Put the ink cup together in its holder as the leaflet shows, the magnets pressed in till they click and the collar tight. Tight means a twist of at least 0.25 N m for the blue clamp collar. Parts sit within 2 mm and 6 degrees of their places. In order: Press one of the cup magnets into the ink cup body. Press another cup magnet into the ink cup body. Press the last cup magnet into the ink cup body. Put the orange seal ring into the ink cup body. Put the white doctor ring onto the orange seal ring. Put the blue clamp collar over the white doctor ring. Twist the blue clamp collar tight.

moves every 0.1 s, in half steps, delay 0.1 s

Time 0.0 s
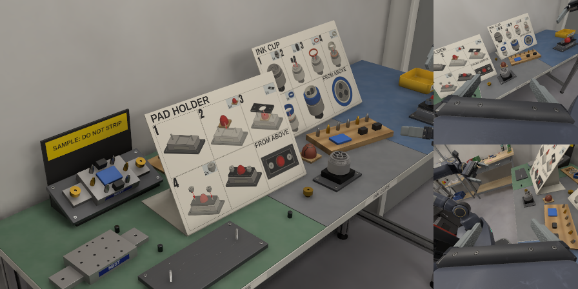C530 R659653620448546428428522566110e745614608 L611654523462536585591530528110e709624456

hold
B502502498
B507508494
B515517489
B523526483
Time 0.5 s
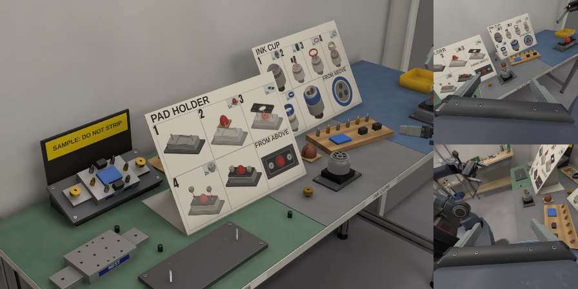C530 R658653620447546429429522567110e742614606 L608654523463536586592530527110e704624454

B529533478
B536540473
B540545471
R498500500 B544548468
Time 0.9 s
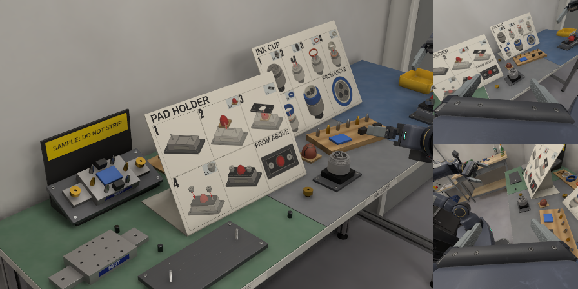C530 R646653616443546432433522571110e732614599 L590654523469536588593530521110e686624449

B547551465
B547551465
B546552465
B544549467
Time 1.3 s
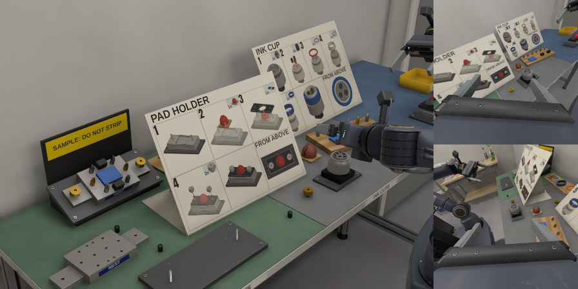C530 R628653612436546438441522578110e712614587 L563655525478536591595530512110e652624442

B541545470
B536540473
B530533478
B523526482
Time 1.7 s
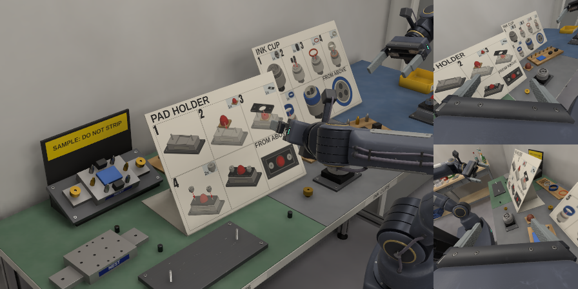C530 R612653610431546444448522582110e693614578 L540655529486536592595530503110e621624439

B515517489
B508510494
hold
hold
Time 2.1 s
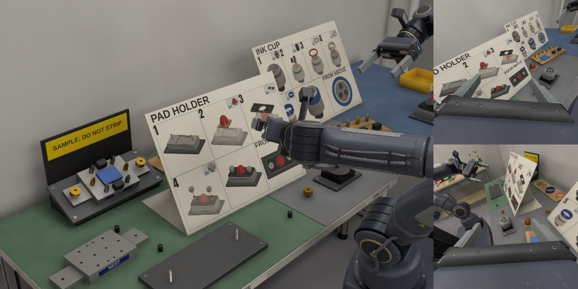C530 R606653610430546446450522584110e685614574 L532655531488536593596530501110e607624438

hold
hold
hold
hold
L477506497496496500500
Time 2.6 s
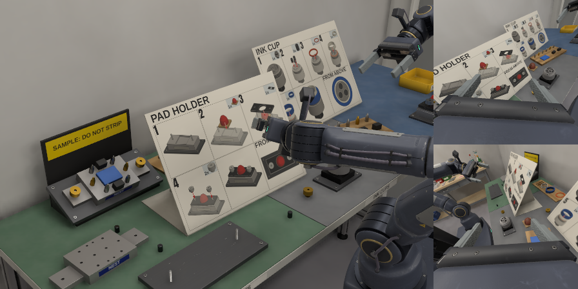C530 R606653610430546446450522584110e685614574 L532654531488536593595530501110e607624438

L451514494492490497500
L422524492487484495500
L405528490484478494500
L396532488481476493500
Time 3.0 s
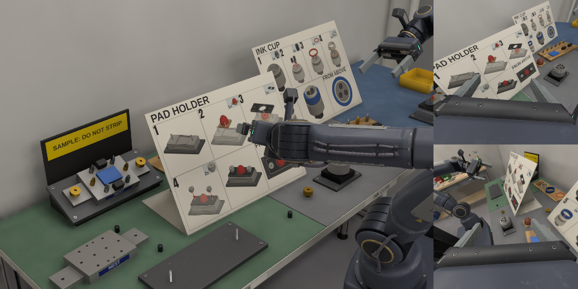C530 R607653610430546446450522584110e685614574 L518659529480544588596527508110e599618444

L394532485480476494500
L393534483478474495500
L394534480478474495500
L396536475480476489500
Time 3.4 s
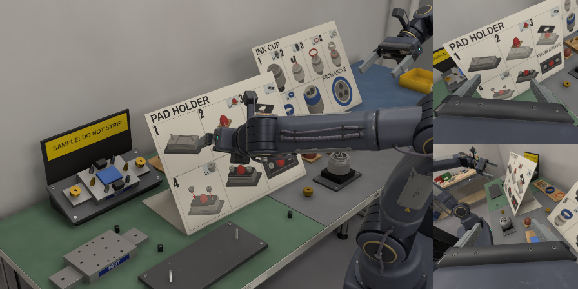C530 R606653610430546446450522584110e685614574 L499665526469556577595525519110e589613452

L401536471484482485500
L404540467485484481500
L405540464484484479492
L404542469483486477500
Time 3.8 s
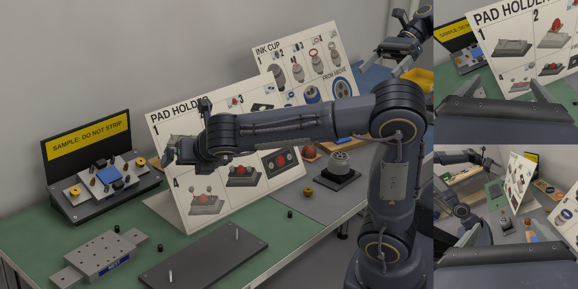C530 R606653610430546446450522584110e685614574 L478673520468568566594517529110e572611461

L404542478484490479460
L406540492488500483500
L407540503492508486460
L411546512494512487462
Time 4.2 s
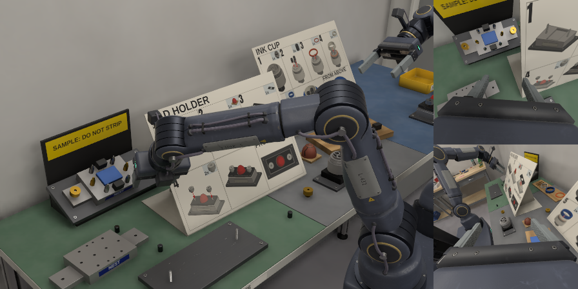C530 R606653610430546446450522584110e685614574 L458682517476579557595506531066e551616471

L416554514495512489474
L431570507487508491500
L446578498479502492500
L464572492478498495500
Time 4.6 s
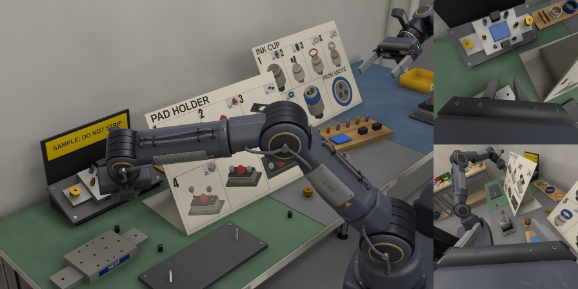C530 R606653610430546446450522584110e685614574 L442695519488585552597499524033e528630481

L478558490481498498500
L490536492488498499500
L496520495494498501500
L498508496
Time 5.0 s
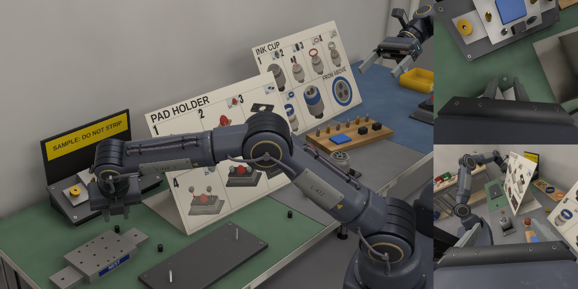C530 R606653610430546446450522584110e685614574 L437706517490590542597499525033e521638486

L502502499
hold
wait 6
L504496498
hold
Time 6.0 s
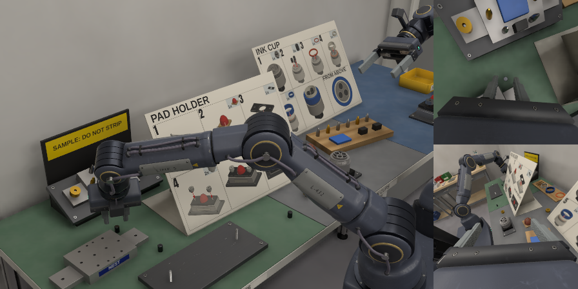C530 R606653610430546446450522584110e685614574 L437707517489590541597500525033e520638486

hold
hold
L500508504499500498490
L500518509
L501526511500502500500
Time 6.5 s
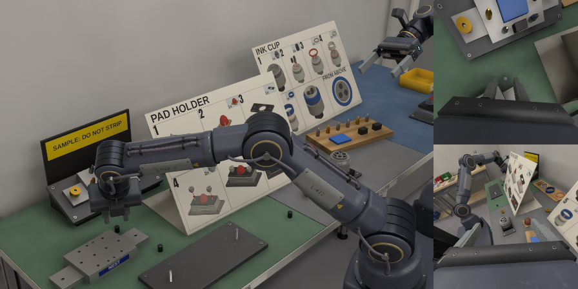C530 R606653610430546446450522584110e685614574 L437708518490591541597499525032e520639487

L502524505
L501518502
L502510499
hold
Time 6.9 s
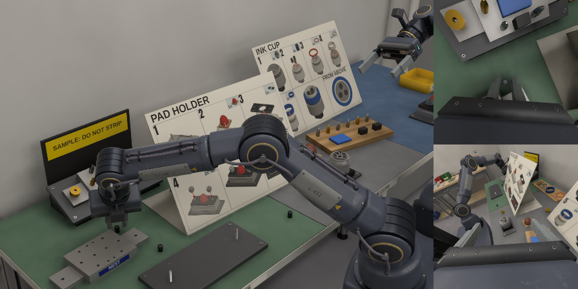C530 R606653610430546446450522584110e685614574 L437712519490591541597500524023e519640487

L502500499
hold
L502498499498500501477
hold
L502498499500500500500
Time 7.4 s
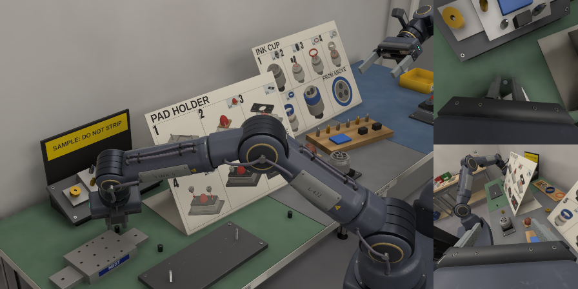C530 R606653610430546446450522584110e685614574 L437713519490591541597500524023e519640488

hold
hold
hold
hold
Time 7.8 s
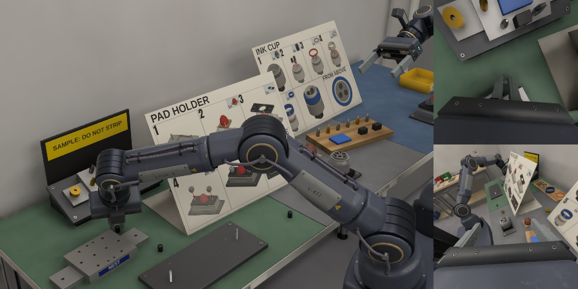C530 R606653610430546446450522584110e685614574 L437713519490591541597500524011e519640488

hold
L504476498500502500500
L505452496500504500500
L510420493500506500500
L518404492500506500500
L539402489495504502500
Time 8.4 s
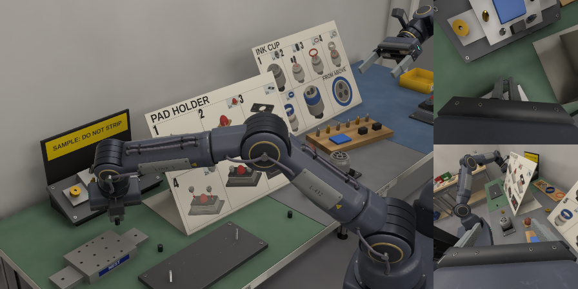C530 R606653610430546446450522584110e685614574 L438702518491591541598500522011e522637487

L560412488486500504500
L582436487478492506500
L594456485474486505500
L604470488472484506500
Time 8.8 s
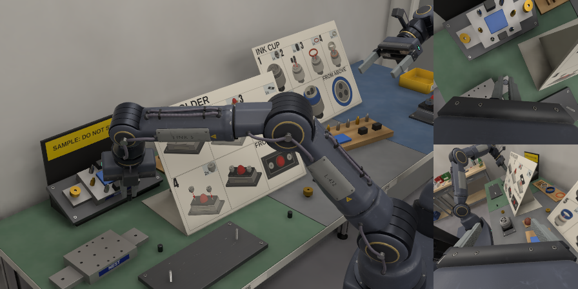C530 R606653610430546446450522584110e685614574 L451686516487594531597505524011e539621485

L609474492472484506500
L608482501476486505500
L608488514478488501500
L605496529486494493500
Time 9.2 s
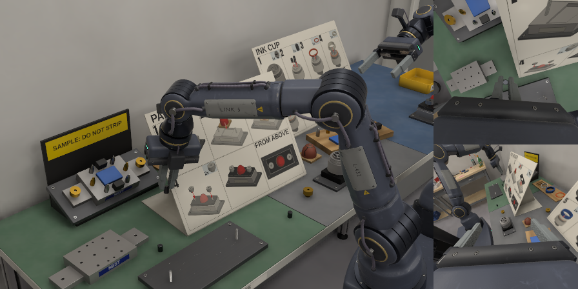C530 R606653610430546446450522584110e685614574 L473682515480597512593515532011e557612477

L605502542495500485500
L599508554501504482500
L599512563502506481500
L595514564501506482500
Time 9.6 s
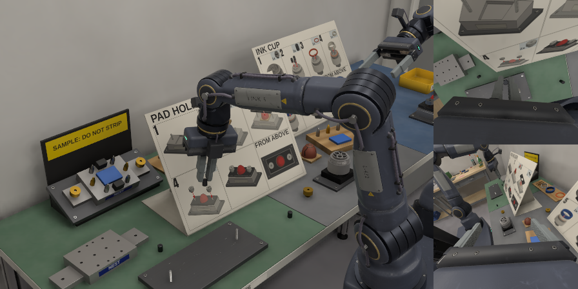C530 R606653610430546446450522584110e685614574 L494683525489599508595508532011e562611473

L595514564501506482500
L598514565502506481500
L596512562503506483500
L596510557505508487500
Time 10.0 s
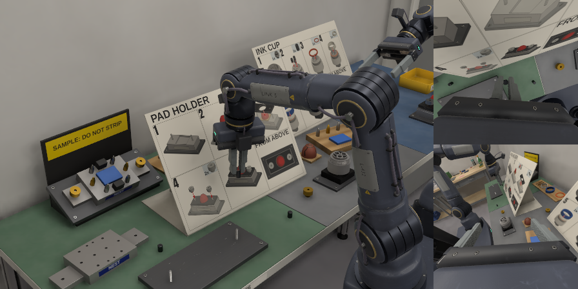C530 R606653610430546446450522584110e685614574 L511686537501600509596497528011e562611474

L598510556508514490500
L599510554514522496500
L598508552519526502500
L602506550520530506500
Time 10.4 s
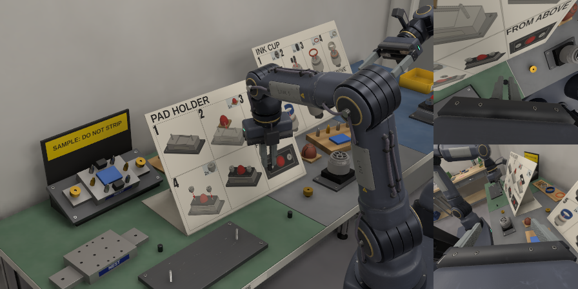C530 R606653610430546446450522584110e685614574 L534688550509598515598489515011e564611473

L599506547522530505500
L601506548521530503500
L603506547521530503500
L600506546520528504500
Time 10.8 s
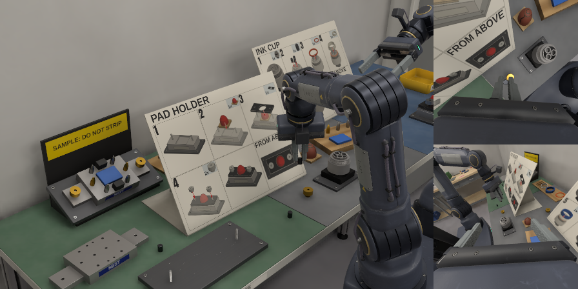C530 R606653610430546446450522584110e685614574 L552690560509596526600492496011e565610471

L597504544520528504500
L583504537518524505500
L568504528515520504500
L543500518510512502500
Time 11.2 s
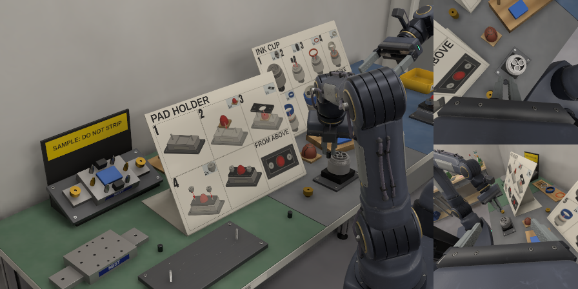C530 R607653610430546446450522584110e685614574 L572691569511592536597498476011e566610474

L526500508504508500500
L511500504
hold
hold
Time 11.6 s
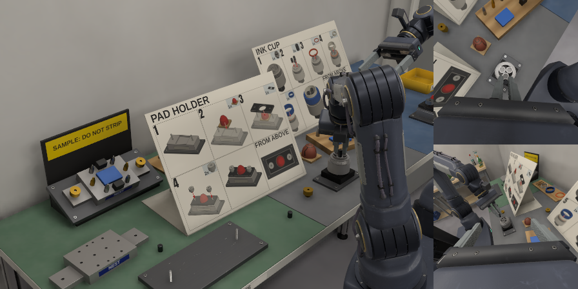C530 R607653610430546446450522584110e685614574 L578691572513591540595500469011e566610476

hold
hold
L501498497
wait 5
L498500496
hold
hold
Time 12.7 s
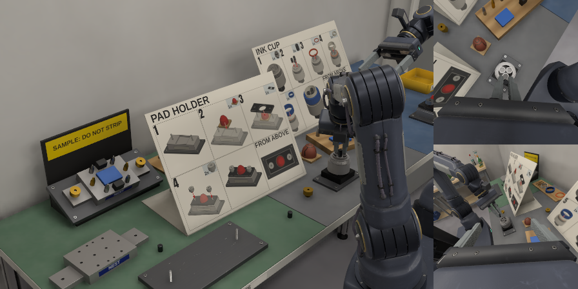C530 R607653610430546446450522584110e685614574 L578691572513591540595500469011e566610475

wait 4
L500500500
L502502504
L503502507
L504502509
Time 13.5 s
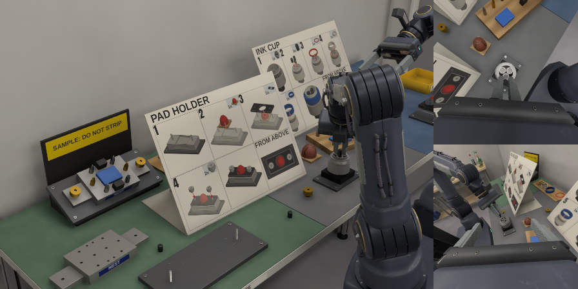C530 R607653610430546446450522584110e685614574 L578692573513591540595500469011e566610477

L504500509
L503502507
L502504505
L502506505
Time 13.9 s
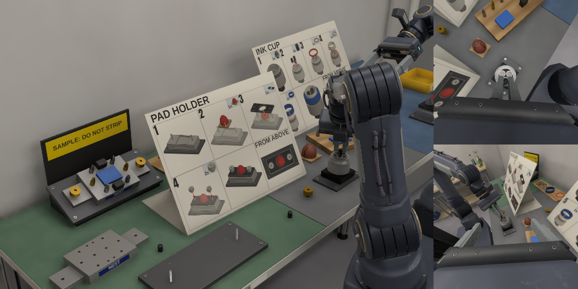C530 R607653610430546446450522584110e685614574 L579693574513591540595500469011e566609479

L503506503
L502508499
L501508497
L499510498
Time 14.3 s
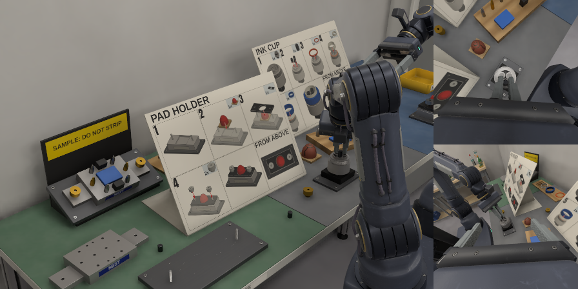C530 R607653610430546446450522584110e685614574 L579694575513591540595500469011e566609480

L499512498
L501510497
L501508497
hold
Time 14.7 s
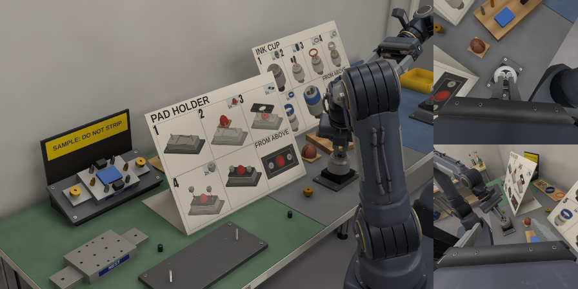C530 R607653610430546446450522584110e685614574 L579696575513591540595500469011e566609481

L499504498500500500500
hold
hold
L501502497
L501500497500500500510
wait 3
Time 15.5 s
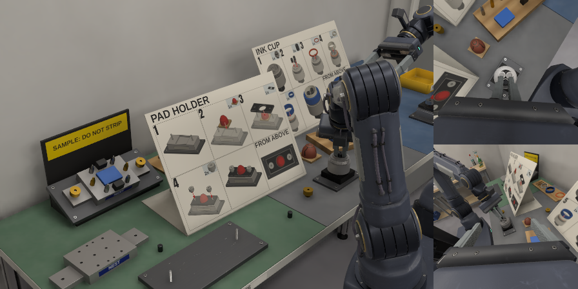C530 R607653610430546446450522584110e685614574 L579696575513591540595500469013e566609481

hold
hold
L499476498500496500500
L493456494500490500500
L470450474498482501500
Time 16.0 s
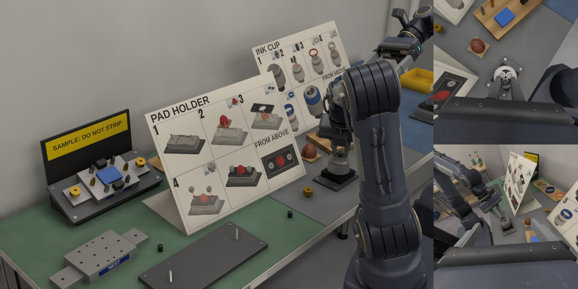C530 R606653610430546446450522584110e685614574 L579695575513591540595500470021e566609480

L443460451497476499500
L423476436499472498500
L415494429497474499500
L410502424498476501500
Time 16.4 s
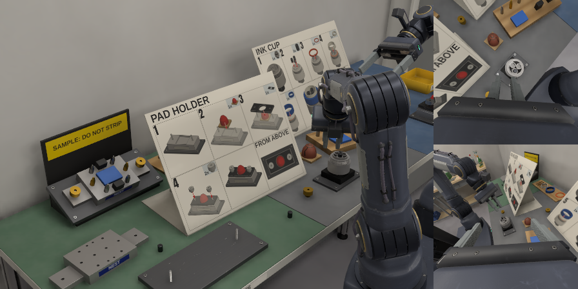C530 R607653610430546446450522584110e685614574 L569686567507591541599499485021e567611468

L410502424498476501500
L408502423498474501500
L410502424496474500500
L411504426497476499500
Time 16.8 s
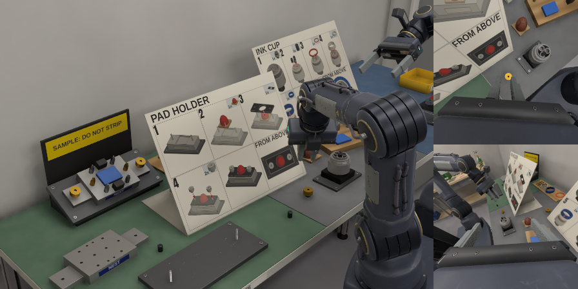C530 R606653610430546446450522584110e685614574 L550687551500591541600499503021e569614454

L411502426498476501500
L411502426498476501500
L409502425496474500500e512506483
L409502427496474500500
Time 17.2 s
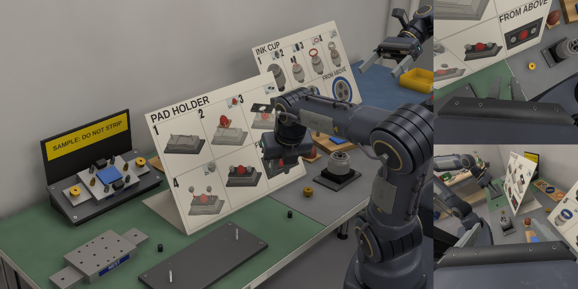C530 R606653610430546446450522584110e685614574 L532687536493592539598498521021e574617447

L409502425498476501500
L413502425498476501500
L410502424498474501500
L409502427496474500500
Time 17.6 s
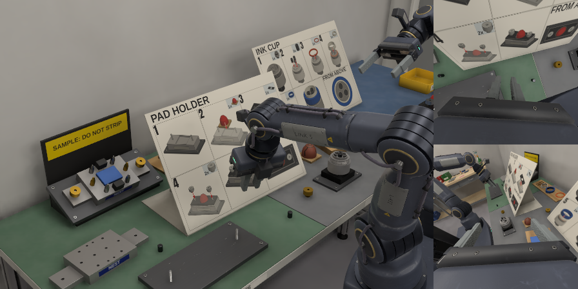C530 R606653610430546446450522584110e685614574 L511688519487593536592498540021e576616448

L407502426496474500500
L406502433498472501500
L402502439498472501509
L398504459498474501500
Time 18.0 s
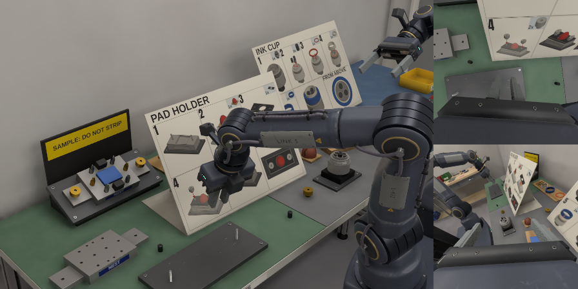C530 R606653610430546446450522584110e685614574 L494689506482593531584498555021e573614454

L392512475498476501513
L403538489496474502500
L420564497496474502500e427510595
L450570501498478501500
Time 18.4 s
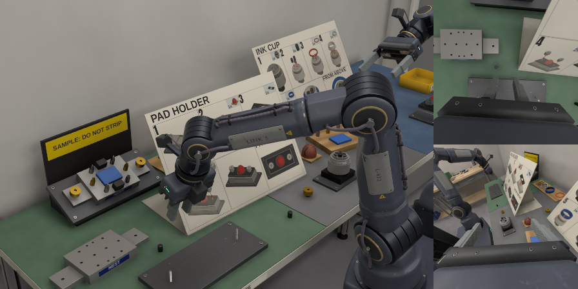C530 R606653610430546446450522584110e685614574 L473692499477594526572499569034e560612473

L470564501500482500500
L487544500500488500500
L494526501501494502500
L498510501
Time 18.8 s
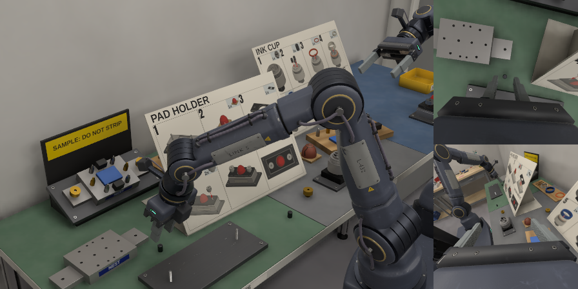C530 R606653610430546446450522584110e685614574 L465705499474594522563499578034e550615484

L500502500500498500500
L502498499
hold
hold
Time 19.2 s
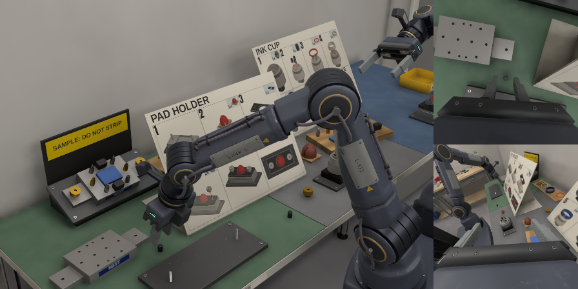C530 R606653610430546446450522584110e685614574 L465707500474594521562500579034e549615485

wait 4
L503498501
hold
hold
hold
L498508501501500502490
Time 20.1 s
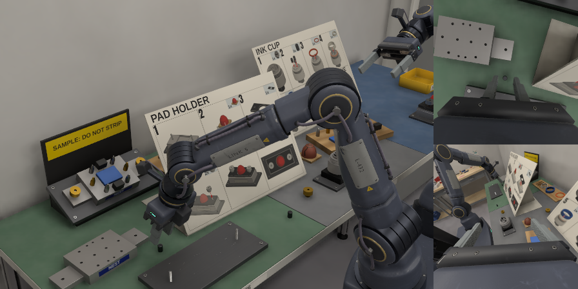C530 R606653610430546446450522584110e685614574 L465706500474594521562500579034e550615485

L495520504
L495526504500500500500
L497524503
L501516502
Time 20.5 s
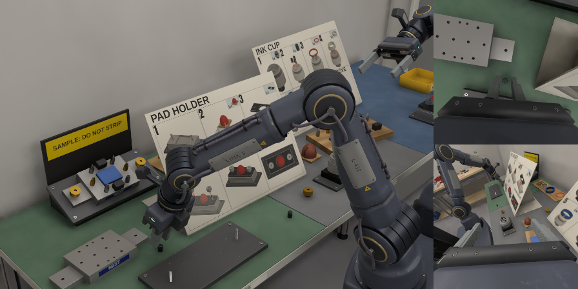C530 R606653610430546446450522584110e685614574 L464711501473594521562500579024e548616486

L502512499
hold
hold
hold
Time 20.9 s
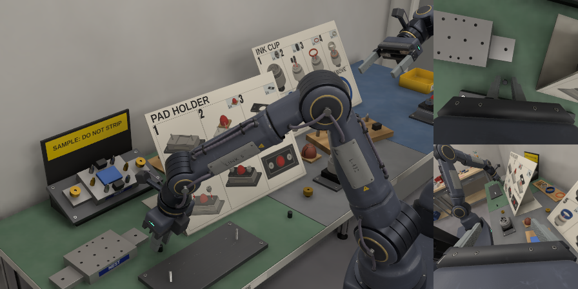C530 R606653610430546446450522584110e685614574 L464713501473594521562500579024e546617487

L502498499500500500477
hold
hold
hold
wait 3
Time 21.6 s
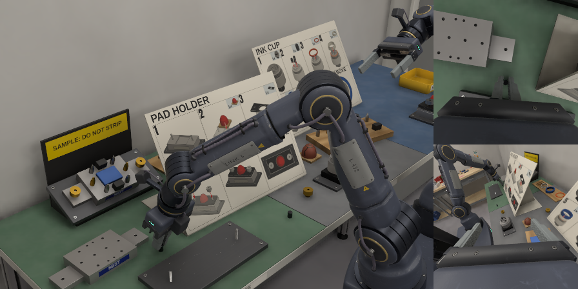C530 R606653610430546446450522584110e685614574 L464713501473594521562500579010e546617487

hold
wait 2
L505478502500506500500
L511454504500512500500
L517426508500518500500
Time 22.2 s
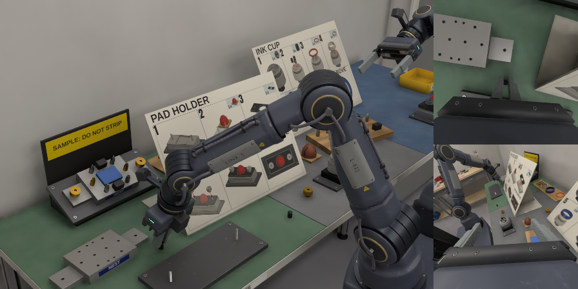C530 R606653610430546446450522584110e685614574 L464710501474594522564500577010e547617486

L525412515500524500500
L542414529500530500500
L560426541500534500500
L578454550500532500500
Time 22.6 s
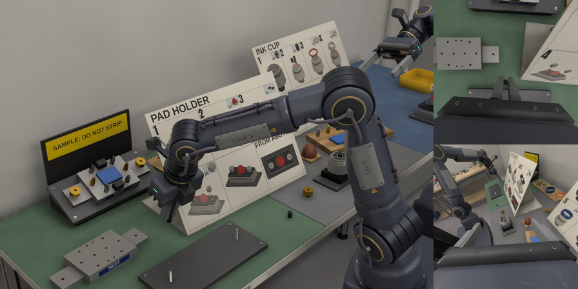C530 R606653610430546446450522584110e685614574 L470693506478594526577500564010e555613480

L588476557500530500500
L593494559500528500500
L594498562501528497500
L595500560501528497500
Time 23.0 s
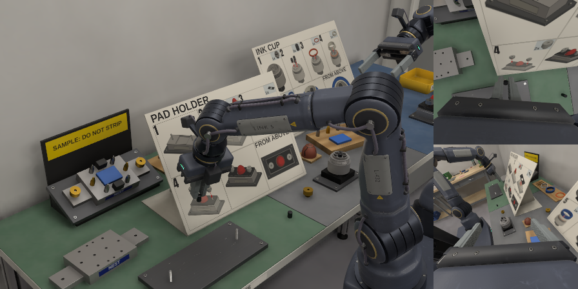C530 R606653610430546446450522584110e685614574 L488689518483594530589501546010e564611468

L594500561500528500500
L594500561500528500500
L594500562500528500500
L594500561501528497500
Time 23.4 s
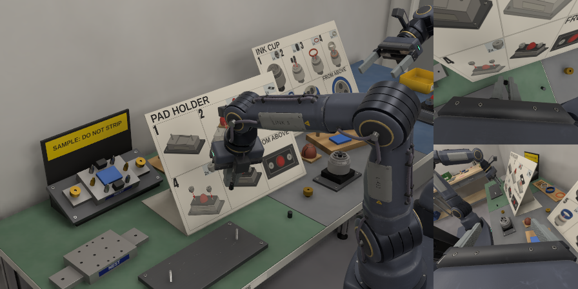C530 R606653610430546446450522584110e685614574 L507689530490594533596501528010e568612461

L595502560502528499500
L593500559502528499500
L593500559500528500500
L595500560499528498500
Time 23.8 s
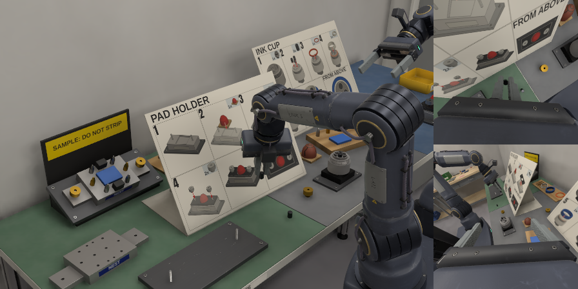C530 R606653610430546446450522584110e685614574 L526690543497594534600500508010e568613459

L595500560500528500500
L590500558502526499500
L594500561502528499500
L593502559501528497500
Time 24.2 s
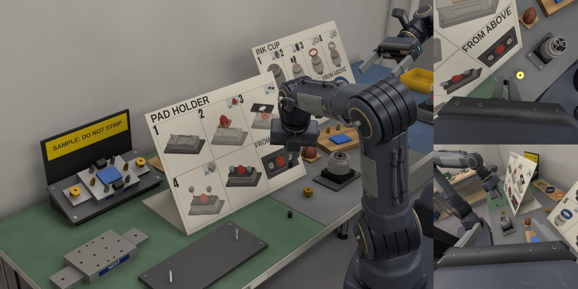C530 R606653610430546446450522584110e685614574 L548690557504594534599500486010e567611466

L593500559500528500500
L590500558500526500500
L589500556502526499500
L576500547502522499500
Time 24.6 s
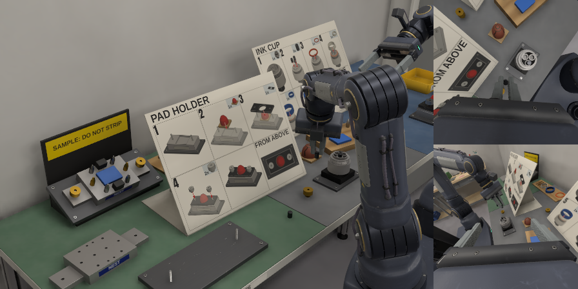C530 R606653610430546446450522584110e685614574 L565690568510594532595500470010e566610474

L561498538502518499500e513494543
L544500524500514500500
L526500514500508500500
L513500505
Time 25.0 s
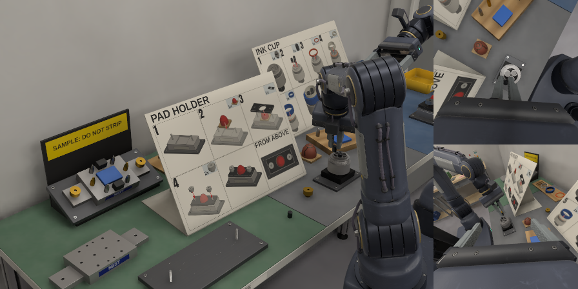C530 R607653610430546446450522584110e685614574 L576691576514594531591500458010e569608484

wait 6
L499498498
hold
hold
hold
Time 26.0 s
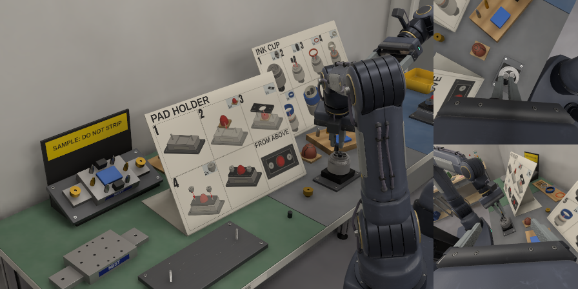C530 R607653610430546446450522584110e685614574 L577690577514594531591500458010e569608485

hold
hold
L498500496
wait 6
L502498499
L503500503
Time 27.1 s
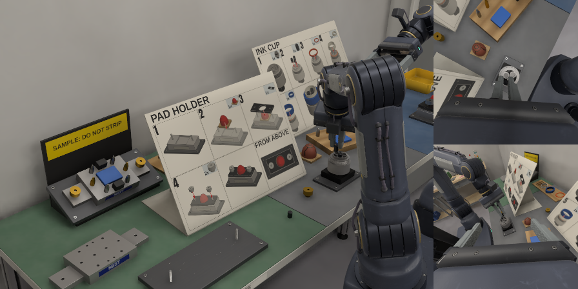C530 R607653610430546446450522584110e685614574 L577691576514594531591500458010e569608485

L505502506
L506502508
L506502508
L505504506
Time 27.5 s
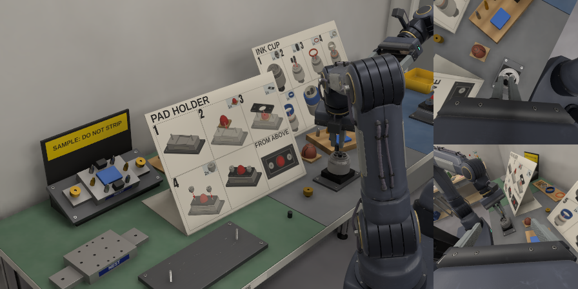C530 R607653610430546446450522584110e685614574 L578691578514594531591500458010e569608486

L504506505
L503508503
L502510499
L499510498499500498500
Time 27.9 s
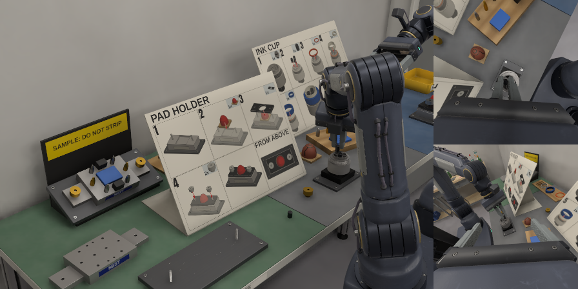C530 R607653610430546446450522584110e685614574 L579693579514594531591500458010e569608488

L499510498
L499510498
L501510497
L501510497
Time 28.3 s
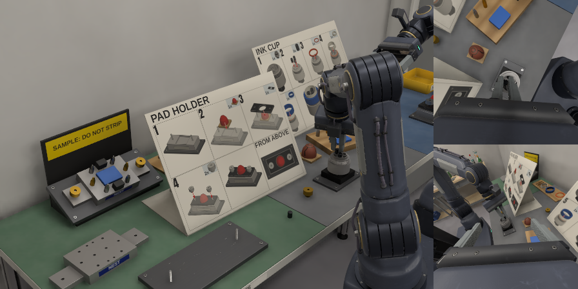C530 R607653610430546446450522584110e685614574 L578695579515594530591499458010e569608490

L501508497
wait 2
L501502497
L501500497500500500510
L501498497
hold
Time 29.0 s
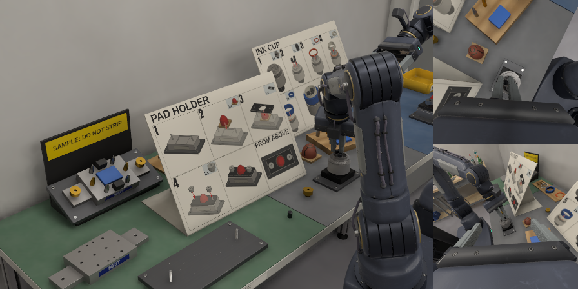C530 R607653610430546446450522584110e685614574 L578696579515594531591500458011e569608490

hold
hold
hold
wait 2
L499480498
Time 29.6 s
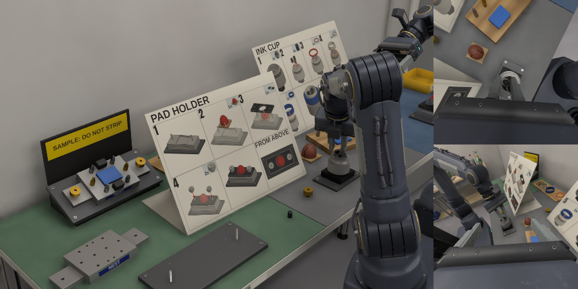C530 R607653610430546446450522584110e685614574 L579696579515594531591499458021e569608490

L497462493
L481452473
L464460450500498500504
L446478430
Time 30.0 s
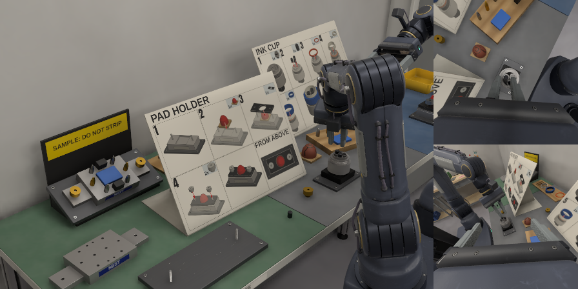C530 R607653610430546446450522584110e685614574 L576689576515594531591500458021e569608486

L438494418500498500507
L438504416
L438506416500498500503
L438506416
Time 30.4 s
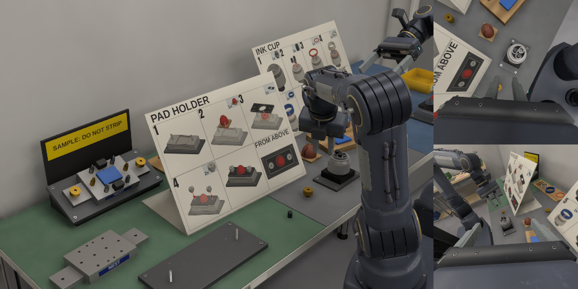C530 R606653610430546446450522584110e685614574 L564687560515594531591500459031e567610469

L438508416
L438520418
L443534423498498501500
L450552433
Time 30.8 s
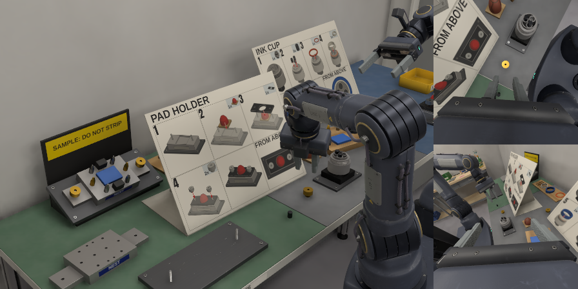C530 R606653610430546446450522584110e685614574 L549692541514594532592499460031e569615453

L457562445499498503503
L469562457
L480550472
L488532483
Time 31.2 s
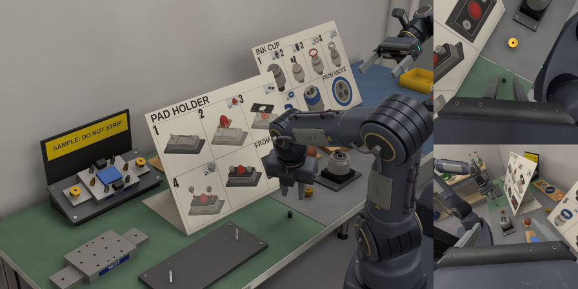C530 R606653610430546446450522584110e685614574 L543703533514594532592500461031e570615452

L493518490
hold
L499502498
hold
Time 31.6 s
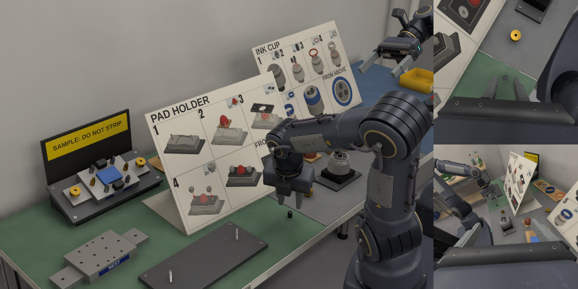C530 R606653610430546446450522584110e685614574 L541706531513594531592500461034e570614454

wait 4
L504510505500500500490
L506520508
L505526506
L503524503
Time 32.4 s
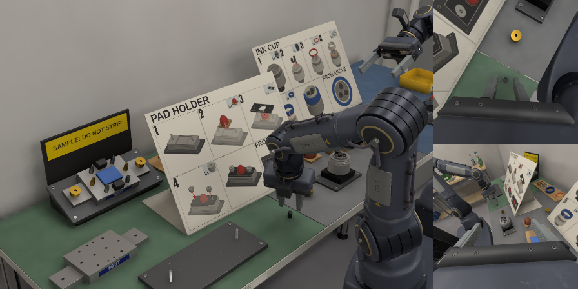C530 R606653610430546446450522584110e685614574 L542710533513594531592500461027e569613458

L500518500
L500512500
L502506499
hold
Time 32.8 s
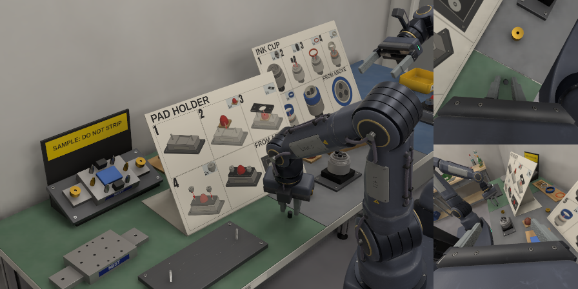C530 R606653610430546446450522584110e685614574 L542713533513594531592500461024e568612460

hold
L499500498502500499477
hold
L502500499500500500500
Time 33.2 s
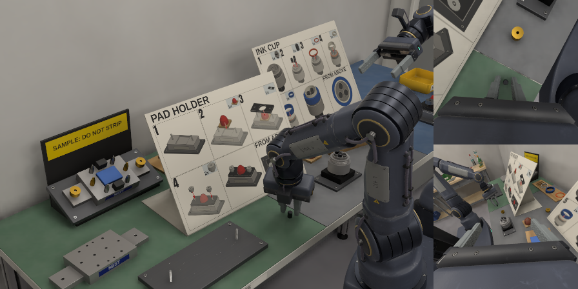C530 R606653610430546446450522584110e685614574 L542713533514594532592500461024e568612460

L502498499
hold
hold
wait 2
L503480501500506500500
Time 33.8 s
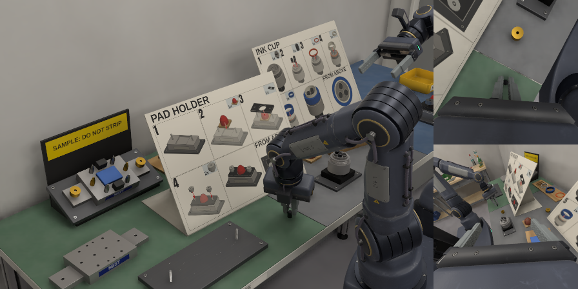C530 R606653610430546446450522584110e685614574 L542713533513594532592500461011e568612460

L506458504500512500500
L513432509500522500500
L517416514500528500500
L525418526500532500500
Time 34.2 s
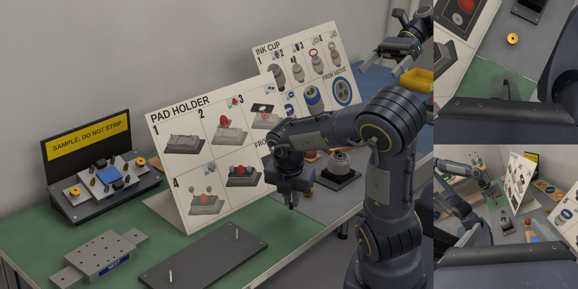C530 R606653610430546446450522584110e685614574 L544703534517594530587500451011e569614455

L537430538500534500500
L551452554499534498500
L561472567501536497500
L565490574502534499500
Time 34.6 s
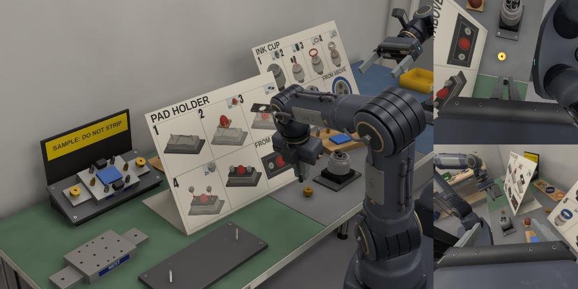C530 R606653610430546446450522584110e685614574 L550691542522594525575500434011e568613458

L568498577500532500500
L567502575500530500500e502486582
L567504575502530499500
L565502574502530499500
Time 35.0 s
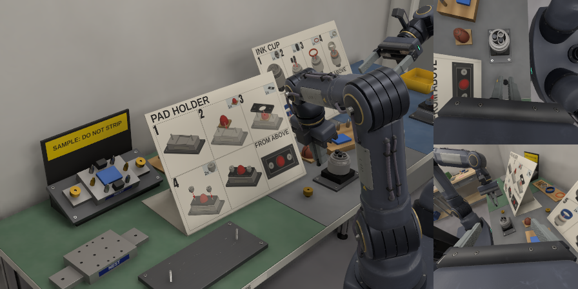C530 R606653610430546446450522584110e685614574 L564690558528594519557499418011e566610475

L563502570502530499500
L553502557502524499500
L539500542502518499500
L525500526502512499500
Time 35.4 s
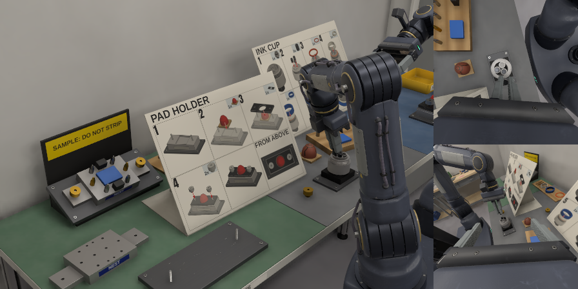C530 R607653610430546446450522584110e685614574 L577690573532594513538500408011e569609493

L516500515
L507500506500502500500
hold
L499498498
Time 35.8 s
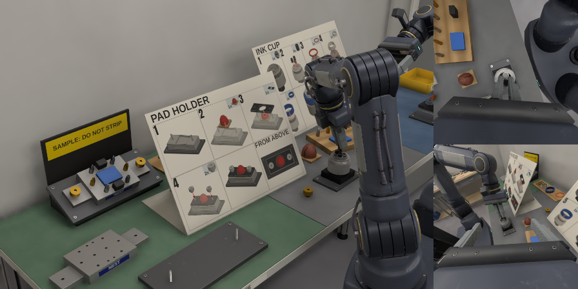C530 R607653610430546446450522584110e685614574 L580691576532594511534500406011e569609496

hold
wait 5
L504500498
L506500499
L511500499
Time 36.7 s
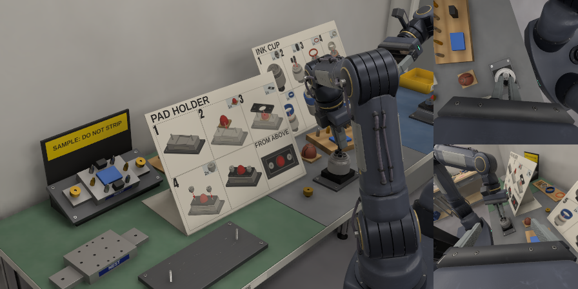C530 R606653610430546446450522584110e685614574 L581691577532594511534500406011e569609496

L512502501
L512502501
L509504500
L508506498
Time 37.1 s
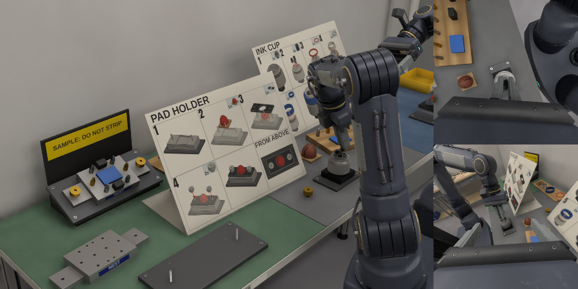C530 R607653610430546446450522584110e685614574 L582691577532594511534500406011e570609497

L505508498
L504510498
L501510497
L499510498
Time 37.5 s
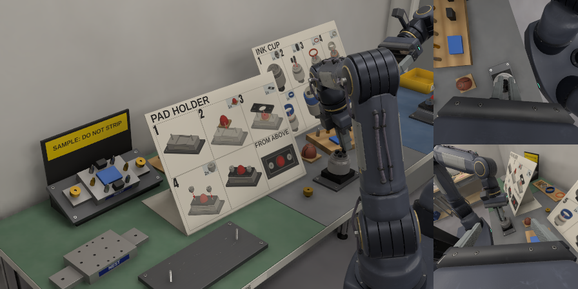C530 R607653610430546446450522584110e685614574 L584693577532594511534500406011e570609498

L499510498
L501510497
L501510497
L501508497
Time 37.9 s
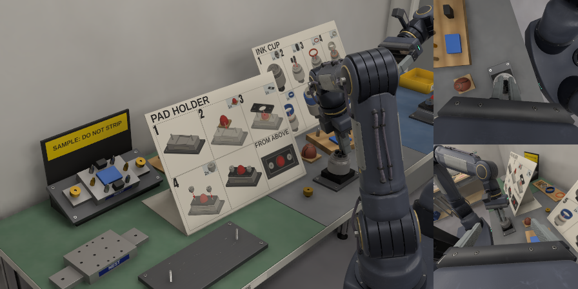C530 R607653610430546446450522584110e685614574 L584696577532594511534500406011e570610499

hold
hold
L499502498
L501500497500500500510
L501498497
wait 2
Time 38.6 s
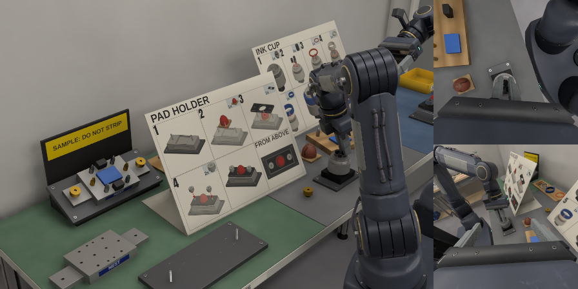C530 R607653610430546446450522584110e685614574 L584696577532594512534500406011e570610499

hold
hold
hold
hold
R478498501501504497500 L499478498502490499500
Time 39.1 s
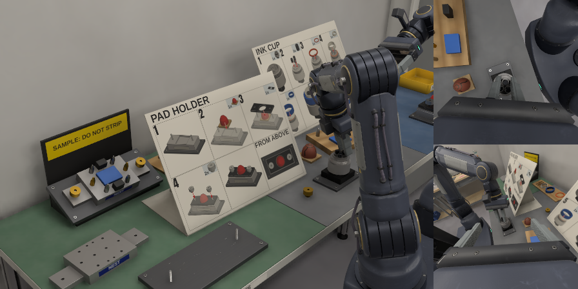C530 R607653610430546446450522584110e685614574 L584696577532594512534500406021e570610499

R454498506504508494484 L497456497502480499500
R425500510506512489500 L486442489502472499500
R405500517508514488460 L472442478502464499500
R392502519509516485460 L451454461502460499500
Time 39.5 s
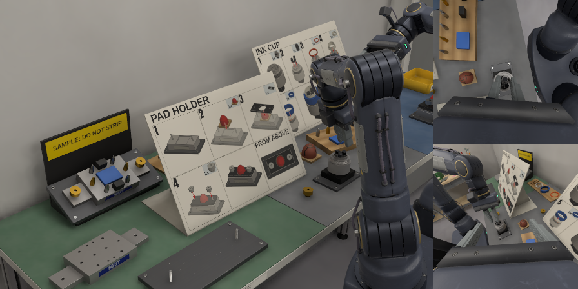C530 R593653613429552452458522588089e679613578 L581686576530594519551501414021e570608490

R390500519509518487460 L436472448502460499500
R389500522508518488460 L430482442504462498500
R392502523508516488460 L430484442504462498500
R392504523508516488467 L429482440502462499500
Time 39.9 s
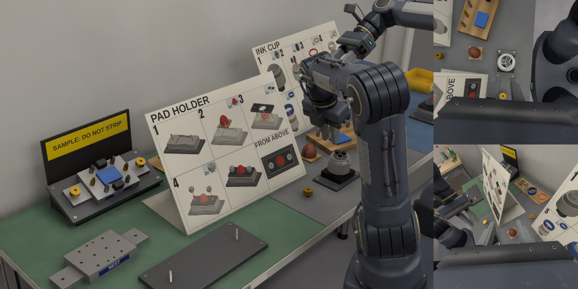C530 R573653617430561462469521592038e670611582 L569681566526593527570502429021e568609477

R390504524508518490500 L426482439500460500500
R390506524507518490500 L426484439502460499500
R393508525507516490500 L429484440502462499500
R390508524507516490500 L426482439502462499500
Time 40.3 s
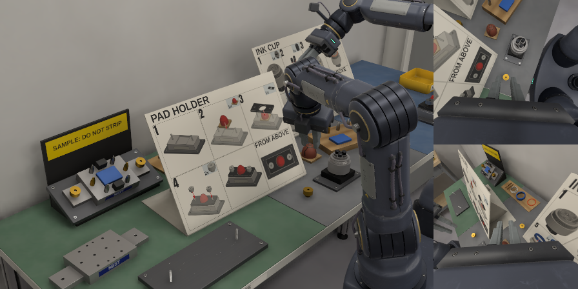C530 R550655622432568473481519596013e653612587 L554678554518592535588502452021e567612462

R389510522507516490500 L426482439502460499500
R393514520506514493500 L429484440502460499500
R392518519506514493500 L426484439502460499500e508520455
R400524513506514495500 L427484441502462499500e508518464
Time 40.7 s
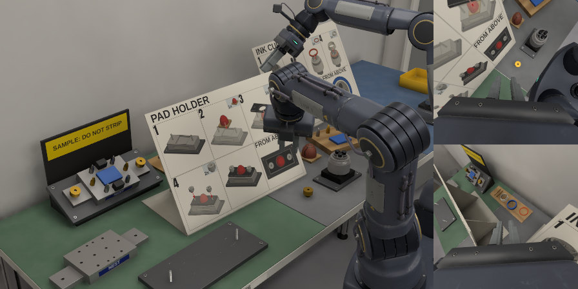C530 R527658627434573482492516598013e631616590 L538675542508591540598501479021e568617449

R407532507506516495500 L430482442502462499500e511514471
R417546505506516495500 L438484447500466500500e512508479
R422562503507514497500 L445486452500470500500
R435578508507514497500 L461490467500478500500
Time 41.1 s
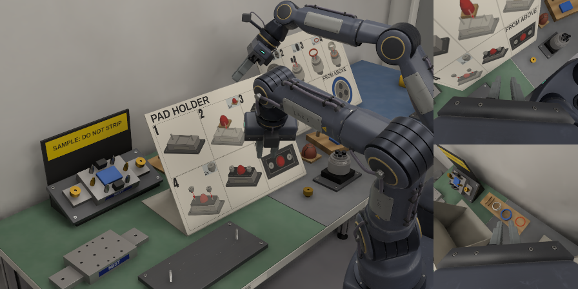C530 R508666628437577492503512599013e612625590 L524672530498591542600500504021e571620442

R451588514506514499500 L477494480500486500500
R472592521506514499500 L492496493
R490592527508514498500e472520491 L501498497
R504590529510516498500
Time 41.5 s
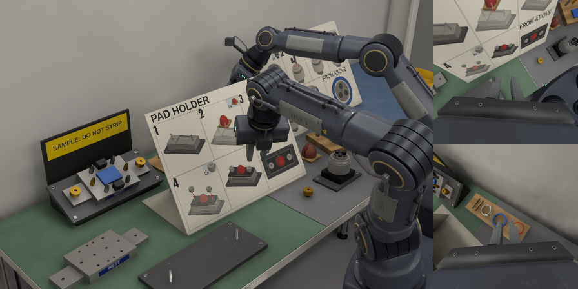C530 R498684631438578502512508599013e602632589 L519671526495591542599500513021e572620441

R512582527510516498500
R517572523508514498500
R515560518506512499500
R511540510504506500500
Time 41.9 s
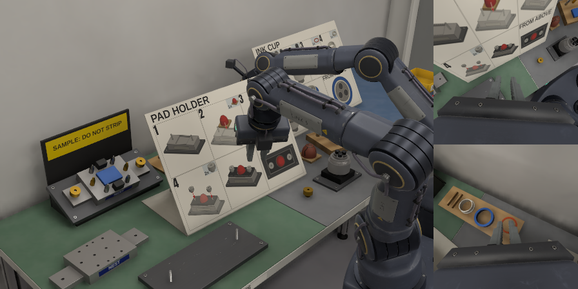C530 R500701636440579513523502597013e599634587 L519671526495591542599500513021e572620441

R506526504
hold
hold
hold
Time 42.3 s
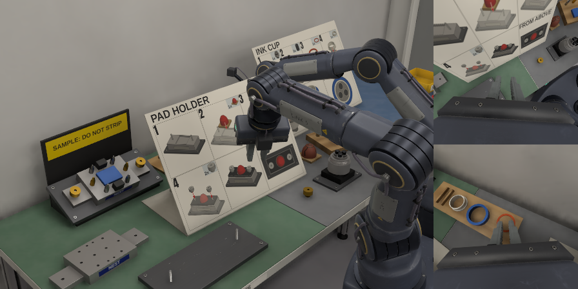C530 R501706637440579515524500597013e598635587 L519671526495591542599500513021e572620441

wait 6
R504498500 L505498502
hold
hold
hold
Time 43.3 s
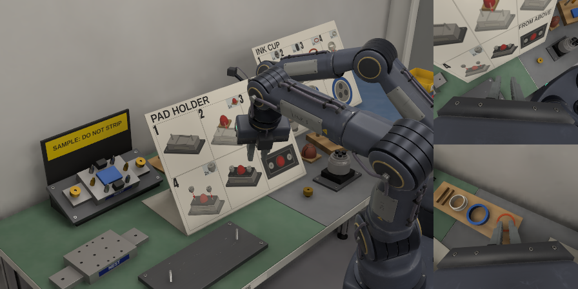C530 R501706637440579515524500597013e598635587 L519671527495591542599500513021e572620441

R490508502
R480520505
R478530506
R486526504
R495522502
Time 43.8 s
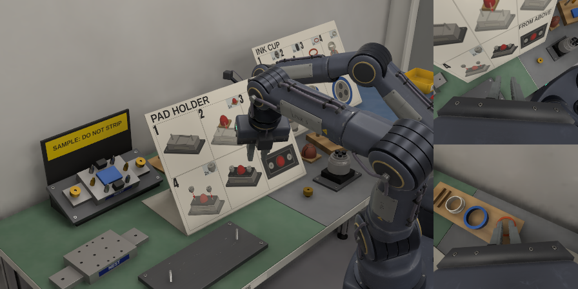C530 R498709638440579515524500597013e595639588 L519671527495591542599500513021e572620441

R500516500500500500509
hold
hold
hold
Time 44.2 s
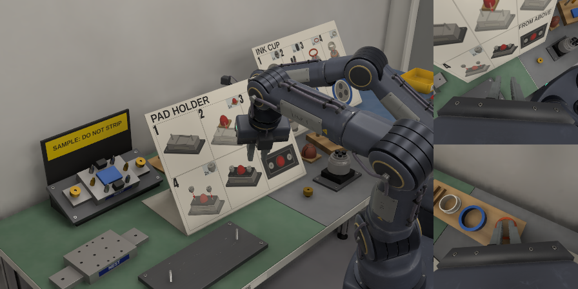C530 R497713638440579515524500597013e594641589 L519671527495591542599500513021e572620441

hold
hold
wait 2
R504480500
R506462495
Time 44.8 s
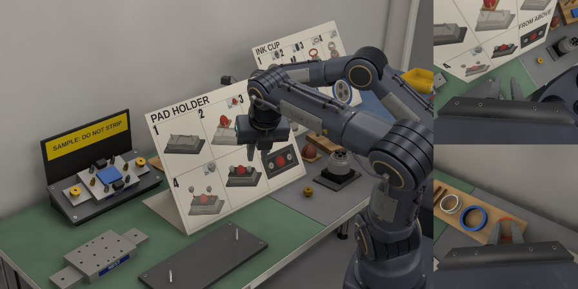C530 R497712638440579515524500597021e594640588 L519671527495591542599500513021e572620441

R510452478498492505500
R517462459495484509500
R526472446493476514500
R534484436493472514500
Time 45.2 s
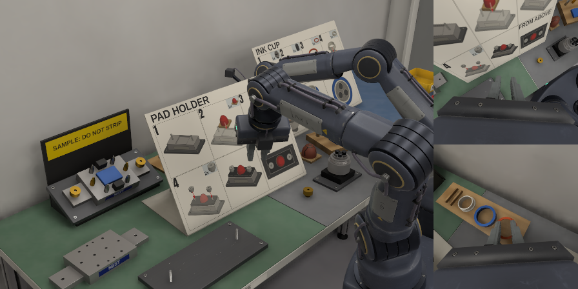C530 R499705633436577509517503598021e598635588 L519671527495591542599500513021e572620441

R549486434495474513500
R559482438498478510500
R573478453500482509500
R580480472501486506500
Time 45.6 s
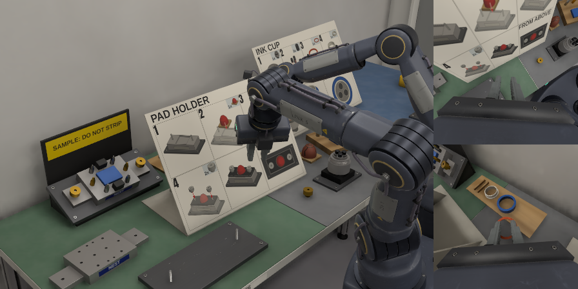C530 R511701619429570494498506600021e617624594 L519671526495591542599500513021e572620441

R587482489500488504500
R591480496498490505500
R596480498498490505500
R598480493498488505500
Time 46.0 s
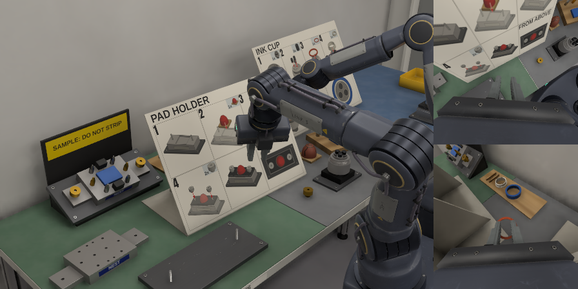C530 R529697617427567489490506599021e635618597 L519671527495591542599500513021e572620441

R602478482501486506500
R600476469499484507500
R596476456499482507500 L502498499
R593476444500482509500
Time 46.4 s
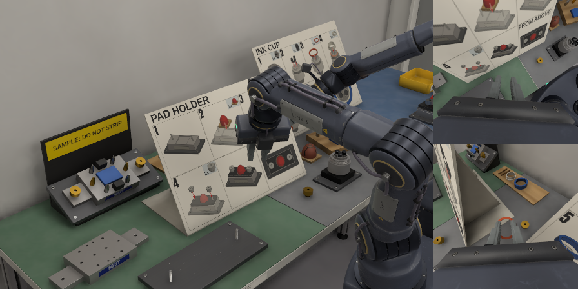C530 R547693613425564482481505598021e649615596 L520671527495591542599500513021e572620441

R586476432498480510500
R581476423499480512500
R573476418499480512500
R568476412499480512500
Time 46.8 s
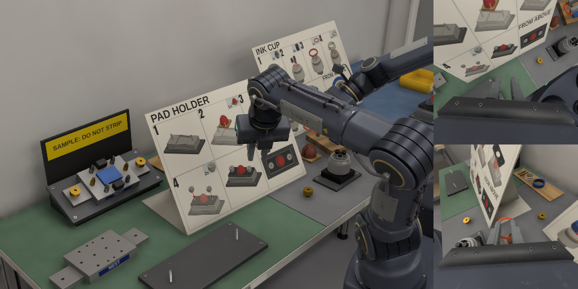C530 R566688597423557471466502594021e670612584 L519671527495591542599500513021e572620442

R564478409497480512500
R560482411497480512500
R546496433498484510500
R531512453498488505500
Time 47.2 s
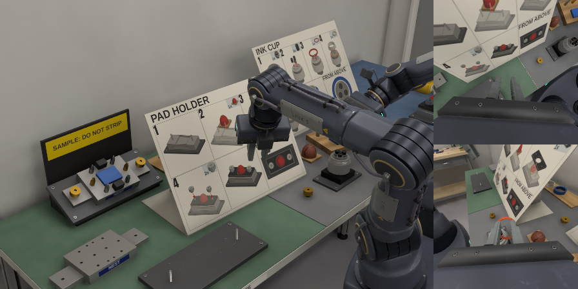C530 R578685580423550461454500589021e682612574 L520671527495591542599500513021e572620442

R515520475
R506518493
hold
hold
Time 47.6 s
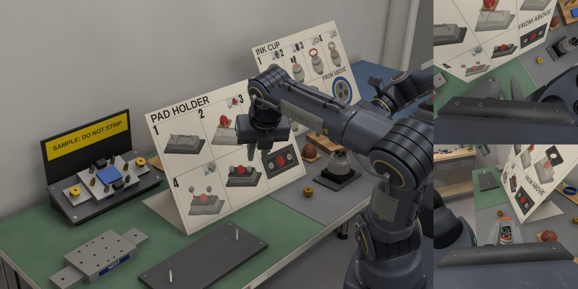C530 R580688577424549458452500588021e682612574 L520671527495591542599500513021e572620442

R502500499
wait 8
R500500500
hold
hold
hold
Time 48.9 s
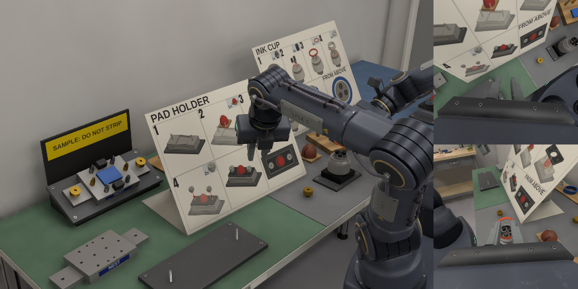C530 R580689577424549458452500588021e681612574 L520671527495591542599500513021e572620442

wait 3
R499504498
R499508498
R502514499
R502516499
R502514499
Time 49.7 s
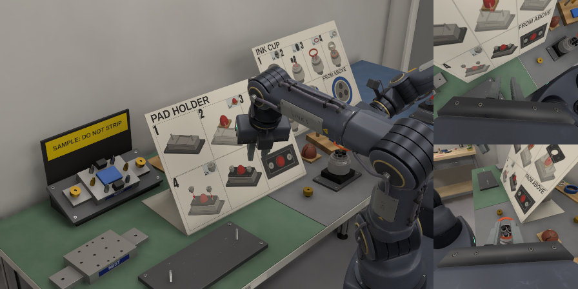C530 R580691576424549458452500588021e679612576 L520671527495591542599500513021e572620442

R500510500
R497506499
R497502497
hold
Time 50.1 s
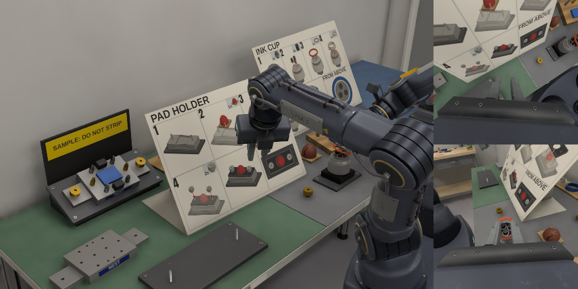C530 R580693576424549458452501588021e678612577 L520671527495591542599500513021e572620442

hold
hold
R500498500500500500493
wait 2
R502500499501500502504
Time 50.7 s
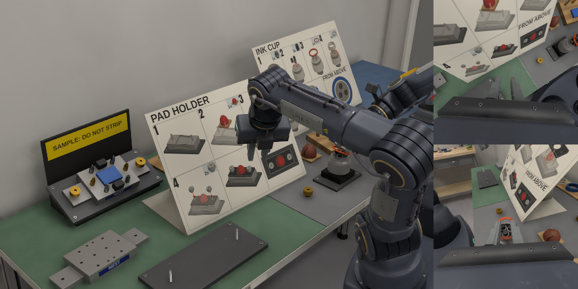C530 R579693576424550458452500588021e678612577 L520671527495591542599500513021e572620442

hold
R502500499500500500500
hold
hold
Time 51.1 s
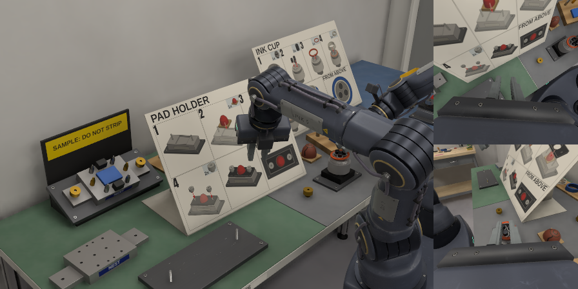C530 R579693576424549458452500588015e678612577 L520671527495591542599500513021e572620442

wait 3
R499498498500500500540
R499498498500500500540
R500498500500500500540
R502500499500500500540
R502500499500500500540
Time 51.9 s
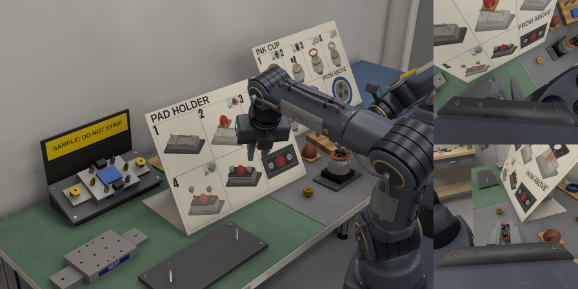C530 R579693576424549458452500588029e678612577 L520671527495591542599500513021e572620442

hold
hold
hold
hold
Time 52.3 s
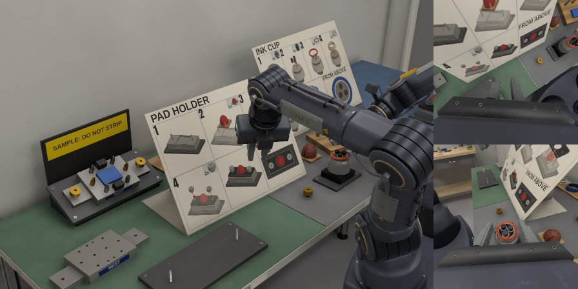C530 R579693576424550458452500588062e678612577 L520671527495591542599500513021e572620442

R502506499
R502514499
R502520499
R500520500
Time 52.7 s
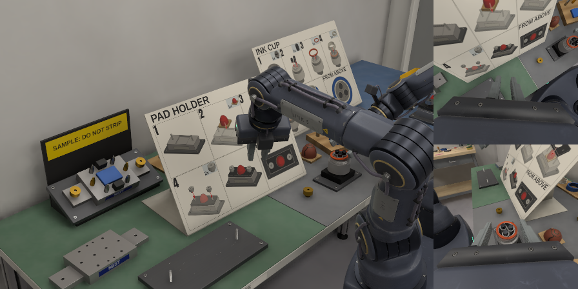C530 R579694576424549458452500588061e677612578 L520671527495591542599500513021e572620442

R502512499
hold
R503500501
R501500502500500500491
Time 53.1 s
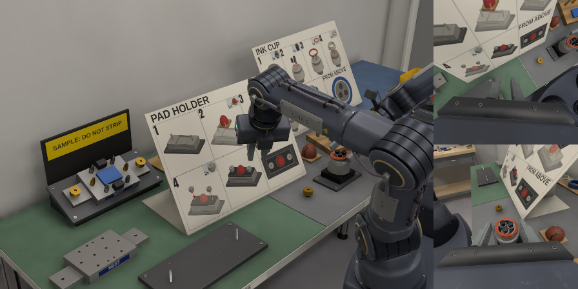C530 R579697576424549458452500588061e674612580 L519671527495591542599500513021e572620442

hold
hold
hold
hold
hold
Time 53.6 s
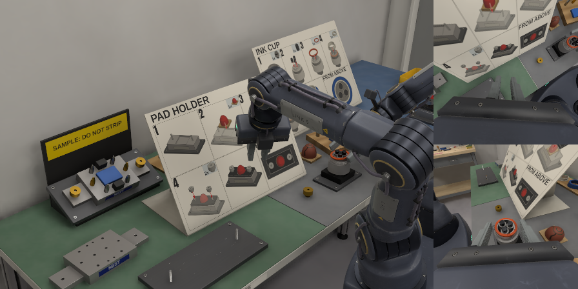C530 R579697576424550458452500588061e674612581 L520671527495591542599500513021e572620442

hold
hold
R502498499
hold
R502496499
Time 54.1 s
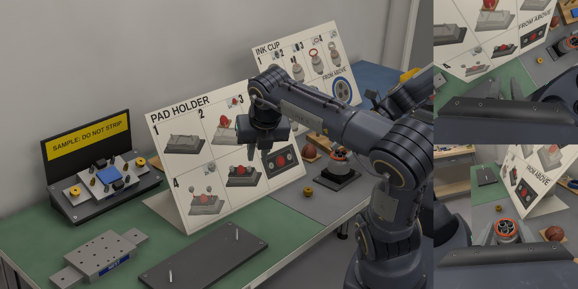C530 R579697576424550458452500588052e674612580 L520671527495591542599500513021e572620442

R502496499500500500496
hold
hold
hold
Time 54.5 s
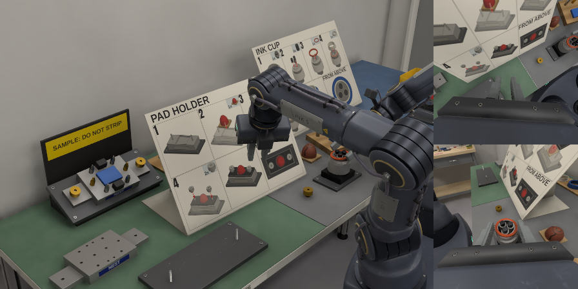C530 R579696576424550458452500588052e675612580 L520671527495591542599500513021e572620442

hold
R500500500501500502497
hold
R502500499500500500496
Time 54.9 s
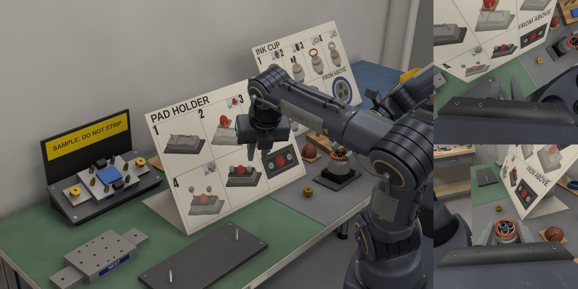C530 R579697576424549458452500588049e675612580 L520671527495591542599500513021e572620442

R502498499500500500508
R503498501
R503498501500500500510
hold
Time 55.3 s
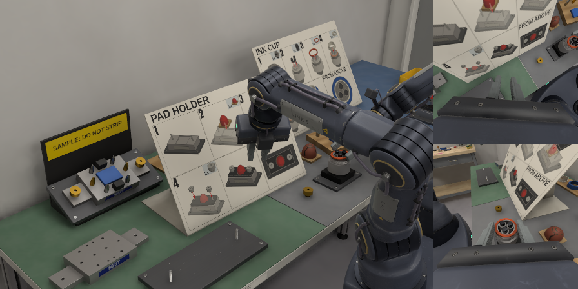C530 R579696576424549458452500588059e675612580 L520671527495591542599500513021e572620442

hold
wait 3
R502478499
R498456505
R482444528505500496500
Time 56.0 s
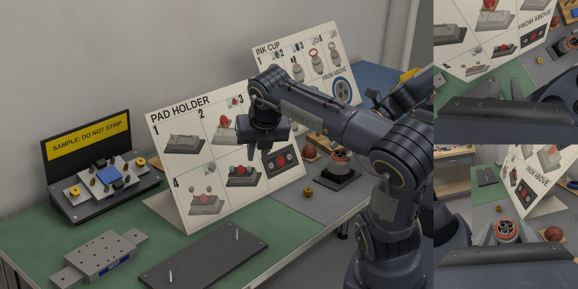C530 R579694576424549458452500588059e678612577 L519671527495591542599500513021e572620442

R464448556509500491506
R448460579512498488500
R440476591514498487509
R433486594514498487500
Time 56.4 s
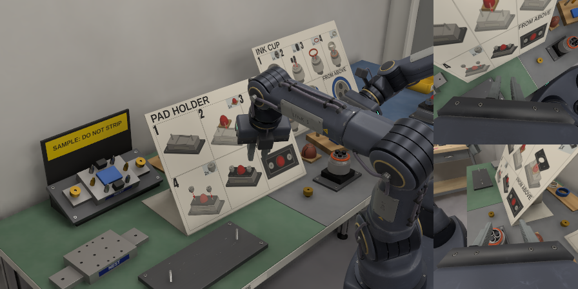C530 R573685586427555460451498587059e676612579 L520671527495591542599500513021e572620441

R431488591513498490500
R425488585512498492500
R420490574511498495500
R409490561510496498500
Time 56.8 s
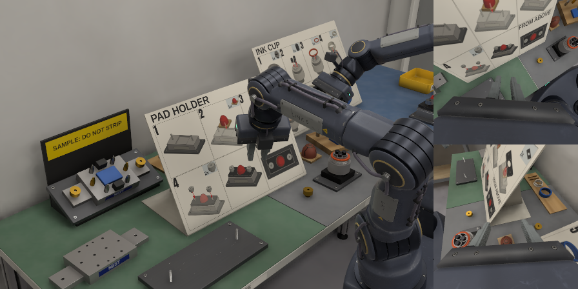C530 R558682605432565465449494586068e660613591 L519671527495591542599500513021e572620441

R400490550509496500500
R394492533508496503500
R395496521504496505500
R397500510502496505500
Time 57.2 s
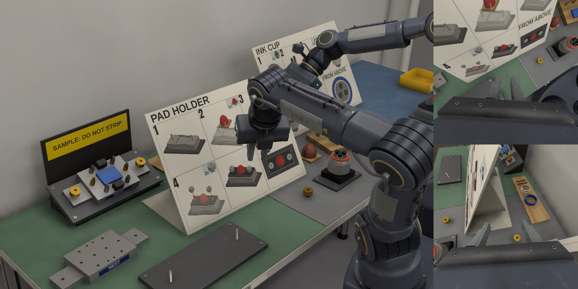C530 R535681616434568466446489583068e637620601 L519671527495591542599500513021e572620441

R404506502
R403514494498500505500
R401522490496504506500
R399528482494508507500
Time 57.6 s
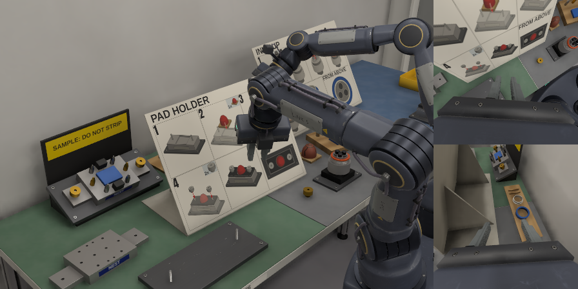C530 R514683617434566465445488583068e620629604 L519671527495591542599500513021e572620441

R397534472490510507500
R400540469488512508500
R404544473485512507500
R409544480485510507500
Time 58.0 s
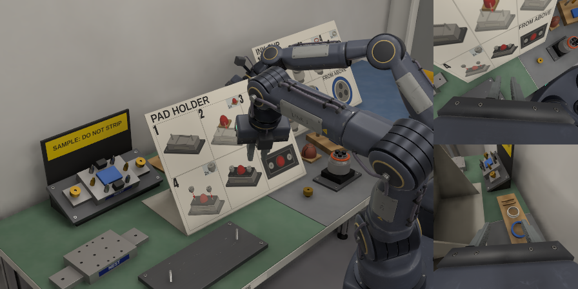C530 R493691612429561466451492587068e604640604 L519671527495591542599500513021e572620441

R419544486487508506500
R430540490489508505500
R447536494491506504500
R469528499
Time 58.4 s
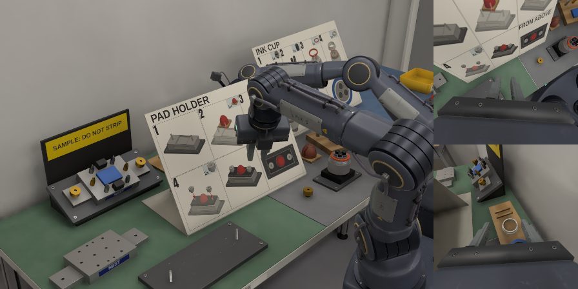C530 R478699609426557464456498590068e594652603 L519671527495591542599500513021e572620441

R489520501
hold
R502502499
hold
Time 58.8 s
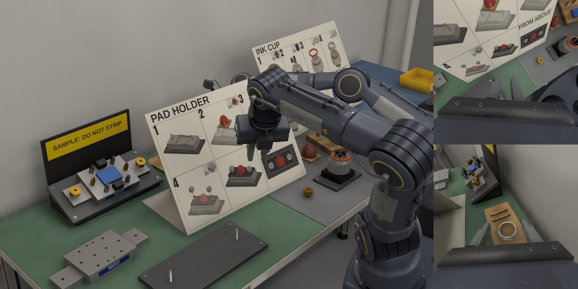C530 R473704609425555464457500590068e590658602 L519671527495591542599500513021e572620441

hold
hold
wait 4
R504496500
hold
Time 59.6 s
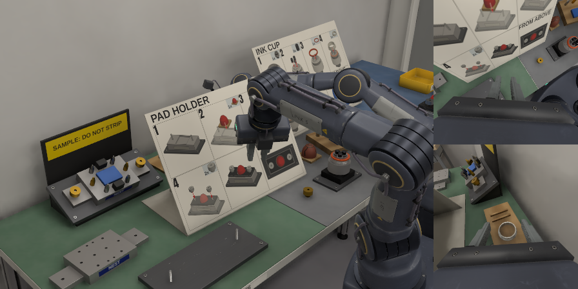C530 R473704609425555464457500590068e590658602 L519671527495591542599500513021e572620441

hold
hold
R500512500498500501491
R496524500499502503490
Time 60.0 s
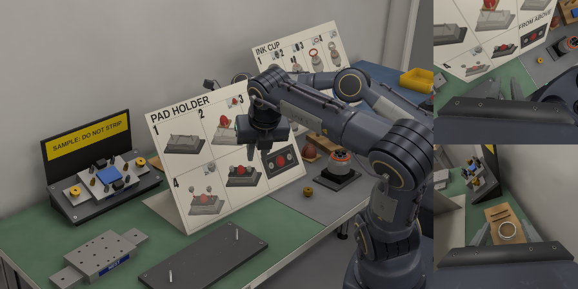C530 R473704609424555464457500590068e590659603 L519671527495591542599500513021e572620441

R496530500
R497526499
R500520500498500501500
R502514499
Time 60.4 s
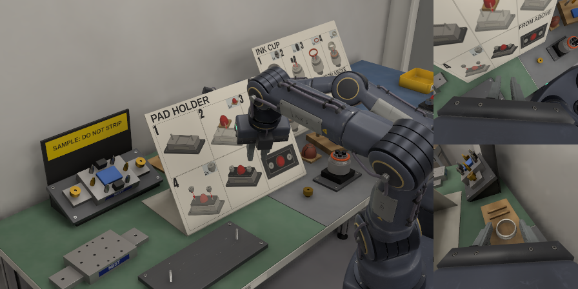C530 R472710609424554464458500591058e589661603 L519671527495591542599500513021e572620441

hold
hold
R503498501
R503498501500500500481
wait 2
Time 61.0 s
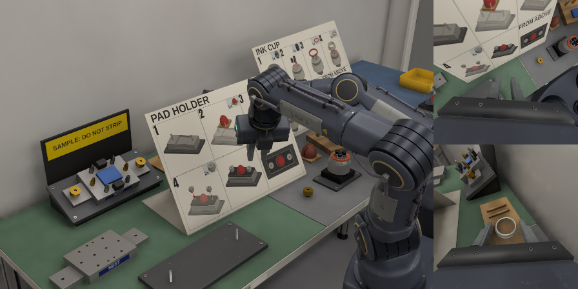C530 R472711609424554464458500591058e589662604 L519671527495591542599500513021e572620441

hold
hold
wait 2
R504498500500500500494
hold
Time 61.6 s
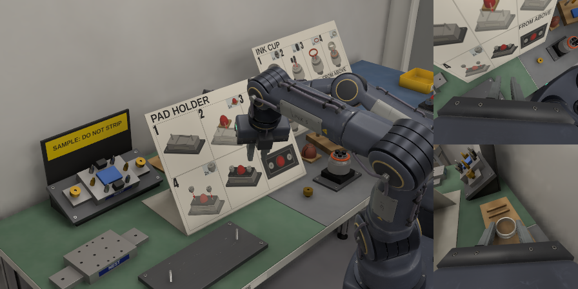C530 R472711609424554464458500591045e589662604 L519671527495591542599500513021e572620441

hold
R502498499
R502486499
R504466500
R519444498503498501500
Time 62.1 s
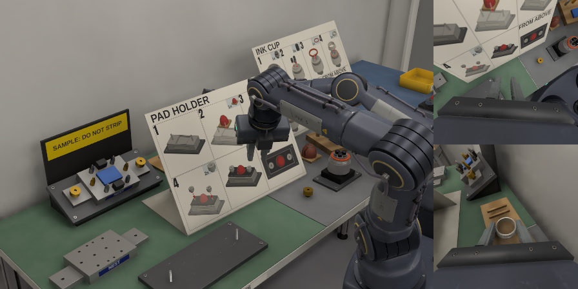C530 R472710609424554464458501591045e589662603 L519671527495591542599500513021e572620441

R542432496505494502500
R566430494509490500500
R582434496509488500500
R590440500509486500500
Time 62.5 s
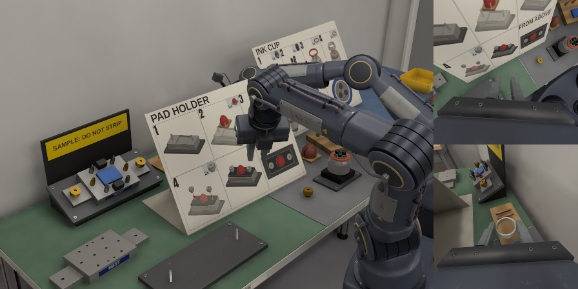C530 R484695608425555463453495588045e600646604 L519671527495591542599500513021e572620441

R599444510509482500500
R602450517509478500500
R603456523506476499500
R602464521506478499500
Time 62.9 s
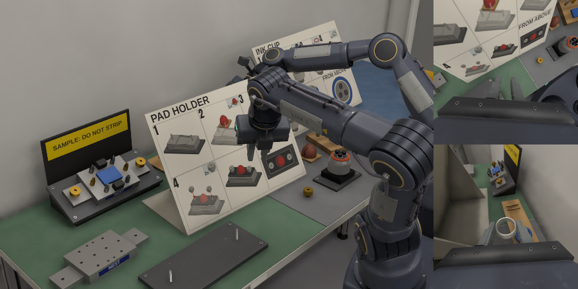C530 R501686611429557458443490582045e612636607 L519671527495591542599500513021e572620441

R603472514504480500500
R605480505503482501500
R606490502500486500500
R612500499497486499500
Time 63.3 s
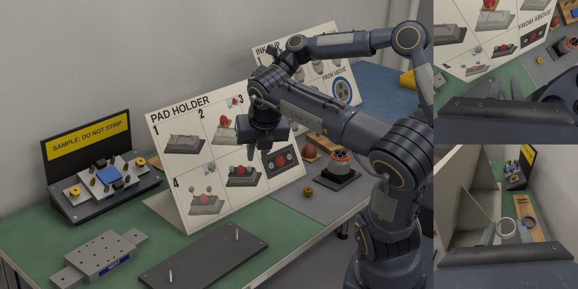C530 R522681613435558451433487573045e627629609 L519671527495591542599500513021e572620441

R614508499495486498500
R617514491491486500500
R616516475489486501500
R610512456489484501500
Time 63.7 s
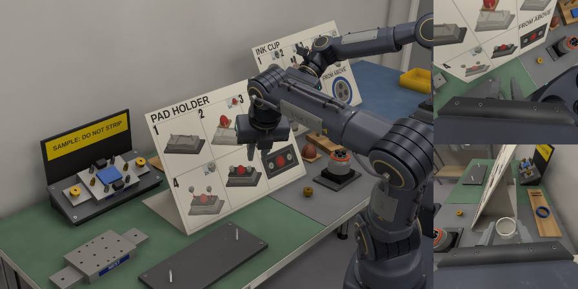C530 R548683611440555442426491567045e646623608 L519671527495591542599500513021e572620441

R599508437488484499500
R589506420487484500500
R580504411487484501500
R577502403487484501500
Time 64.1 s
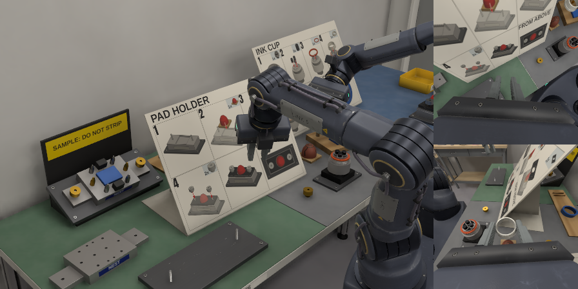C530 R564684599446551433420495560045e654619603 L519671527495591542599500513021e572620441

R571502401487484501500
R559508413489486501500
R545518435491490500500
R527522459494494501500
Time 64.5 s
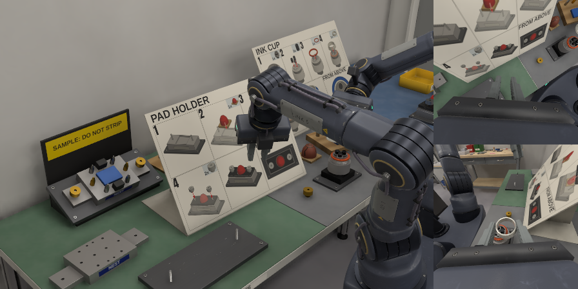C530 R579687579453544424415499552045e663615595 L519671527495591542599500513021e572620442

R513522481
R504516494
hold
hold
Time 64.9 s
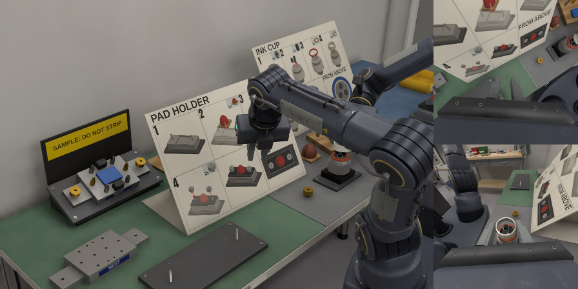C530 R580690577454543422414500551045e662616596 L519671527495591542599500513021e572620442

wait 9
R502500499
hold
hold
hold
hold
hold
hold
R502502499
R500506500
R500510500499500498500
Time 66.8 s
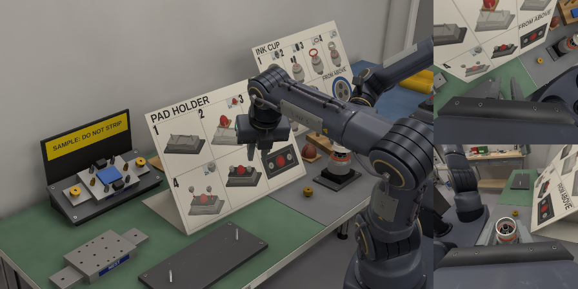C530 R580691577454543422414500551045e662616597 L519671527495591542599500513021e572620442

R502510499
R502512499
R502512499
R501508497
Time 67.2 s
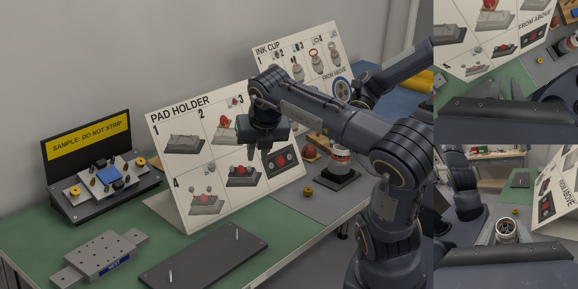C530 R580693577454543422414501551045e661617598 L519671527495591542599500513021e572620442

R500502496
R499500494
R499500494502500499500
R500500496507500497500
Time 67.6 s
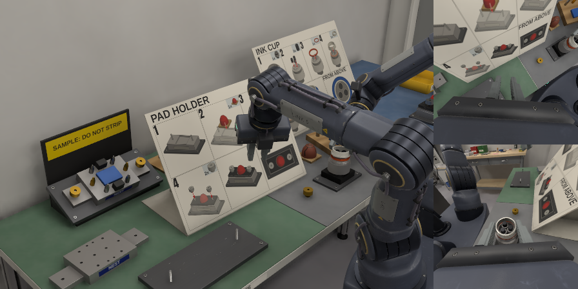C530 R580694576454543422414501551045e660617598 L519671527495591542599500513021e572620442

R501502497511500495500
R501504497512500492500
R500504500512500492500
R500502500509500496500
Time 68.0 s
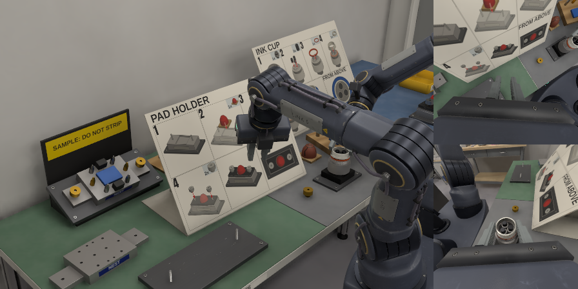C530 R579695576456551426414501551045e661616596 L519671527495591542599500513021e572620442

hold
R502500499502500499500
hold
hold
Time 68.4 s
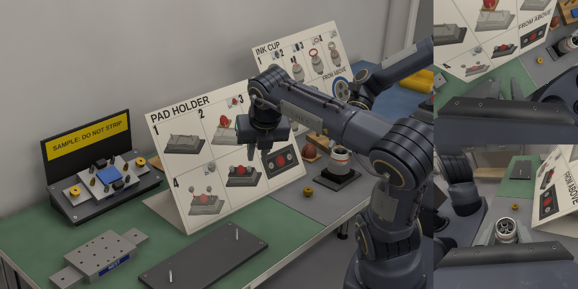C530 R579695576457554427414501551045e662615595 L519671527495591542599500513021e572620442

R502500499500500500511
hold
hold
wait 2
R502498499
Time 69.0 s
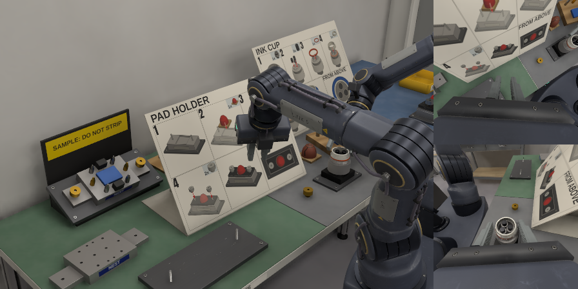C530 R579695576457554427414501551056e661615595 L519671527495591542599500513021e572620442

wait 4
R502478499
R500456504
R485446529505502498500
R467450557511506495521
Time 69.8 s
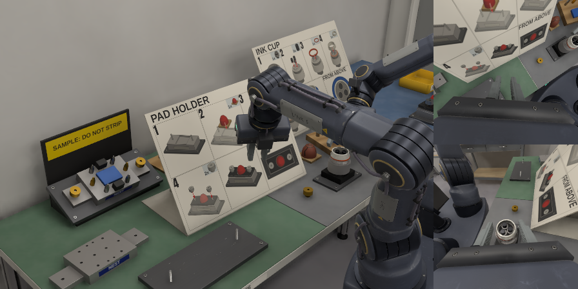C530 R579691576457554427414501551056e663614593 L519671527495591542599500513021e572620442

R452466582515508493500
R444482594516510493524
R437490597518512492500
R431490595519512494500
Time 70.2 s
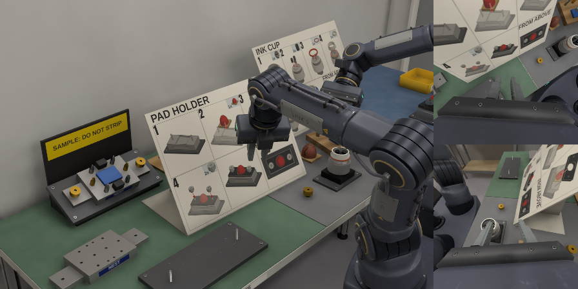C530 R568683594456564437417499556067e656616598 L519671527495591542599500513021e572620441

R427488586517512494500
R418488579517512494500
R407486562517512494500
R400486546516512497500
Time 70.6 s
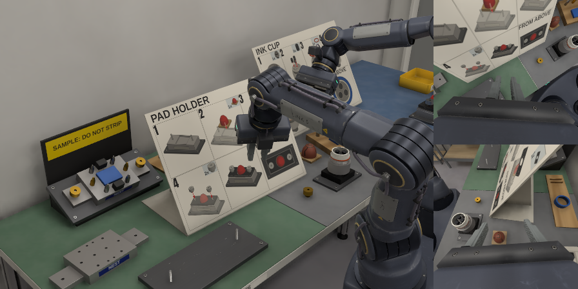C530 R555681610455572447421497562080e647620603 L519671527495591542599500513021e572620441

R393486531514514498500
R395490521513514499500
R396498517510514498500
R398508513505516498500
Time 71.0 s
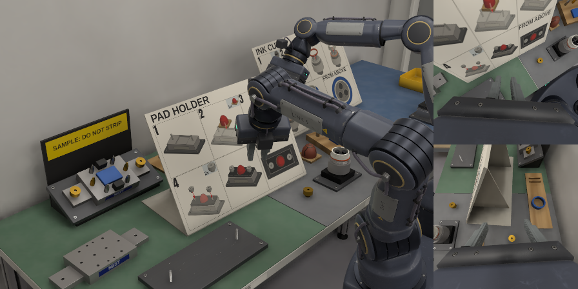C530 R533679617453578458427492568080e630625606 L519671527495591542599500513021e572620441

R399522511504522498500
R402534507501526497500
R403548505498532496500
R409560502497534497500
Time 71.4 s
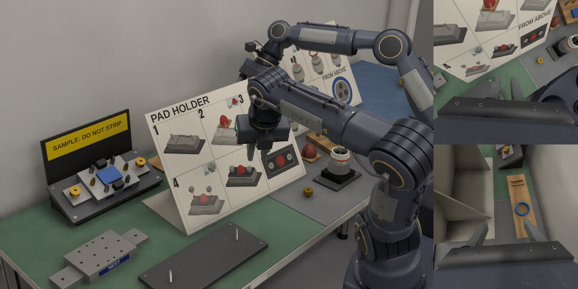C530 R512683620450580467437492577080e612634605 L519671527495591542599500513021e572620441

R418566502495534498500
R427566505493532499500
R443560506493526499500
R457554507495520498500
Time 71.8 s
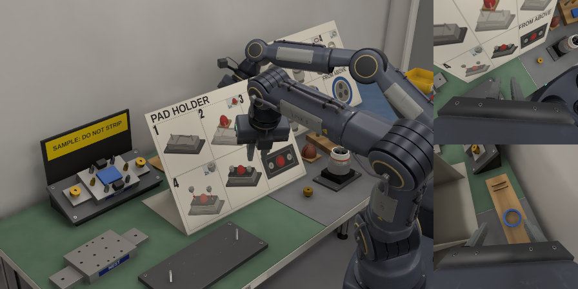C530 R495696621446581476456497590080e598646602 L519671527495591542599500513021e572620441

R476536505497512499500
R491522500
R500510500
hold
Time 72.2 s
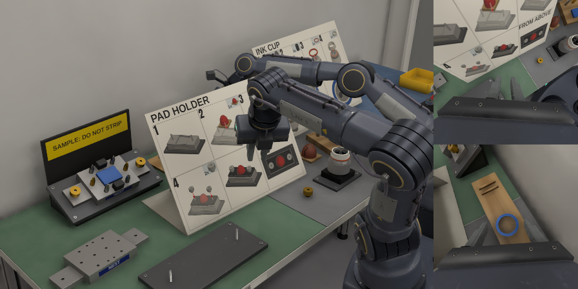C530 R488704622445581479465500594080e592653601 L519671527495591542599500513021e572620441

hold
hold
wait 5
R504496500
hold
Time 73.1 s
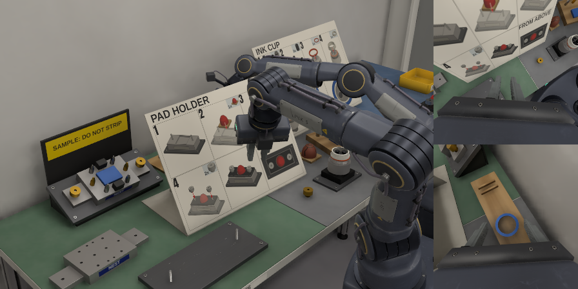C530 R488705622445581479465500594080e592653601 L519671527495591542599500513021e572620441

R504498500
hold
hold
R497510499500502500490
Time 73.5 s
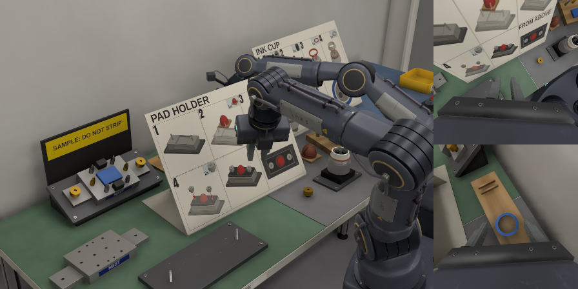C530 R489705622445581479465500594080e592653601 L519671527495591542599500513021e572620441

R493520499
R493528499500502500500
R498526501
R502522499
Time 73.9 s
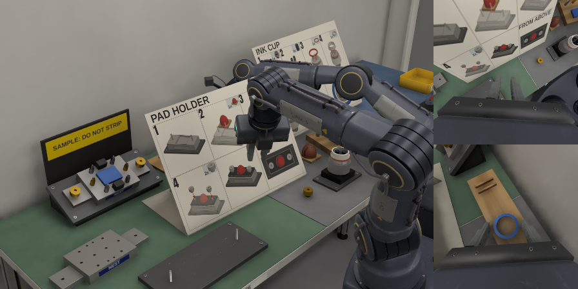C530 R487710622445581480466500594070e591655601 L519671527495591542599500513021e572620441

R504514498
R503506501
R503500501
hold
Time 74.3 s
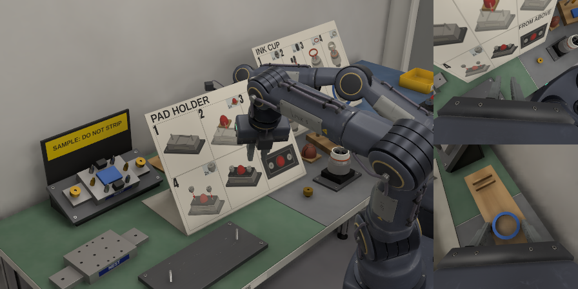C530 R487712622445581480466500594070e591656601 L519671527495591542599500513021e572620441

R504498498500500500479
hold
hold
R503498501
hold
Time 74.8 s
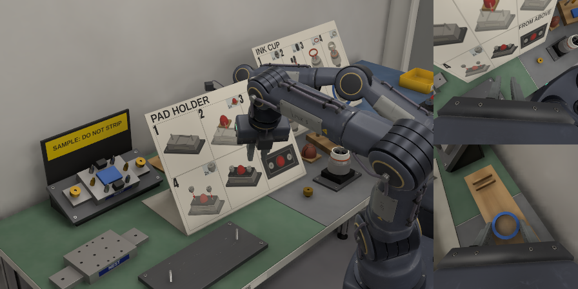C530 R487712622445581480466500594059e591656601 L519671527495591542599500513021e572620441

hold
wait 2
R504476500
R508452498
R527430496503494503500
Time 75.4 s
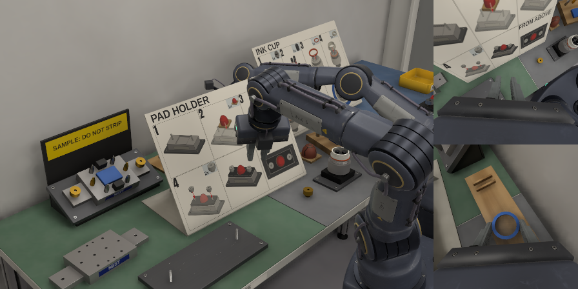C530 R487710622445581480466500594058e591655601 L519671527495591542599500513021e572620441

R551424492504484505500
R575422492507478506500
R588430491506474504500
R594440490506472504500
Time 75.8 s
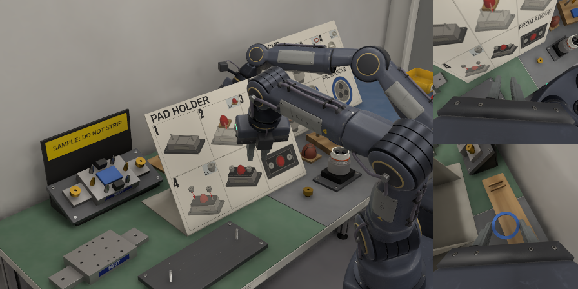C530 R501693620445580476454494589058e605638602 L519671527495591542599500513021e572620441

R596448494504472505500e583448517
R597456495503478503500e584454515
R599464494501482502500
R604470492498486501500
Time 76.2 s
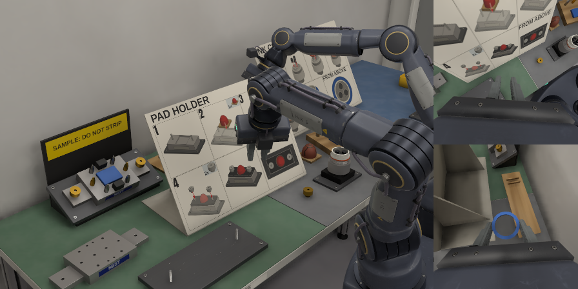C530 R518685619447579471442491581058e618630604 L519671527495591542599500513021e572620441

R607480489496490502500
R609490483496492500500
R614500474496494500500
R612506462493494499500
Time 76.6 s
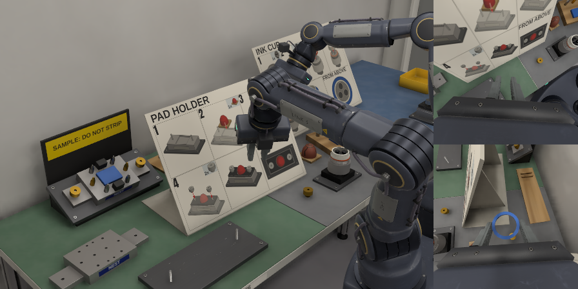C530 R539681617448578466436491577058e637621603 L519671527495591542599500513021e572620441

R604510448493494499500
R595510434493494499500
R587508421491496500500
R576506412491496500500
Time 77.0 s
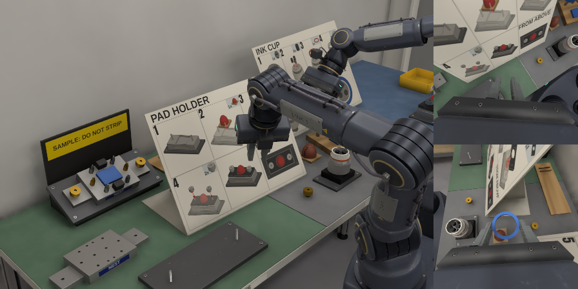C530 R560683605449576460434494575058e655615596 L519671527495591542599500513021e572620441

R569506407492494502500
R566506404492494502500
R562508406492496502500
R548518423494496501500
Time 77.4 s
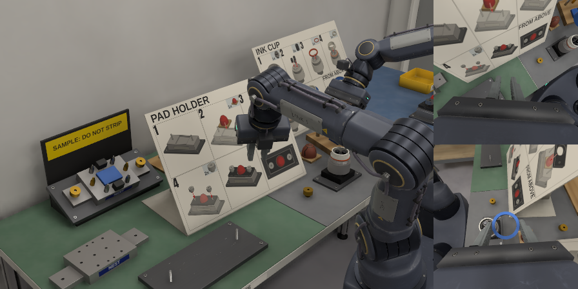C530 R574685586449573455432498573058e669612585 L519671527495591542599500513021e572620442

R534526445496496500500
R516526473496498500500
R508520490
R502510499
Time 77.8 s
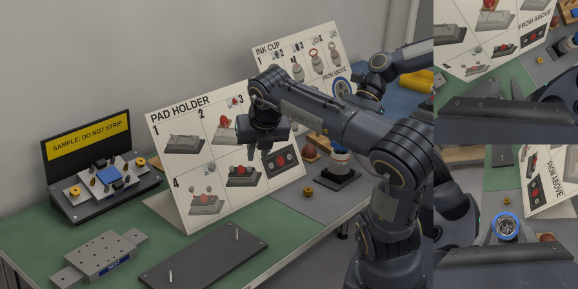C530 R580690576450571451430500572058e674612580 L519671527495591542599500513021e572620442

hold
hold
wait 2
R503500501
hold
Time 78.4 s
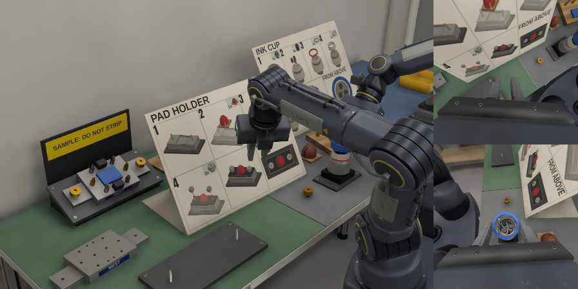C530 R580690576450572451430500572058e674612581 L520671527495591542599500513021e572620442

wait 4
R499500498
hold
hold
hold
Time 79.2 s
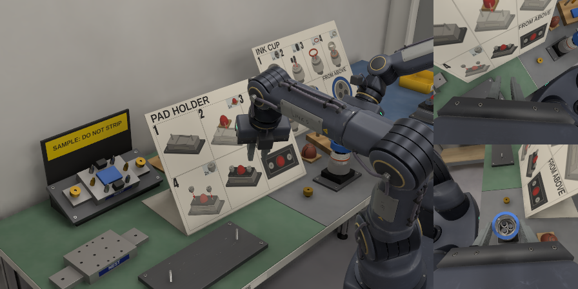C530 R580691576450572451430500572058e674612581 L519671527495591542599500513021e572620442

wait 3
R502500499
R502506499
R500510500
R500512500
R503512501
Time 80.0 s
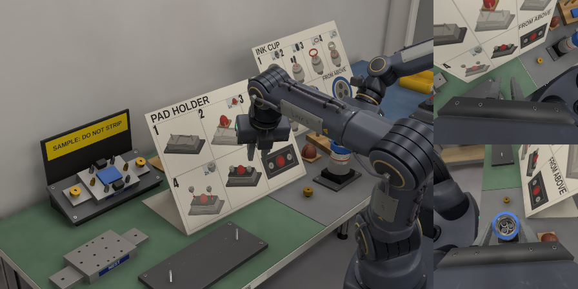C530 R580692576450572451430500572058e673612582 L520671527495591542599500513021e572620442

R503510501
R502510499
R501510497
R501508497
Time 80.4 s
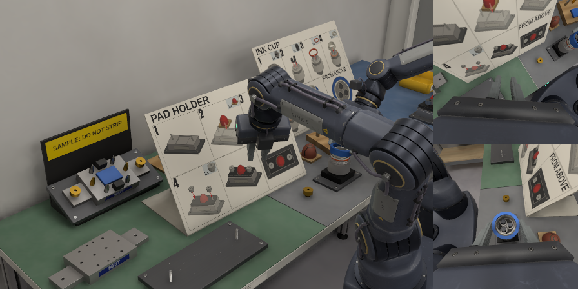C530 R580695576450572451430500572058e672612583 L519671527495591542599500513021e572620442

R498504496502500499500
R498502496505500496500
R498500496506500493500
R499500498507500492500
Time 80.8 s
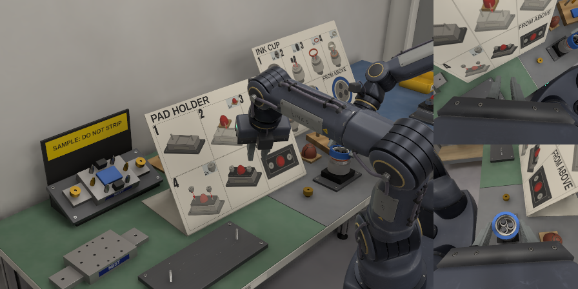C530 R579696576451573452430500572058e671612583 L519671527495591542599500513021e572620442

R499502498507500492500
R500502500507500492500
R502504499507500492500
R503504501508500494500
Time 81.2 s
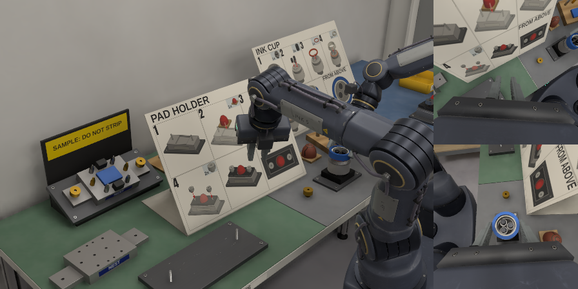C530 R579696576455578456430501572058e671612583 L520671527495591542599500513021e572620442

hold
R503502501502500499500
R503506501
hold
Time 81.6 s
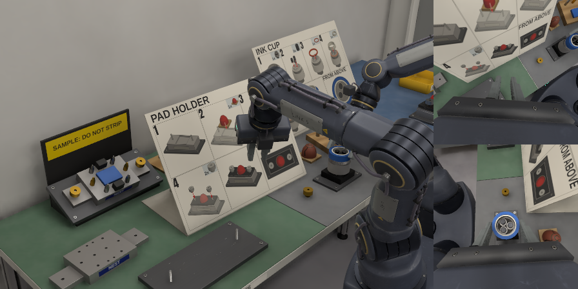C530 R579697576458581459430500572058e670612583 L520671527495591542599500513021e572620442

hold
R502496499
hold
hold
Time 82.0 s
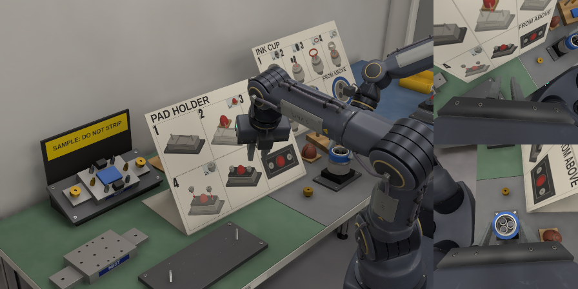C530 R579697576458581459430500572058e670612583 L519671527495591542599500513021e572620442

hold
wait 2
R502496499500500500511
hold
R502498499
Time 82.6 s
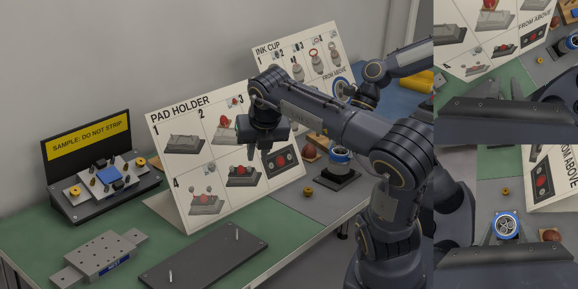C530 R579697576458581459430500572058e671612583 L519671527495591542599500513021e572620442

hold
hold
hold
R502502499505500496500
R502504499513500485500
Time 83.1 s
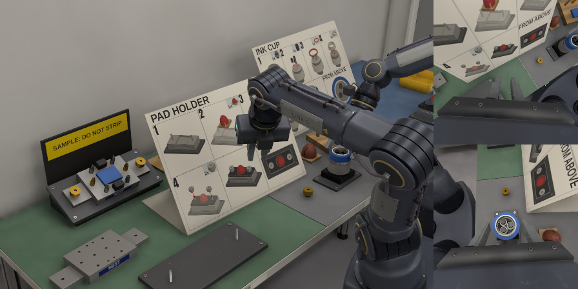C530 R579697576458581459430500572069e671612583 L519671527495591542599500513021e572620442

R502504499520500477500
R502502499524500476500
R502502499524500476500
R502500499524500476500
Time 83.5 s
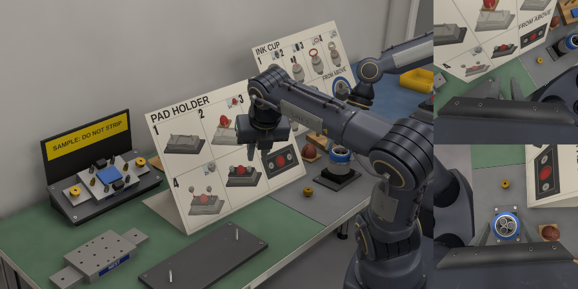C530 R579698576471592472430500572069e668612584 L519671527495591542599500513021e572620442

R503500501524500476500
R503500501526500475500
R503502501526500475500
R502500499526500475500
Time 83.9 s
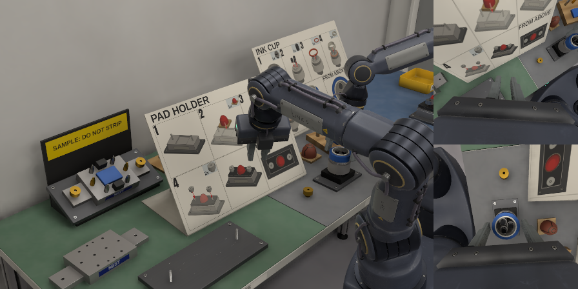C530 R580698576491599491430500572069e658611586 L519671527495591542599500513021e572620442

R503498501519480480500
R503498501511436491500
R503500501504400498500
R502500499500388500500
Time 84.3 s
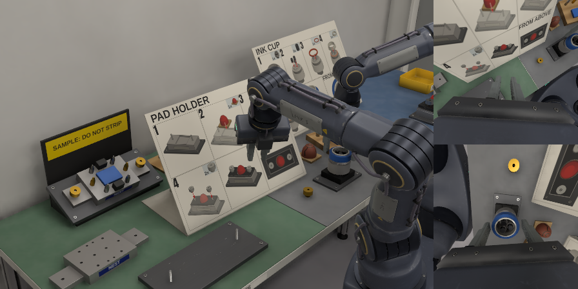C530 R580698576500600500408500540069e652612588 L519671527495591542599500513021e572620442

R502500499500384500500
R502498499500384500500
R502498499500384500500
R502500499500386500500
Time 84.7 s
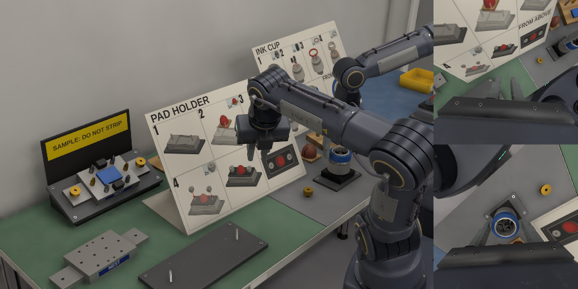C530 R580698576500600500405500470069e652612589 L519671527495591542599500513021e572620442

R503500501500384500500
R504500500500384500500
R502498499500386500500e498508521
R502498499500384500500
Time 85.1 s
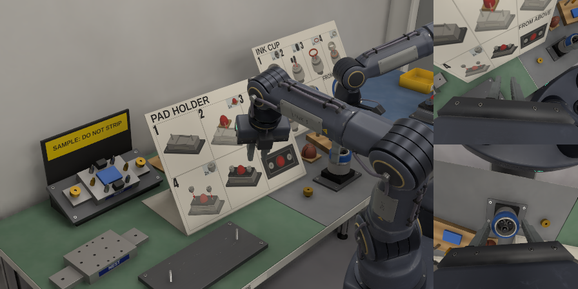C530 R580698576500600500467500405069e652614593 L519671527495591542599500513021e572620442

R500500500500386500500
R502500499500384500500
R502500499500384500500
R503498501500386500500
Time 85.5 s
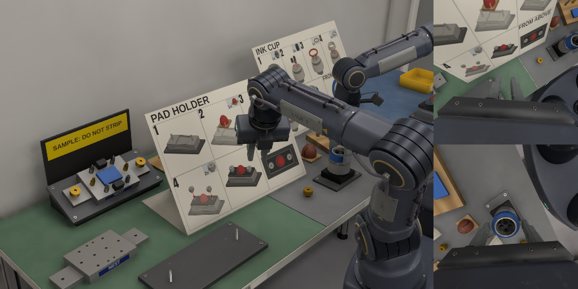C530 R580698576500600500538500408069e651615595 L519671527495591542599500513021e572620442

R503498501500386500500
R502498499500386500500
R502500499500386500500e495516527
R502500499500384500500
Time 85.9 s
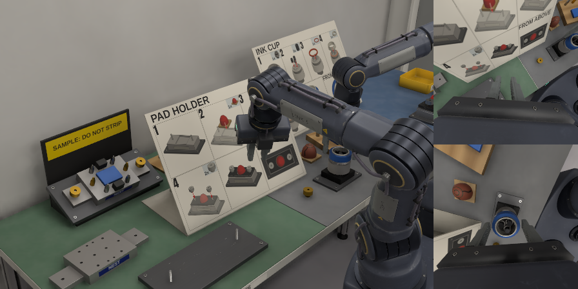C530 R580698576500600500594500465069e651617599 L519671527495591542599500513021e572620442

R502500499500386500500
R502498499500384500500
R504498498500406500500
R502500499500450500500
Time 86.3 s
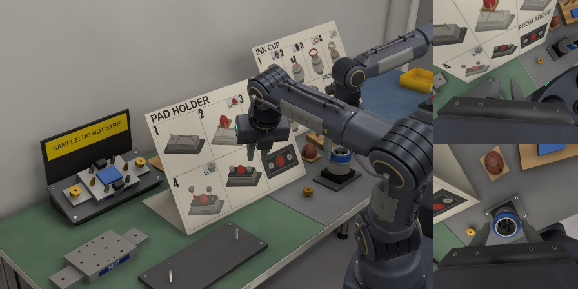C530 R580698576500600500589500545069e650620605 L519671527495591542599500513021e572620442

R502500499
hold
R503498501500500500481
hold
hold
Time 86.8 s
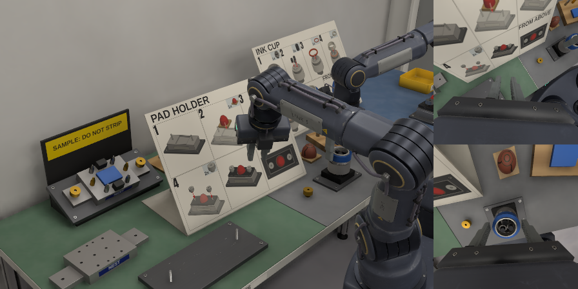C530 R580698576501600500583500556069e649621606 L519671527495591542599500513021e572620442

hold
hold
hold
hold
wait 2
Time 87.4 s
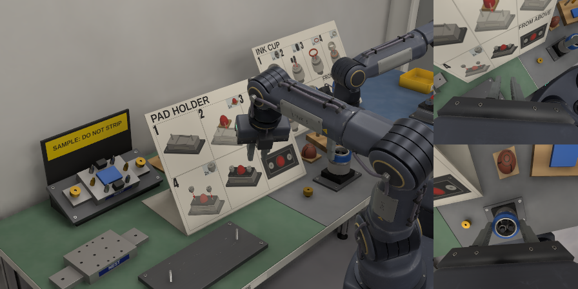C530 R580698577501600500583500556059e649621606 L519671527495591542599500513021e572620442

hold
R502500499501546502500
R502500499501592502500
R503500497500614500500
R502500499500614500500
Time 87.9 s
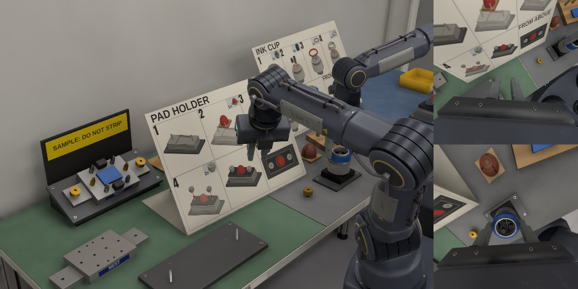C530 R580698576500600500598500518059e650619603 L519671527495591542599500513021e572620442

R502500499500614500500
R502500499500614500500
R502500499500614500500e500492487
R502500499500616500500
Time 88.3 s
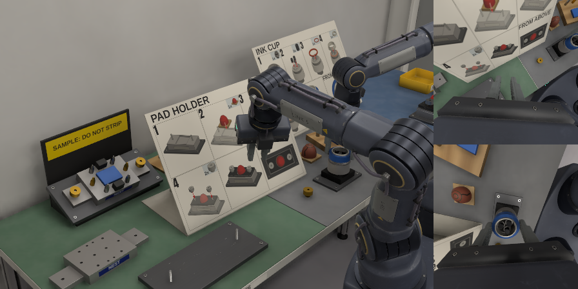C530 R580698576500600500581500441059e651616598 L519671527495591542599500513021e572620442

R502500499500614500500
R502500499500616500500
R502500499500612500500
R502500499500616500500
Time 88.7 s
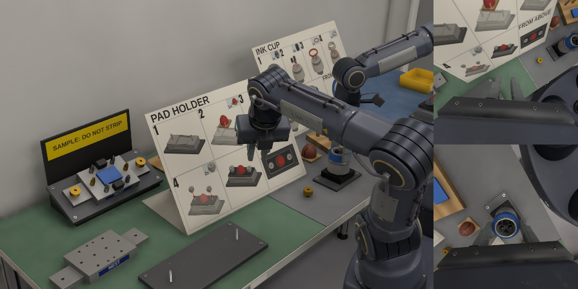C530 R580698576500600500512500401059e652615595 L519671527495591542599500513021e572620442

R502500499500614500500
R502500499500612500500
R502500499500614500500
R502500499500614500500
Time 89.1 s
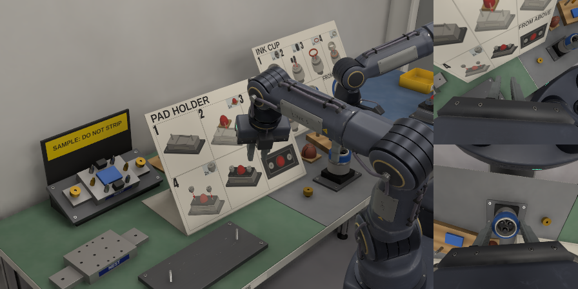C530 R580698576500600500428500430059e652613591 L519671527495591542599500513021e572620442

R502500499500614500500
R502500499500616500500
R502500499500616500500
R502500499501612502500
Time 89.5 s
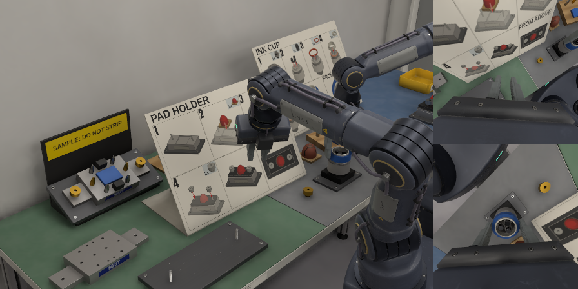C530 R580698576501600500400501504059e652612588 L519671527495591542599500513021e572620442

R503500501501614502500
R503500501500614500500
R503500501500614500500
R502500499500608500510e501500497
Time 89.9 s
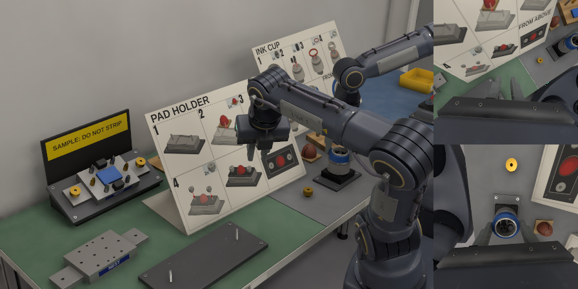C530 R580698576500600500435500576059e652611586 L519671527495591542599500513021e572620442

R502500499500568500500
R502500499500528500500
hold
hold
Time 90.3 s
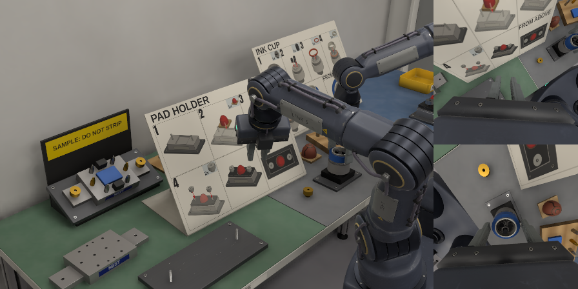C530 R580699576500600500461500592069e652611586 L519671527495591542599500513021e572620442

hold
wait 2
R503498501500456500500
R503498501500410500500
R503500501500388500500
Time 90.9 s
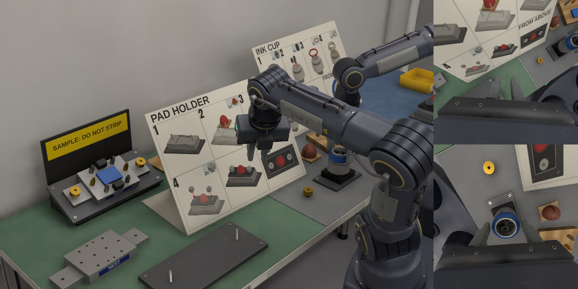C530 R580698576500600500444500583069e652611586 L519671527495591542599500513021e572620442

R502500499500388500500
R502500499500388500500
R502498499500388500500
R502498499498388501500
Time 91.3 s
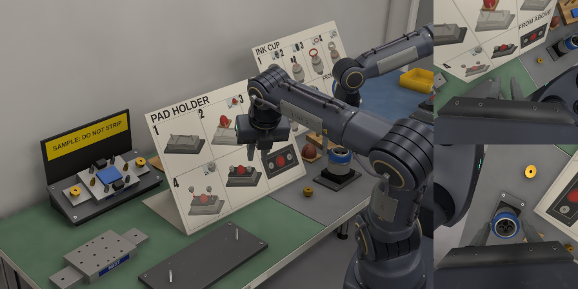C530 R580699576500600500400500506069e652612588 L519671527495591542599500513021e572620442

R502498499498390501500
R503500501500388500500
R503500501500388500500
R502500499500386500500
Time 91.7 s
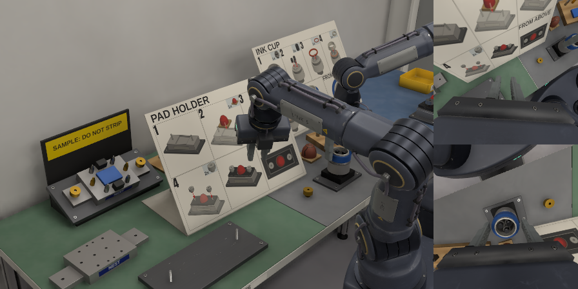C530 R580699576500600500420500441069e652613590 L519671527495591542599500513021e572620442

R502498499500388500500
R502498499500388500500e498508521
R502500499500388500500
R502500499500386500500
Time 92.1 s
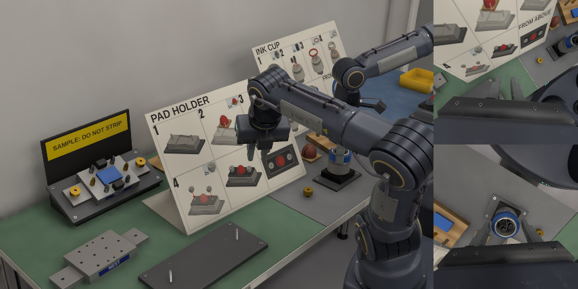C530 R579698576500600500497500400069e651614594 L519671527495591542599500513021e572620442

R502500499500388500500
R502498499500390500500
R503498501500388500500
R503498501500388500500
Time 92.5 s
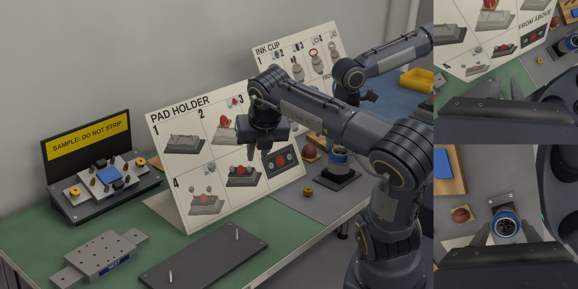C530 R579698576500600500562500421069e651615596 L519671527495591542599500513021e572620442

R502500499500388500500
R502500499498388501500e496514526
R504500498500386500500
R503500501500388500500
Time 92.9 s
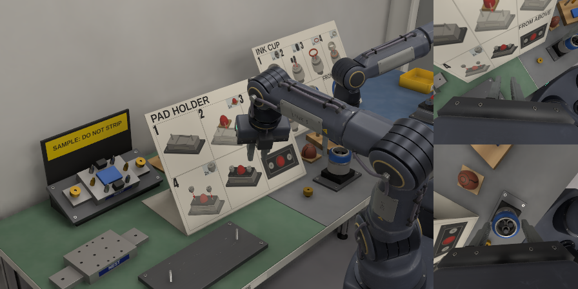C530 R580699576500600500600500500069e650618602 L519671527495591542599500513021e572620442

R502500499500396500500
R502498499500432500500
hold
hold
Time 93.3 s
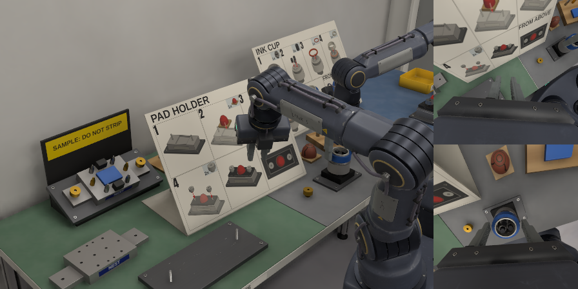C530 R580698576500600500588500548069e650620605 L519671527495591542599500513021e572620442

R502500499498500501481
hold
hold
hold
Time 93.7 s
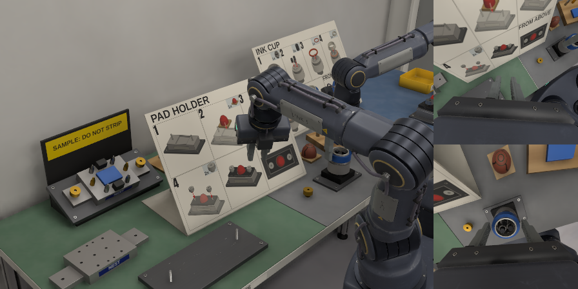C530 R580699576500600499588500548069e650620605 L519671527495591542599500513021e572620442

hold
hold
hold
hold
R502498499502544499500
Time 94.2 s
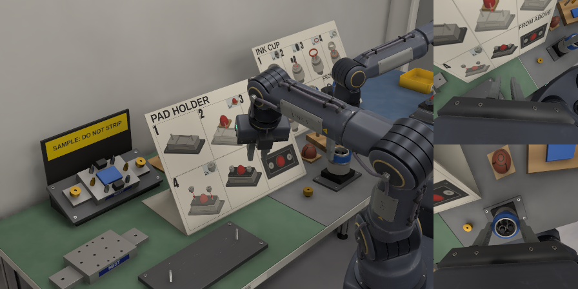C530 R580699576500600499588500548059e650620605 L519671527495591542599500513021e572620442

R502498499502590499500
R502498499500612500500
R502498499500610500500
R502498499500610500500e503490483
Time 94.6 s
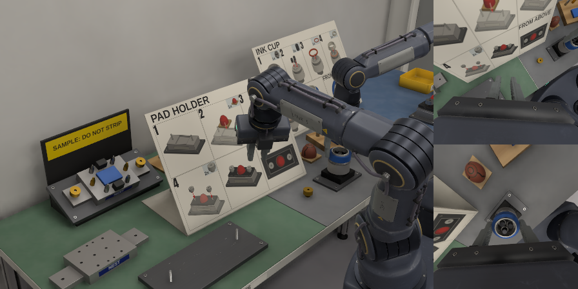C530 R580699576500600500600500491059e650618601 L519671527495591542599500513021e572620442

R502498499502614499500
R502498499500612500500
R502498499500612500500
R502498499500614500500
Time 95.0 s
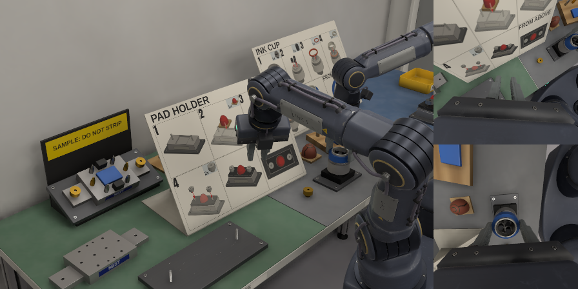C530 R580699576500600500554500416059e651615596 L519671527495591542599500513021e572620442

R502498499500610500500
R502498499500612500500
R502498499500612500500
R502498499500612500500
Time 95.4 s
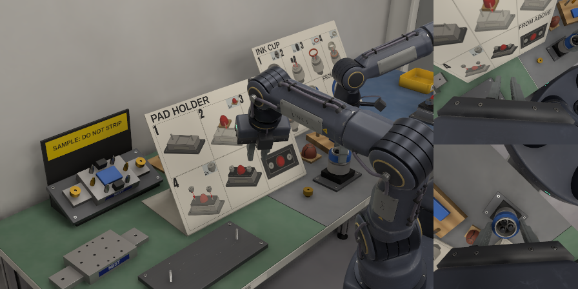C530 R580699576500600500488500401059e651614593 L519671527495591542599500513021e572620442

R502498499500614500500
R502498499500614500500
R502498499500610500500
R502498499500612500500
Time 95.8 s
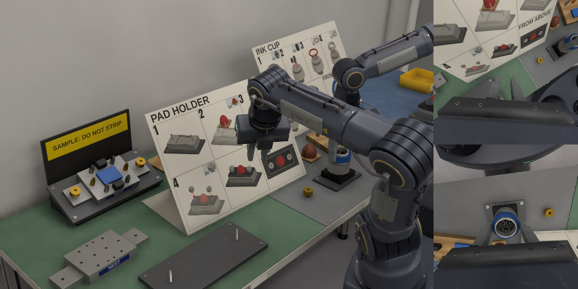C530 R580699576500600500420500441059e651613590 L519671527495591542599500513021e572620442

R502498499500610500500
R502500499501610502500
R502500499501612502500e502498495
R502498499500612500500
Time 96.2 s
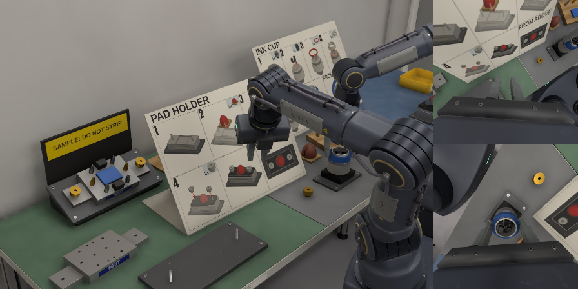C530 R580699576500600500403500525059e651612588 L519671527495591542599500513021e572620442

R502498499500614500500
R502498499500612500500
R502498499501604502510
R502498499500568500500
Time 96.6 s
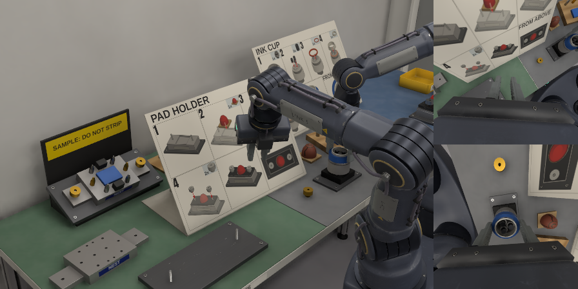C530 R580699576500600500449500586059e651611586 L519671527495591542599500513021e572620442

hold
hold
hold
hold
hold
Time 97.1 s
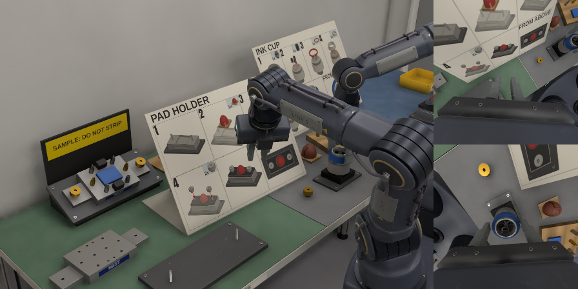C530 R579699576501600500460500592069e651611585 L519671527495591542599500513021e572620442

R504500500
hold
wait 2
R503500501501456502500
R503500501501412502500
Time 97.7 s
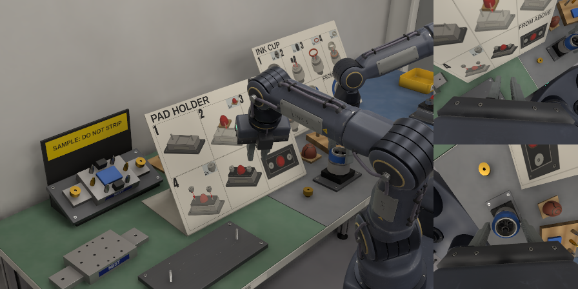C530 R580699576501600500457500591069e652611586 L519671527495591542599500513021e572620442

R502498499500390500500
R502498499499388498500
R502500499500388500500
R503500501498388501500
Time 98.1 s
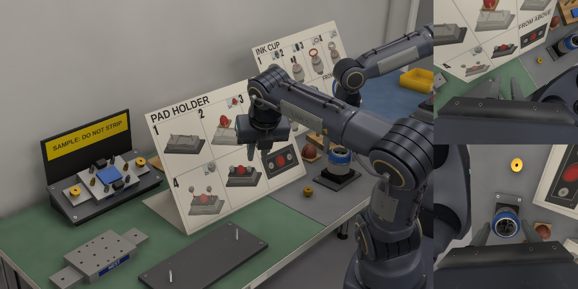C530 R580699576500600500410500544069e652611587 L519671527495591542599500513021e572620442

R502498499498388501500
R502498499500386500500
R502500499500386500500e499508518
R503500501500390500500
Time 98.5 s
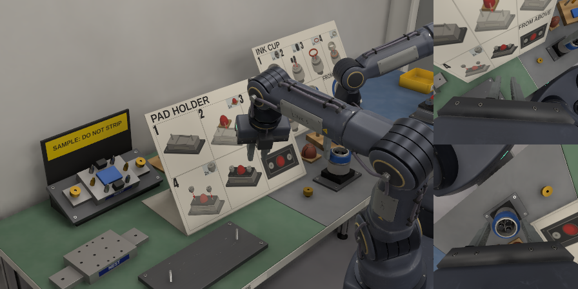C530 R580699576500600500406500465069e652612589 L519671527495591542599500513021e572620442

R503498501500390500500
R502498499500388500500
R502500499500386500500
R502500499500390500500
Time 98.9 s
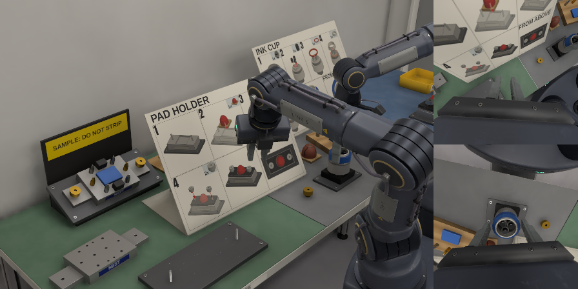C530 R580699576500600500459500409069e652614592 L519671527495591542599500513021e572620442

R502500499500386500500
R502498499500386500500
R502498499500388500500
R502498499500390500500e497510523
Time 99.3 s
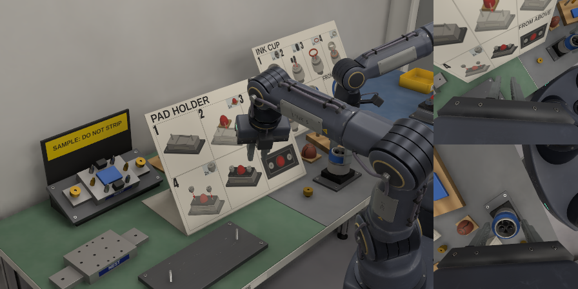C530 R580699576500600500547500412069e651615596 L519671527495591542599500513021e572620442

R502500499500388500500
R503500501500388500500
R502500499500388500500
R502500499500388500500
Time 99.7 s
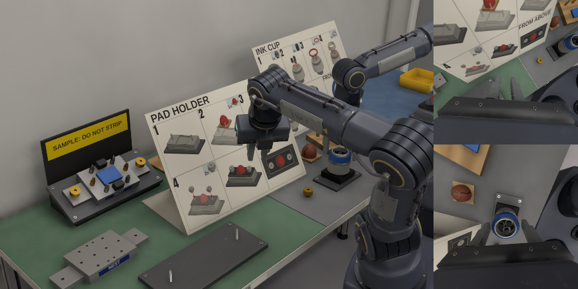C530 R580699576500600500593500462069e651617599 L519671527495591542599500513021e572620442

R502498499498388501500
R503498501498396501500
R502500499500434500500
R502500499500474500500
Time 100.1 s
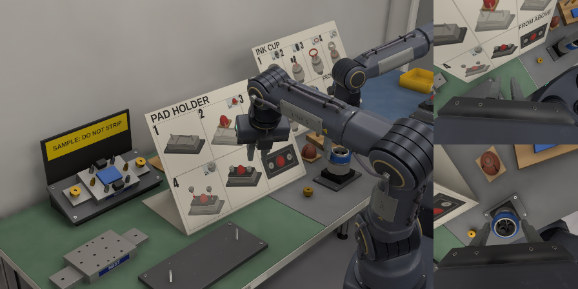C530 R580699576500600499592500539069e650620604 L519671527495591542599500513021e572620442

R502498499500496500500
R502498499501500502481
hold
hold
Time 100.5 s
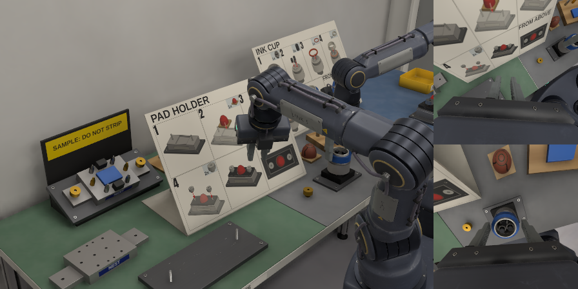C530 R580699576500600500587500549069e650620605 L519671527495591542599500513021e572620442

hold
hold
hold
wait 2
R504500500500544500500
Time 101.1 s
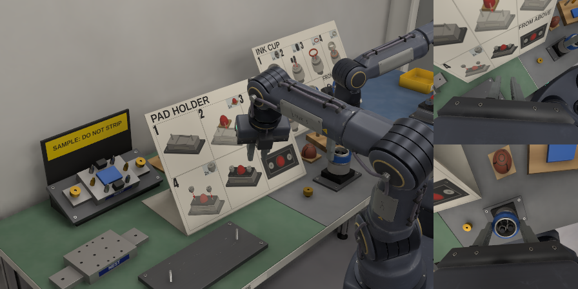C530 R580699576500600500587500549058e650620604 L519671527495591542599500513021e572620442

R504500500500590500500e503490483
R504500500500612500500
R502500499499610498500
R502500499499612498500
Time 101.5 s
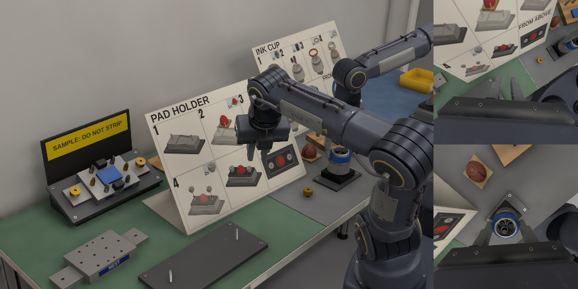C530 R580699576500600500600500492058e651618602 L519671527495591542599500513021e572620442

R504500498500614500500
R504500500500612500500
R503500501500610500500
R503500501500614500500
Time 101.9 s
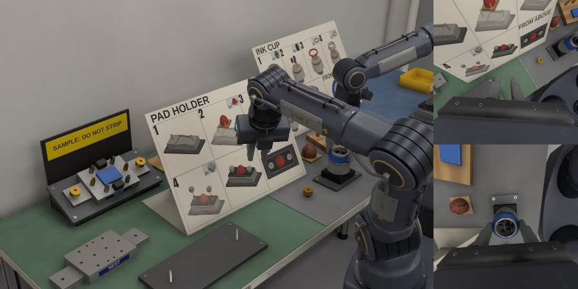C530 R580699576500600500555500417058e652615596 L519671527495591542599500513021e572620442

R502500499502610499500
R502500499502614499500
R503500501500612500500
R504500500500612500500
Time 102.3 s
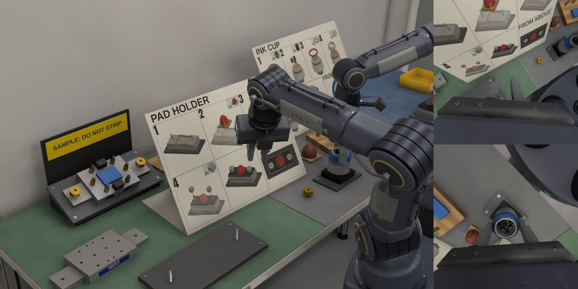C530 R580699576500600500489500401058e651614593 L519671527495591542599500513021e572620442

R504500500500614500500
R504500500502612499500
R503500501500612500500
R503500501500610500500
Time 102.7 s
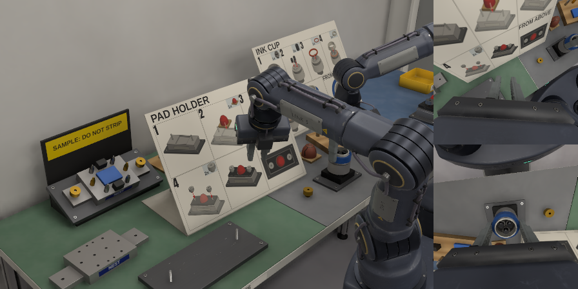C530 R580699576500600500421500439058e652613590 L519671527495591542599500513021e572620442

R504500500500612500500
R504500498502612499500e498498496
R504500498499610498500
R503500501499612498500
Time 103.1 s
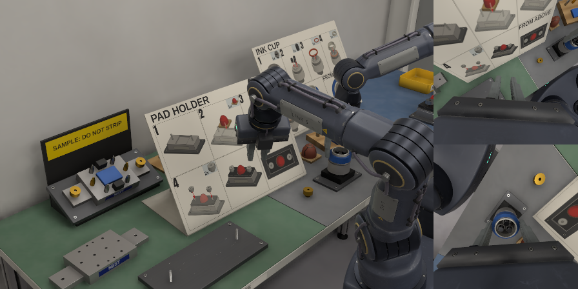C530 R580699576500600500403500523058e652612588 L519671527495591542599500513021e572620442

R504500500500614500500
R504500498502612499500
R504500498500606500511
R502500499499566498500
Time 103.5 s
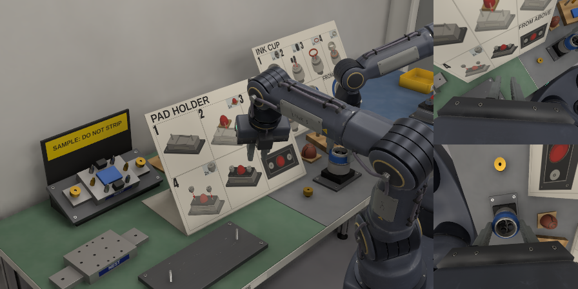C530 R580699576500600500448500586058e652611586 L519671527495591542599500513021e572620442

hold
R504500498500504500500
hold
hold
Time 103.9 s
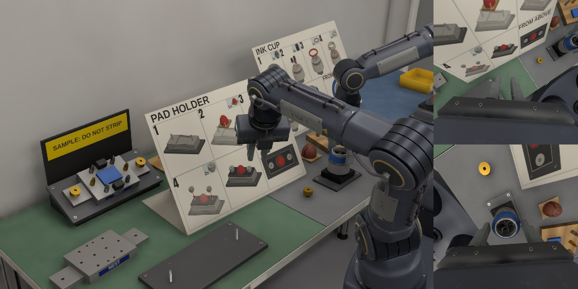C530 R580699576500600500459500591069e652611585 L519671527495591542599500513021e572620442

hold
hold
R501498502500456500500
R503498501500410500500
R502498499500390500500
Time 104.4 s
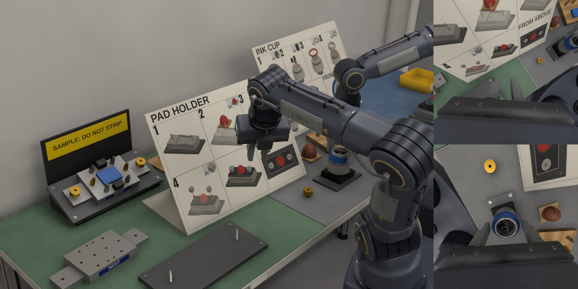C530 R580699576500600500434500575069e652611586 L519671527495591542599500513021e572620442

R502500499500386500500
R502500499500386500500
R503500501500388500500
R502498499500386500500
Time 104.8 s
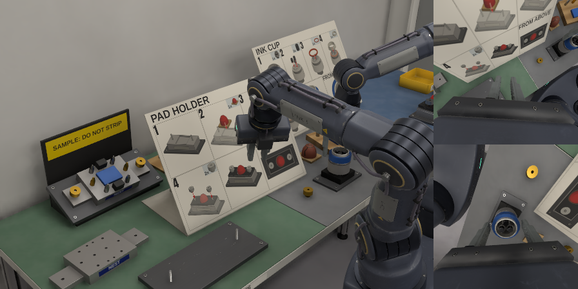C530 R580699576500600500401500514069e652612588 L519671527495591542599500513021e572620442

R502498499500388500500
R502498499500386500500
R503500501500388500500
R502500499500390500500e498508519
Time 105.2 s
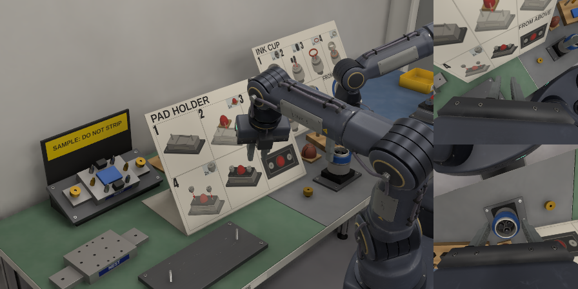C530 R580699576500600500422500438069e652612590 L519671527495591542599500513021e572620442

R502500499500388500500
R503500501500386500500
R502498499500388500500
R502498499500388500500
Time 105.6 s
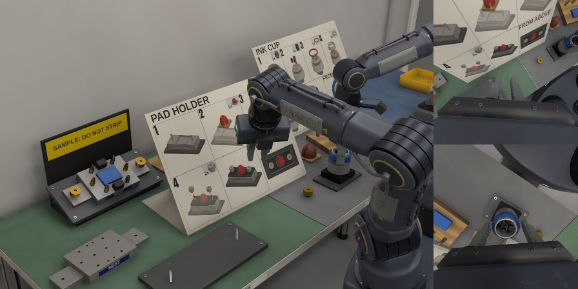C530 R580699576500600500490500400069e652614593 L519671527495591542599500513021e572620442

R502498499500386500500
R503500501500386500500
R502500499500388500500
R502500499500386500500
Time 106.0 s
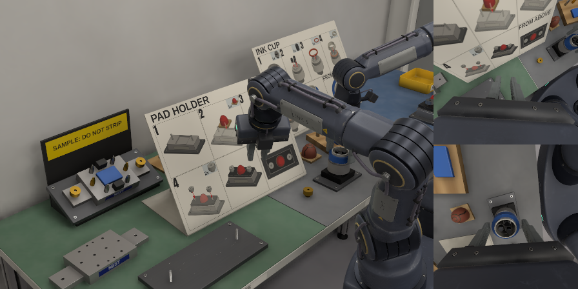C530 R580699576500600500565500424069e651615596 L519671527495591542599500513021e572620442

R502498499500388500500e496514526
R502498499500390500500
R503500501500386500500
R502500499500388500500
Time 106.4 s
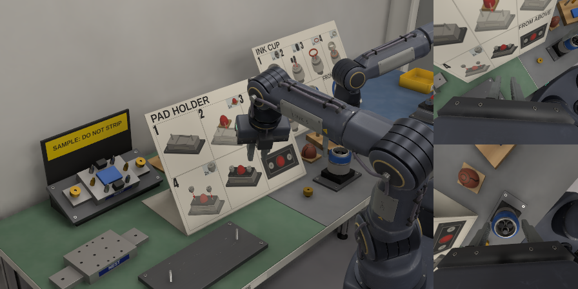C530 R580699576500600500600500504069e650618602 L519671527495591542599500513021e572620442

R502500499500396500500
R502498499500432500500
hold
hold
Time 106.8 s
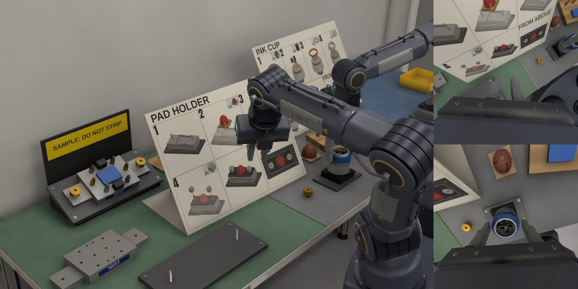C530 R580699576501600500586499552069e650620605 L519671527495591542599500513021e572620442

R502500499500500500481
hold
hold
hold
hold
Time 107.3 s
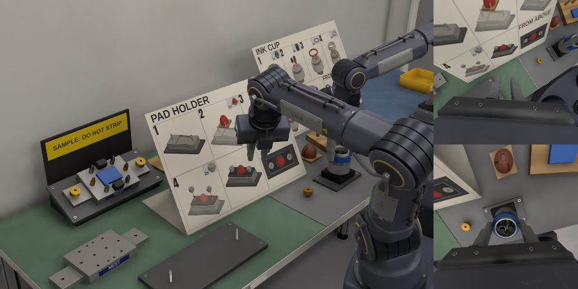C530 R580699576501600500585499552059e649620605 L519671527495591542599500513021e572620442

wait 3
R502498499501544502500
R502498499501586502500
R502498499500608500500
R502498499500608500500
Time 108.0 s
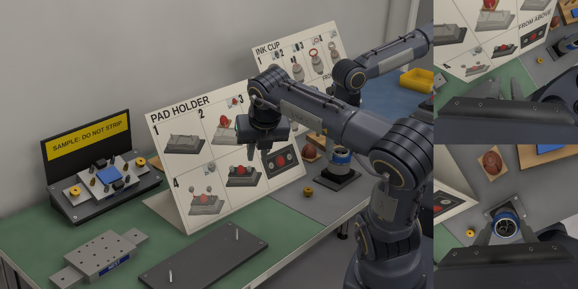C530 R580699576500600500597500526059e650619603 L519671527495591542599500513021e572620442

R502498499500608500500
R502498499501608502500
R502498499501608502500
R502498499501608502500e503494488
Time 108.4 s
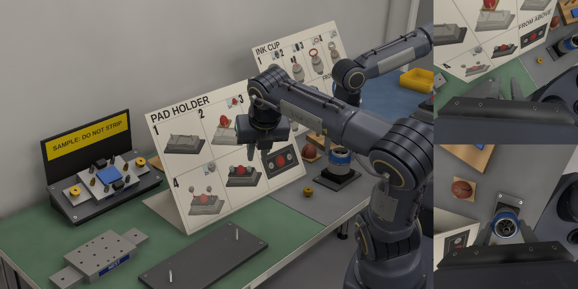C530 R580699576500600500582500443059e651616597 L519671527495591542599500513021e572620442

R502498499500608500500
R503500501500608500500
R503500501500606500500
R503498501502606499500
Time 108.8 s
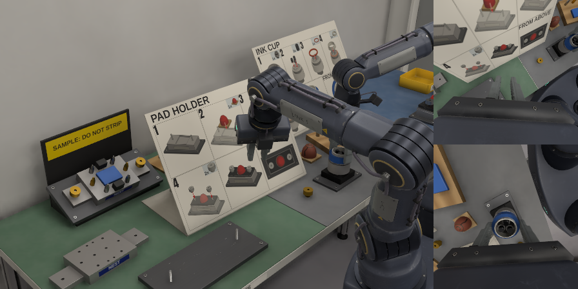C530 R580699576500600499519499402059e652614594 L519671527495591542599500513021e572620442

R502498499502608499500
R502498499502608499500
R503498501500608500500
R504500500500608500500
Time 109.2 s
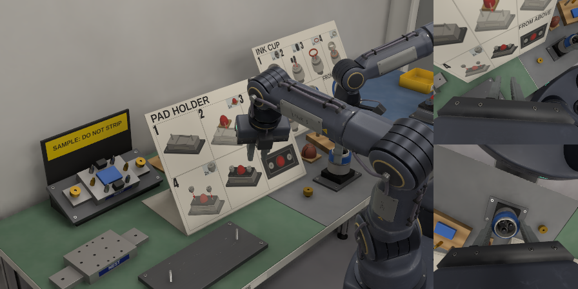C530 R580699576500600500446500416059e651613591 L519671527495591542599500513021e572620442

R504500500500608500500
R504498498502608499500
R504498498502606499500
R504498498502608499500
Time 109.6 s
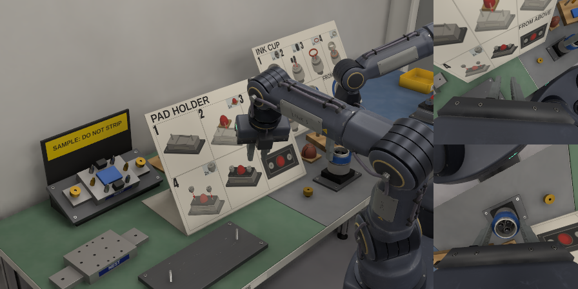C530 R580699576500600500403500477059e652612588 L519671527495591542599500513021e572620442

R504500500500608500500
R504500500499606498500
R504500498499606498500
R504498498499602498500
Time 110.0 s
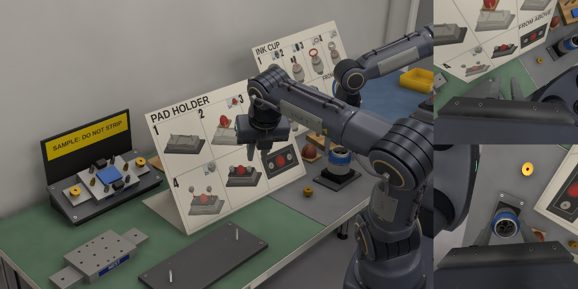C530 R580699576499600500409499542059e652611587 L519671527495591542599500513021e572620442

R504498498499564498500
R504498498499528498500
hold
hold
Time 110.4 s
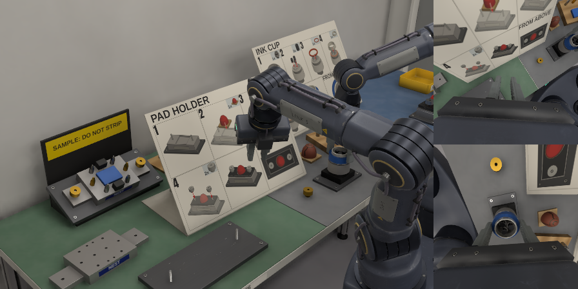C530 R580699577500600501440499580059e652611585 L519671527495591542599500513021e572620442

R504498498500514500500
R504498498500528500500
R504498498497524499500
hold
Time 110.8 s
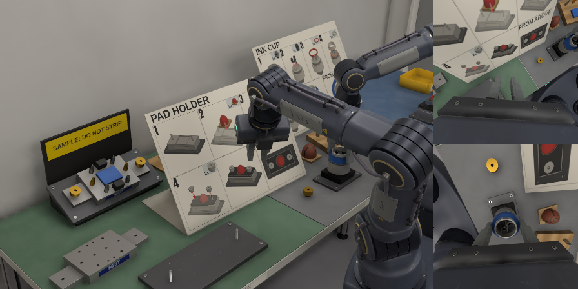C530 R580699576500600501449499586059e652611585 L519671527495591542599500513021e572620442

hold
R502500499500512500500
R502500499500522500510
R502498499500518500500
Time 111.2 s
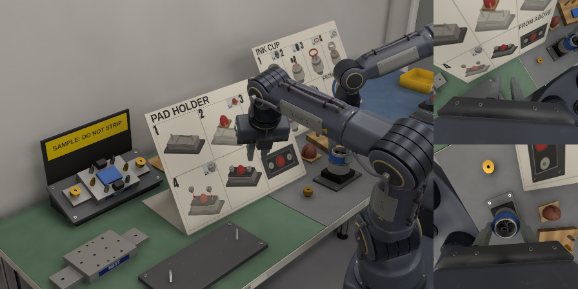C530 R580699576500600500455500589059e652611585 L519671527495591542599500513021e572620442

hold
hold
hold
R503500501
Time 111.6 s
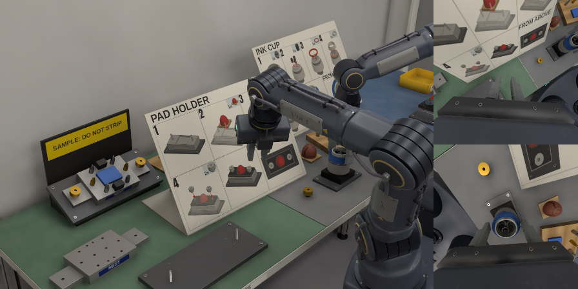C530 R580699576500600500460500592069e652611585 L519671527495591542599500513021e572620442

hold
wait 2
R502498499500464500500
R502498499500426500500
R502500499500408500500e500506515
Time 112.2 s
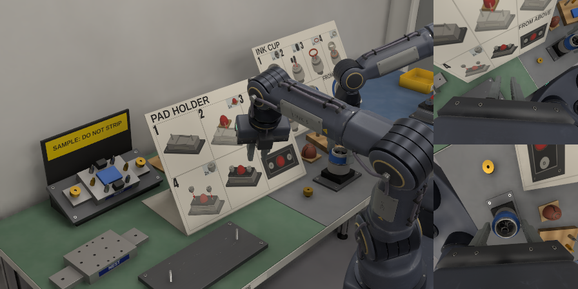C530 R580699576500600500445500584069e652611585 L519671527495591542599500513021e572620442

R502500499500406500500
R503500501500408500500
R502498499500414500500
R502498499500444500500
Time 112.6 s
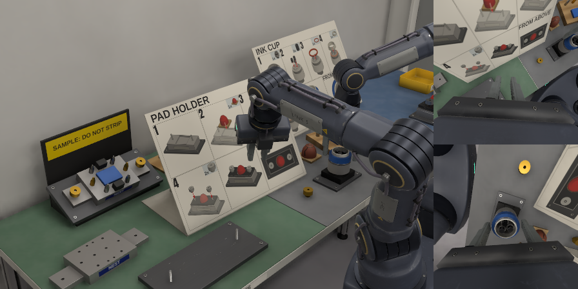C530 R580699577500600500405500532069e652612587 L519671527495591542599500513021e572620442

R502498499
hold
R502500499500500500481
hold
hold
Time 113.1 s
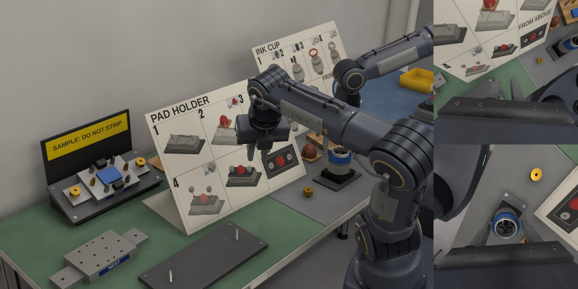C530 R580699576500600500401500515069e652612588 L519671527495591542599500513021e572620442

hold
hold
hold
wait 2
R502498499500538500500
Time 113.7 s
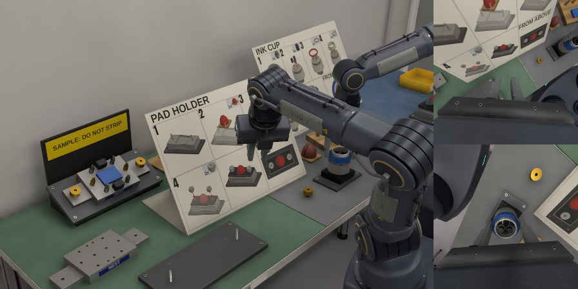C530 R580699576500600500401500516059e652612588 L519671527495591542599500513021e572620442

R502498499500574500500
R502498499500594500500
R502500499500492500500
R503500501
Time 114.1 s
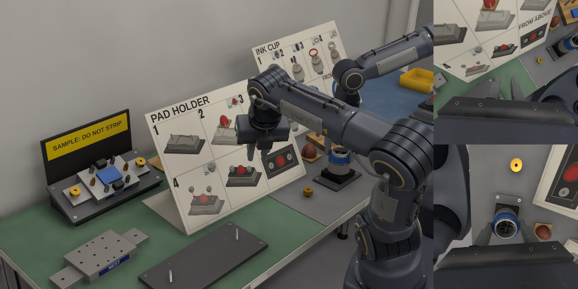C530 R580699576501600500417501556059e651612587 L519671527495591542599500513021e572620442

hold
hold
hold
R503500501500544500500
R503500503501588502500
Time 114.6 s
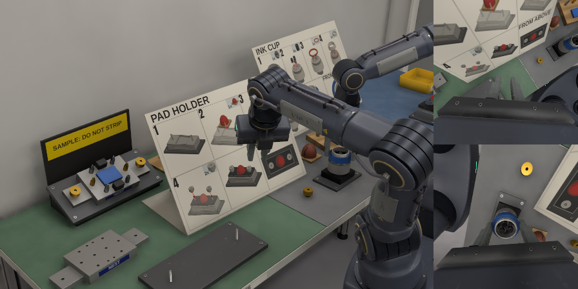C530 R580699576500600500407500536058e651612587 L519671527495591542599500513021e572620442

R503502503502612499500
R502500499500496500500
R501498497
hold
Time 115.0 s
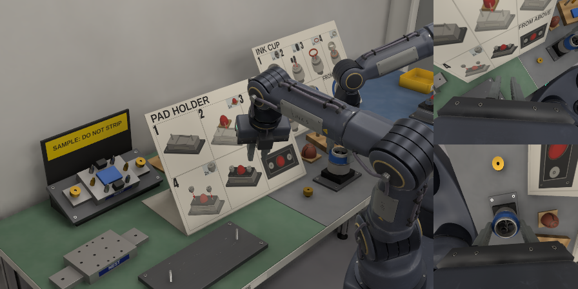C530 R580700576500600500428500569060e651611586 L519671527495591542599500513021e572620442

hold
hold
R502498499500528500500
R503500501500556500500
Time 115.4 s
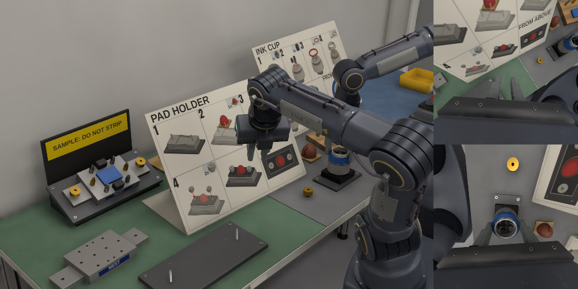C530 R580699576500600500420500560058e652611586 L519671527495591542599500513021e572620442

R503500501500568500500
R502498499500492500500
hold
hold
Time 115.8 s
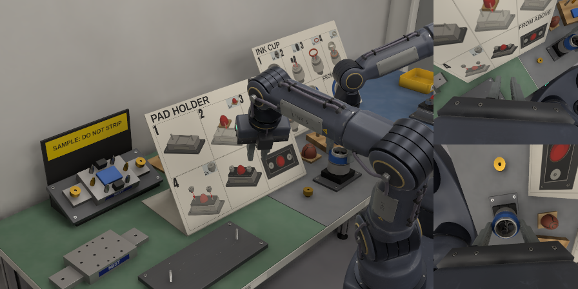C530 R580699576500600500428500570059e651611585 L519671527495591542599500513021e572620442

hold
hold
R502500499500544500500
R503500501500582500500
R503500501500566500500
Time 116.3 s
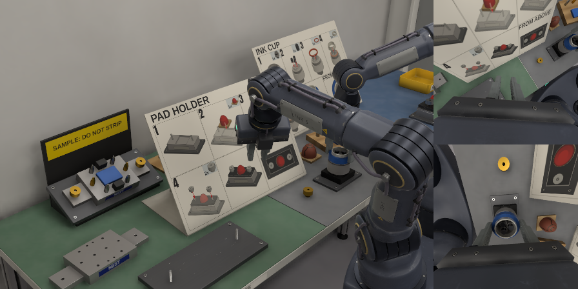C530 R579699576500600500442500581060e651611585 L519671527495591542599500513021e572620442

hold
R502500499500498500500
hold
hold
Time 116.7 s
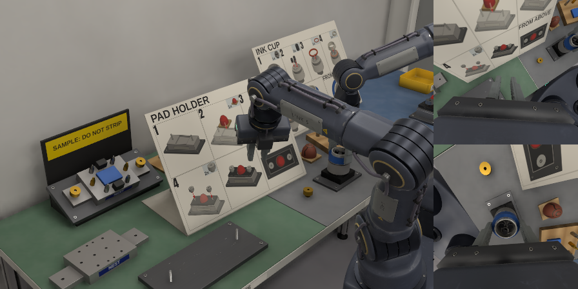C530 R580699576500600500456500590059e651611585 L519671527495591542599500513021e572620442

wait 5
R502498499500500500510
hold
hold
hold
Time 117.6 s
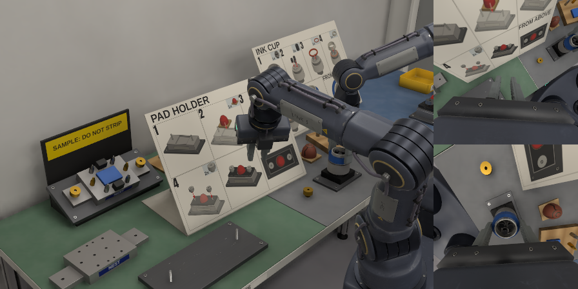C530 R580699576500600500456500590069e651611585 L519671527495591542599500513021e572620442

R503500501500476500500
R503500501500436500500
R503500501500406500500
R503500501498398501500
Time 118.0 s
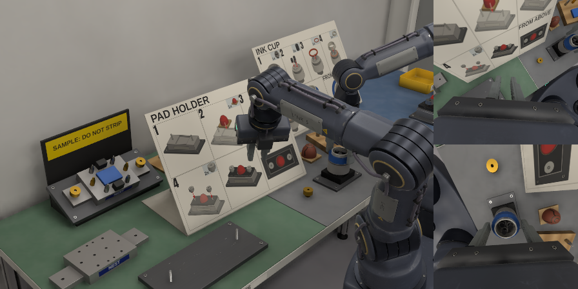C530 R580700576500600500438500579069e651611585 L519671527495591542599500513021e572620442

R503500501498396501500
R502498499500396500500
R502498499500396500500
R502498499500398500500
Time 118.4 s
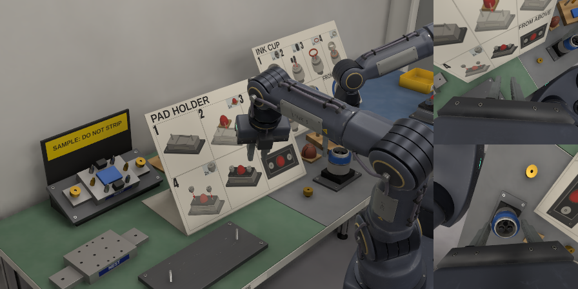C530 R580700576500600500401500516069e651612587 L519671527495591542599500513021e572620442

R502500499500396500500
R502500499500396500500
R503500501498394501500
R503498501498396501500
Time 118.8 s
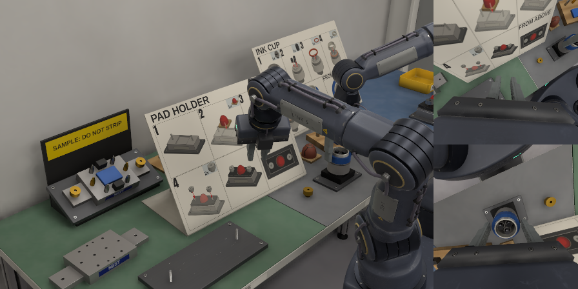C530 R580700576500600500416500445069e651612589 L519671527495591542599500513021e572620442

R502498499500396500500
R502500499500394500500
R502500499500394500500
R502500499500398500500e499508518
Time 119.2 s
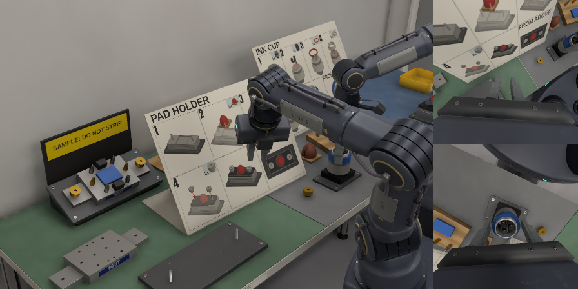C530 R580699576500600500477500403069e651613591 L519671527495591542599500513021e572620442

R502498499500418500500
R503498501500458500500
hold
R502500499501498502500
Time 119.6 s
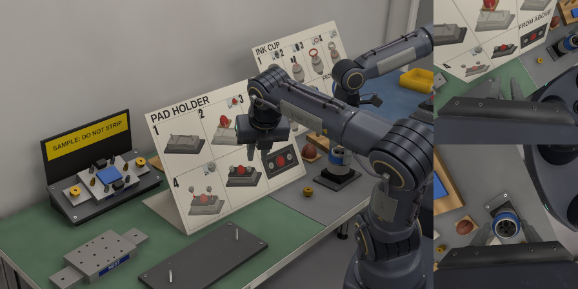C530 R580699577501600500531500405069e651614594 L519671527495591542599500513021e572620442

R502500499500500500482
R502498499500500500500
hold
hold
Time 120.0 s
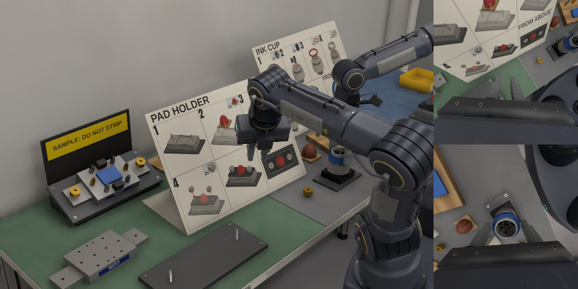C530 R580700577501600500532500405069e651614594 L519671527495591542599500513021e572620442

hold
hold
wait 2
R503500501500542500500
R503500501500584500500
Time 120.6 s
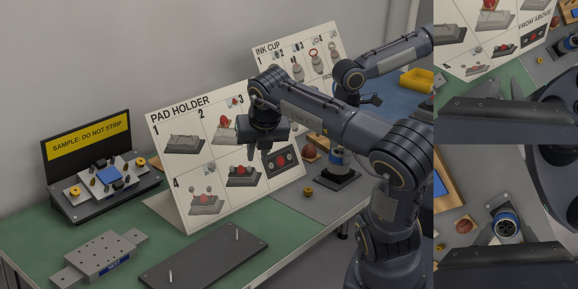C530 R580699576500600500532500405059e651614594 L519671527495591542599500513021e572620442

R503500501500608500500
R502500499500500500500
hold
hold
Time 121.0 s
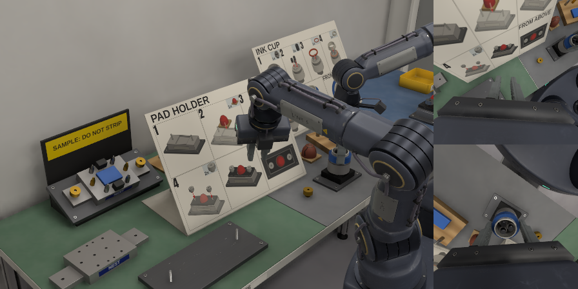C530 R580699576500600500494500400060e651614592 L519671527495591542599500513021e572620442

hold
hold
R503498501500506500500
R503498501500544500500
R503498501500586500500
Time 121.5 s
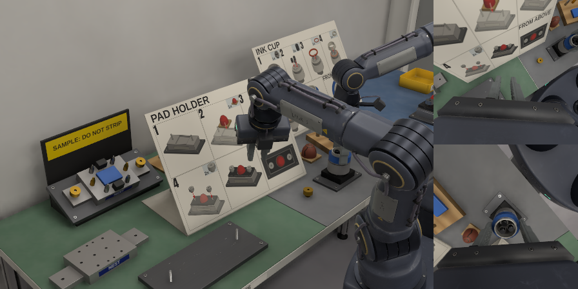C530 R580699576501600499501499400059e651614592 L519671527495591542599500513021e572620442

R503498501502608499500
R503500501503608501500
R502500499500484500500
hold
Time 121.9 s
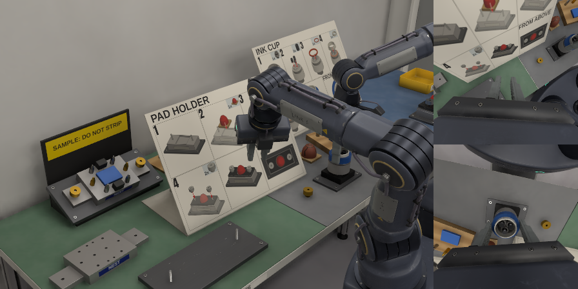C530 R580699576500600500440500420058e651613590 L519671527495591542599500513021e572620442

R502498499
hold
hold
R504500498500540500500
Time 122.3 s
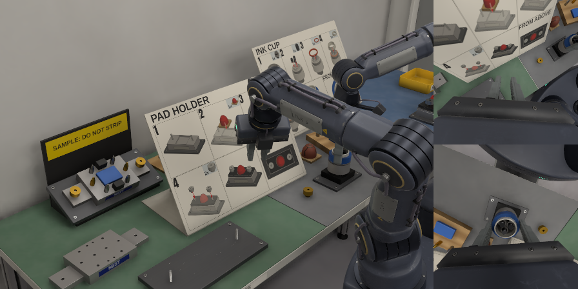C530 R580699576500600500464500407059e651613591 L519671527495591542599500513021e572620442

R504500498500586500500
R504500498500610500500
R502500499500608500500
R502498499500478500500
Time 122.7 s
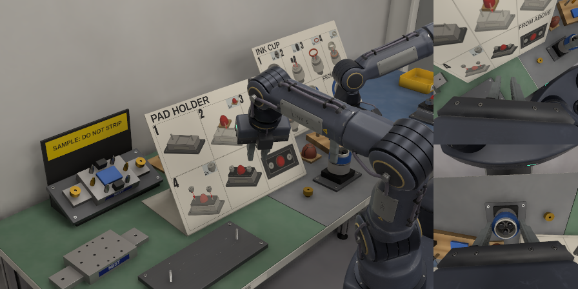C530 R580700576500600499420500441059e652612588 L519671527495591542599500513021e572620442

hold
hold
hold
hold
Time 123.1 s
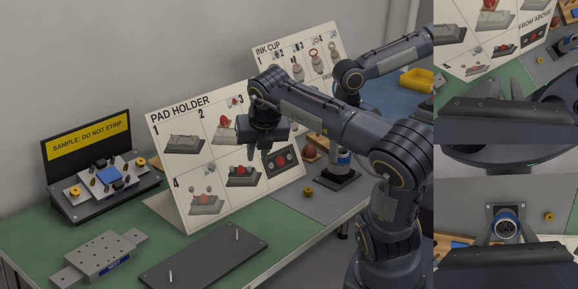C530 R580699576501600499432500427059e652613589 L519671527495591542599500513021e572620442

R500500500500544500500
R501500502500588500500
R501500502502610499500
R503500501502608499490
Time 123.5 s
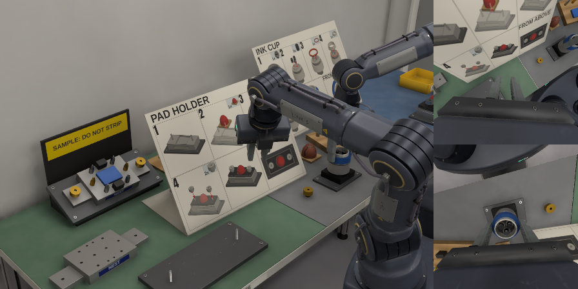C530 R580699576501600499414500449059e651612588 L519671527495591542599500513021e572620442

R502500499500470500500
R502498499
R502498499500442500500
hold
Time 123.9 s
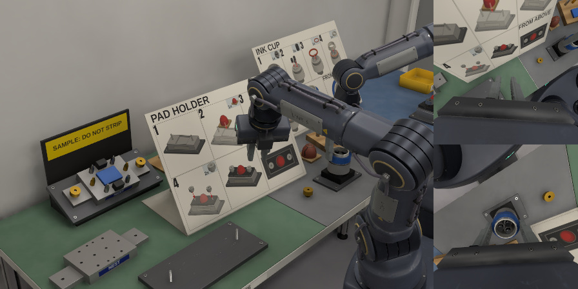C530 R580700576500600499409500458058e651612588 L519671527495591542599500513021e572620442

hold
R504498500500542500500
R504500500500586500500
R504500500500608500500
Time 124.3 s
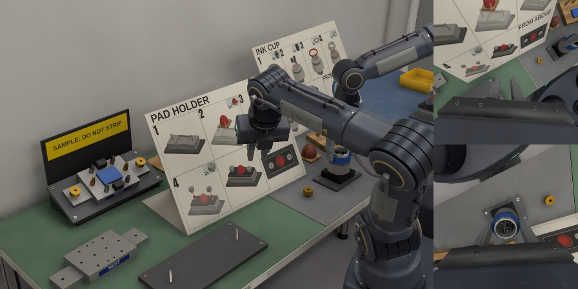C530 R580700576500600499404500472058e652612587 L519671527495591542599500513021e572620442

R502498499500500500500
R502498499500458500490
hold
hold
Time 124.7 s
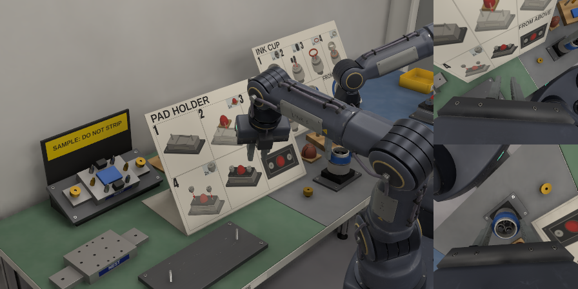C530 R580700576500600499402500480059e652612587 L519671527495591542599500513021e572620442

hold
R503500501500506500500
R503500501500538500500
R503500501500574500500
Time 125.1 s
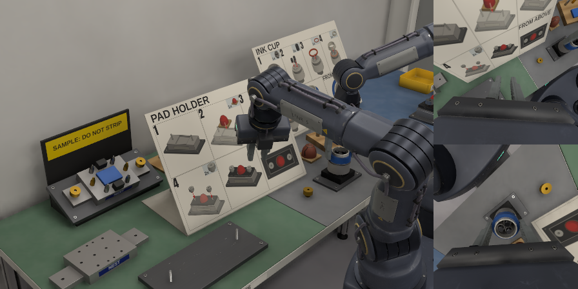C530 R580700576500600499401500485058e652612587 L519671527495591542599500513021e572620442

R503500501500594500500
R502500499500480500500
hold
hold
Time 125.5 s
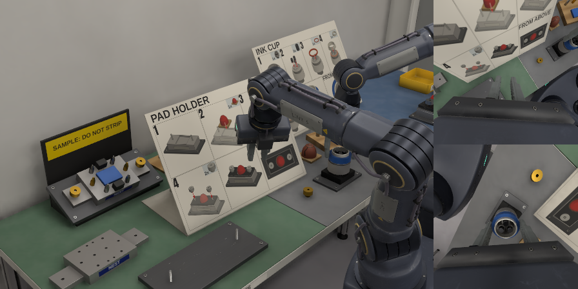C530 R580700577500600499400500502059e652611586 L519671527495591542599500513021e572620442

hold
hold
R502500499500538500500
R501500497500584500500
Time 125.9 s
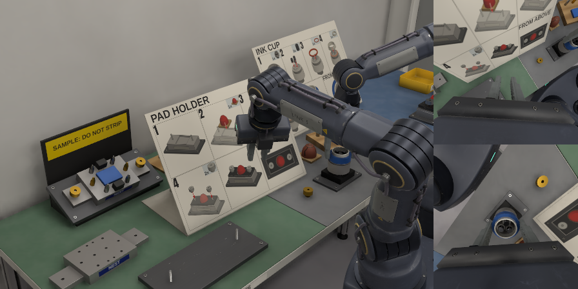C530 R580700577500600499400500499059e652611586 L519671527495591542599500513021e572620442

R502500499500610500500
R502500499500500500500
hold
hold
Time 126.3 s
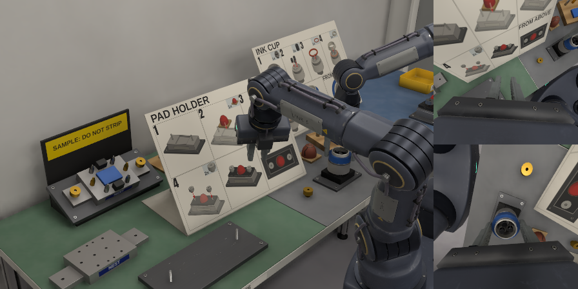C530 R580700576500600499403500524059e652611586 L519671527495591542599500513021e572620442

hold
hold
R503498501500504500500
R503498501500532500500
R503500501500562500500
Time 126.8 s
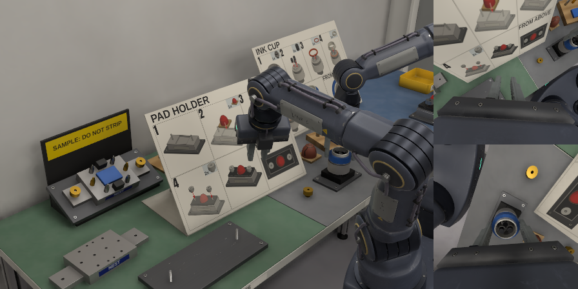C530 R580700576500600499404500527058e652611585 L519671527495591542599500513021e572620442

R503500501502578499500
R502498499500486500500
hold
hold
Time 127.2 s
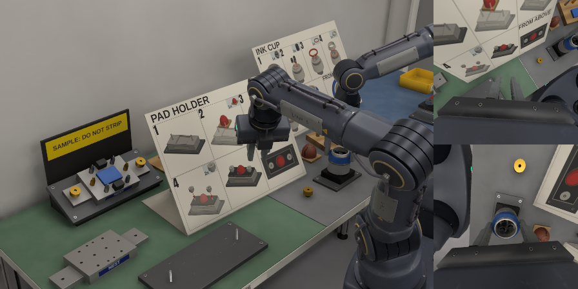C530 R580700576500600499408500539060e652611585 L519671527495591542599500513021e572620442

hold
hold
R502500499500544500500
R502500499500588500500
R502500499500610500500
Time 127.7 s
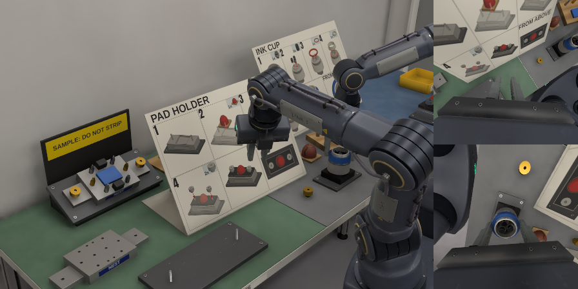C530 R580700576500600499411500546059e652611585 L519671527495591542599500513021e572620442

R502500499500492500500
hold
hold
hold
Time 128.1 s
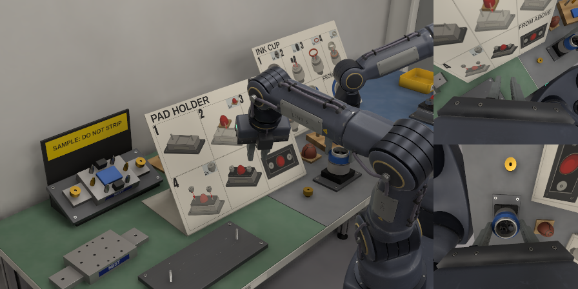C530 R580700576500600500420500560059e652611584 L519671527495591542599500513021e572620442

hold
R502500499500524500500
R502500499500552500500
R502500499500566500500
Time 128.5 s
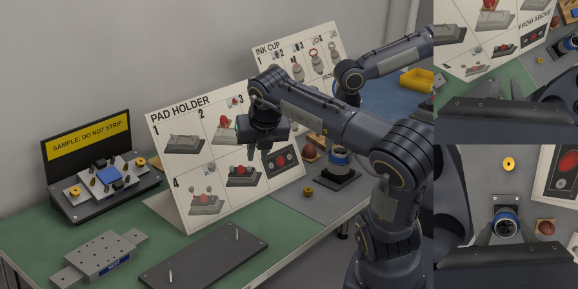C530 R580700576499600500430500571059e652611584 L519671527495591542599500513021e572620442

R502500499500498500500
hold
hold
hold
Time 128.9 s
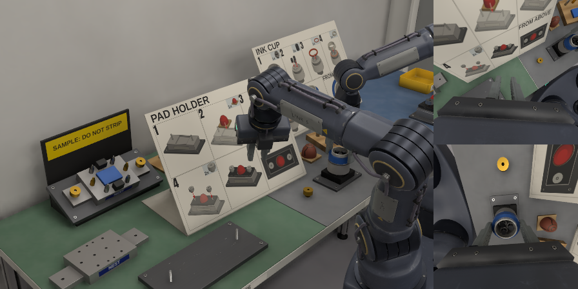C530 R580700576499600500430500572059e652611584 L519671527495591542599500513021e572620442

hold
R503498501500540500500
R503500501500578500500
R503500501500564500500
R503500501501528502500
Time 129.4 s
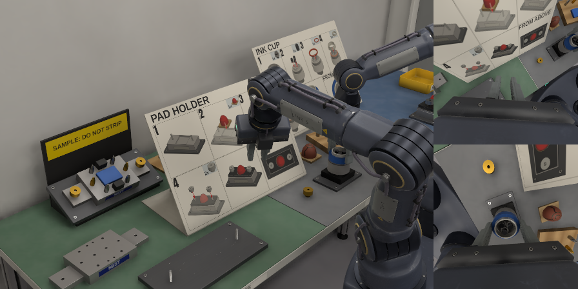C530 R580700576500600500456500590059e652610583 L519671527495591542599500513021e572620442

R502500499500496500500
hold
hold
hold
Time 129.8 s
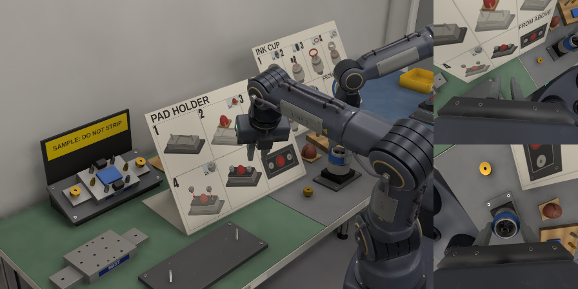C530 R580700576500600500457500590058e652610583 L519671527495591542599500513021e572620442

hold
R502500499500510500500
R502500499500520500500
R503500501500516500500
R502500499500498500500
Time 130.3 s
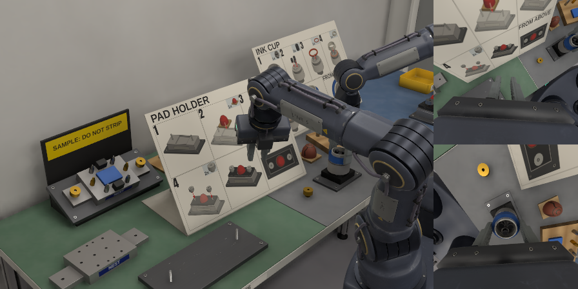C530 R580700576500600500462500593059e652610583 L519671527495591542599500513021e572620442

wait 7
R502498499500500500510
hold
hold
hold
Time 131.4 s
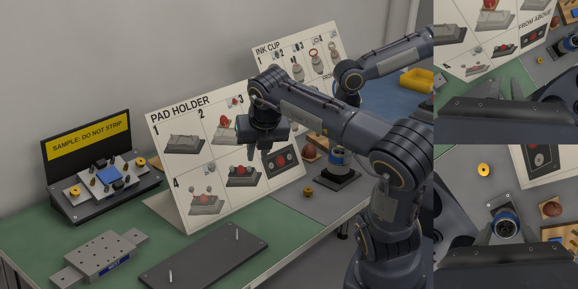C530 R579700576500600500460500592059e652610583 L519671527495591542599500513021e572620442

hold
R503500501
R503500501500478500500
R503500501500438500500
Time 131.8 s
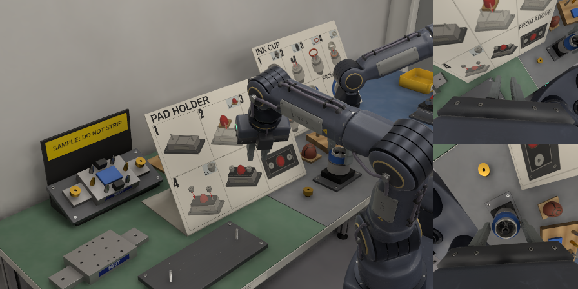C530 R579700576500600500460500592069e652610583 L519671527495591542599500513021e572620442

R503500501500408500500
R503500501500394500500
R503498501500392500500
R502498499500394500500
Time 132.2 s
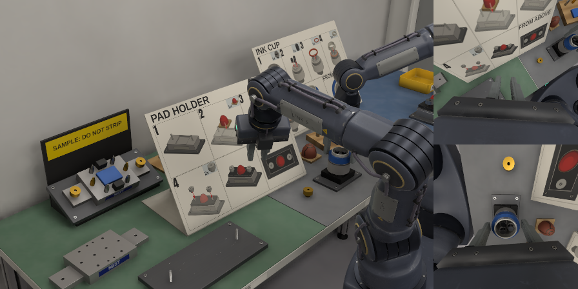C530 R580700576500600500412500548069e652611584 L519671527495591542599500513021e572620442

R502498499500396500500
R503500501500396500500
R503500501500396500500
R502500499500396500500
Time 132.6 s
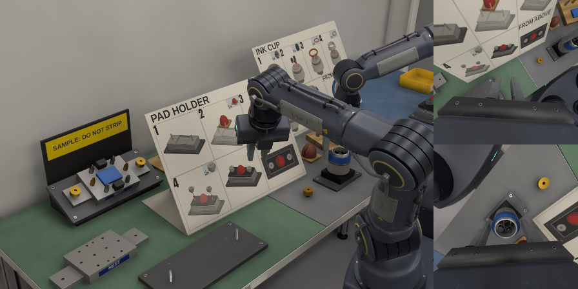C530 R580700577500600500401500484069e652611586 L519671527495591542599500513021e572620442

R502498499500398500500
R502498499500394500500
R502500499500396500500
R502500499500394500500
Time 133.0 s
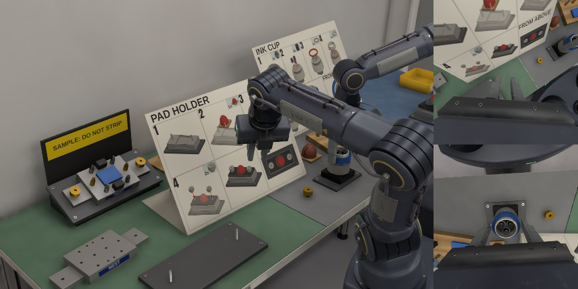C530 R580700576500600500446500416069e652612588 L519671527495591542599500513021e572620442

R503500501500396500500
R503498501501394502500
R502498499501418502500
R502498499500456500500
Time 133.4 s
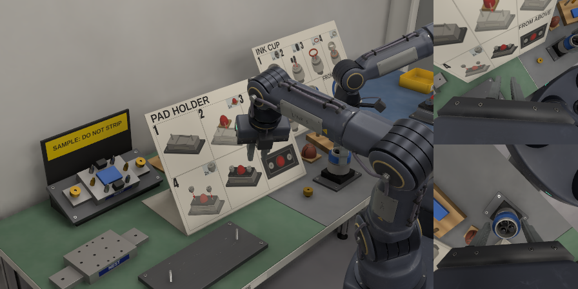C530 R580700577499600500516500401069e652613590 L519671527495591542599500513021e572620442

hold
R502500499
R502500499500500500481
hold
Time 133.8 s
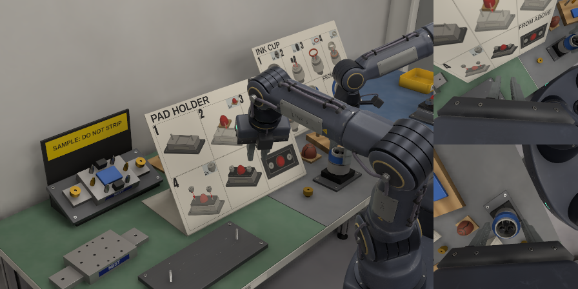C530 R580700577500600500527500404069e652613590 L519671527495591542599500513021e572620442

hold
hold
hold
hold
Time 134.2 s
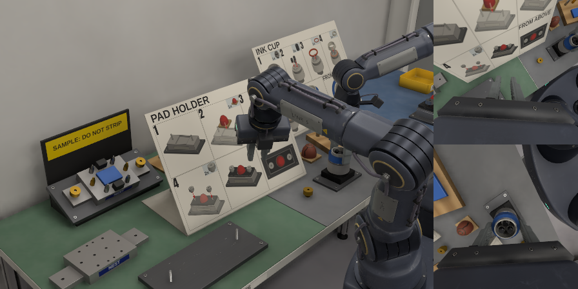C530 R580700577500600500527500404059e652613590 L519671527495591542599500513021e572620442

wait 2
R502500499500542500500
R502500499500584500500
R503498501501608502500
R502500499500496500500
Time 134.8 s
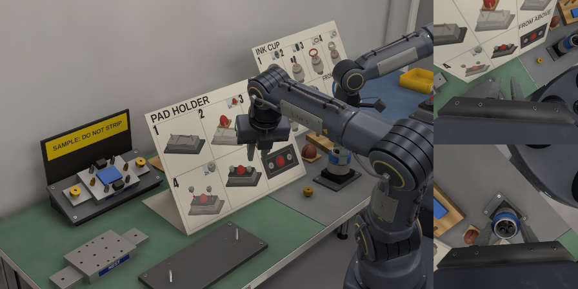C530 R580700576500600500492500400059e651613590 L519671527495591542599500513021e572620442

hold
hold
hold
hold
R503498501500542500500
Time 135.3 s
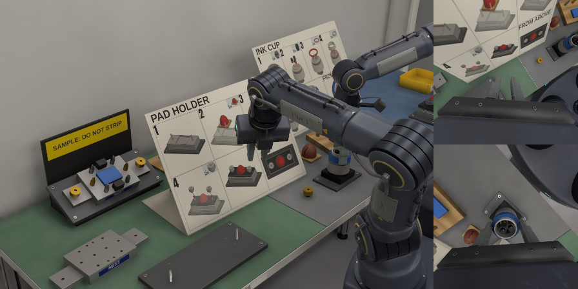C530 R580700576500600500502500400059e651613590 L519671527495591542599500513021e572620442

R503498501500588500500
R503498501500610500500
R502500499500486500500
hold
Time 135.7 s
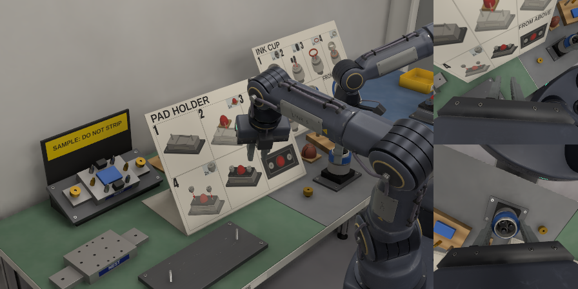C530 R580700576500600500453500412060e651612588 L519671527495591542599500513021e572620442

hold
hold
hold
R504500500500534500500
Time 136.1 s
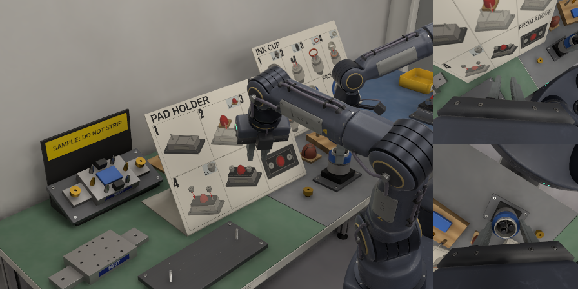C530 R579700576500600500478500402059e651612589 L519671527495591542599500513021e572620442

R506500499500574500500
R504500498500598500500
R502498499500492500500
hold
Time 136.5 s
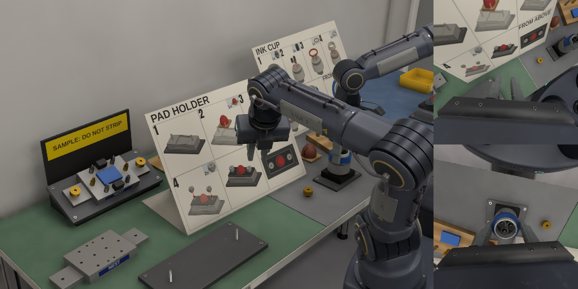C530 R580700576500600500442500419059e652612587 L519671527495591542599500513021e572620442

hold
hold
hold
R502500499500544500500
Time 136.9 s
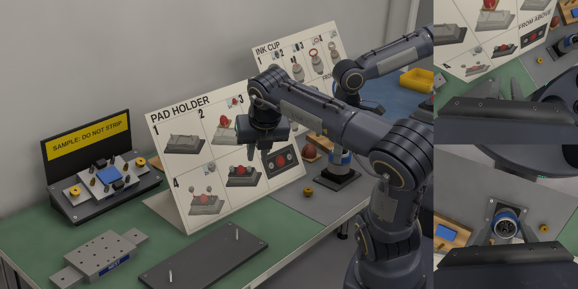C530 R580700576500600500459500409059e651612588 L519671527495591542599500513021e572620442

R502500499500588500500
R502500499500612500500
R503500501500610500500
R502498499500486500500
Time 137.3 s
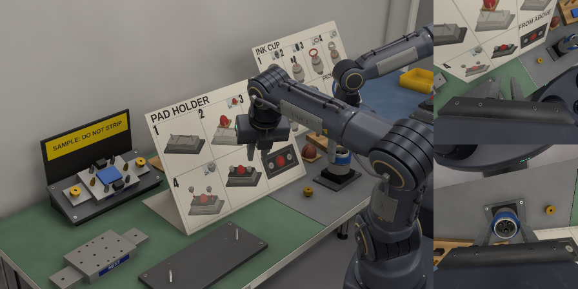C530 R580700576500600499416500446060e651612587 L519671527495591542599500513021e572620442

hold
hold
hold
hold
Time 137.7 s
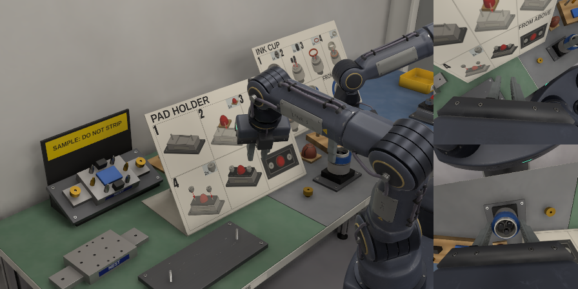C530 R580700576500600500425500434059e651612587 L519671527495591542599500513021e572620442

R502500499500538500500
R504500498500580500500
R504500498500604500500
R503500501500602500500
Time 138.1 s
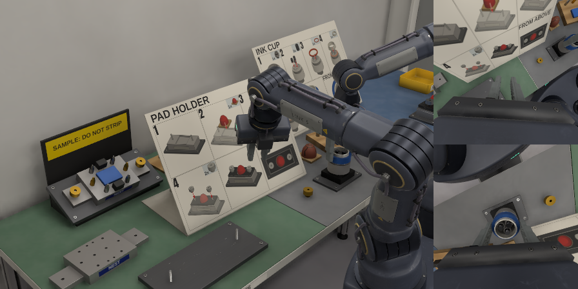C530 R580700576500600500404500472060e651611585 L519671527495591542599500513021e572620442

R502500499500476500500
R502498499
hold
hold
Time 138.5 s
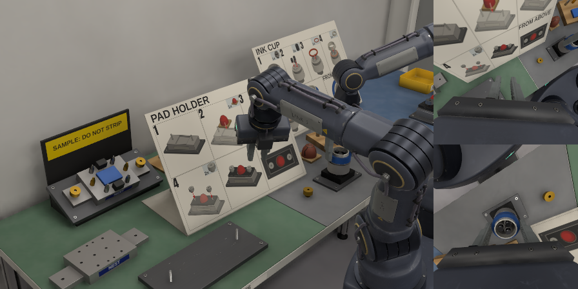C530 R580700576500600500407500463060e651611586 L519671527495591542599500513021e572620442

hold
R503500501500542500500
R503500501500586500500
R503500501500610500500
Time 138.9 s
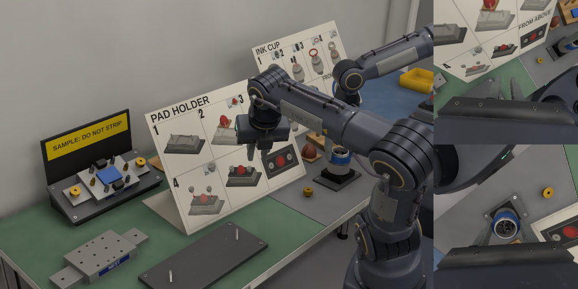C530 R580700576500600500402500481059e651611585 L519671527495591542599500513021e572620442

R502498499500486500500
hold
hold
hold
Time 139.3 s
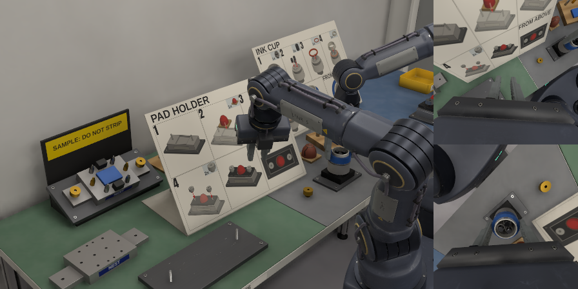C530 R580700576500600499401500486059e651611585 L519671527495591542599500513021e572620442

hold
R502500499500532500500
R502502499500568500500
R503502501500590500500
R502498499500490500500
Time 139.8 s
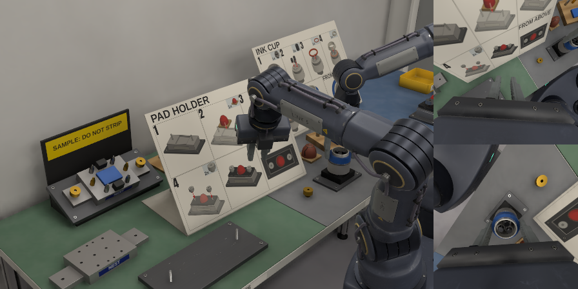C530 R580700576500600499400500507059e651611584 L519671527495591542599500513021e572620442

hold
R502498499
hold
hold
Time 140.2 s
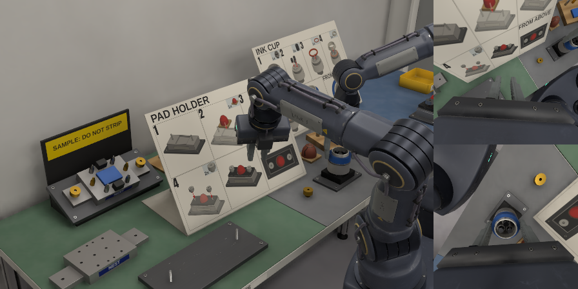C530 R580700576500600499400500504059e651611584 L519671527495591542599500513021e572620442

R502500499500540500500
R503500501500586500500
R503500501500610500500
R503500501500608500500
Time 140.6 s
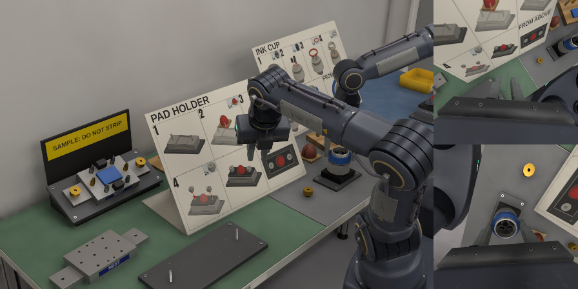C530 R580700576500600499408500540059e651611584 L519671527495591542599500513021e572620442

R503498501500482500500
hold
hold
hold
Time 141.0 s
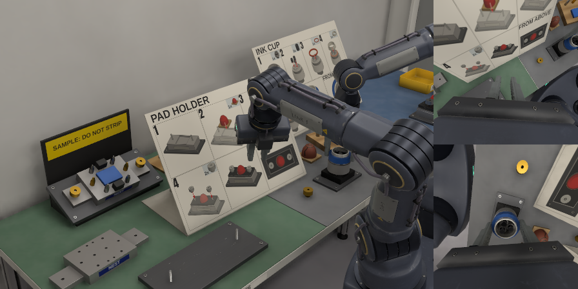C530 R580700576500600499409500542059e652610583 L519671527495591542599500513021e572620442

hold
R502500499502498499500
R502502499504504498500
R502502499502542499500
R502502499500584500500
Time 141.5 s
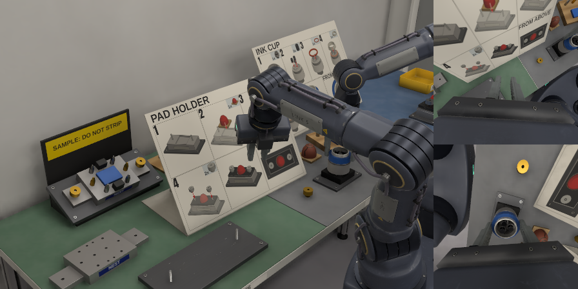C530 R580700576500600500411500546059e651610583 L519671527495591542599500513021e572620442

R502502499501606502500
R502500499500608500500
R502500499501572502500
R502500499500532500500
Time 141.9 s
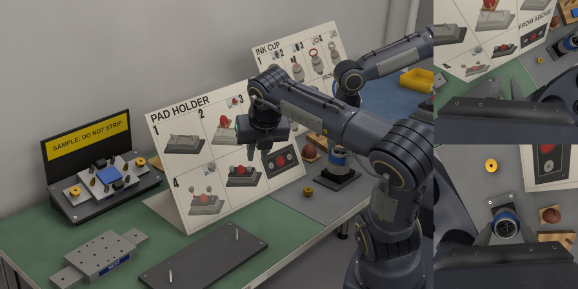C530 R580700576500600500454500589058e651610581 L519671527495591542599500513021e572620442

R503500501
hold
R503500501500504500510
hold
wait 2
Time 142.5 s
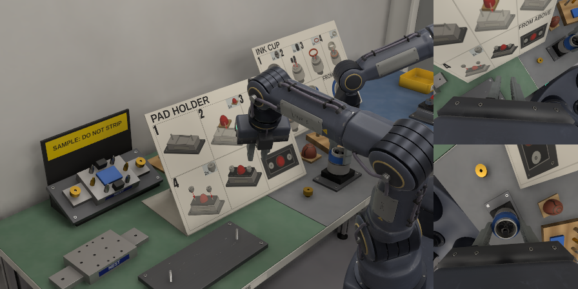C530 R580700576500600500464500593059e651610581 L519671527495591542599500513021e572620442

hold
hold
R502498499500494500500
R502498499500460500500
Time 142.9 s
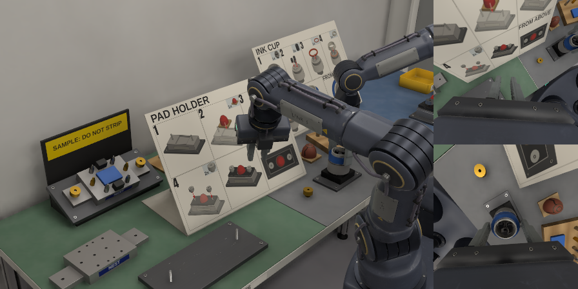C530 R580700577500600500466500594069e651610581 L519671527495591542599500513021e572620442

R502498499500422500500
R502500499500400500500
R502500499500394500500
R502500499500396500500
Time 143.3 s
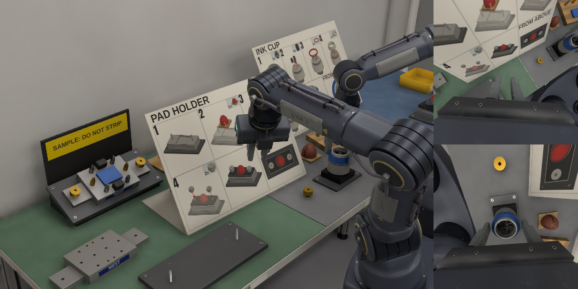C530 R580700576500600500427500569069e651610582 L519671527495591542599500513021e572620442

R502498499500396500500
R503498501500396500500
R503500501500396500500
R502500499500396500500
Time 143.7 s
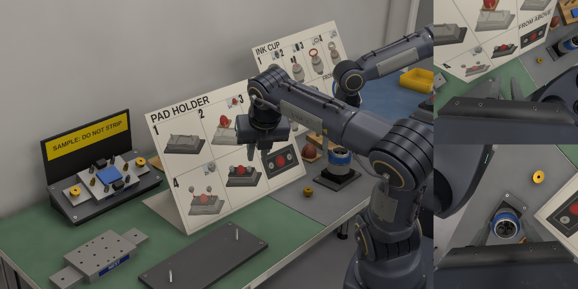C530 R580700576500600500400500501069e651611584 L519671527495591542599500513021e572620442

R502500499500396500500
R502498499500396500500
R503498501499396498500
R502498499499396498500
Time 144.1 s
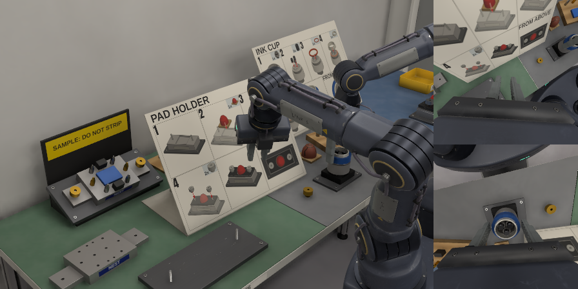C530 R580700576500600500432500426069e651612586 L519671527495591542599500513021e572620442

R502500499500394500500
R502500499500394500500
R503500501500402500500
R503498501500436500500
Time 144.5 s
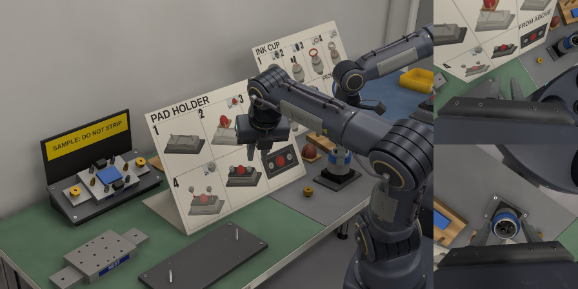C530 R580700576500600500492500400069e651612588 L519671527495591542599500513021e572620442

R502498499500476500500
hold
R502500499500500500481
hold
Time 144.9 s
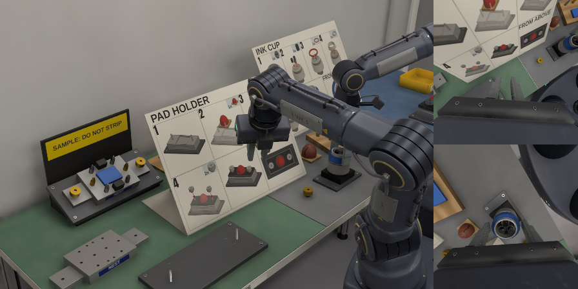C530 R580700576500600500520500402069e651612589 L519671527495591542599500513021e572620442

hold
hold
hold
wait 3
R502500499500542500500
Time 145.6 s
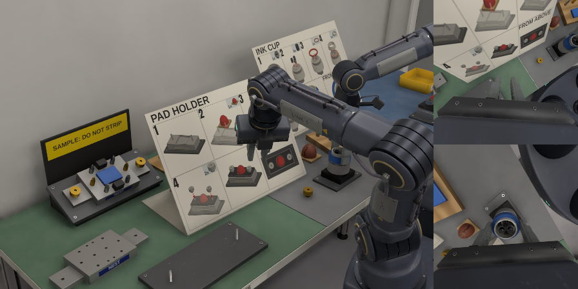C530 R580700576500600500520500402059e651612589 L519671527495591542599500513021e572620442

R502500499500584500500
R500500500501608502500
R502498499500488500500
hold
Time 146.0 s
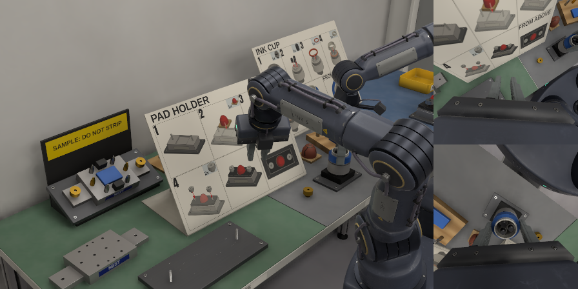C530 R579700576500600500471500404059e651612588 L519671527495591542599500513021e572620442

hold
hold
hold
R503500501500542500500
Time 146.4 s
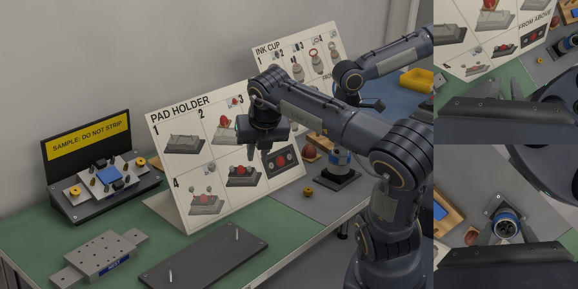C530 R580700576501600500498500400059e651612588 L519671527495591542599500513021e572620442

R503500501502586499500
R503500501503610501500
R503500501503610501500
R502498499500482500500
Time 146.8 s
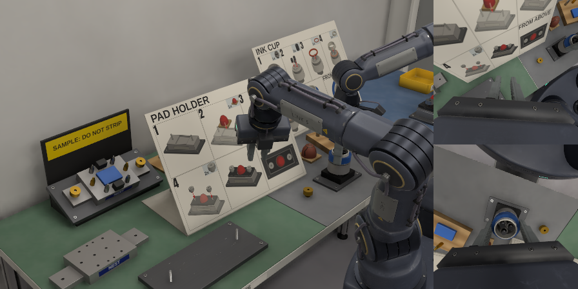C530 R580700576501600500453500412060e651612587 L519671527495591542599500513021e572620442

hold
hold
hold
hold
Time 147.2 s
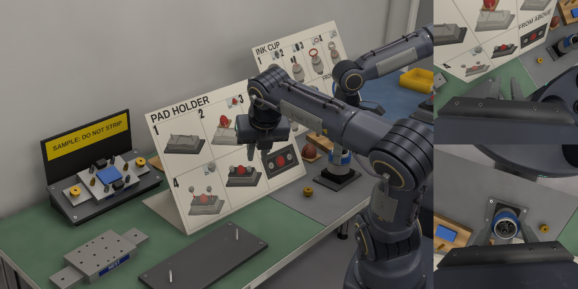C530 R580700576501600500459500409059e651612587 L519671527495591542599500513021e572620442

R503500501502542499500
R503500501502586499500
R503500501503612501500
R503500501503610501500
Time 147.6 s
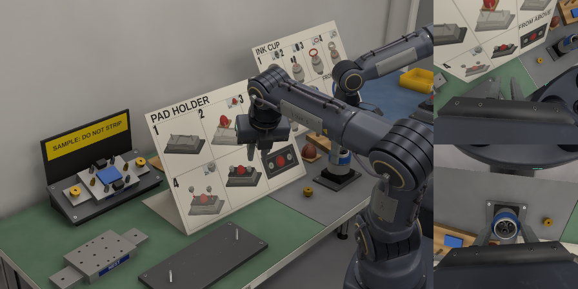C530 R580700576501600500429501430059e651611586 L519671527495591542599500513021e572620442

R502498499500472500500
hold
hold
hold
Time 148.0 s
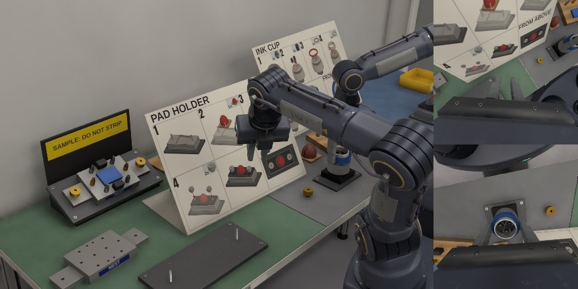C530 R579700576500600500429500430060e651611586 L519671527495591542599500513021e572620442

hold
R504500498500542500500
R506500499500586500500
R504500498500608500500
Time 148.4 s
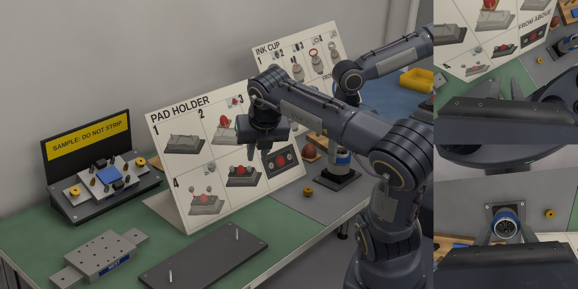C530 R580700576501600500423501437059e651611585 L519671527495591542599500513021e572620442

R502498499500492500500
hold
hold
hold
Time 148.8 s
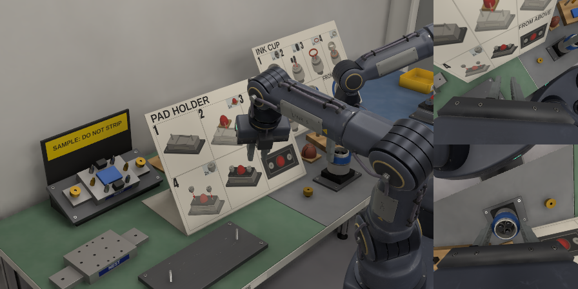C530 R580700576501600500414500450059e651611585 L519671527495591542599500513021e572620442

hold
R501500502500534500500
R502500504500572500500
R502500504503592501500
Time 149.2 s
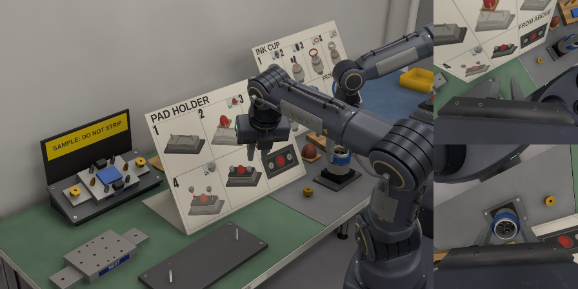C530 R580700576501600499408500462059e651611585 L519671527495591542599500513021e572620442

R502500499500486500500
R503498497
hold
hold
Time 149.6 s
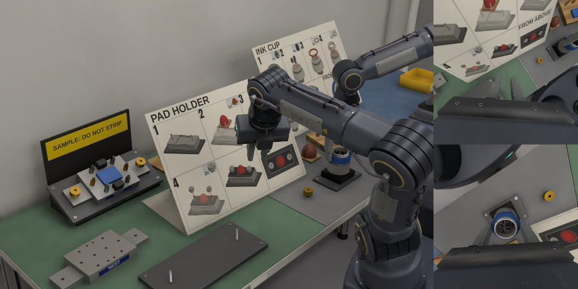C530 R579700576501600499406500465060e651611585 L519671527495591542599500513021e572620442

hold
R504500498500540500500
R504500500500584500500
R504500498500608500500
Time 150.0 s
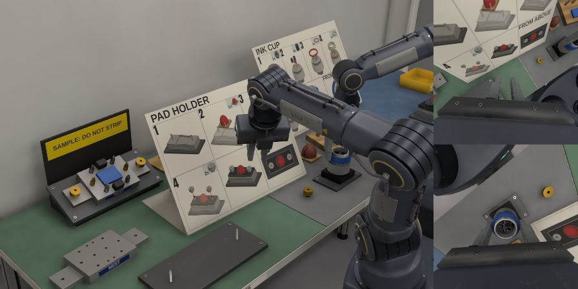C530 R580700576500600499402500482059e651611584 L519671527495591542599500513021e572620442

R503500501502608499500
R502498499500478500500
hold
hold
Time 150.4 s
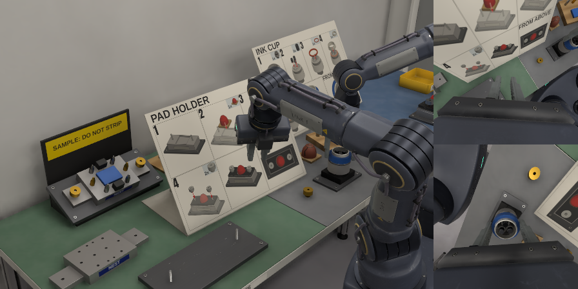C530 R580700576500600500400500504060e651611583 L519671527495591542599500513021e572620442

hold
hold
R503500501500542500500
R501502502500586500500
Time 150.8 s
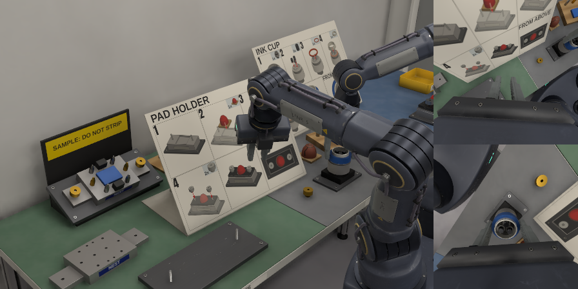C530 R580700576500600499400500503059e651611583 L519671527495591542599500513021e572620442

R501502502502608499500
R503502501501610497500
R502498499500480500500
R503498501
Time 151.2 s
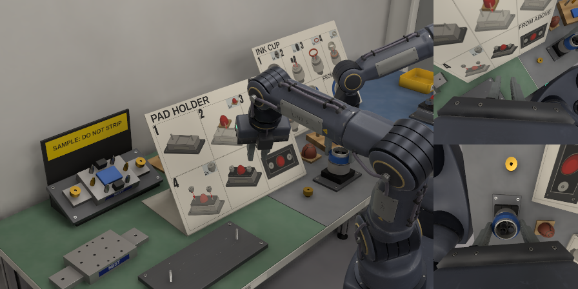C530 R580700576500600500423501564059e651610582 L519671527495591542599500513021e572620442

hold
hold
hold
R502500499500542500500
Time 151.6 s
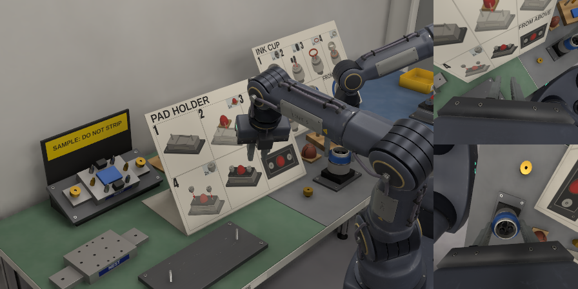C530 R580700576501600500407501538059e651610582 L519671527495591542599500513021e572620442

R500500500500586500500
R502500499500610500500
R502500499500608500500
R502498499500488500500
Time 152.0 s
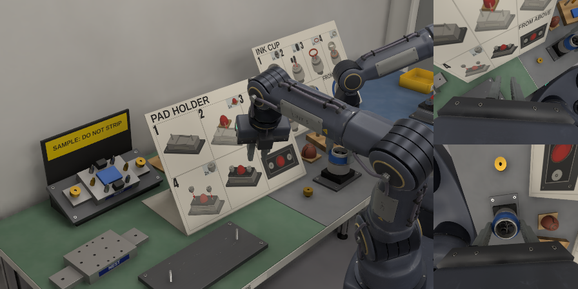C530 R580700576500600500449500586059e651610581 L519671527495591542599500513021e572620442

hold
R503500501
hold
hold
R503500501500542500500
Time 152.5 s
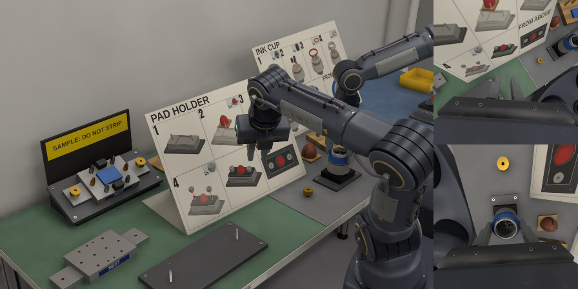C530 R580700576500600500430501572059e651610581 L519671527495591542599500513021e572620442

R503500501500578500500
R503500501500564500500
R503500501500528500500
R502500499500496500500
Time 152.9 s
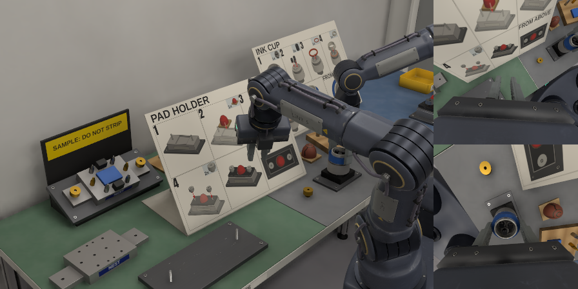C530 R580700576500600499458501591059e651610580 L519671527495591542599500513021e572620442

hold
hold
hold
hold
R500500500500510500500
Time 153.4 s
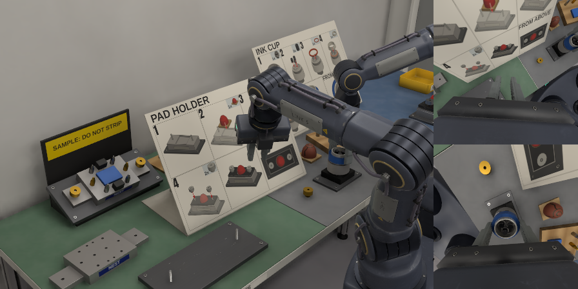C530 R580700576500600499457501590059e651610580 L519671527495591542599500513021e572620442

R500500500500520500500
R500500500501516502500
R502500499500498500500
hold
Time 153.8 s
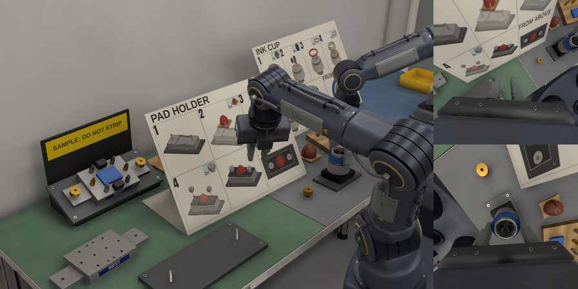C530 R580700576500600500463500593059e651610580 L519671527495591542599500513021e572620442

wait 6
R503500501500500500510
hold
hold
hold
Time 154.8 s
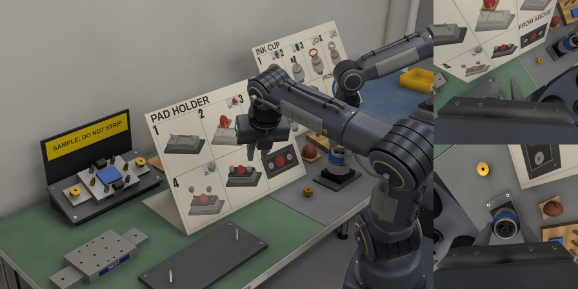C530 R580700576500600500461500592059e651610580 L519671527495591542599500513021e572620442

R502498499
R502498499
R502498499500478500500
R503500501500438500500
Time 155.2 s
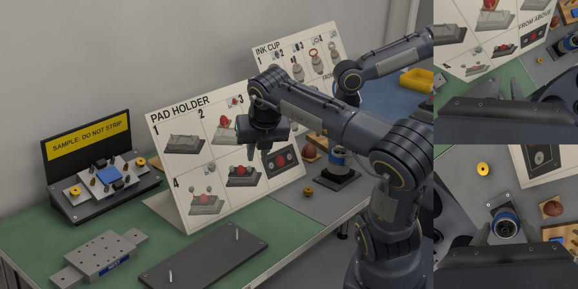C530 R580700576500600500461501592069e651610580 L519671527495591542599500513021e572620442

R503500501498406501500
R503500501498396501500
R502498499500396500500
R502498499500396500500
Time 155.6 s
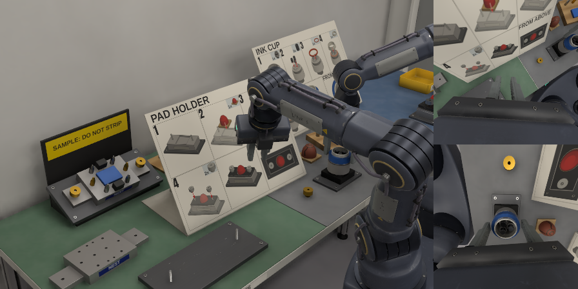C530 R580700577501600499412501548069e651610582 L519671527495591542599500513021e572620442

R500500500498398501500
R500500500498394501500
R502498499499396503500
R502498499501396502500
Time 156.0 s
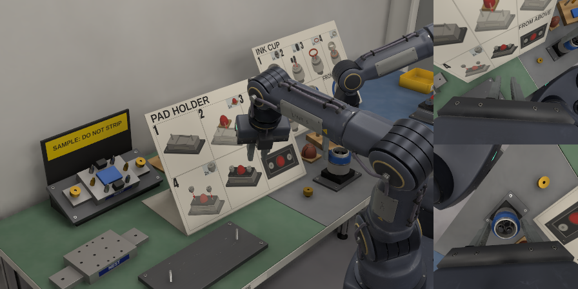C530 R580700576501600499403501476069e651611584 L519671527495591542599500513021e572620442

R503500501500396500500
R502500499500394500500
R502498499498396501500
R502498499498394501500
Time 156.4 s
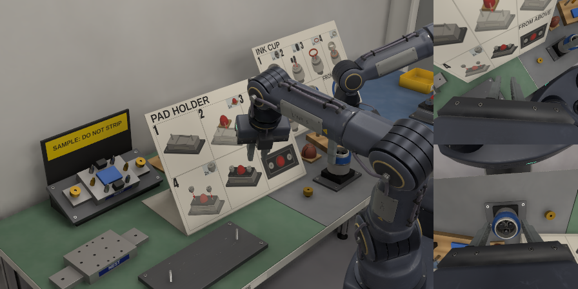C530 R580700577500600500445500417069e651611586 L519671527495591542599500513021e572620442

R503500501500396500500
R503500501500396500500
R504500498500416500500
R502498499500458500500
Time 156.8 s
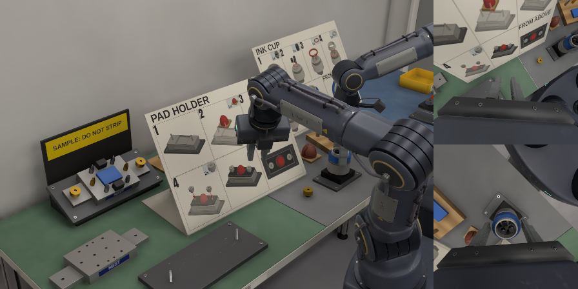C530 R580700577501600499507499400069e651612588 L519671527495591542599500513021e572620442

hold
hold
R502500499500500500481
hold
hold
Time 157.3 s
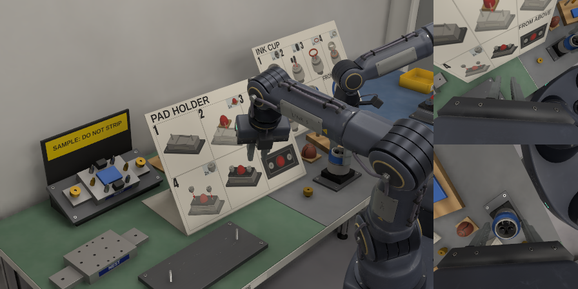C530 R580700577501600500526499403069e651612588 L519671527495591542599500513021e572620442

hold
hold
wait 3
R503500501500544500500
R503500501500586500500
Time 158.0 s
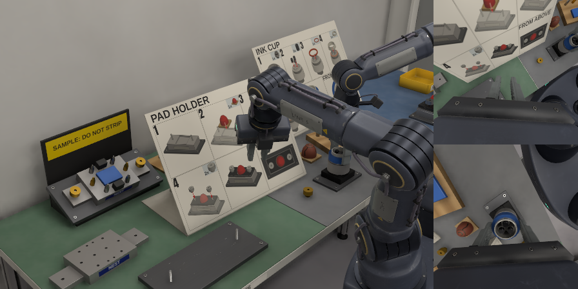C530 R580700576501600499526499403059e651612588 L519671527495591542599500513021e572620442

R503498501500610500500
R503500501500492500500
hold
hold
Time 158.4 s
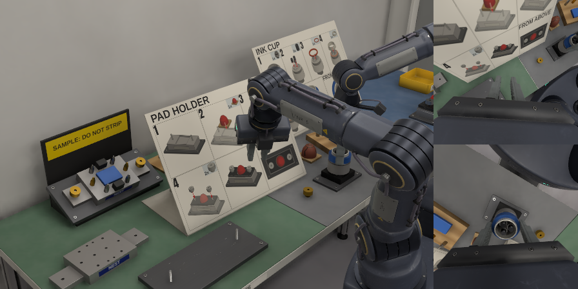C530 R580700576501600499487499401059e651612587 L519671526495591542599500513021e572620442

hold
hold
R502500499501498502500
R502498499503504503500
R503498501503542501500
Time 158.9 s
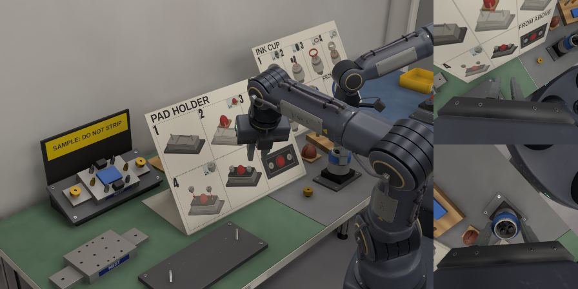C530 R580700576501600499501499400059e651612588 L519671527495591542599500513021e572620442

R501500502503584501500
R500500500501608502500
R503500501500486500500
hold
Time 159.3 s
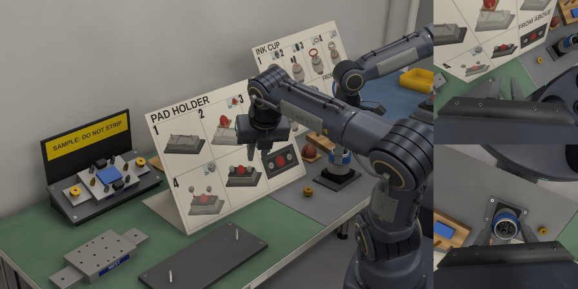C530 R580700576500600500456500410060e651611586 L519671527495591542599500513021e572620442

hold
R502500499
hold
R502500499500500500500
R502500499500534500500
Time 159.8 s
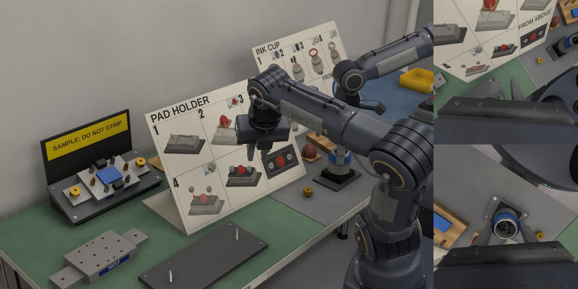C530 R580700576500600500479500402058e651612587 L519671527495591542599500513021e572620442

R502500499500574500500
R502500499500598500500
R502500499500492500500
hold
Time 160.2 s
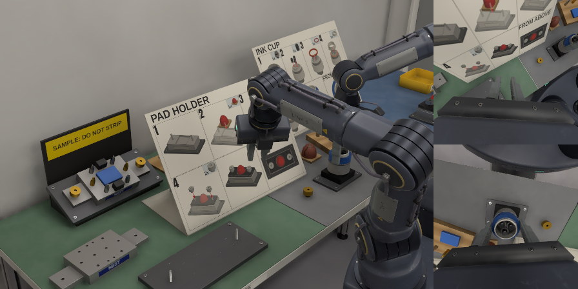C530 R580700576501600499441500419059e651611586 L519671527495591542599500513021e572620442

R503498501500466500500
hold
hold
R504500500500540500500
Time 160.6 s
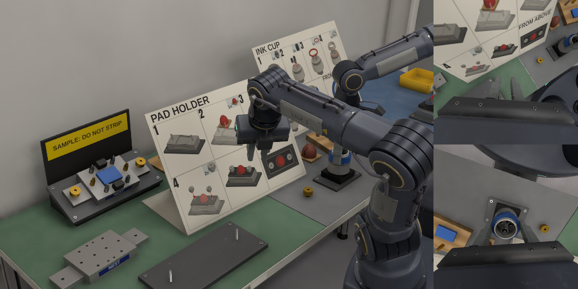C530 R580700576500600500459500409059e651611586 L519671527495591542599500513021e572620442

R504500500500586500500
R504500498502610499500
R502500499500610500500
R502500499498474501500
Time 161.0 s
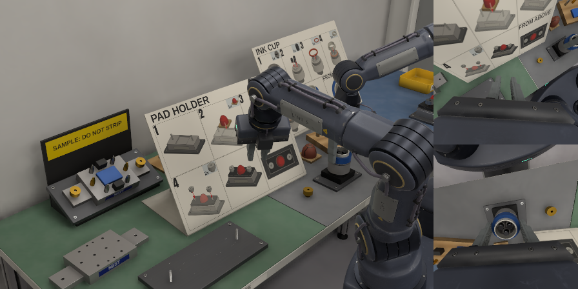C530 R580700576501600501416501445060e651611585 L519671527495591542599500513021e572620442

hold
hold
hold
hold
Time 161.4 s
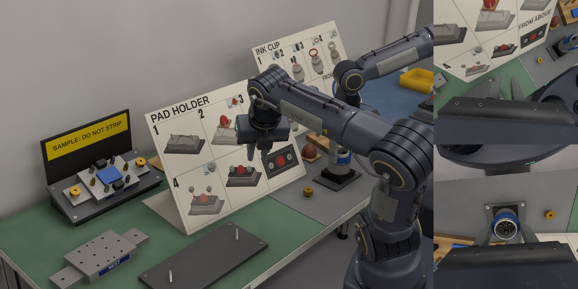C530 R580700576500600499429500430059e651611585 L519671527495591542599500513021e572620442

R503500501502538499500
R502500499502584499500
R502500499502608499500
R503500501500612500500
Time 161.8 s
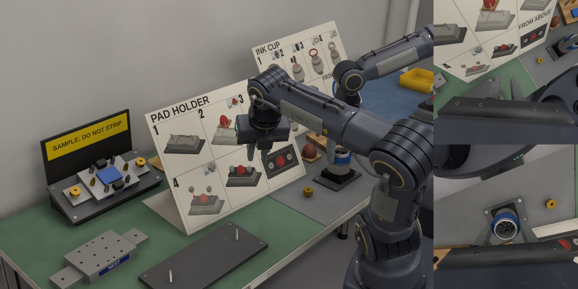C530 R580700576501600500406500467060e651611584 L519671527495591542599500513021e572620442

R503498501500462500500
hold
hold
hold
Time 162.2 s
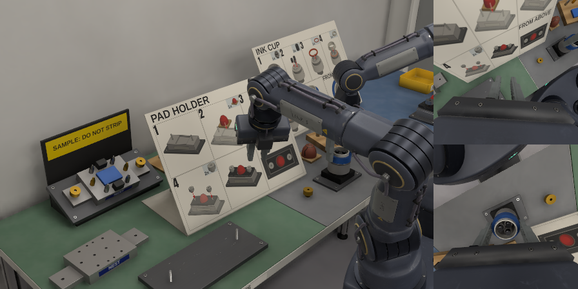C530 R580700576500600500412500453059e651611584 L519671527495591542599500513021e572620442

hold
R502500499500534500500
R500500500500572500500
R500500500500592500500
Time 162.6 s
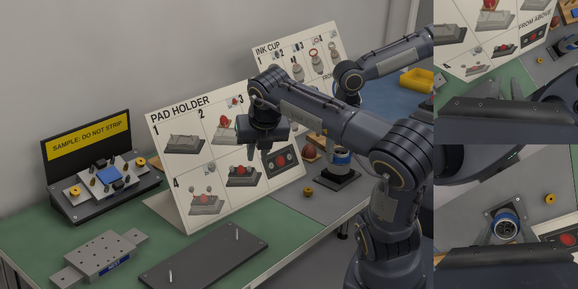C530 R580700576500600500406500467059e651611584 L519671527495591542599500513021e572620442

R500500500502592499500
R502500499500478500500
hold
hold
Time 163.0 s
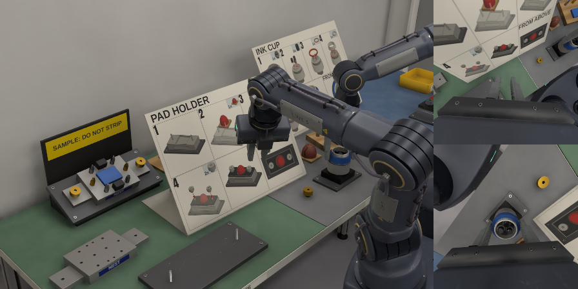C530 R580700576500600500401500484059e651610583 L519671527495591542599500513021e572620442

hold
hold
R504498498500536500500
R504498500500576500500
R502498499500598500500
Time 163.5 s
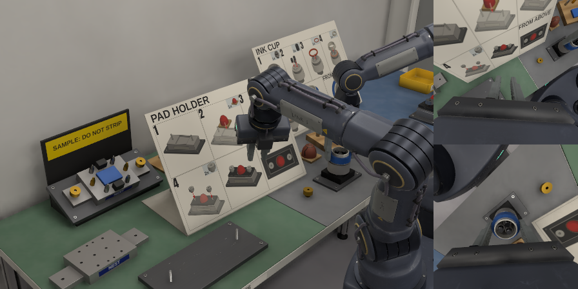C530 R580700576500600500400500497059e651610583 L519671527495591542599500513021e572620442

R502498499500490500500
hold
hold
R502500499500494500500
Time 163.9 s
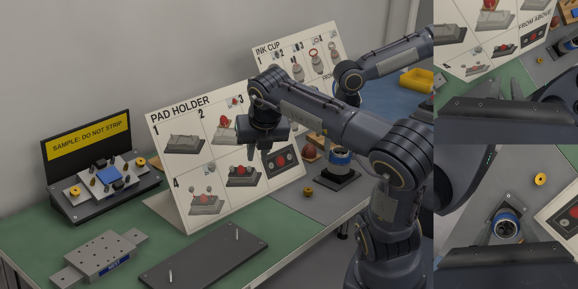C530 R580700576500600499400500503059e651610583 L519671527495591542599500513021e572620442

hold
R502500499500500500500
R503500501500536500500
R503500501500580500500
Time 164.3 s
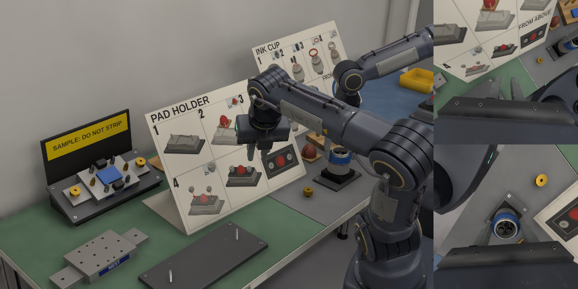C530 R580700576500600499400500502059e651610583 L519671527495591542599500513021e572620442

R503500501502606499500
R502500499500610500500
R502500499500480500500
hold
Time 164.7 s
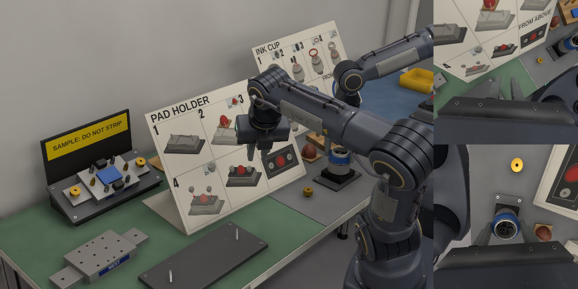C530 R580700576500600500421500561059e651610581 L519671527495591542599500513021e572620442

hold
hold
hold
R503500501500540500500
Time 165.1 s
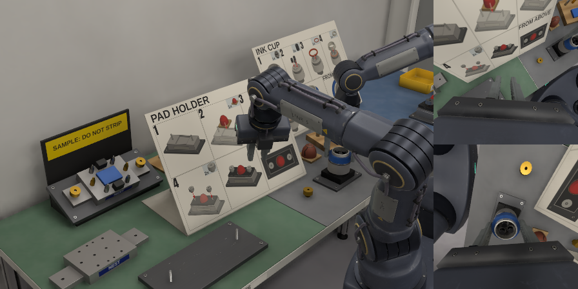C530 R580700576500600500407500537059e651610582 L519671527495591542599500513021e572620442

R503500501500584500500
R503500501500610500500
R503500501500606500500
R502498499500482500500
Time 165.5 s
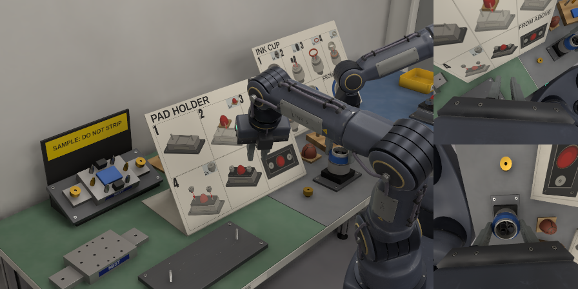C530 R580700576500600500433500575060e651610581 L519671527495591542599500513021e572620442

hold
hold
R502500499
hold
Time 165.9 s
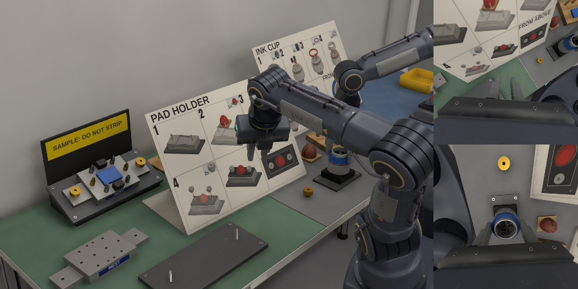C530 R580700576500600500429500570059e651610581 L519671527495591542599500513021e572620442

R502500499500504500500
R502500499500542500500
R502500499500576500500
R502500499500564500500
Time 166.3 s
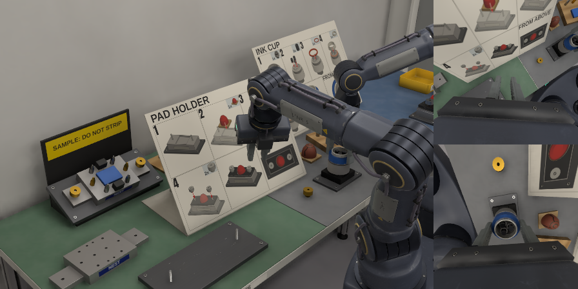C530 R580700576500600500449500586059e651610580 L519671527495591542599500513021e572620442

R502500499500490500500
hold
hold
hold
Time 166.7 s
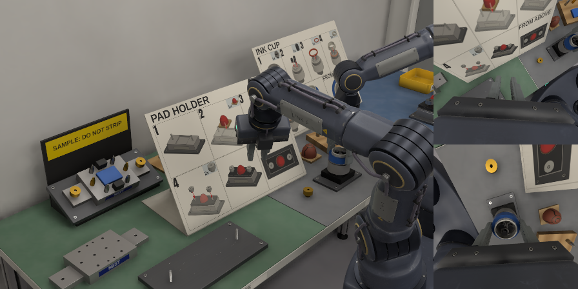C530 R579700576500600500446500584058e651610580 L519671527495591542599500513021e572620442

hold
R503500501500518500500
R503500501500536500500
R503500501500532500500
hold
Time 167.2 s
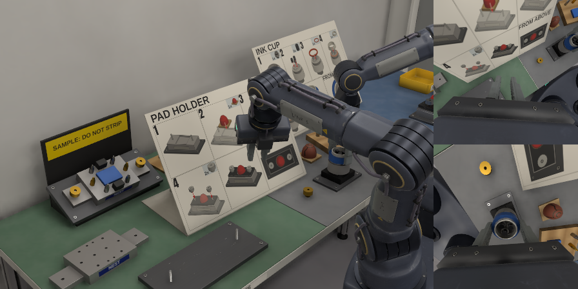C530 R580700576500600500458500591059e651610580 L519671527495591542599500513021e572620442

R502498499500496500500
hold
hold
hold
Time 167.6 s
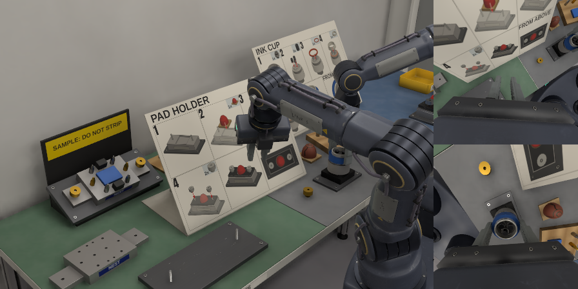C530 R580700576500600500457500590059e651610580 L519671527495591542599500513021e572620442

hold
R503500501500510500500
R503500501500520500500
R503500501500518500500
R502500499500496500500
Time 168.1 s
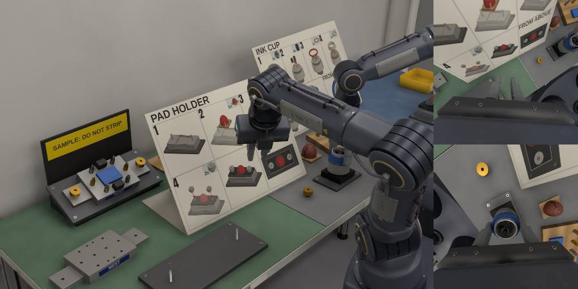C530 R580700576500600500463500593059e651610580 L519671527495591542599500513021e572620442

hold
hold
hold
hold
R502500499500512500500
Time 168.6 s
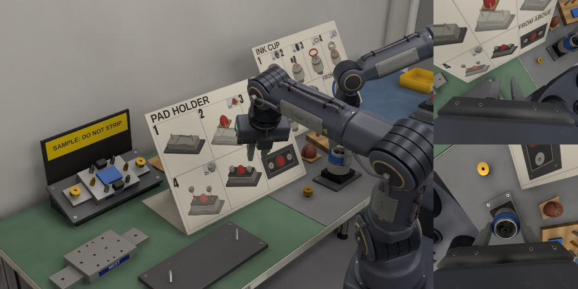C530 R580700576500600500460500592059e651610580 L519671527495591542599500513021e572620442

R503500501500520500500
R503500501500516500500
R502500499500498500500
hold
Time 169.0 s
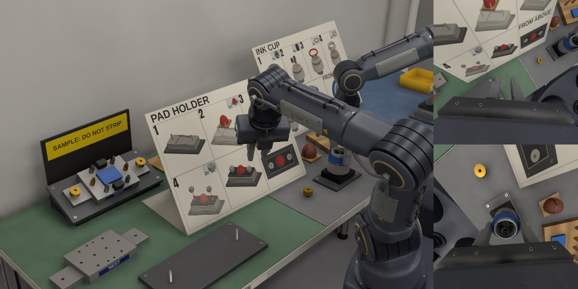C530 R580700576500600500466500594059e651609580 L519671527495591542599500513021e572620442

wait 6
R502500499500500500510
hold
hold
hold
hold
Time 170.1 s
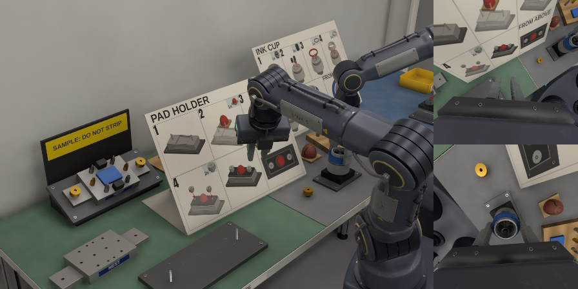C530 R580700576500600500464500593060e651609580 L519671527495591542599500513021e572620442

hold
R503498501500478500500
R503498501500438500500
R501498502500408500500
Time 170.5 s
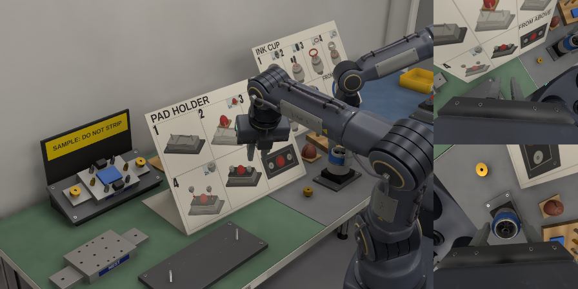C530 R580700576501600500459500591069e651610580 L519671527495591542599500513021e572620442

R503498501498398501500
R502500499498396501500
R502500499500394500500
R502500499500394500500
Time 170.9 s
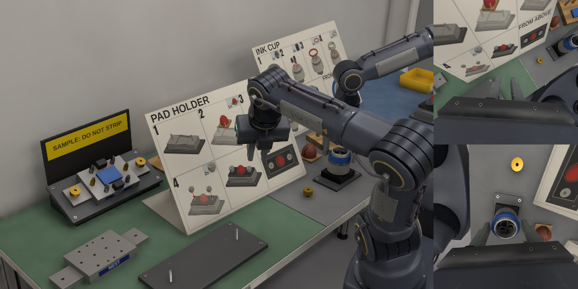C530 R580700576500600500406500535069e651610582 L519671527495591542599500513021e572620442

R502498499500396500500
R502498499500398500500
R502498499500394500500
R503500501500394500500
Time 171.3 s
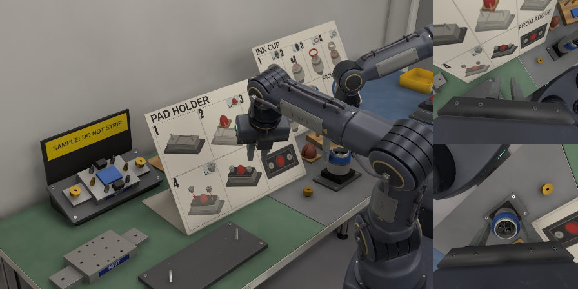C530 R580700576500600500404500471069e651611584 L519671527495591542599500513021e572620442

R503500501500394500500
R502500499498396501500
R502498499498396501500
R502498499500396500500
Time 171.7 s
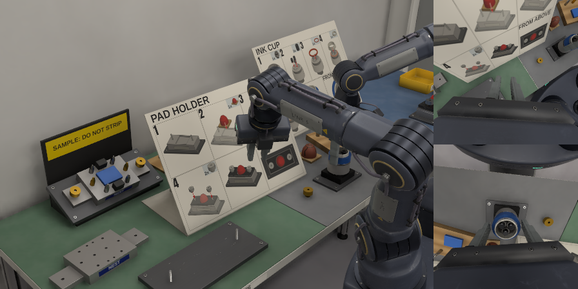C530 R580700576500600500459500409069e651611586 L519671527495591542599500513021e572620442

R502500499500396500500
R502500499500418500500
R503500501500456500500
hold
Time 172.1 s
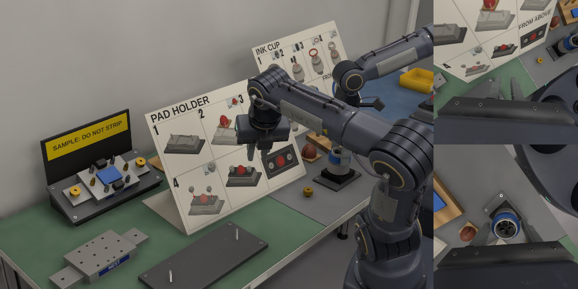C530 R580700576500600500517500402069e651612588 L519671527495591542599500513021e572620442

hold
R502498499500502500481
hold
hold
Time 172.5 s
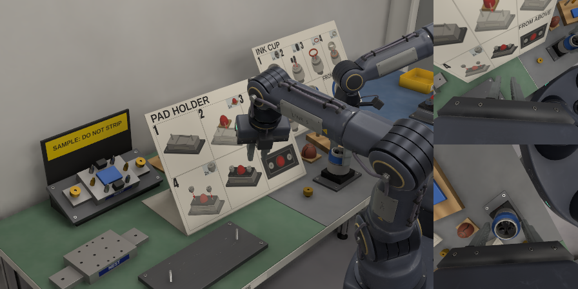C530 R580700576500600500522500403069e651612588 L519671527495591542599500513021e572620442

hold
hold
hold
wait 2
R502500499500542500500
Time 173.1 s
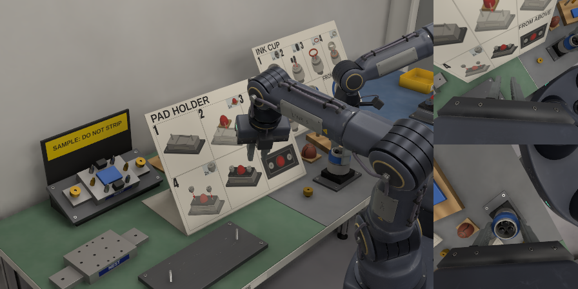C530 R580700576500600500522500402059e651612588 L519671527495591542599500513021e572620442

R502500499500582500500
R503500501502604499500
R502500499500492500500
hold
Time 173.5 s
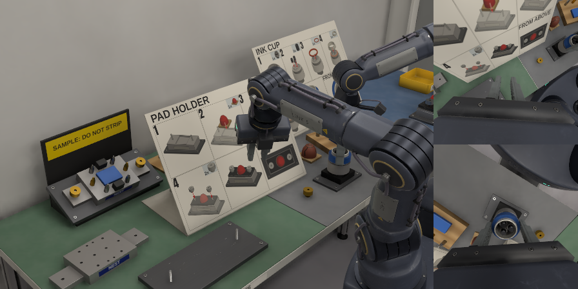C530 R580700576500600500485500401059e651612587 L519671527495591542599500513021e572620442

hold
R502498499
hold
R502498499500500500500
R502498499500532500500
R504498500500576500500
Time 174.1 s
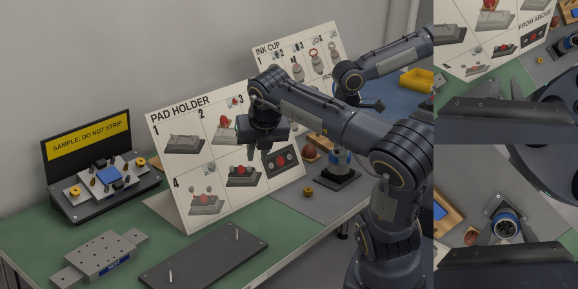C530 R579700576500600500498500400059e651612587 L519671527495591542599500513021e572620442

R504498500500604500500
R502498499500500500500
hold
hold
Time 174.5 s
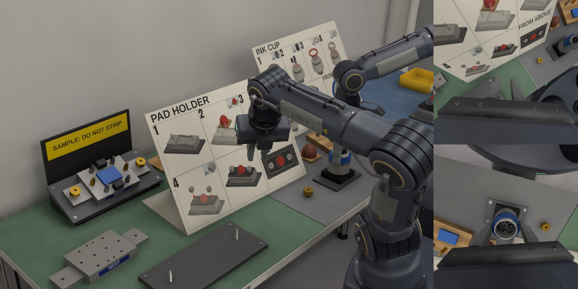C530 R580700576500600500462500407060e651611586 L519671527495591542599500513021e572620442

R502500499
hold
hold
R503500501500524500500
R504500500500562500500
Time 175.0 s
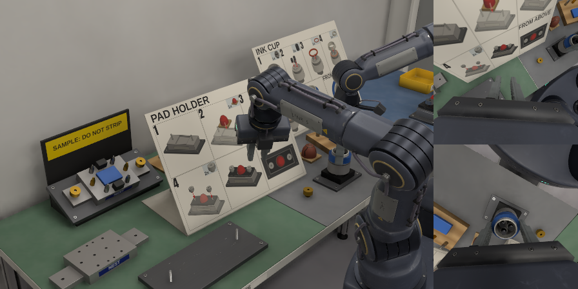C530 R580700576500600500469500405058e651611586 L519671527495591542599500513021e572620442

R504500500500590500500
R502498499500496500500
hold
hold
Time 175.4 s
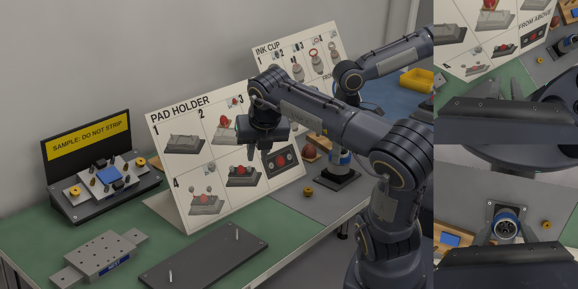C530 R580700576501600500456500410060e651611585 L519671527495591542599500513021e572620442

hold
hold
R502500499500540500500
R504502500500586500500
R504502500500610500500
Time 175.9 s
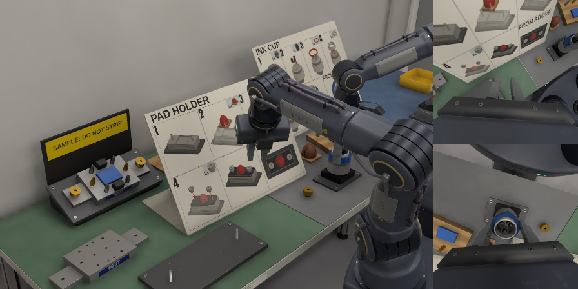C530 R580700576501600500450500413059e651611586 L519671527495591542599500513021e572620442

R503502501502610499500
R502498499500474500500
R502498499
hold
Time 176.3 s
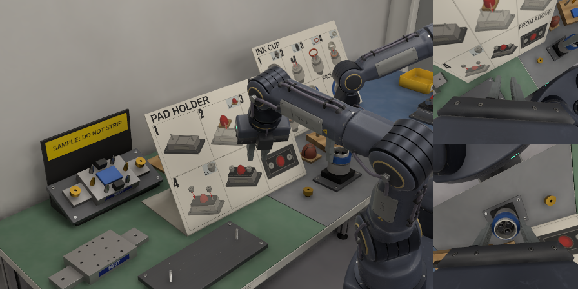C530 R580700576501600499416500446058e651611584 L519671527495591542599500513021e572620442

hold
hold
R502498499500522500500
R502498499500540500500
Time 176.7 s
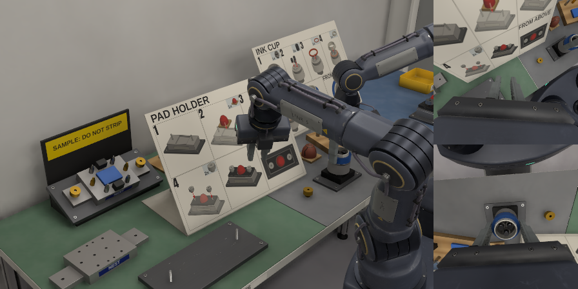C530 R580700576501600499430500429059e651611585 L519671527495591542599500513021e572620442

R503498501500532500500
hold
hold
hold
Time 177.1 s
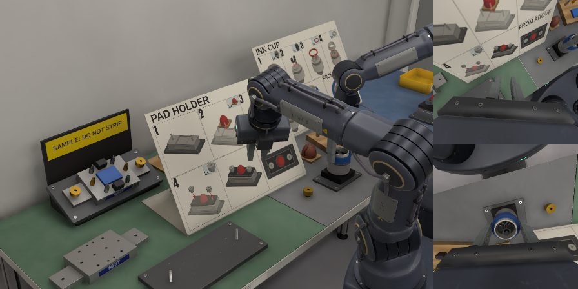C530 R580700576501600499418500442060e651611584 L519671527495591542599500513021e572620442

R502498499500502500500
R502498499500500500510
hold
R502498499500500500500
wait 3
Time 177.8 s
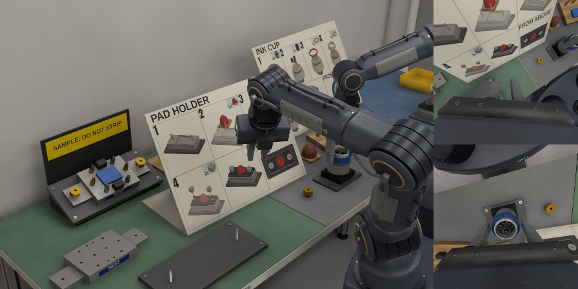C530 R580700576501600499419500442069e651611584 L519671527495591542599500513021e572620442

R502496499500500500506
R502480499
R503458501
R506436499
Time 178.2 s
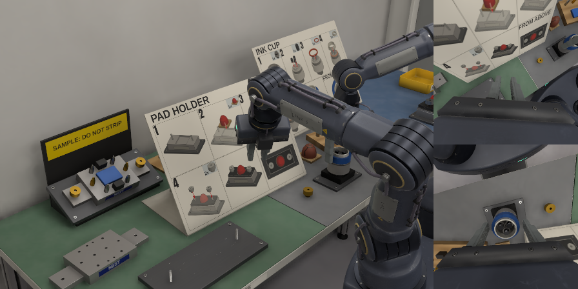C530 R580697576501600499419500442075e653611584 L519671527495591542599500513021e572620442

R512426497501500502500
R522432494504500514500
R532442494507500525500
R542452492509500533500
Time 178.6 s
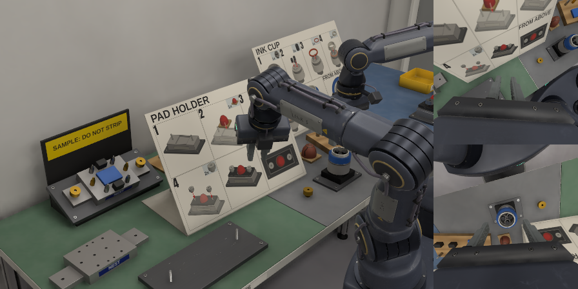C530 R581685576497600500419498442075e660610583 L519671527495591542599500513021e572620442

R546456490510500535500
R543462489509500533500
R538466491506500528500
R528476494504500518500
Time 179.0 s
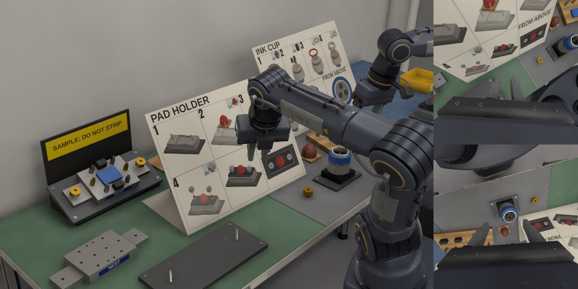C530 R590676574473596506421482441075e684615579 L520671527495591542599500513021e572620442

R516484497503500512500
hold
R504498498
R502500499
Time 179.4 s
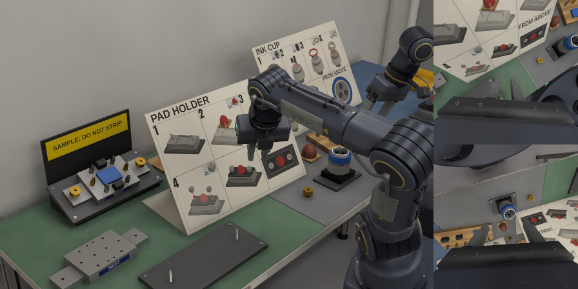C530 R594672573463593509423475441075e693618577 L520671527495591542599500513021e572620442

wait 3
R500498500
hold
R500500500
R500500500
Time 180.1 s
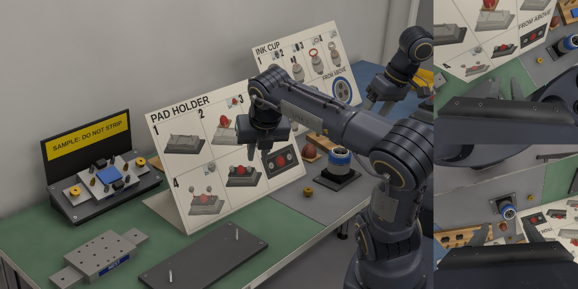C530 R594672573463593509423475441075e693618577 L520671527495591542599500513021e572620442

hold
hold
hold
hold
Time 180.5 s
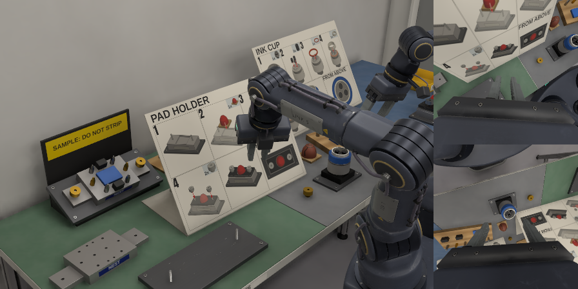C530 R594672573463593509423475441075e693618577 L520671527495591542599500513021e572620442

hold
hold
hold
hold
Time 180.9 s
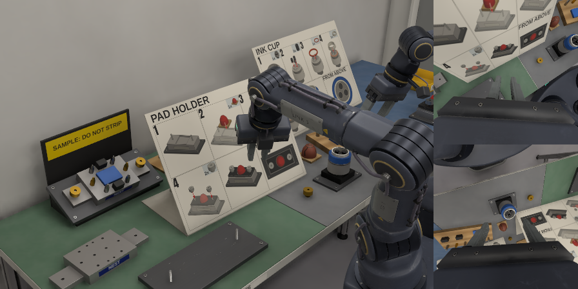C530 R594672573463593509423475441075e693618577 L520671527495591542599500513021e572620442

done
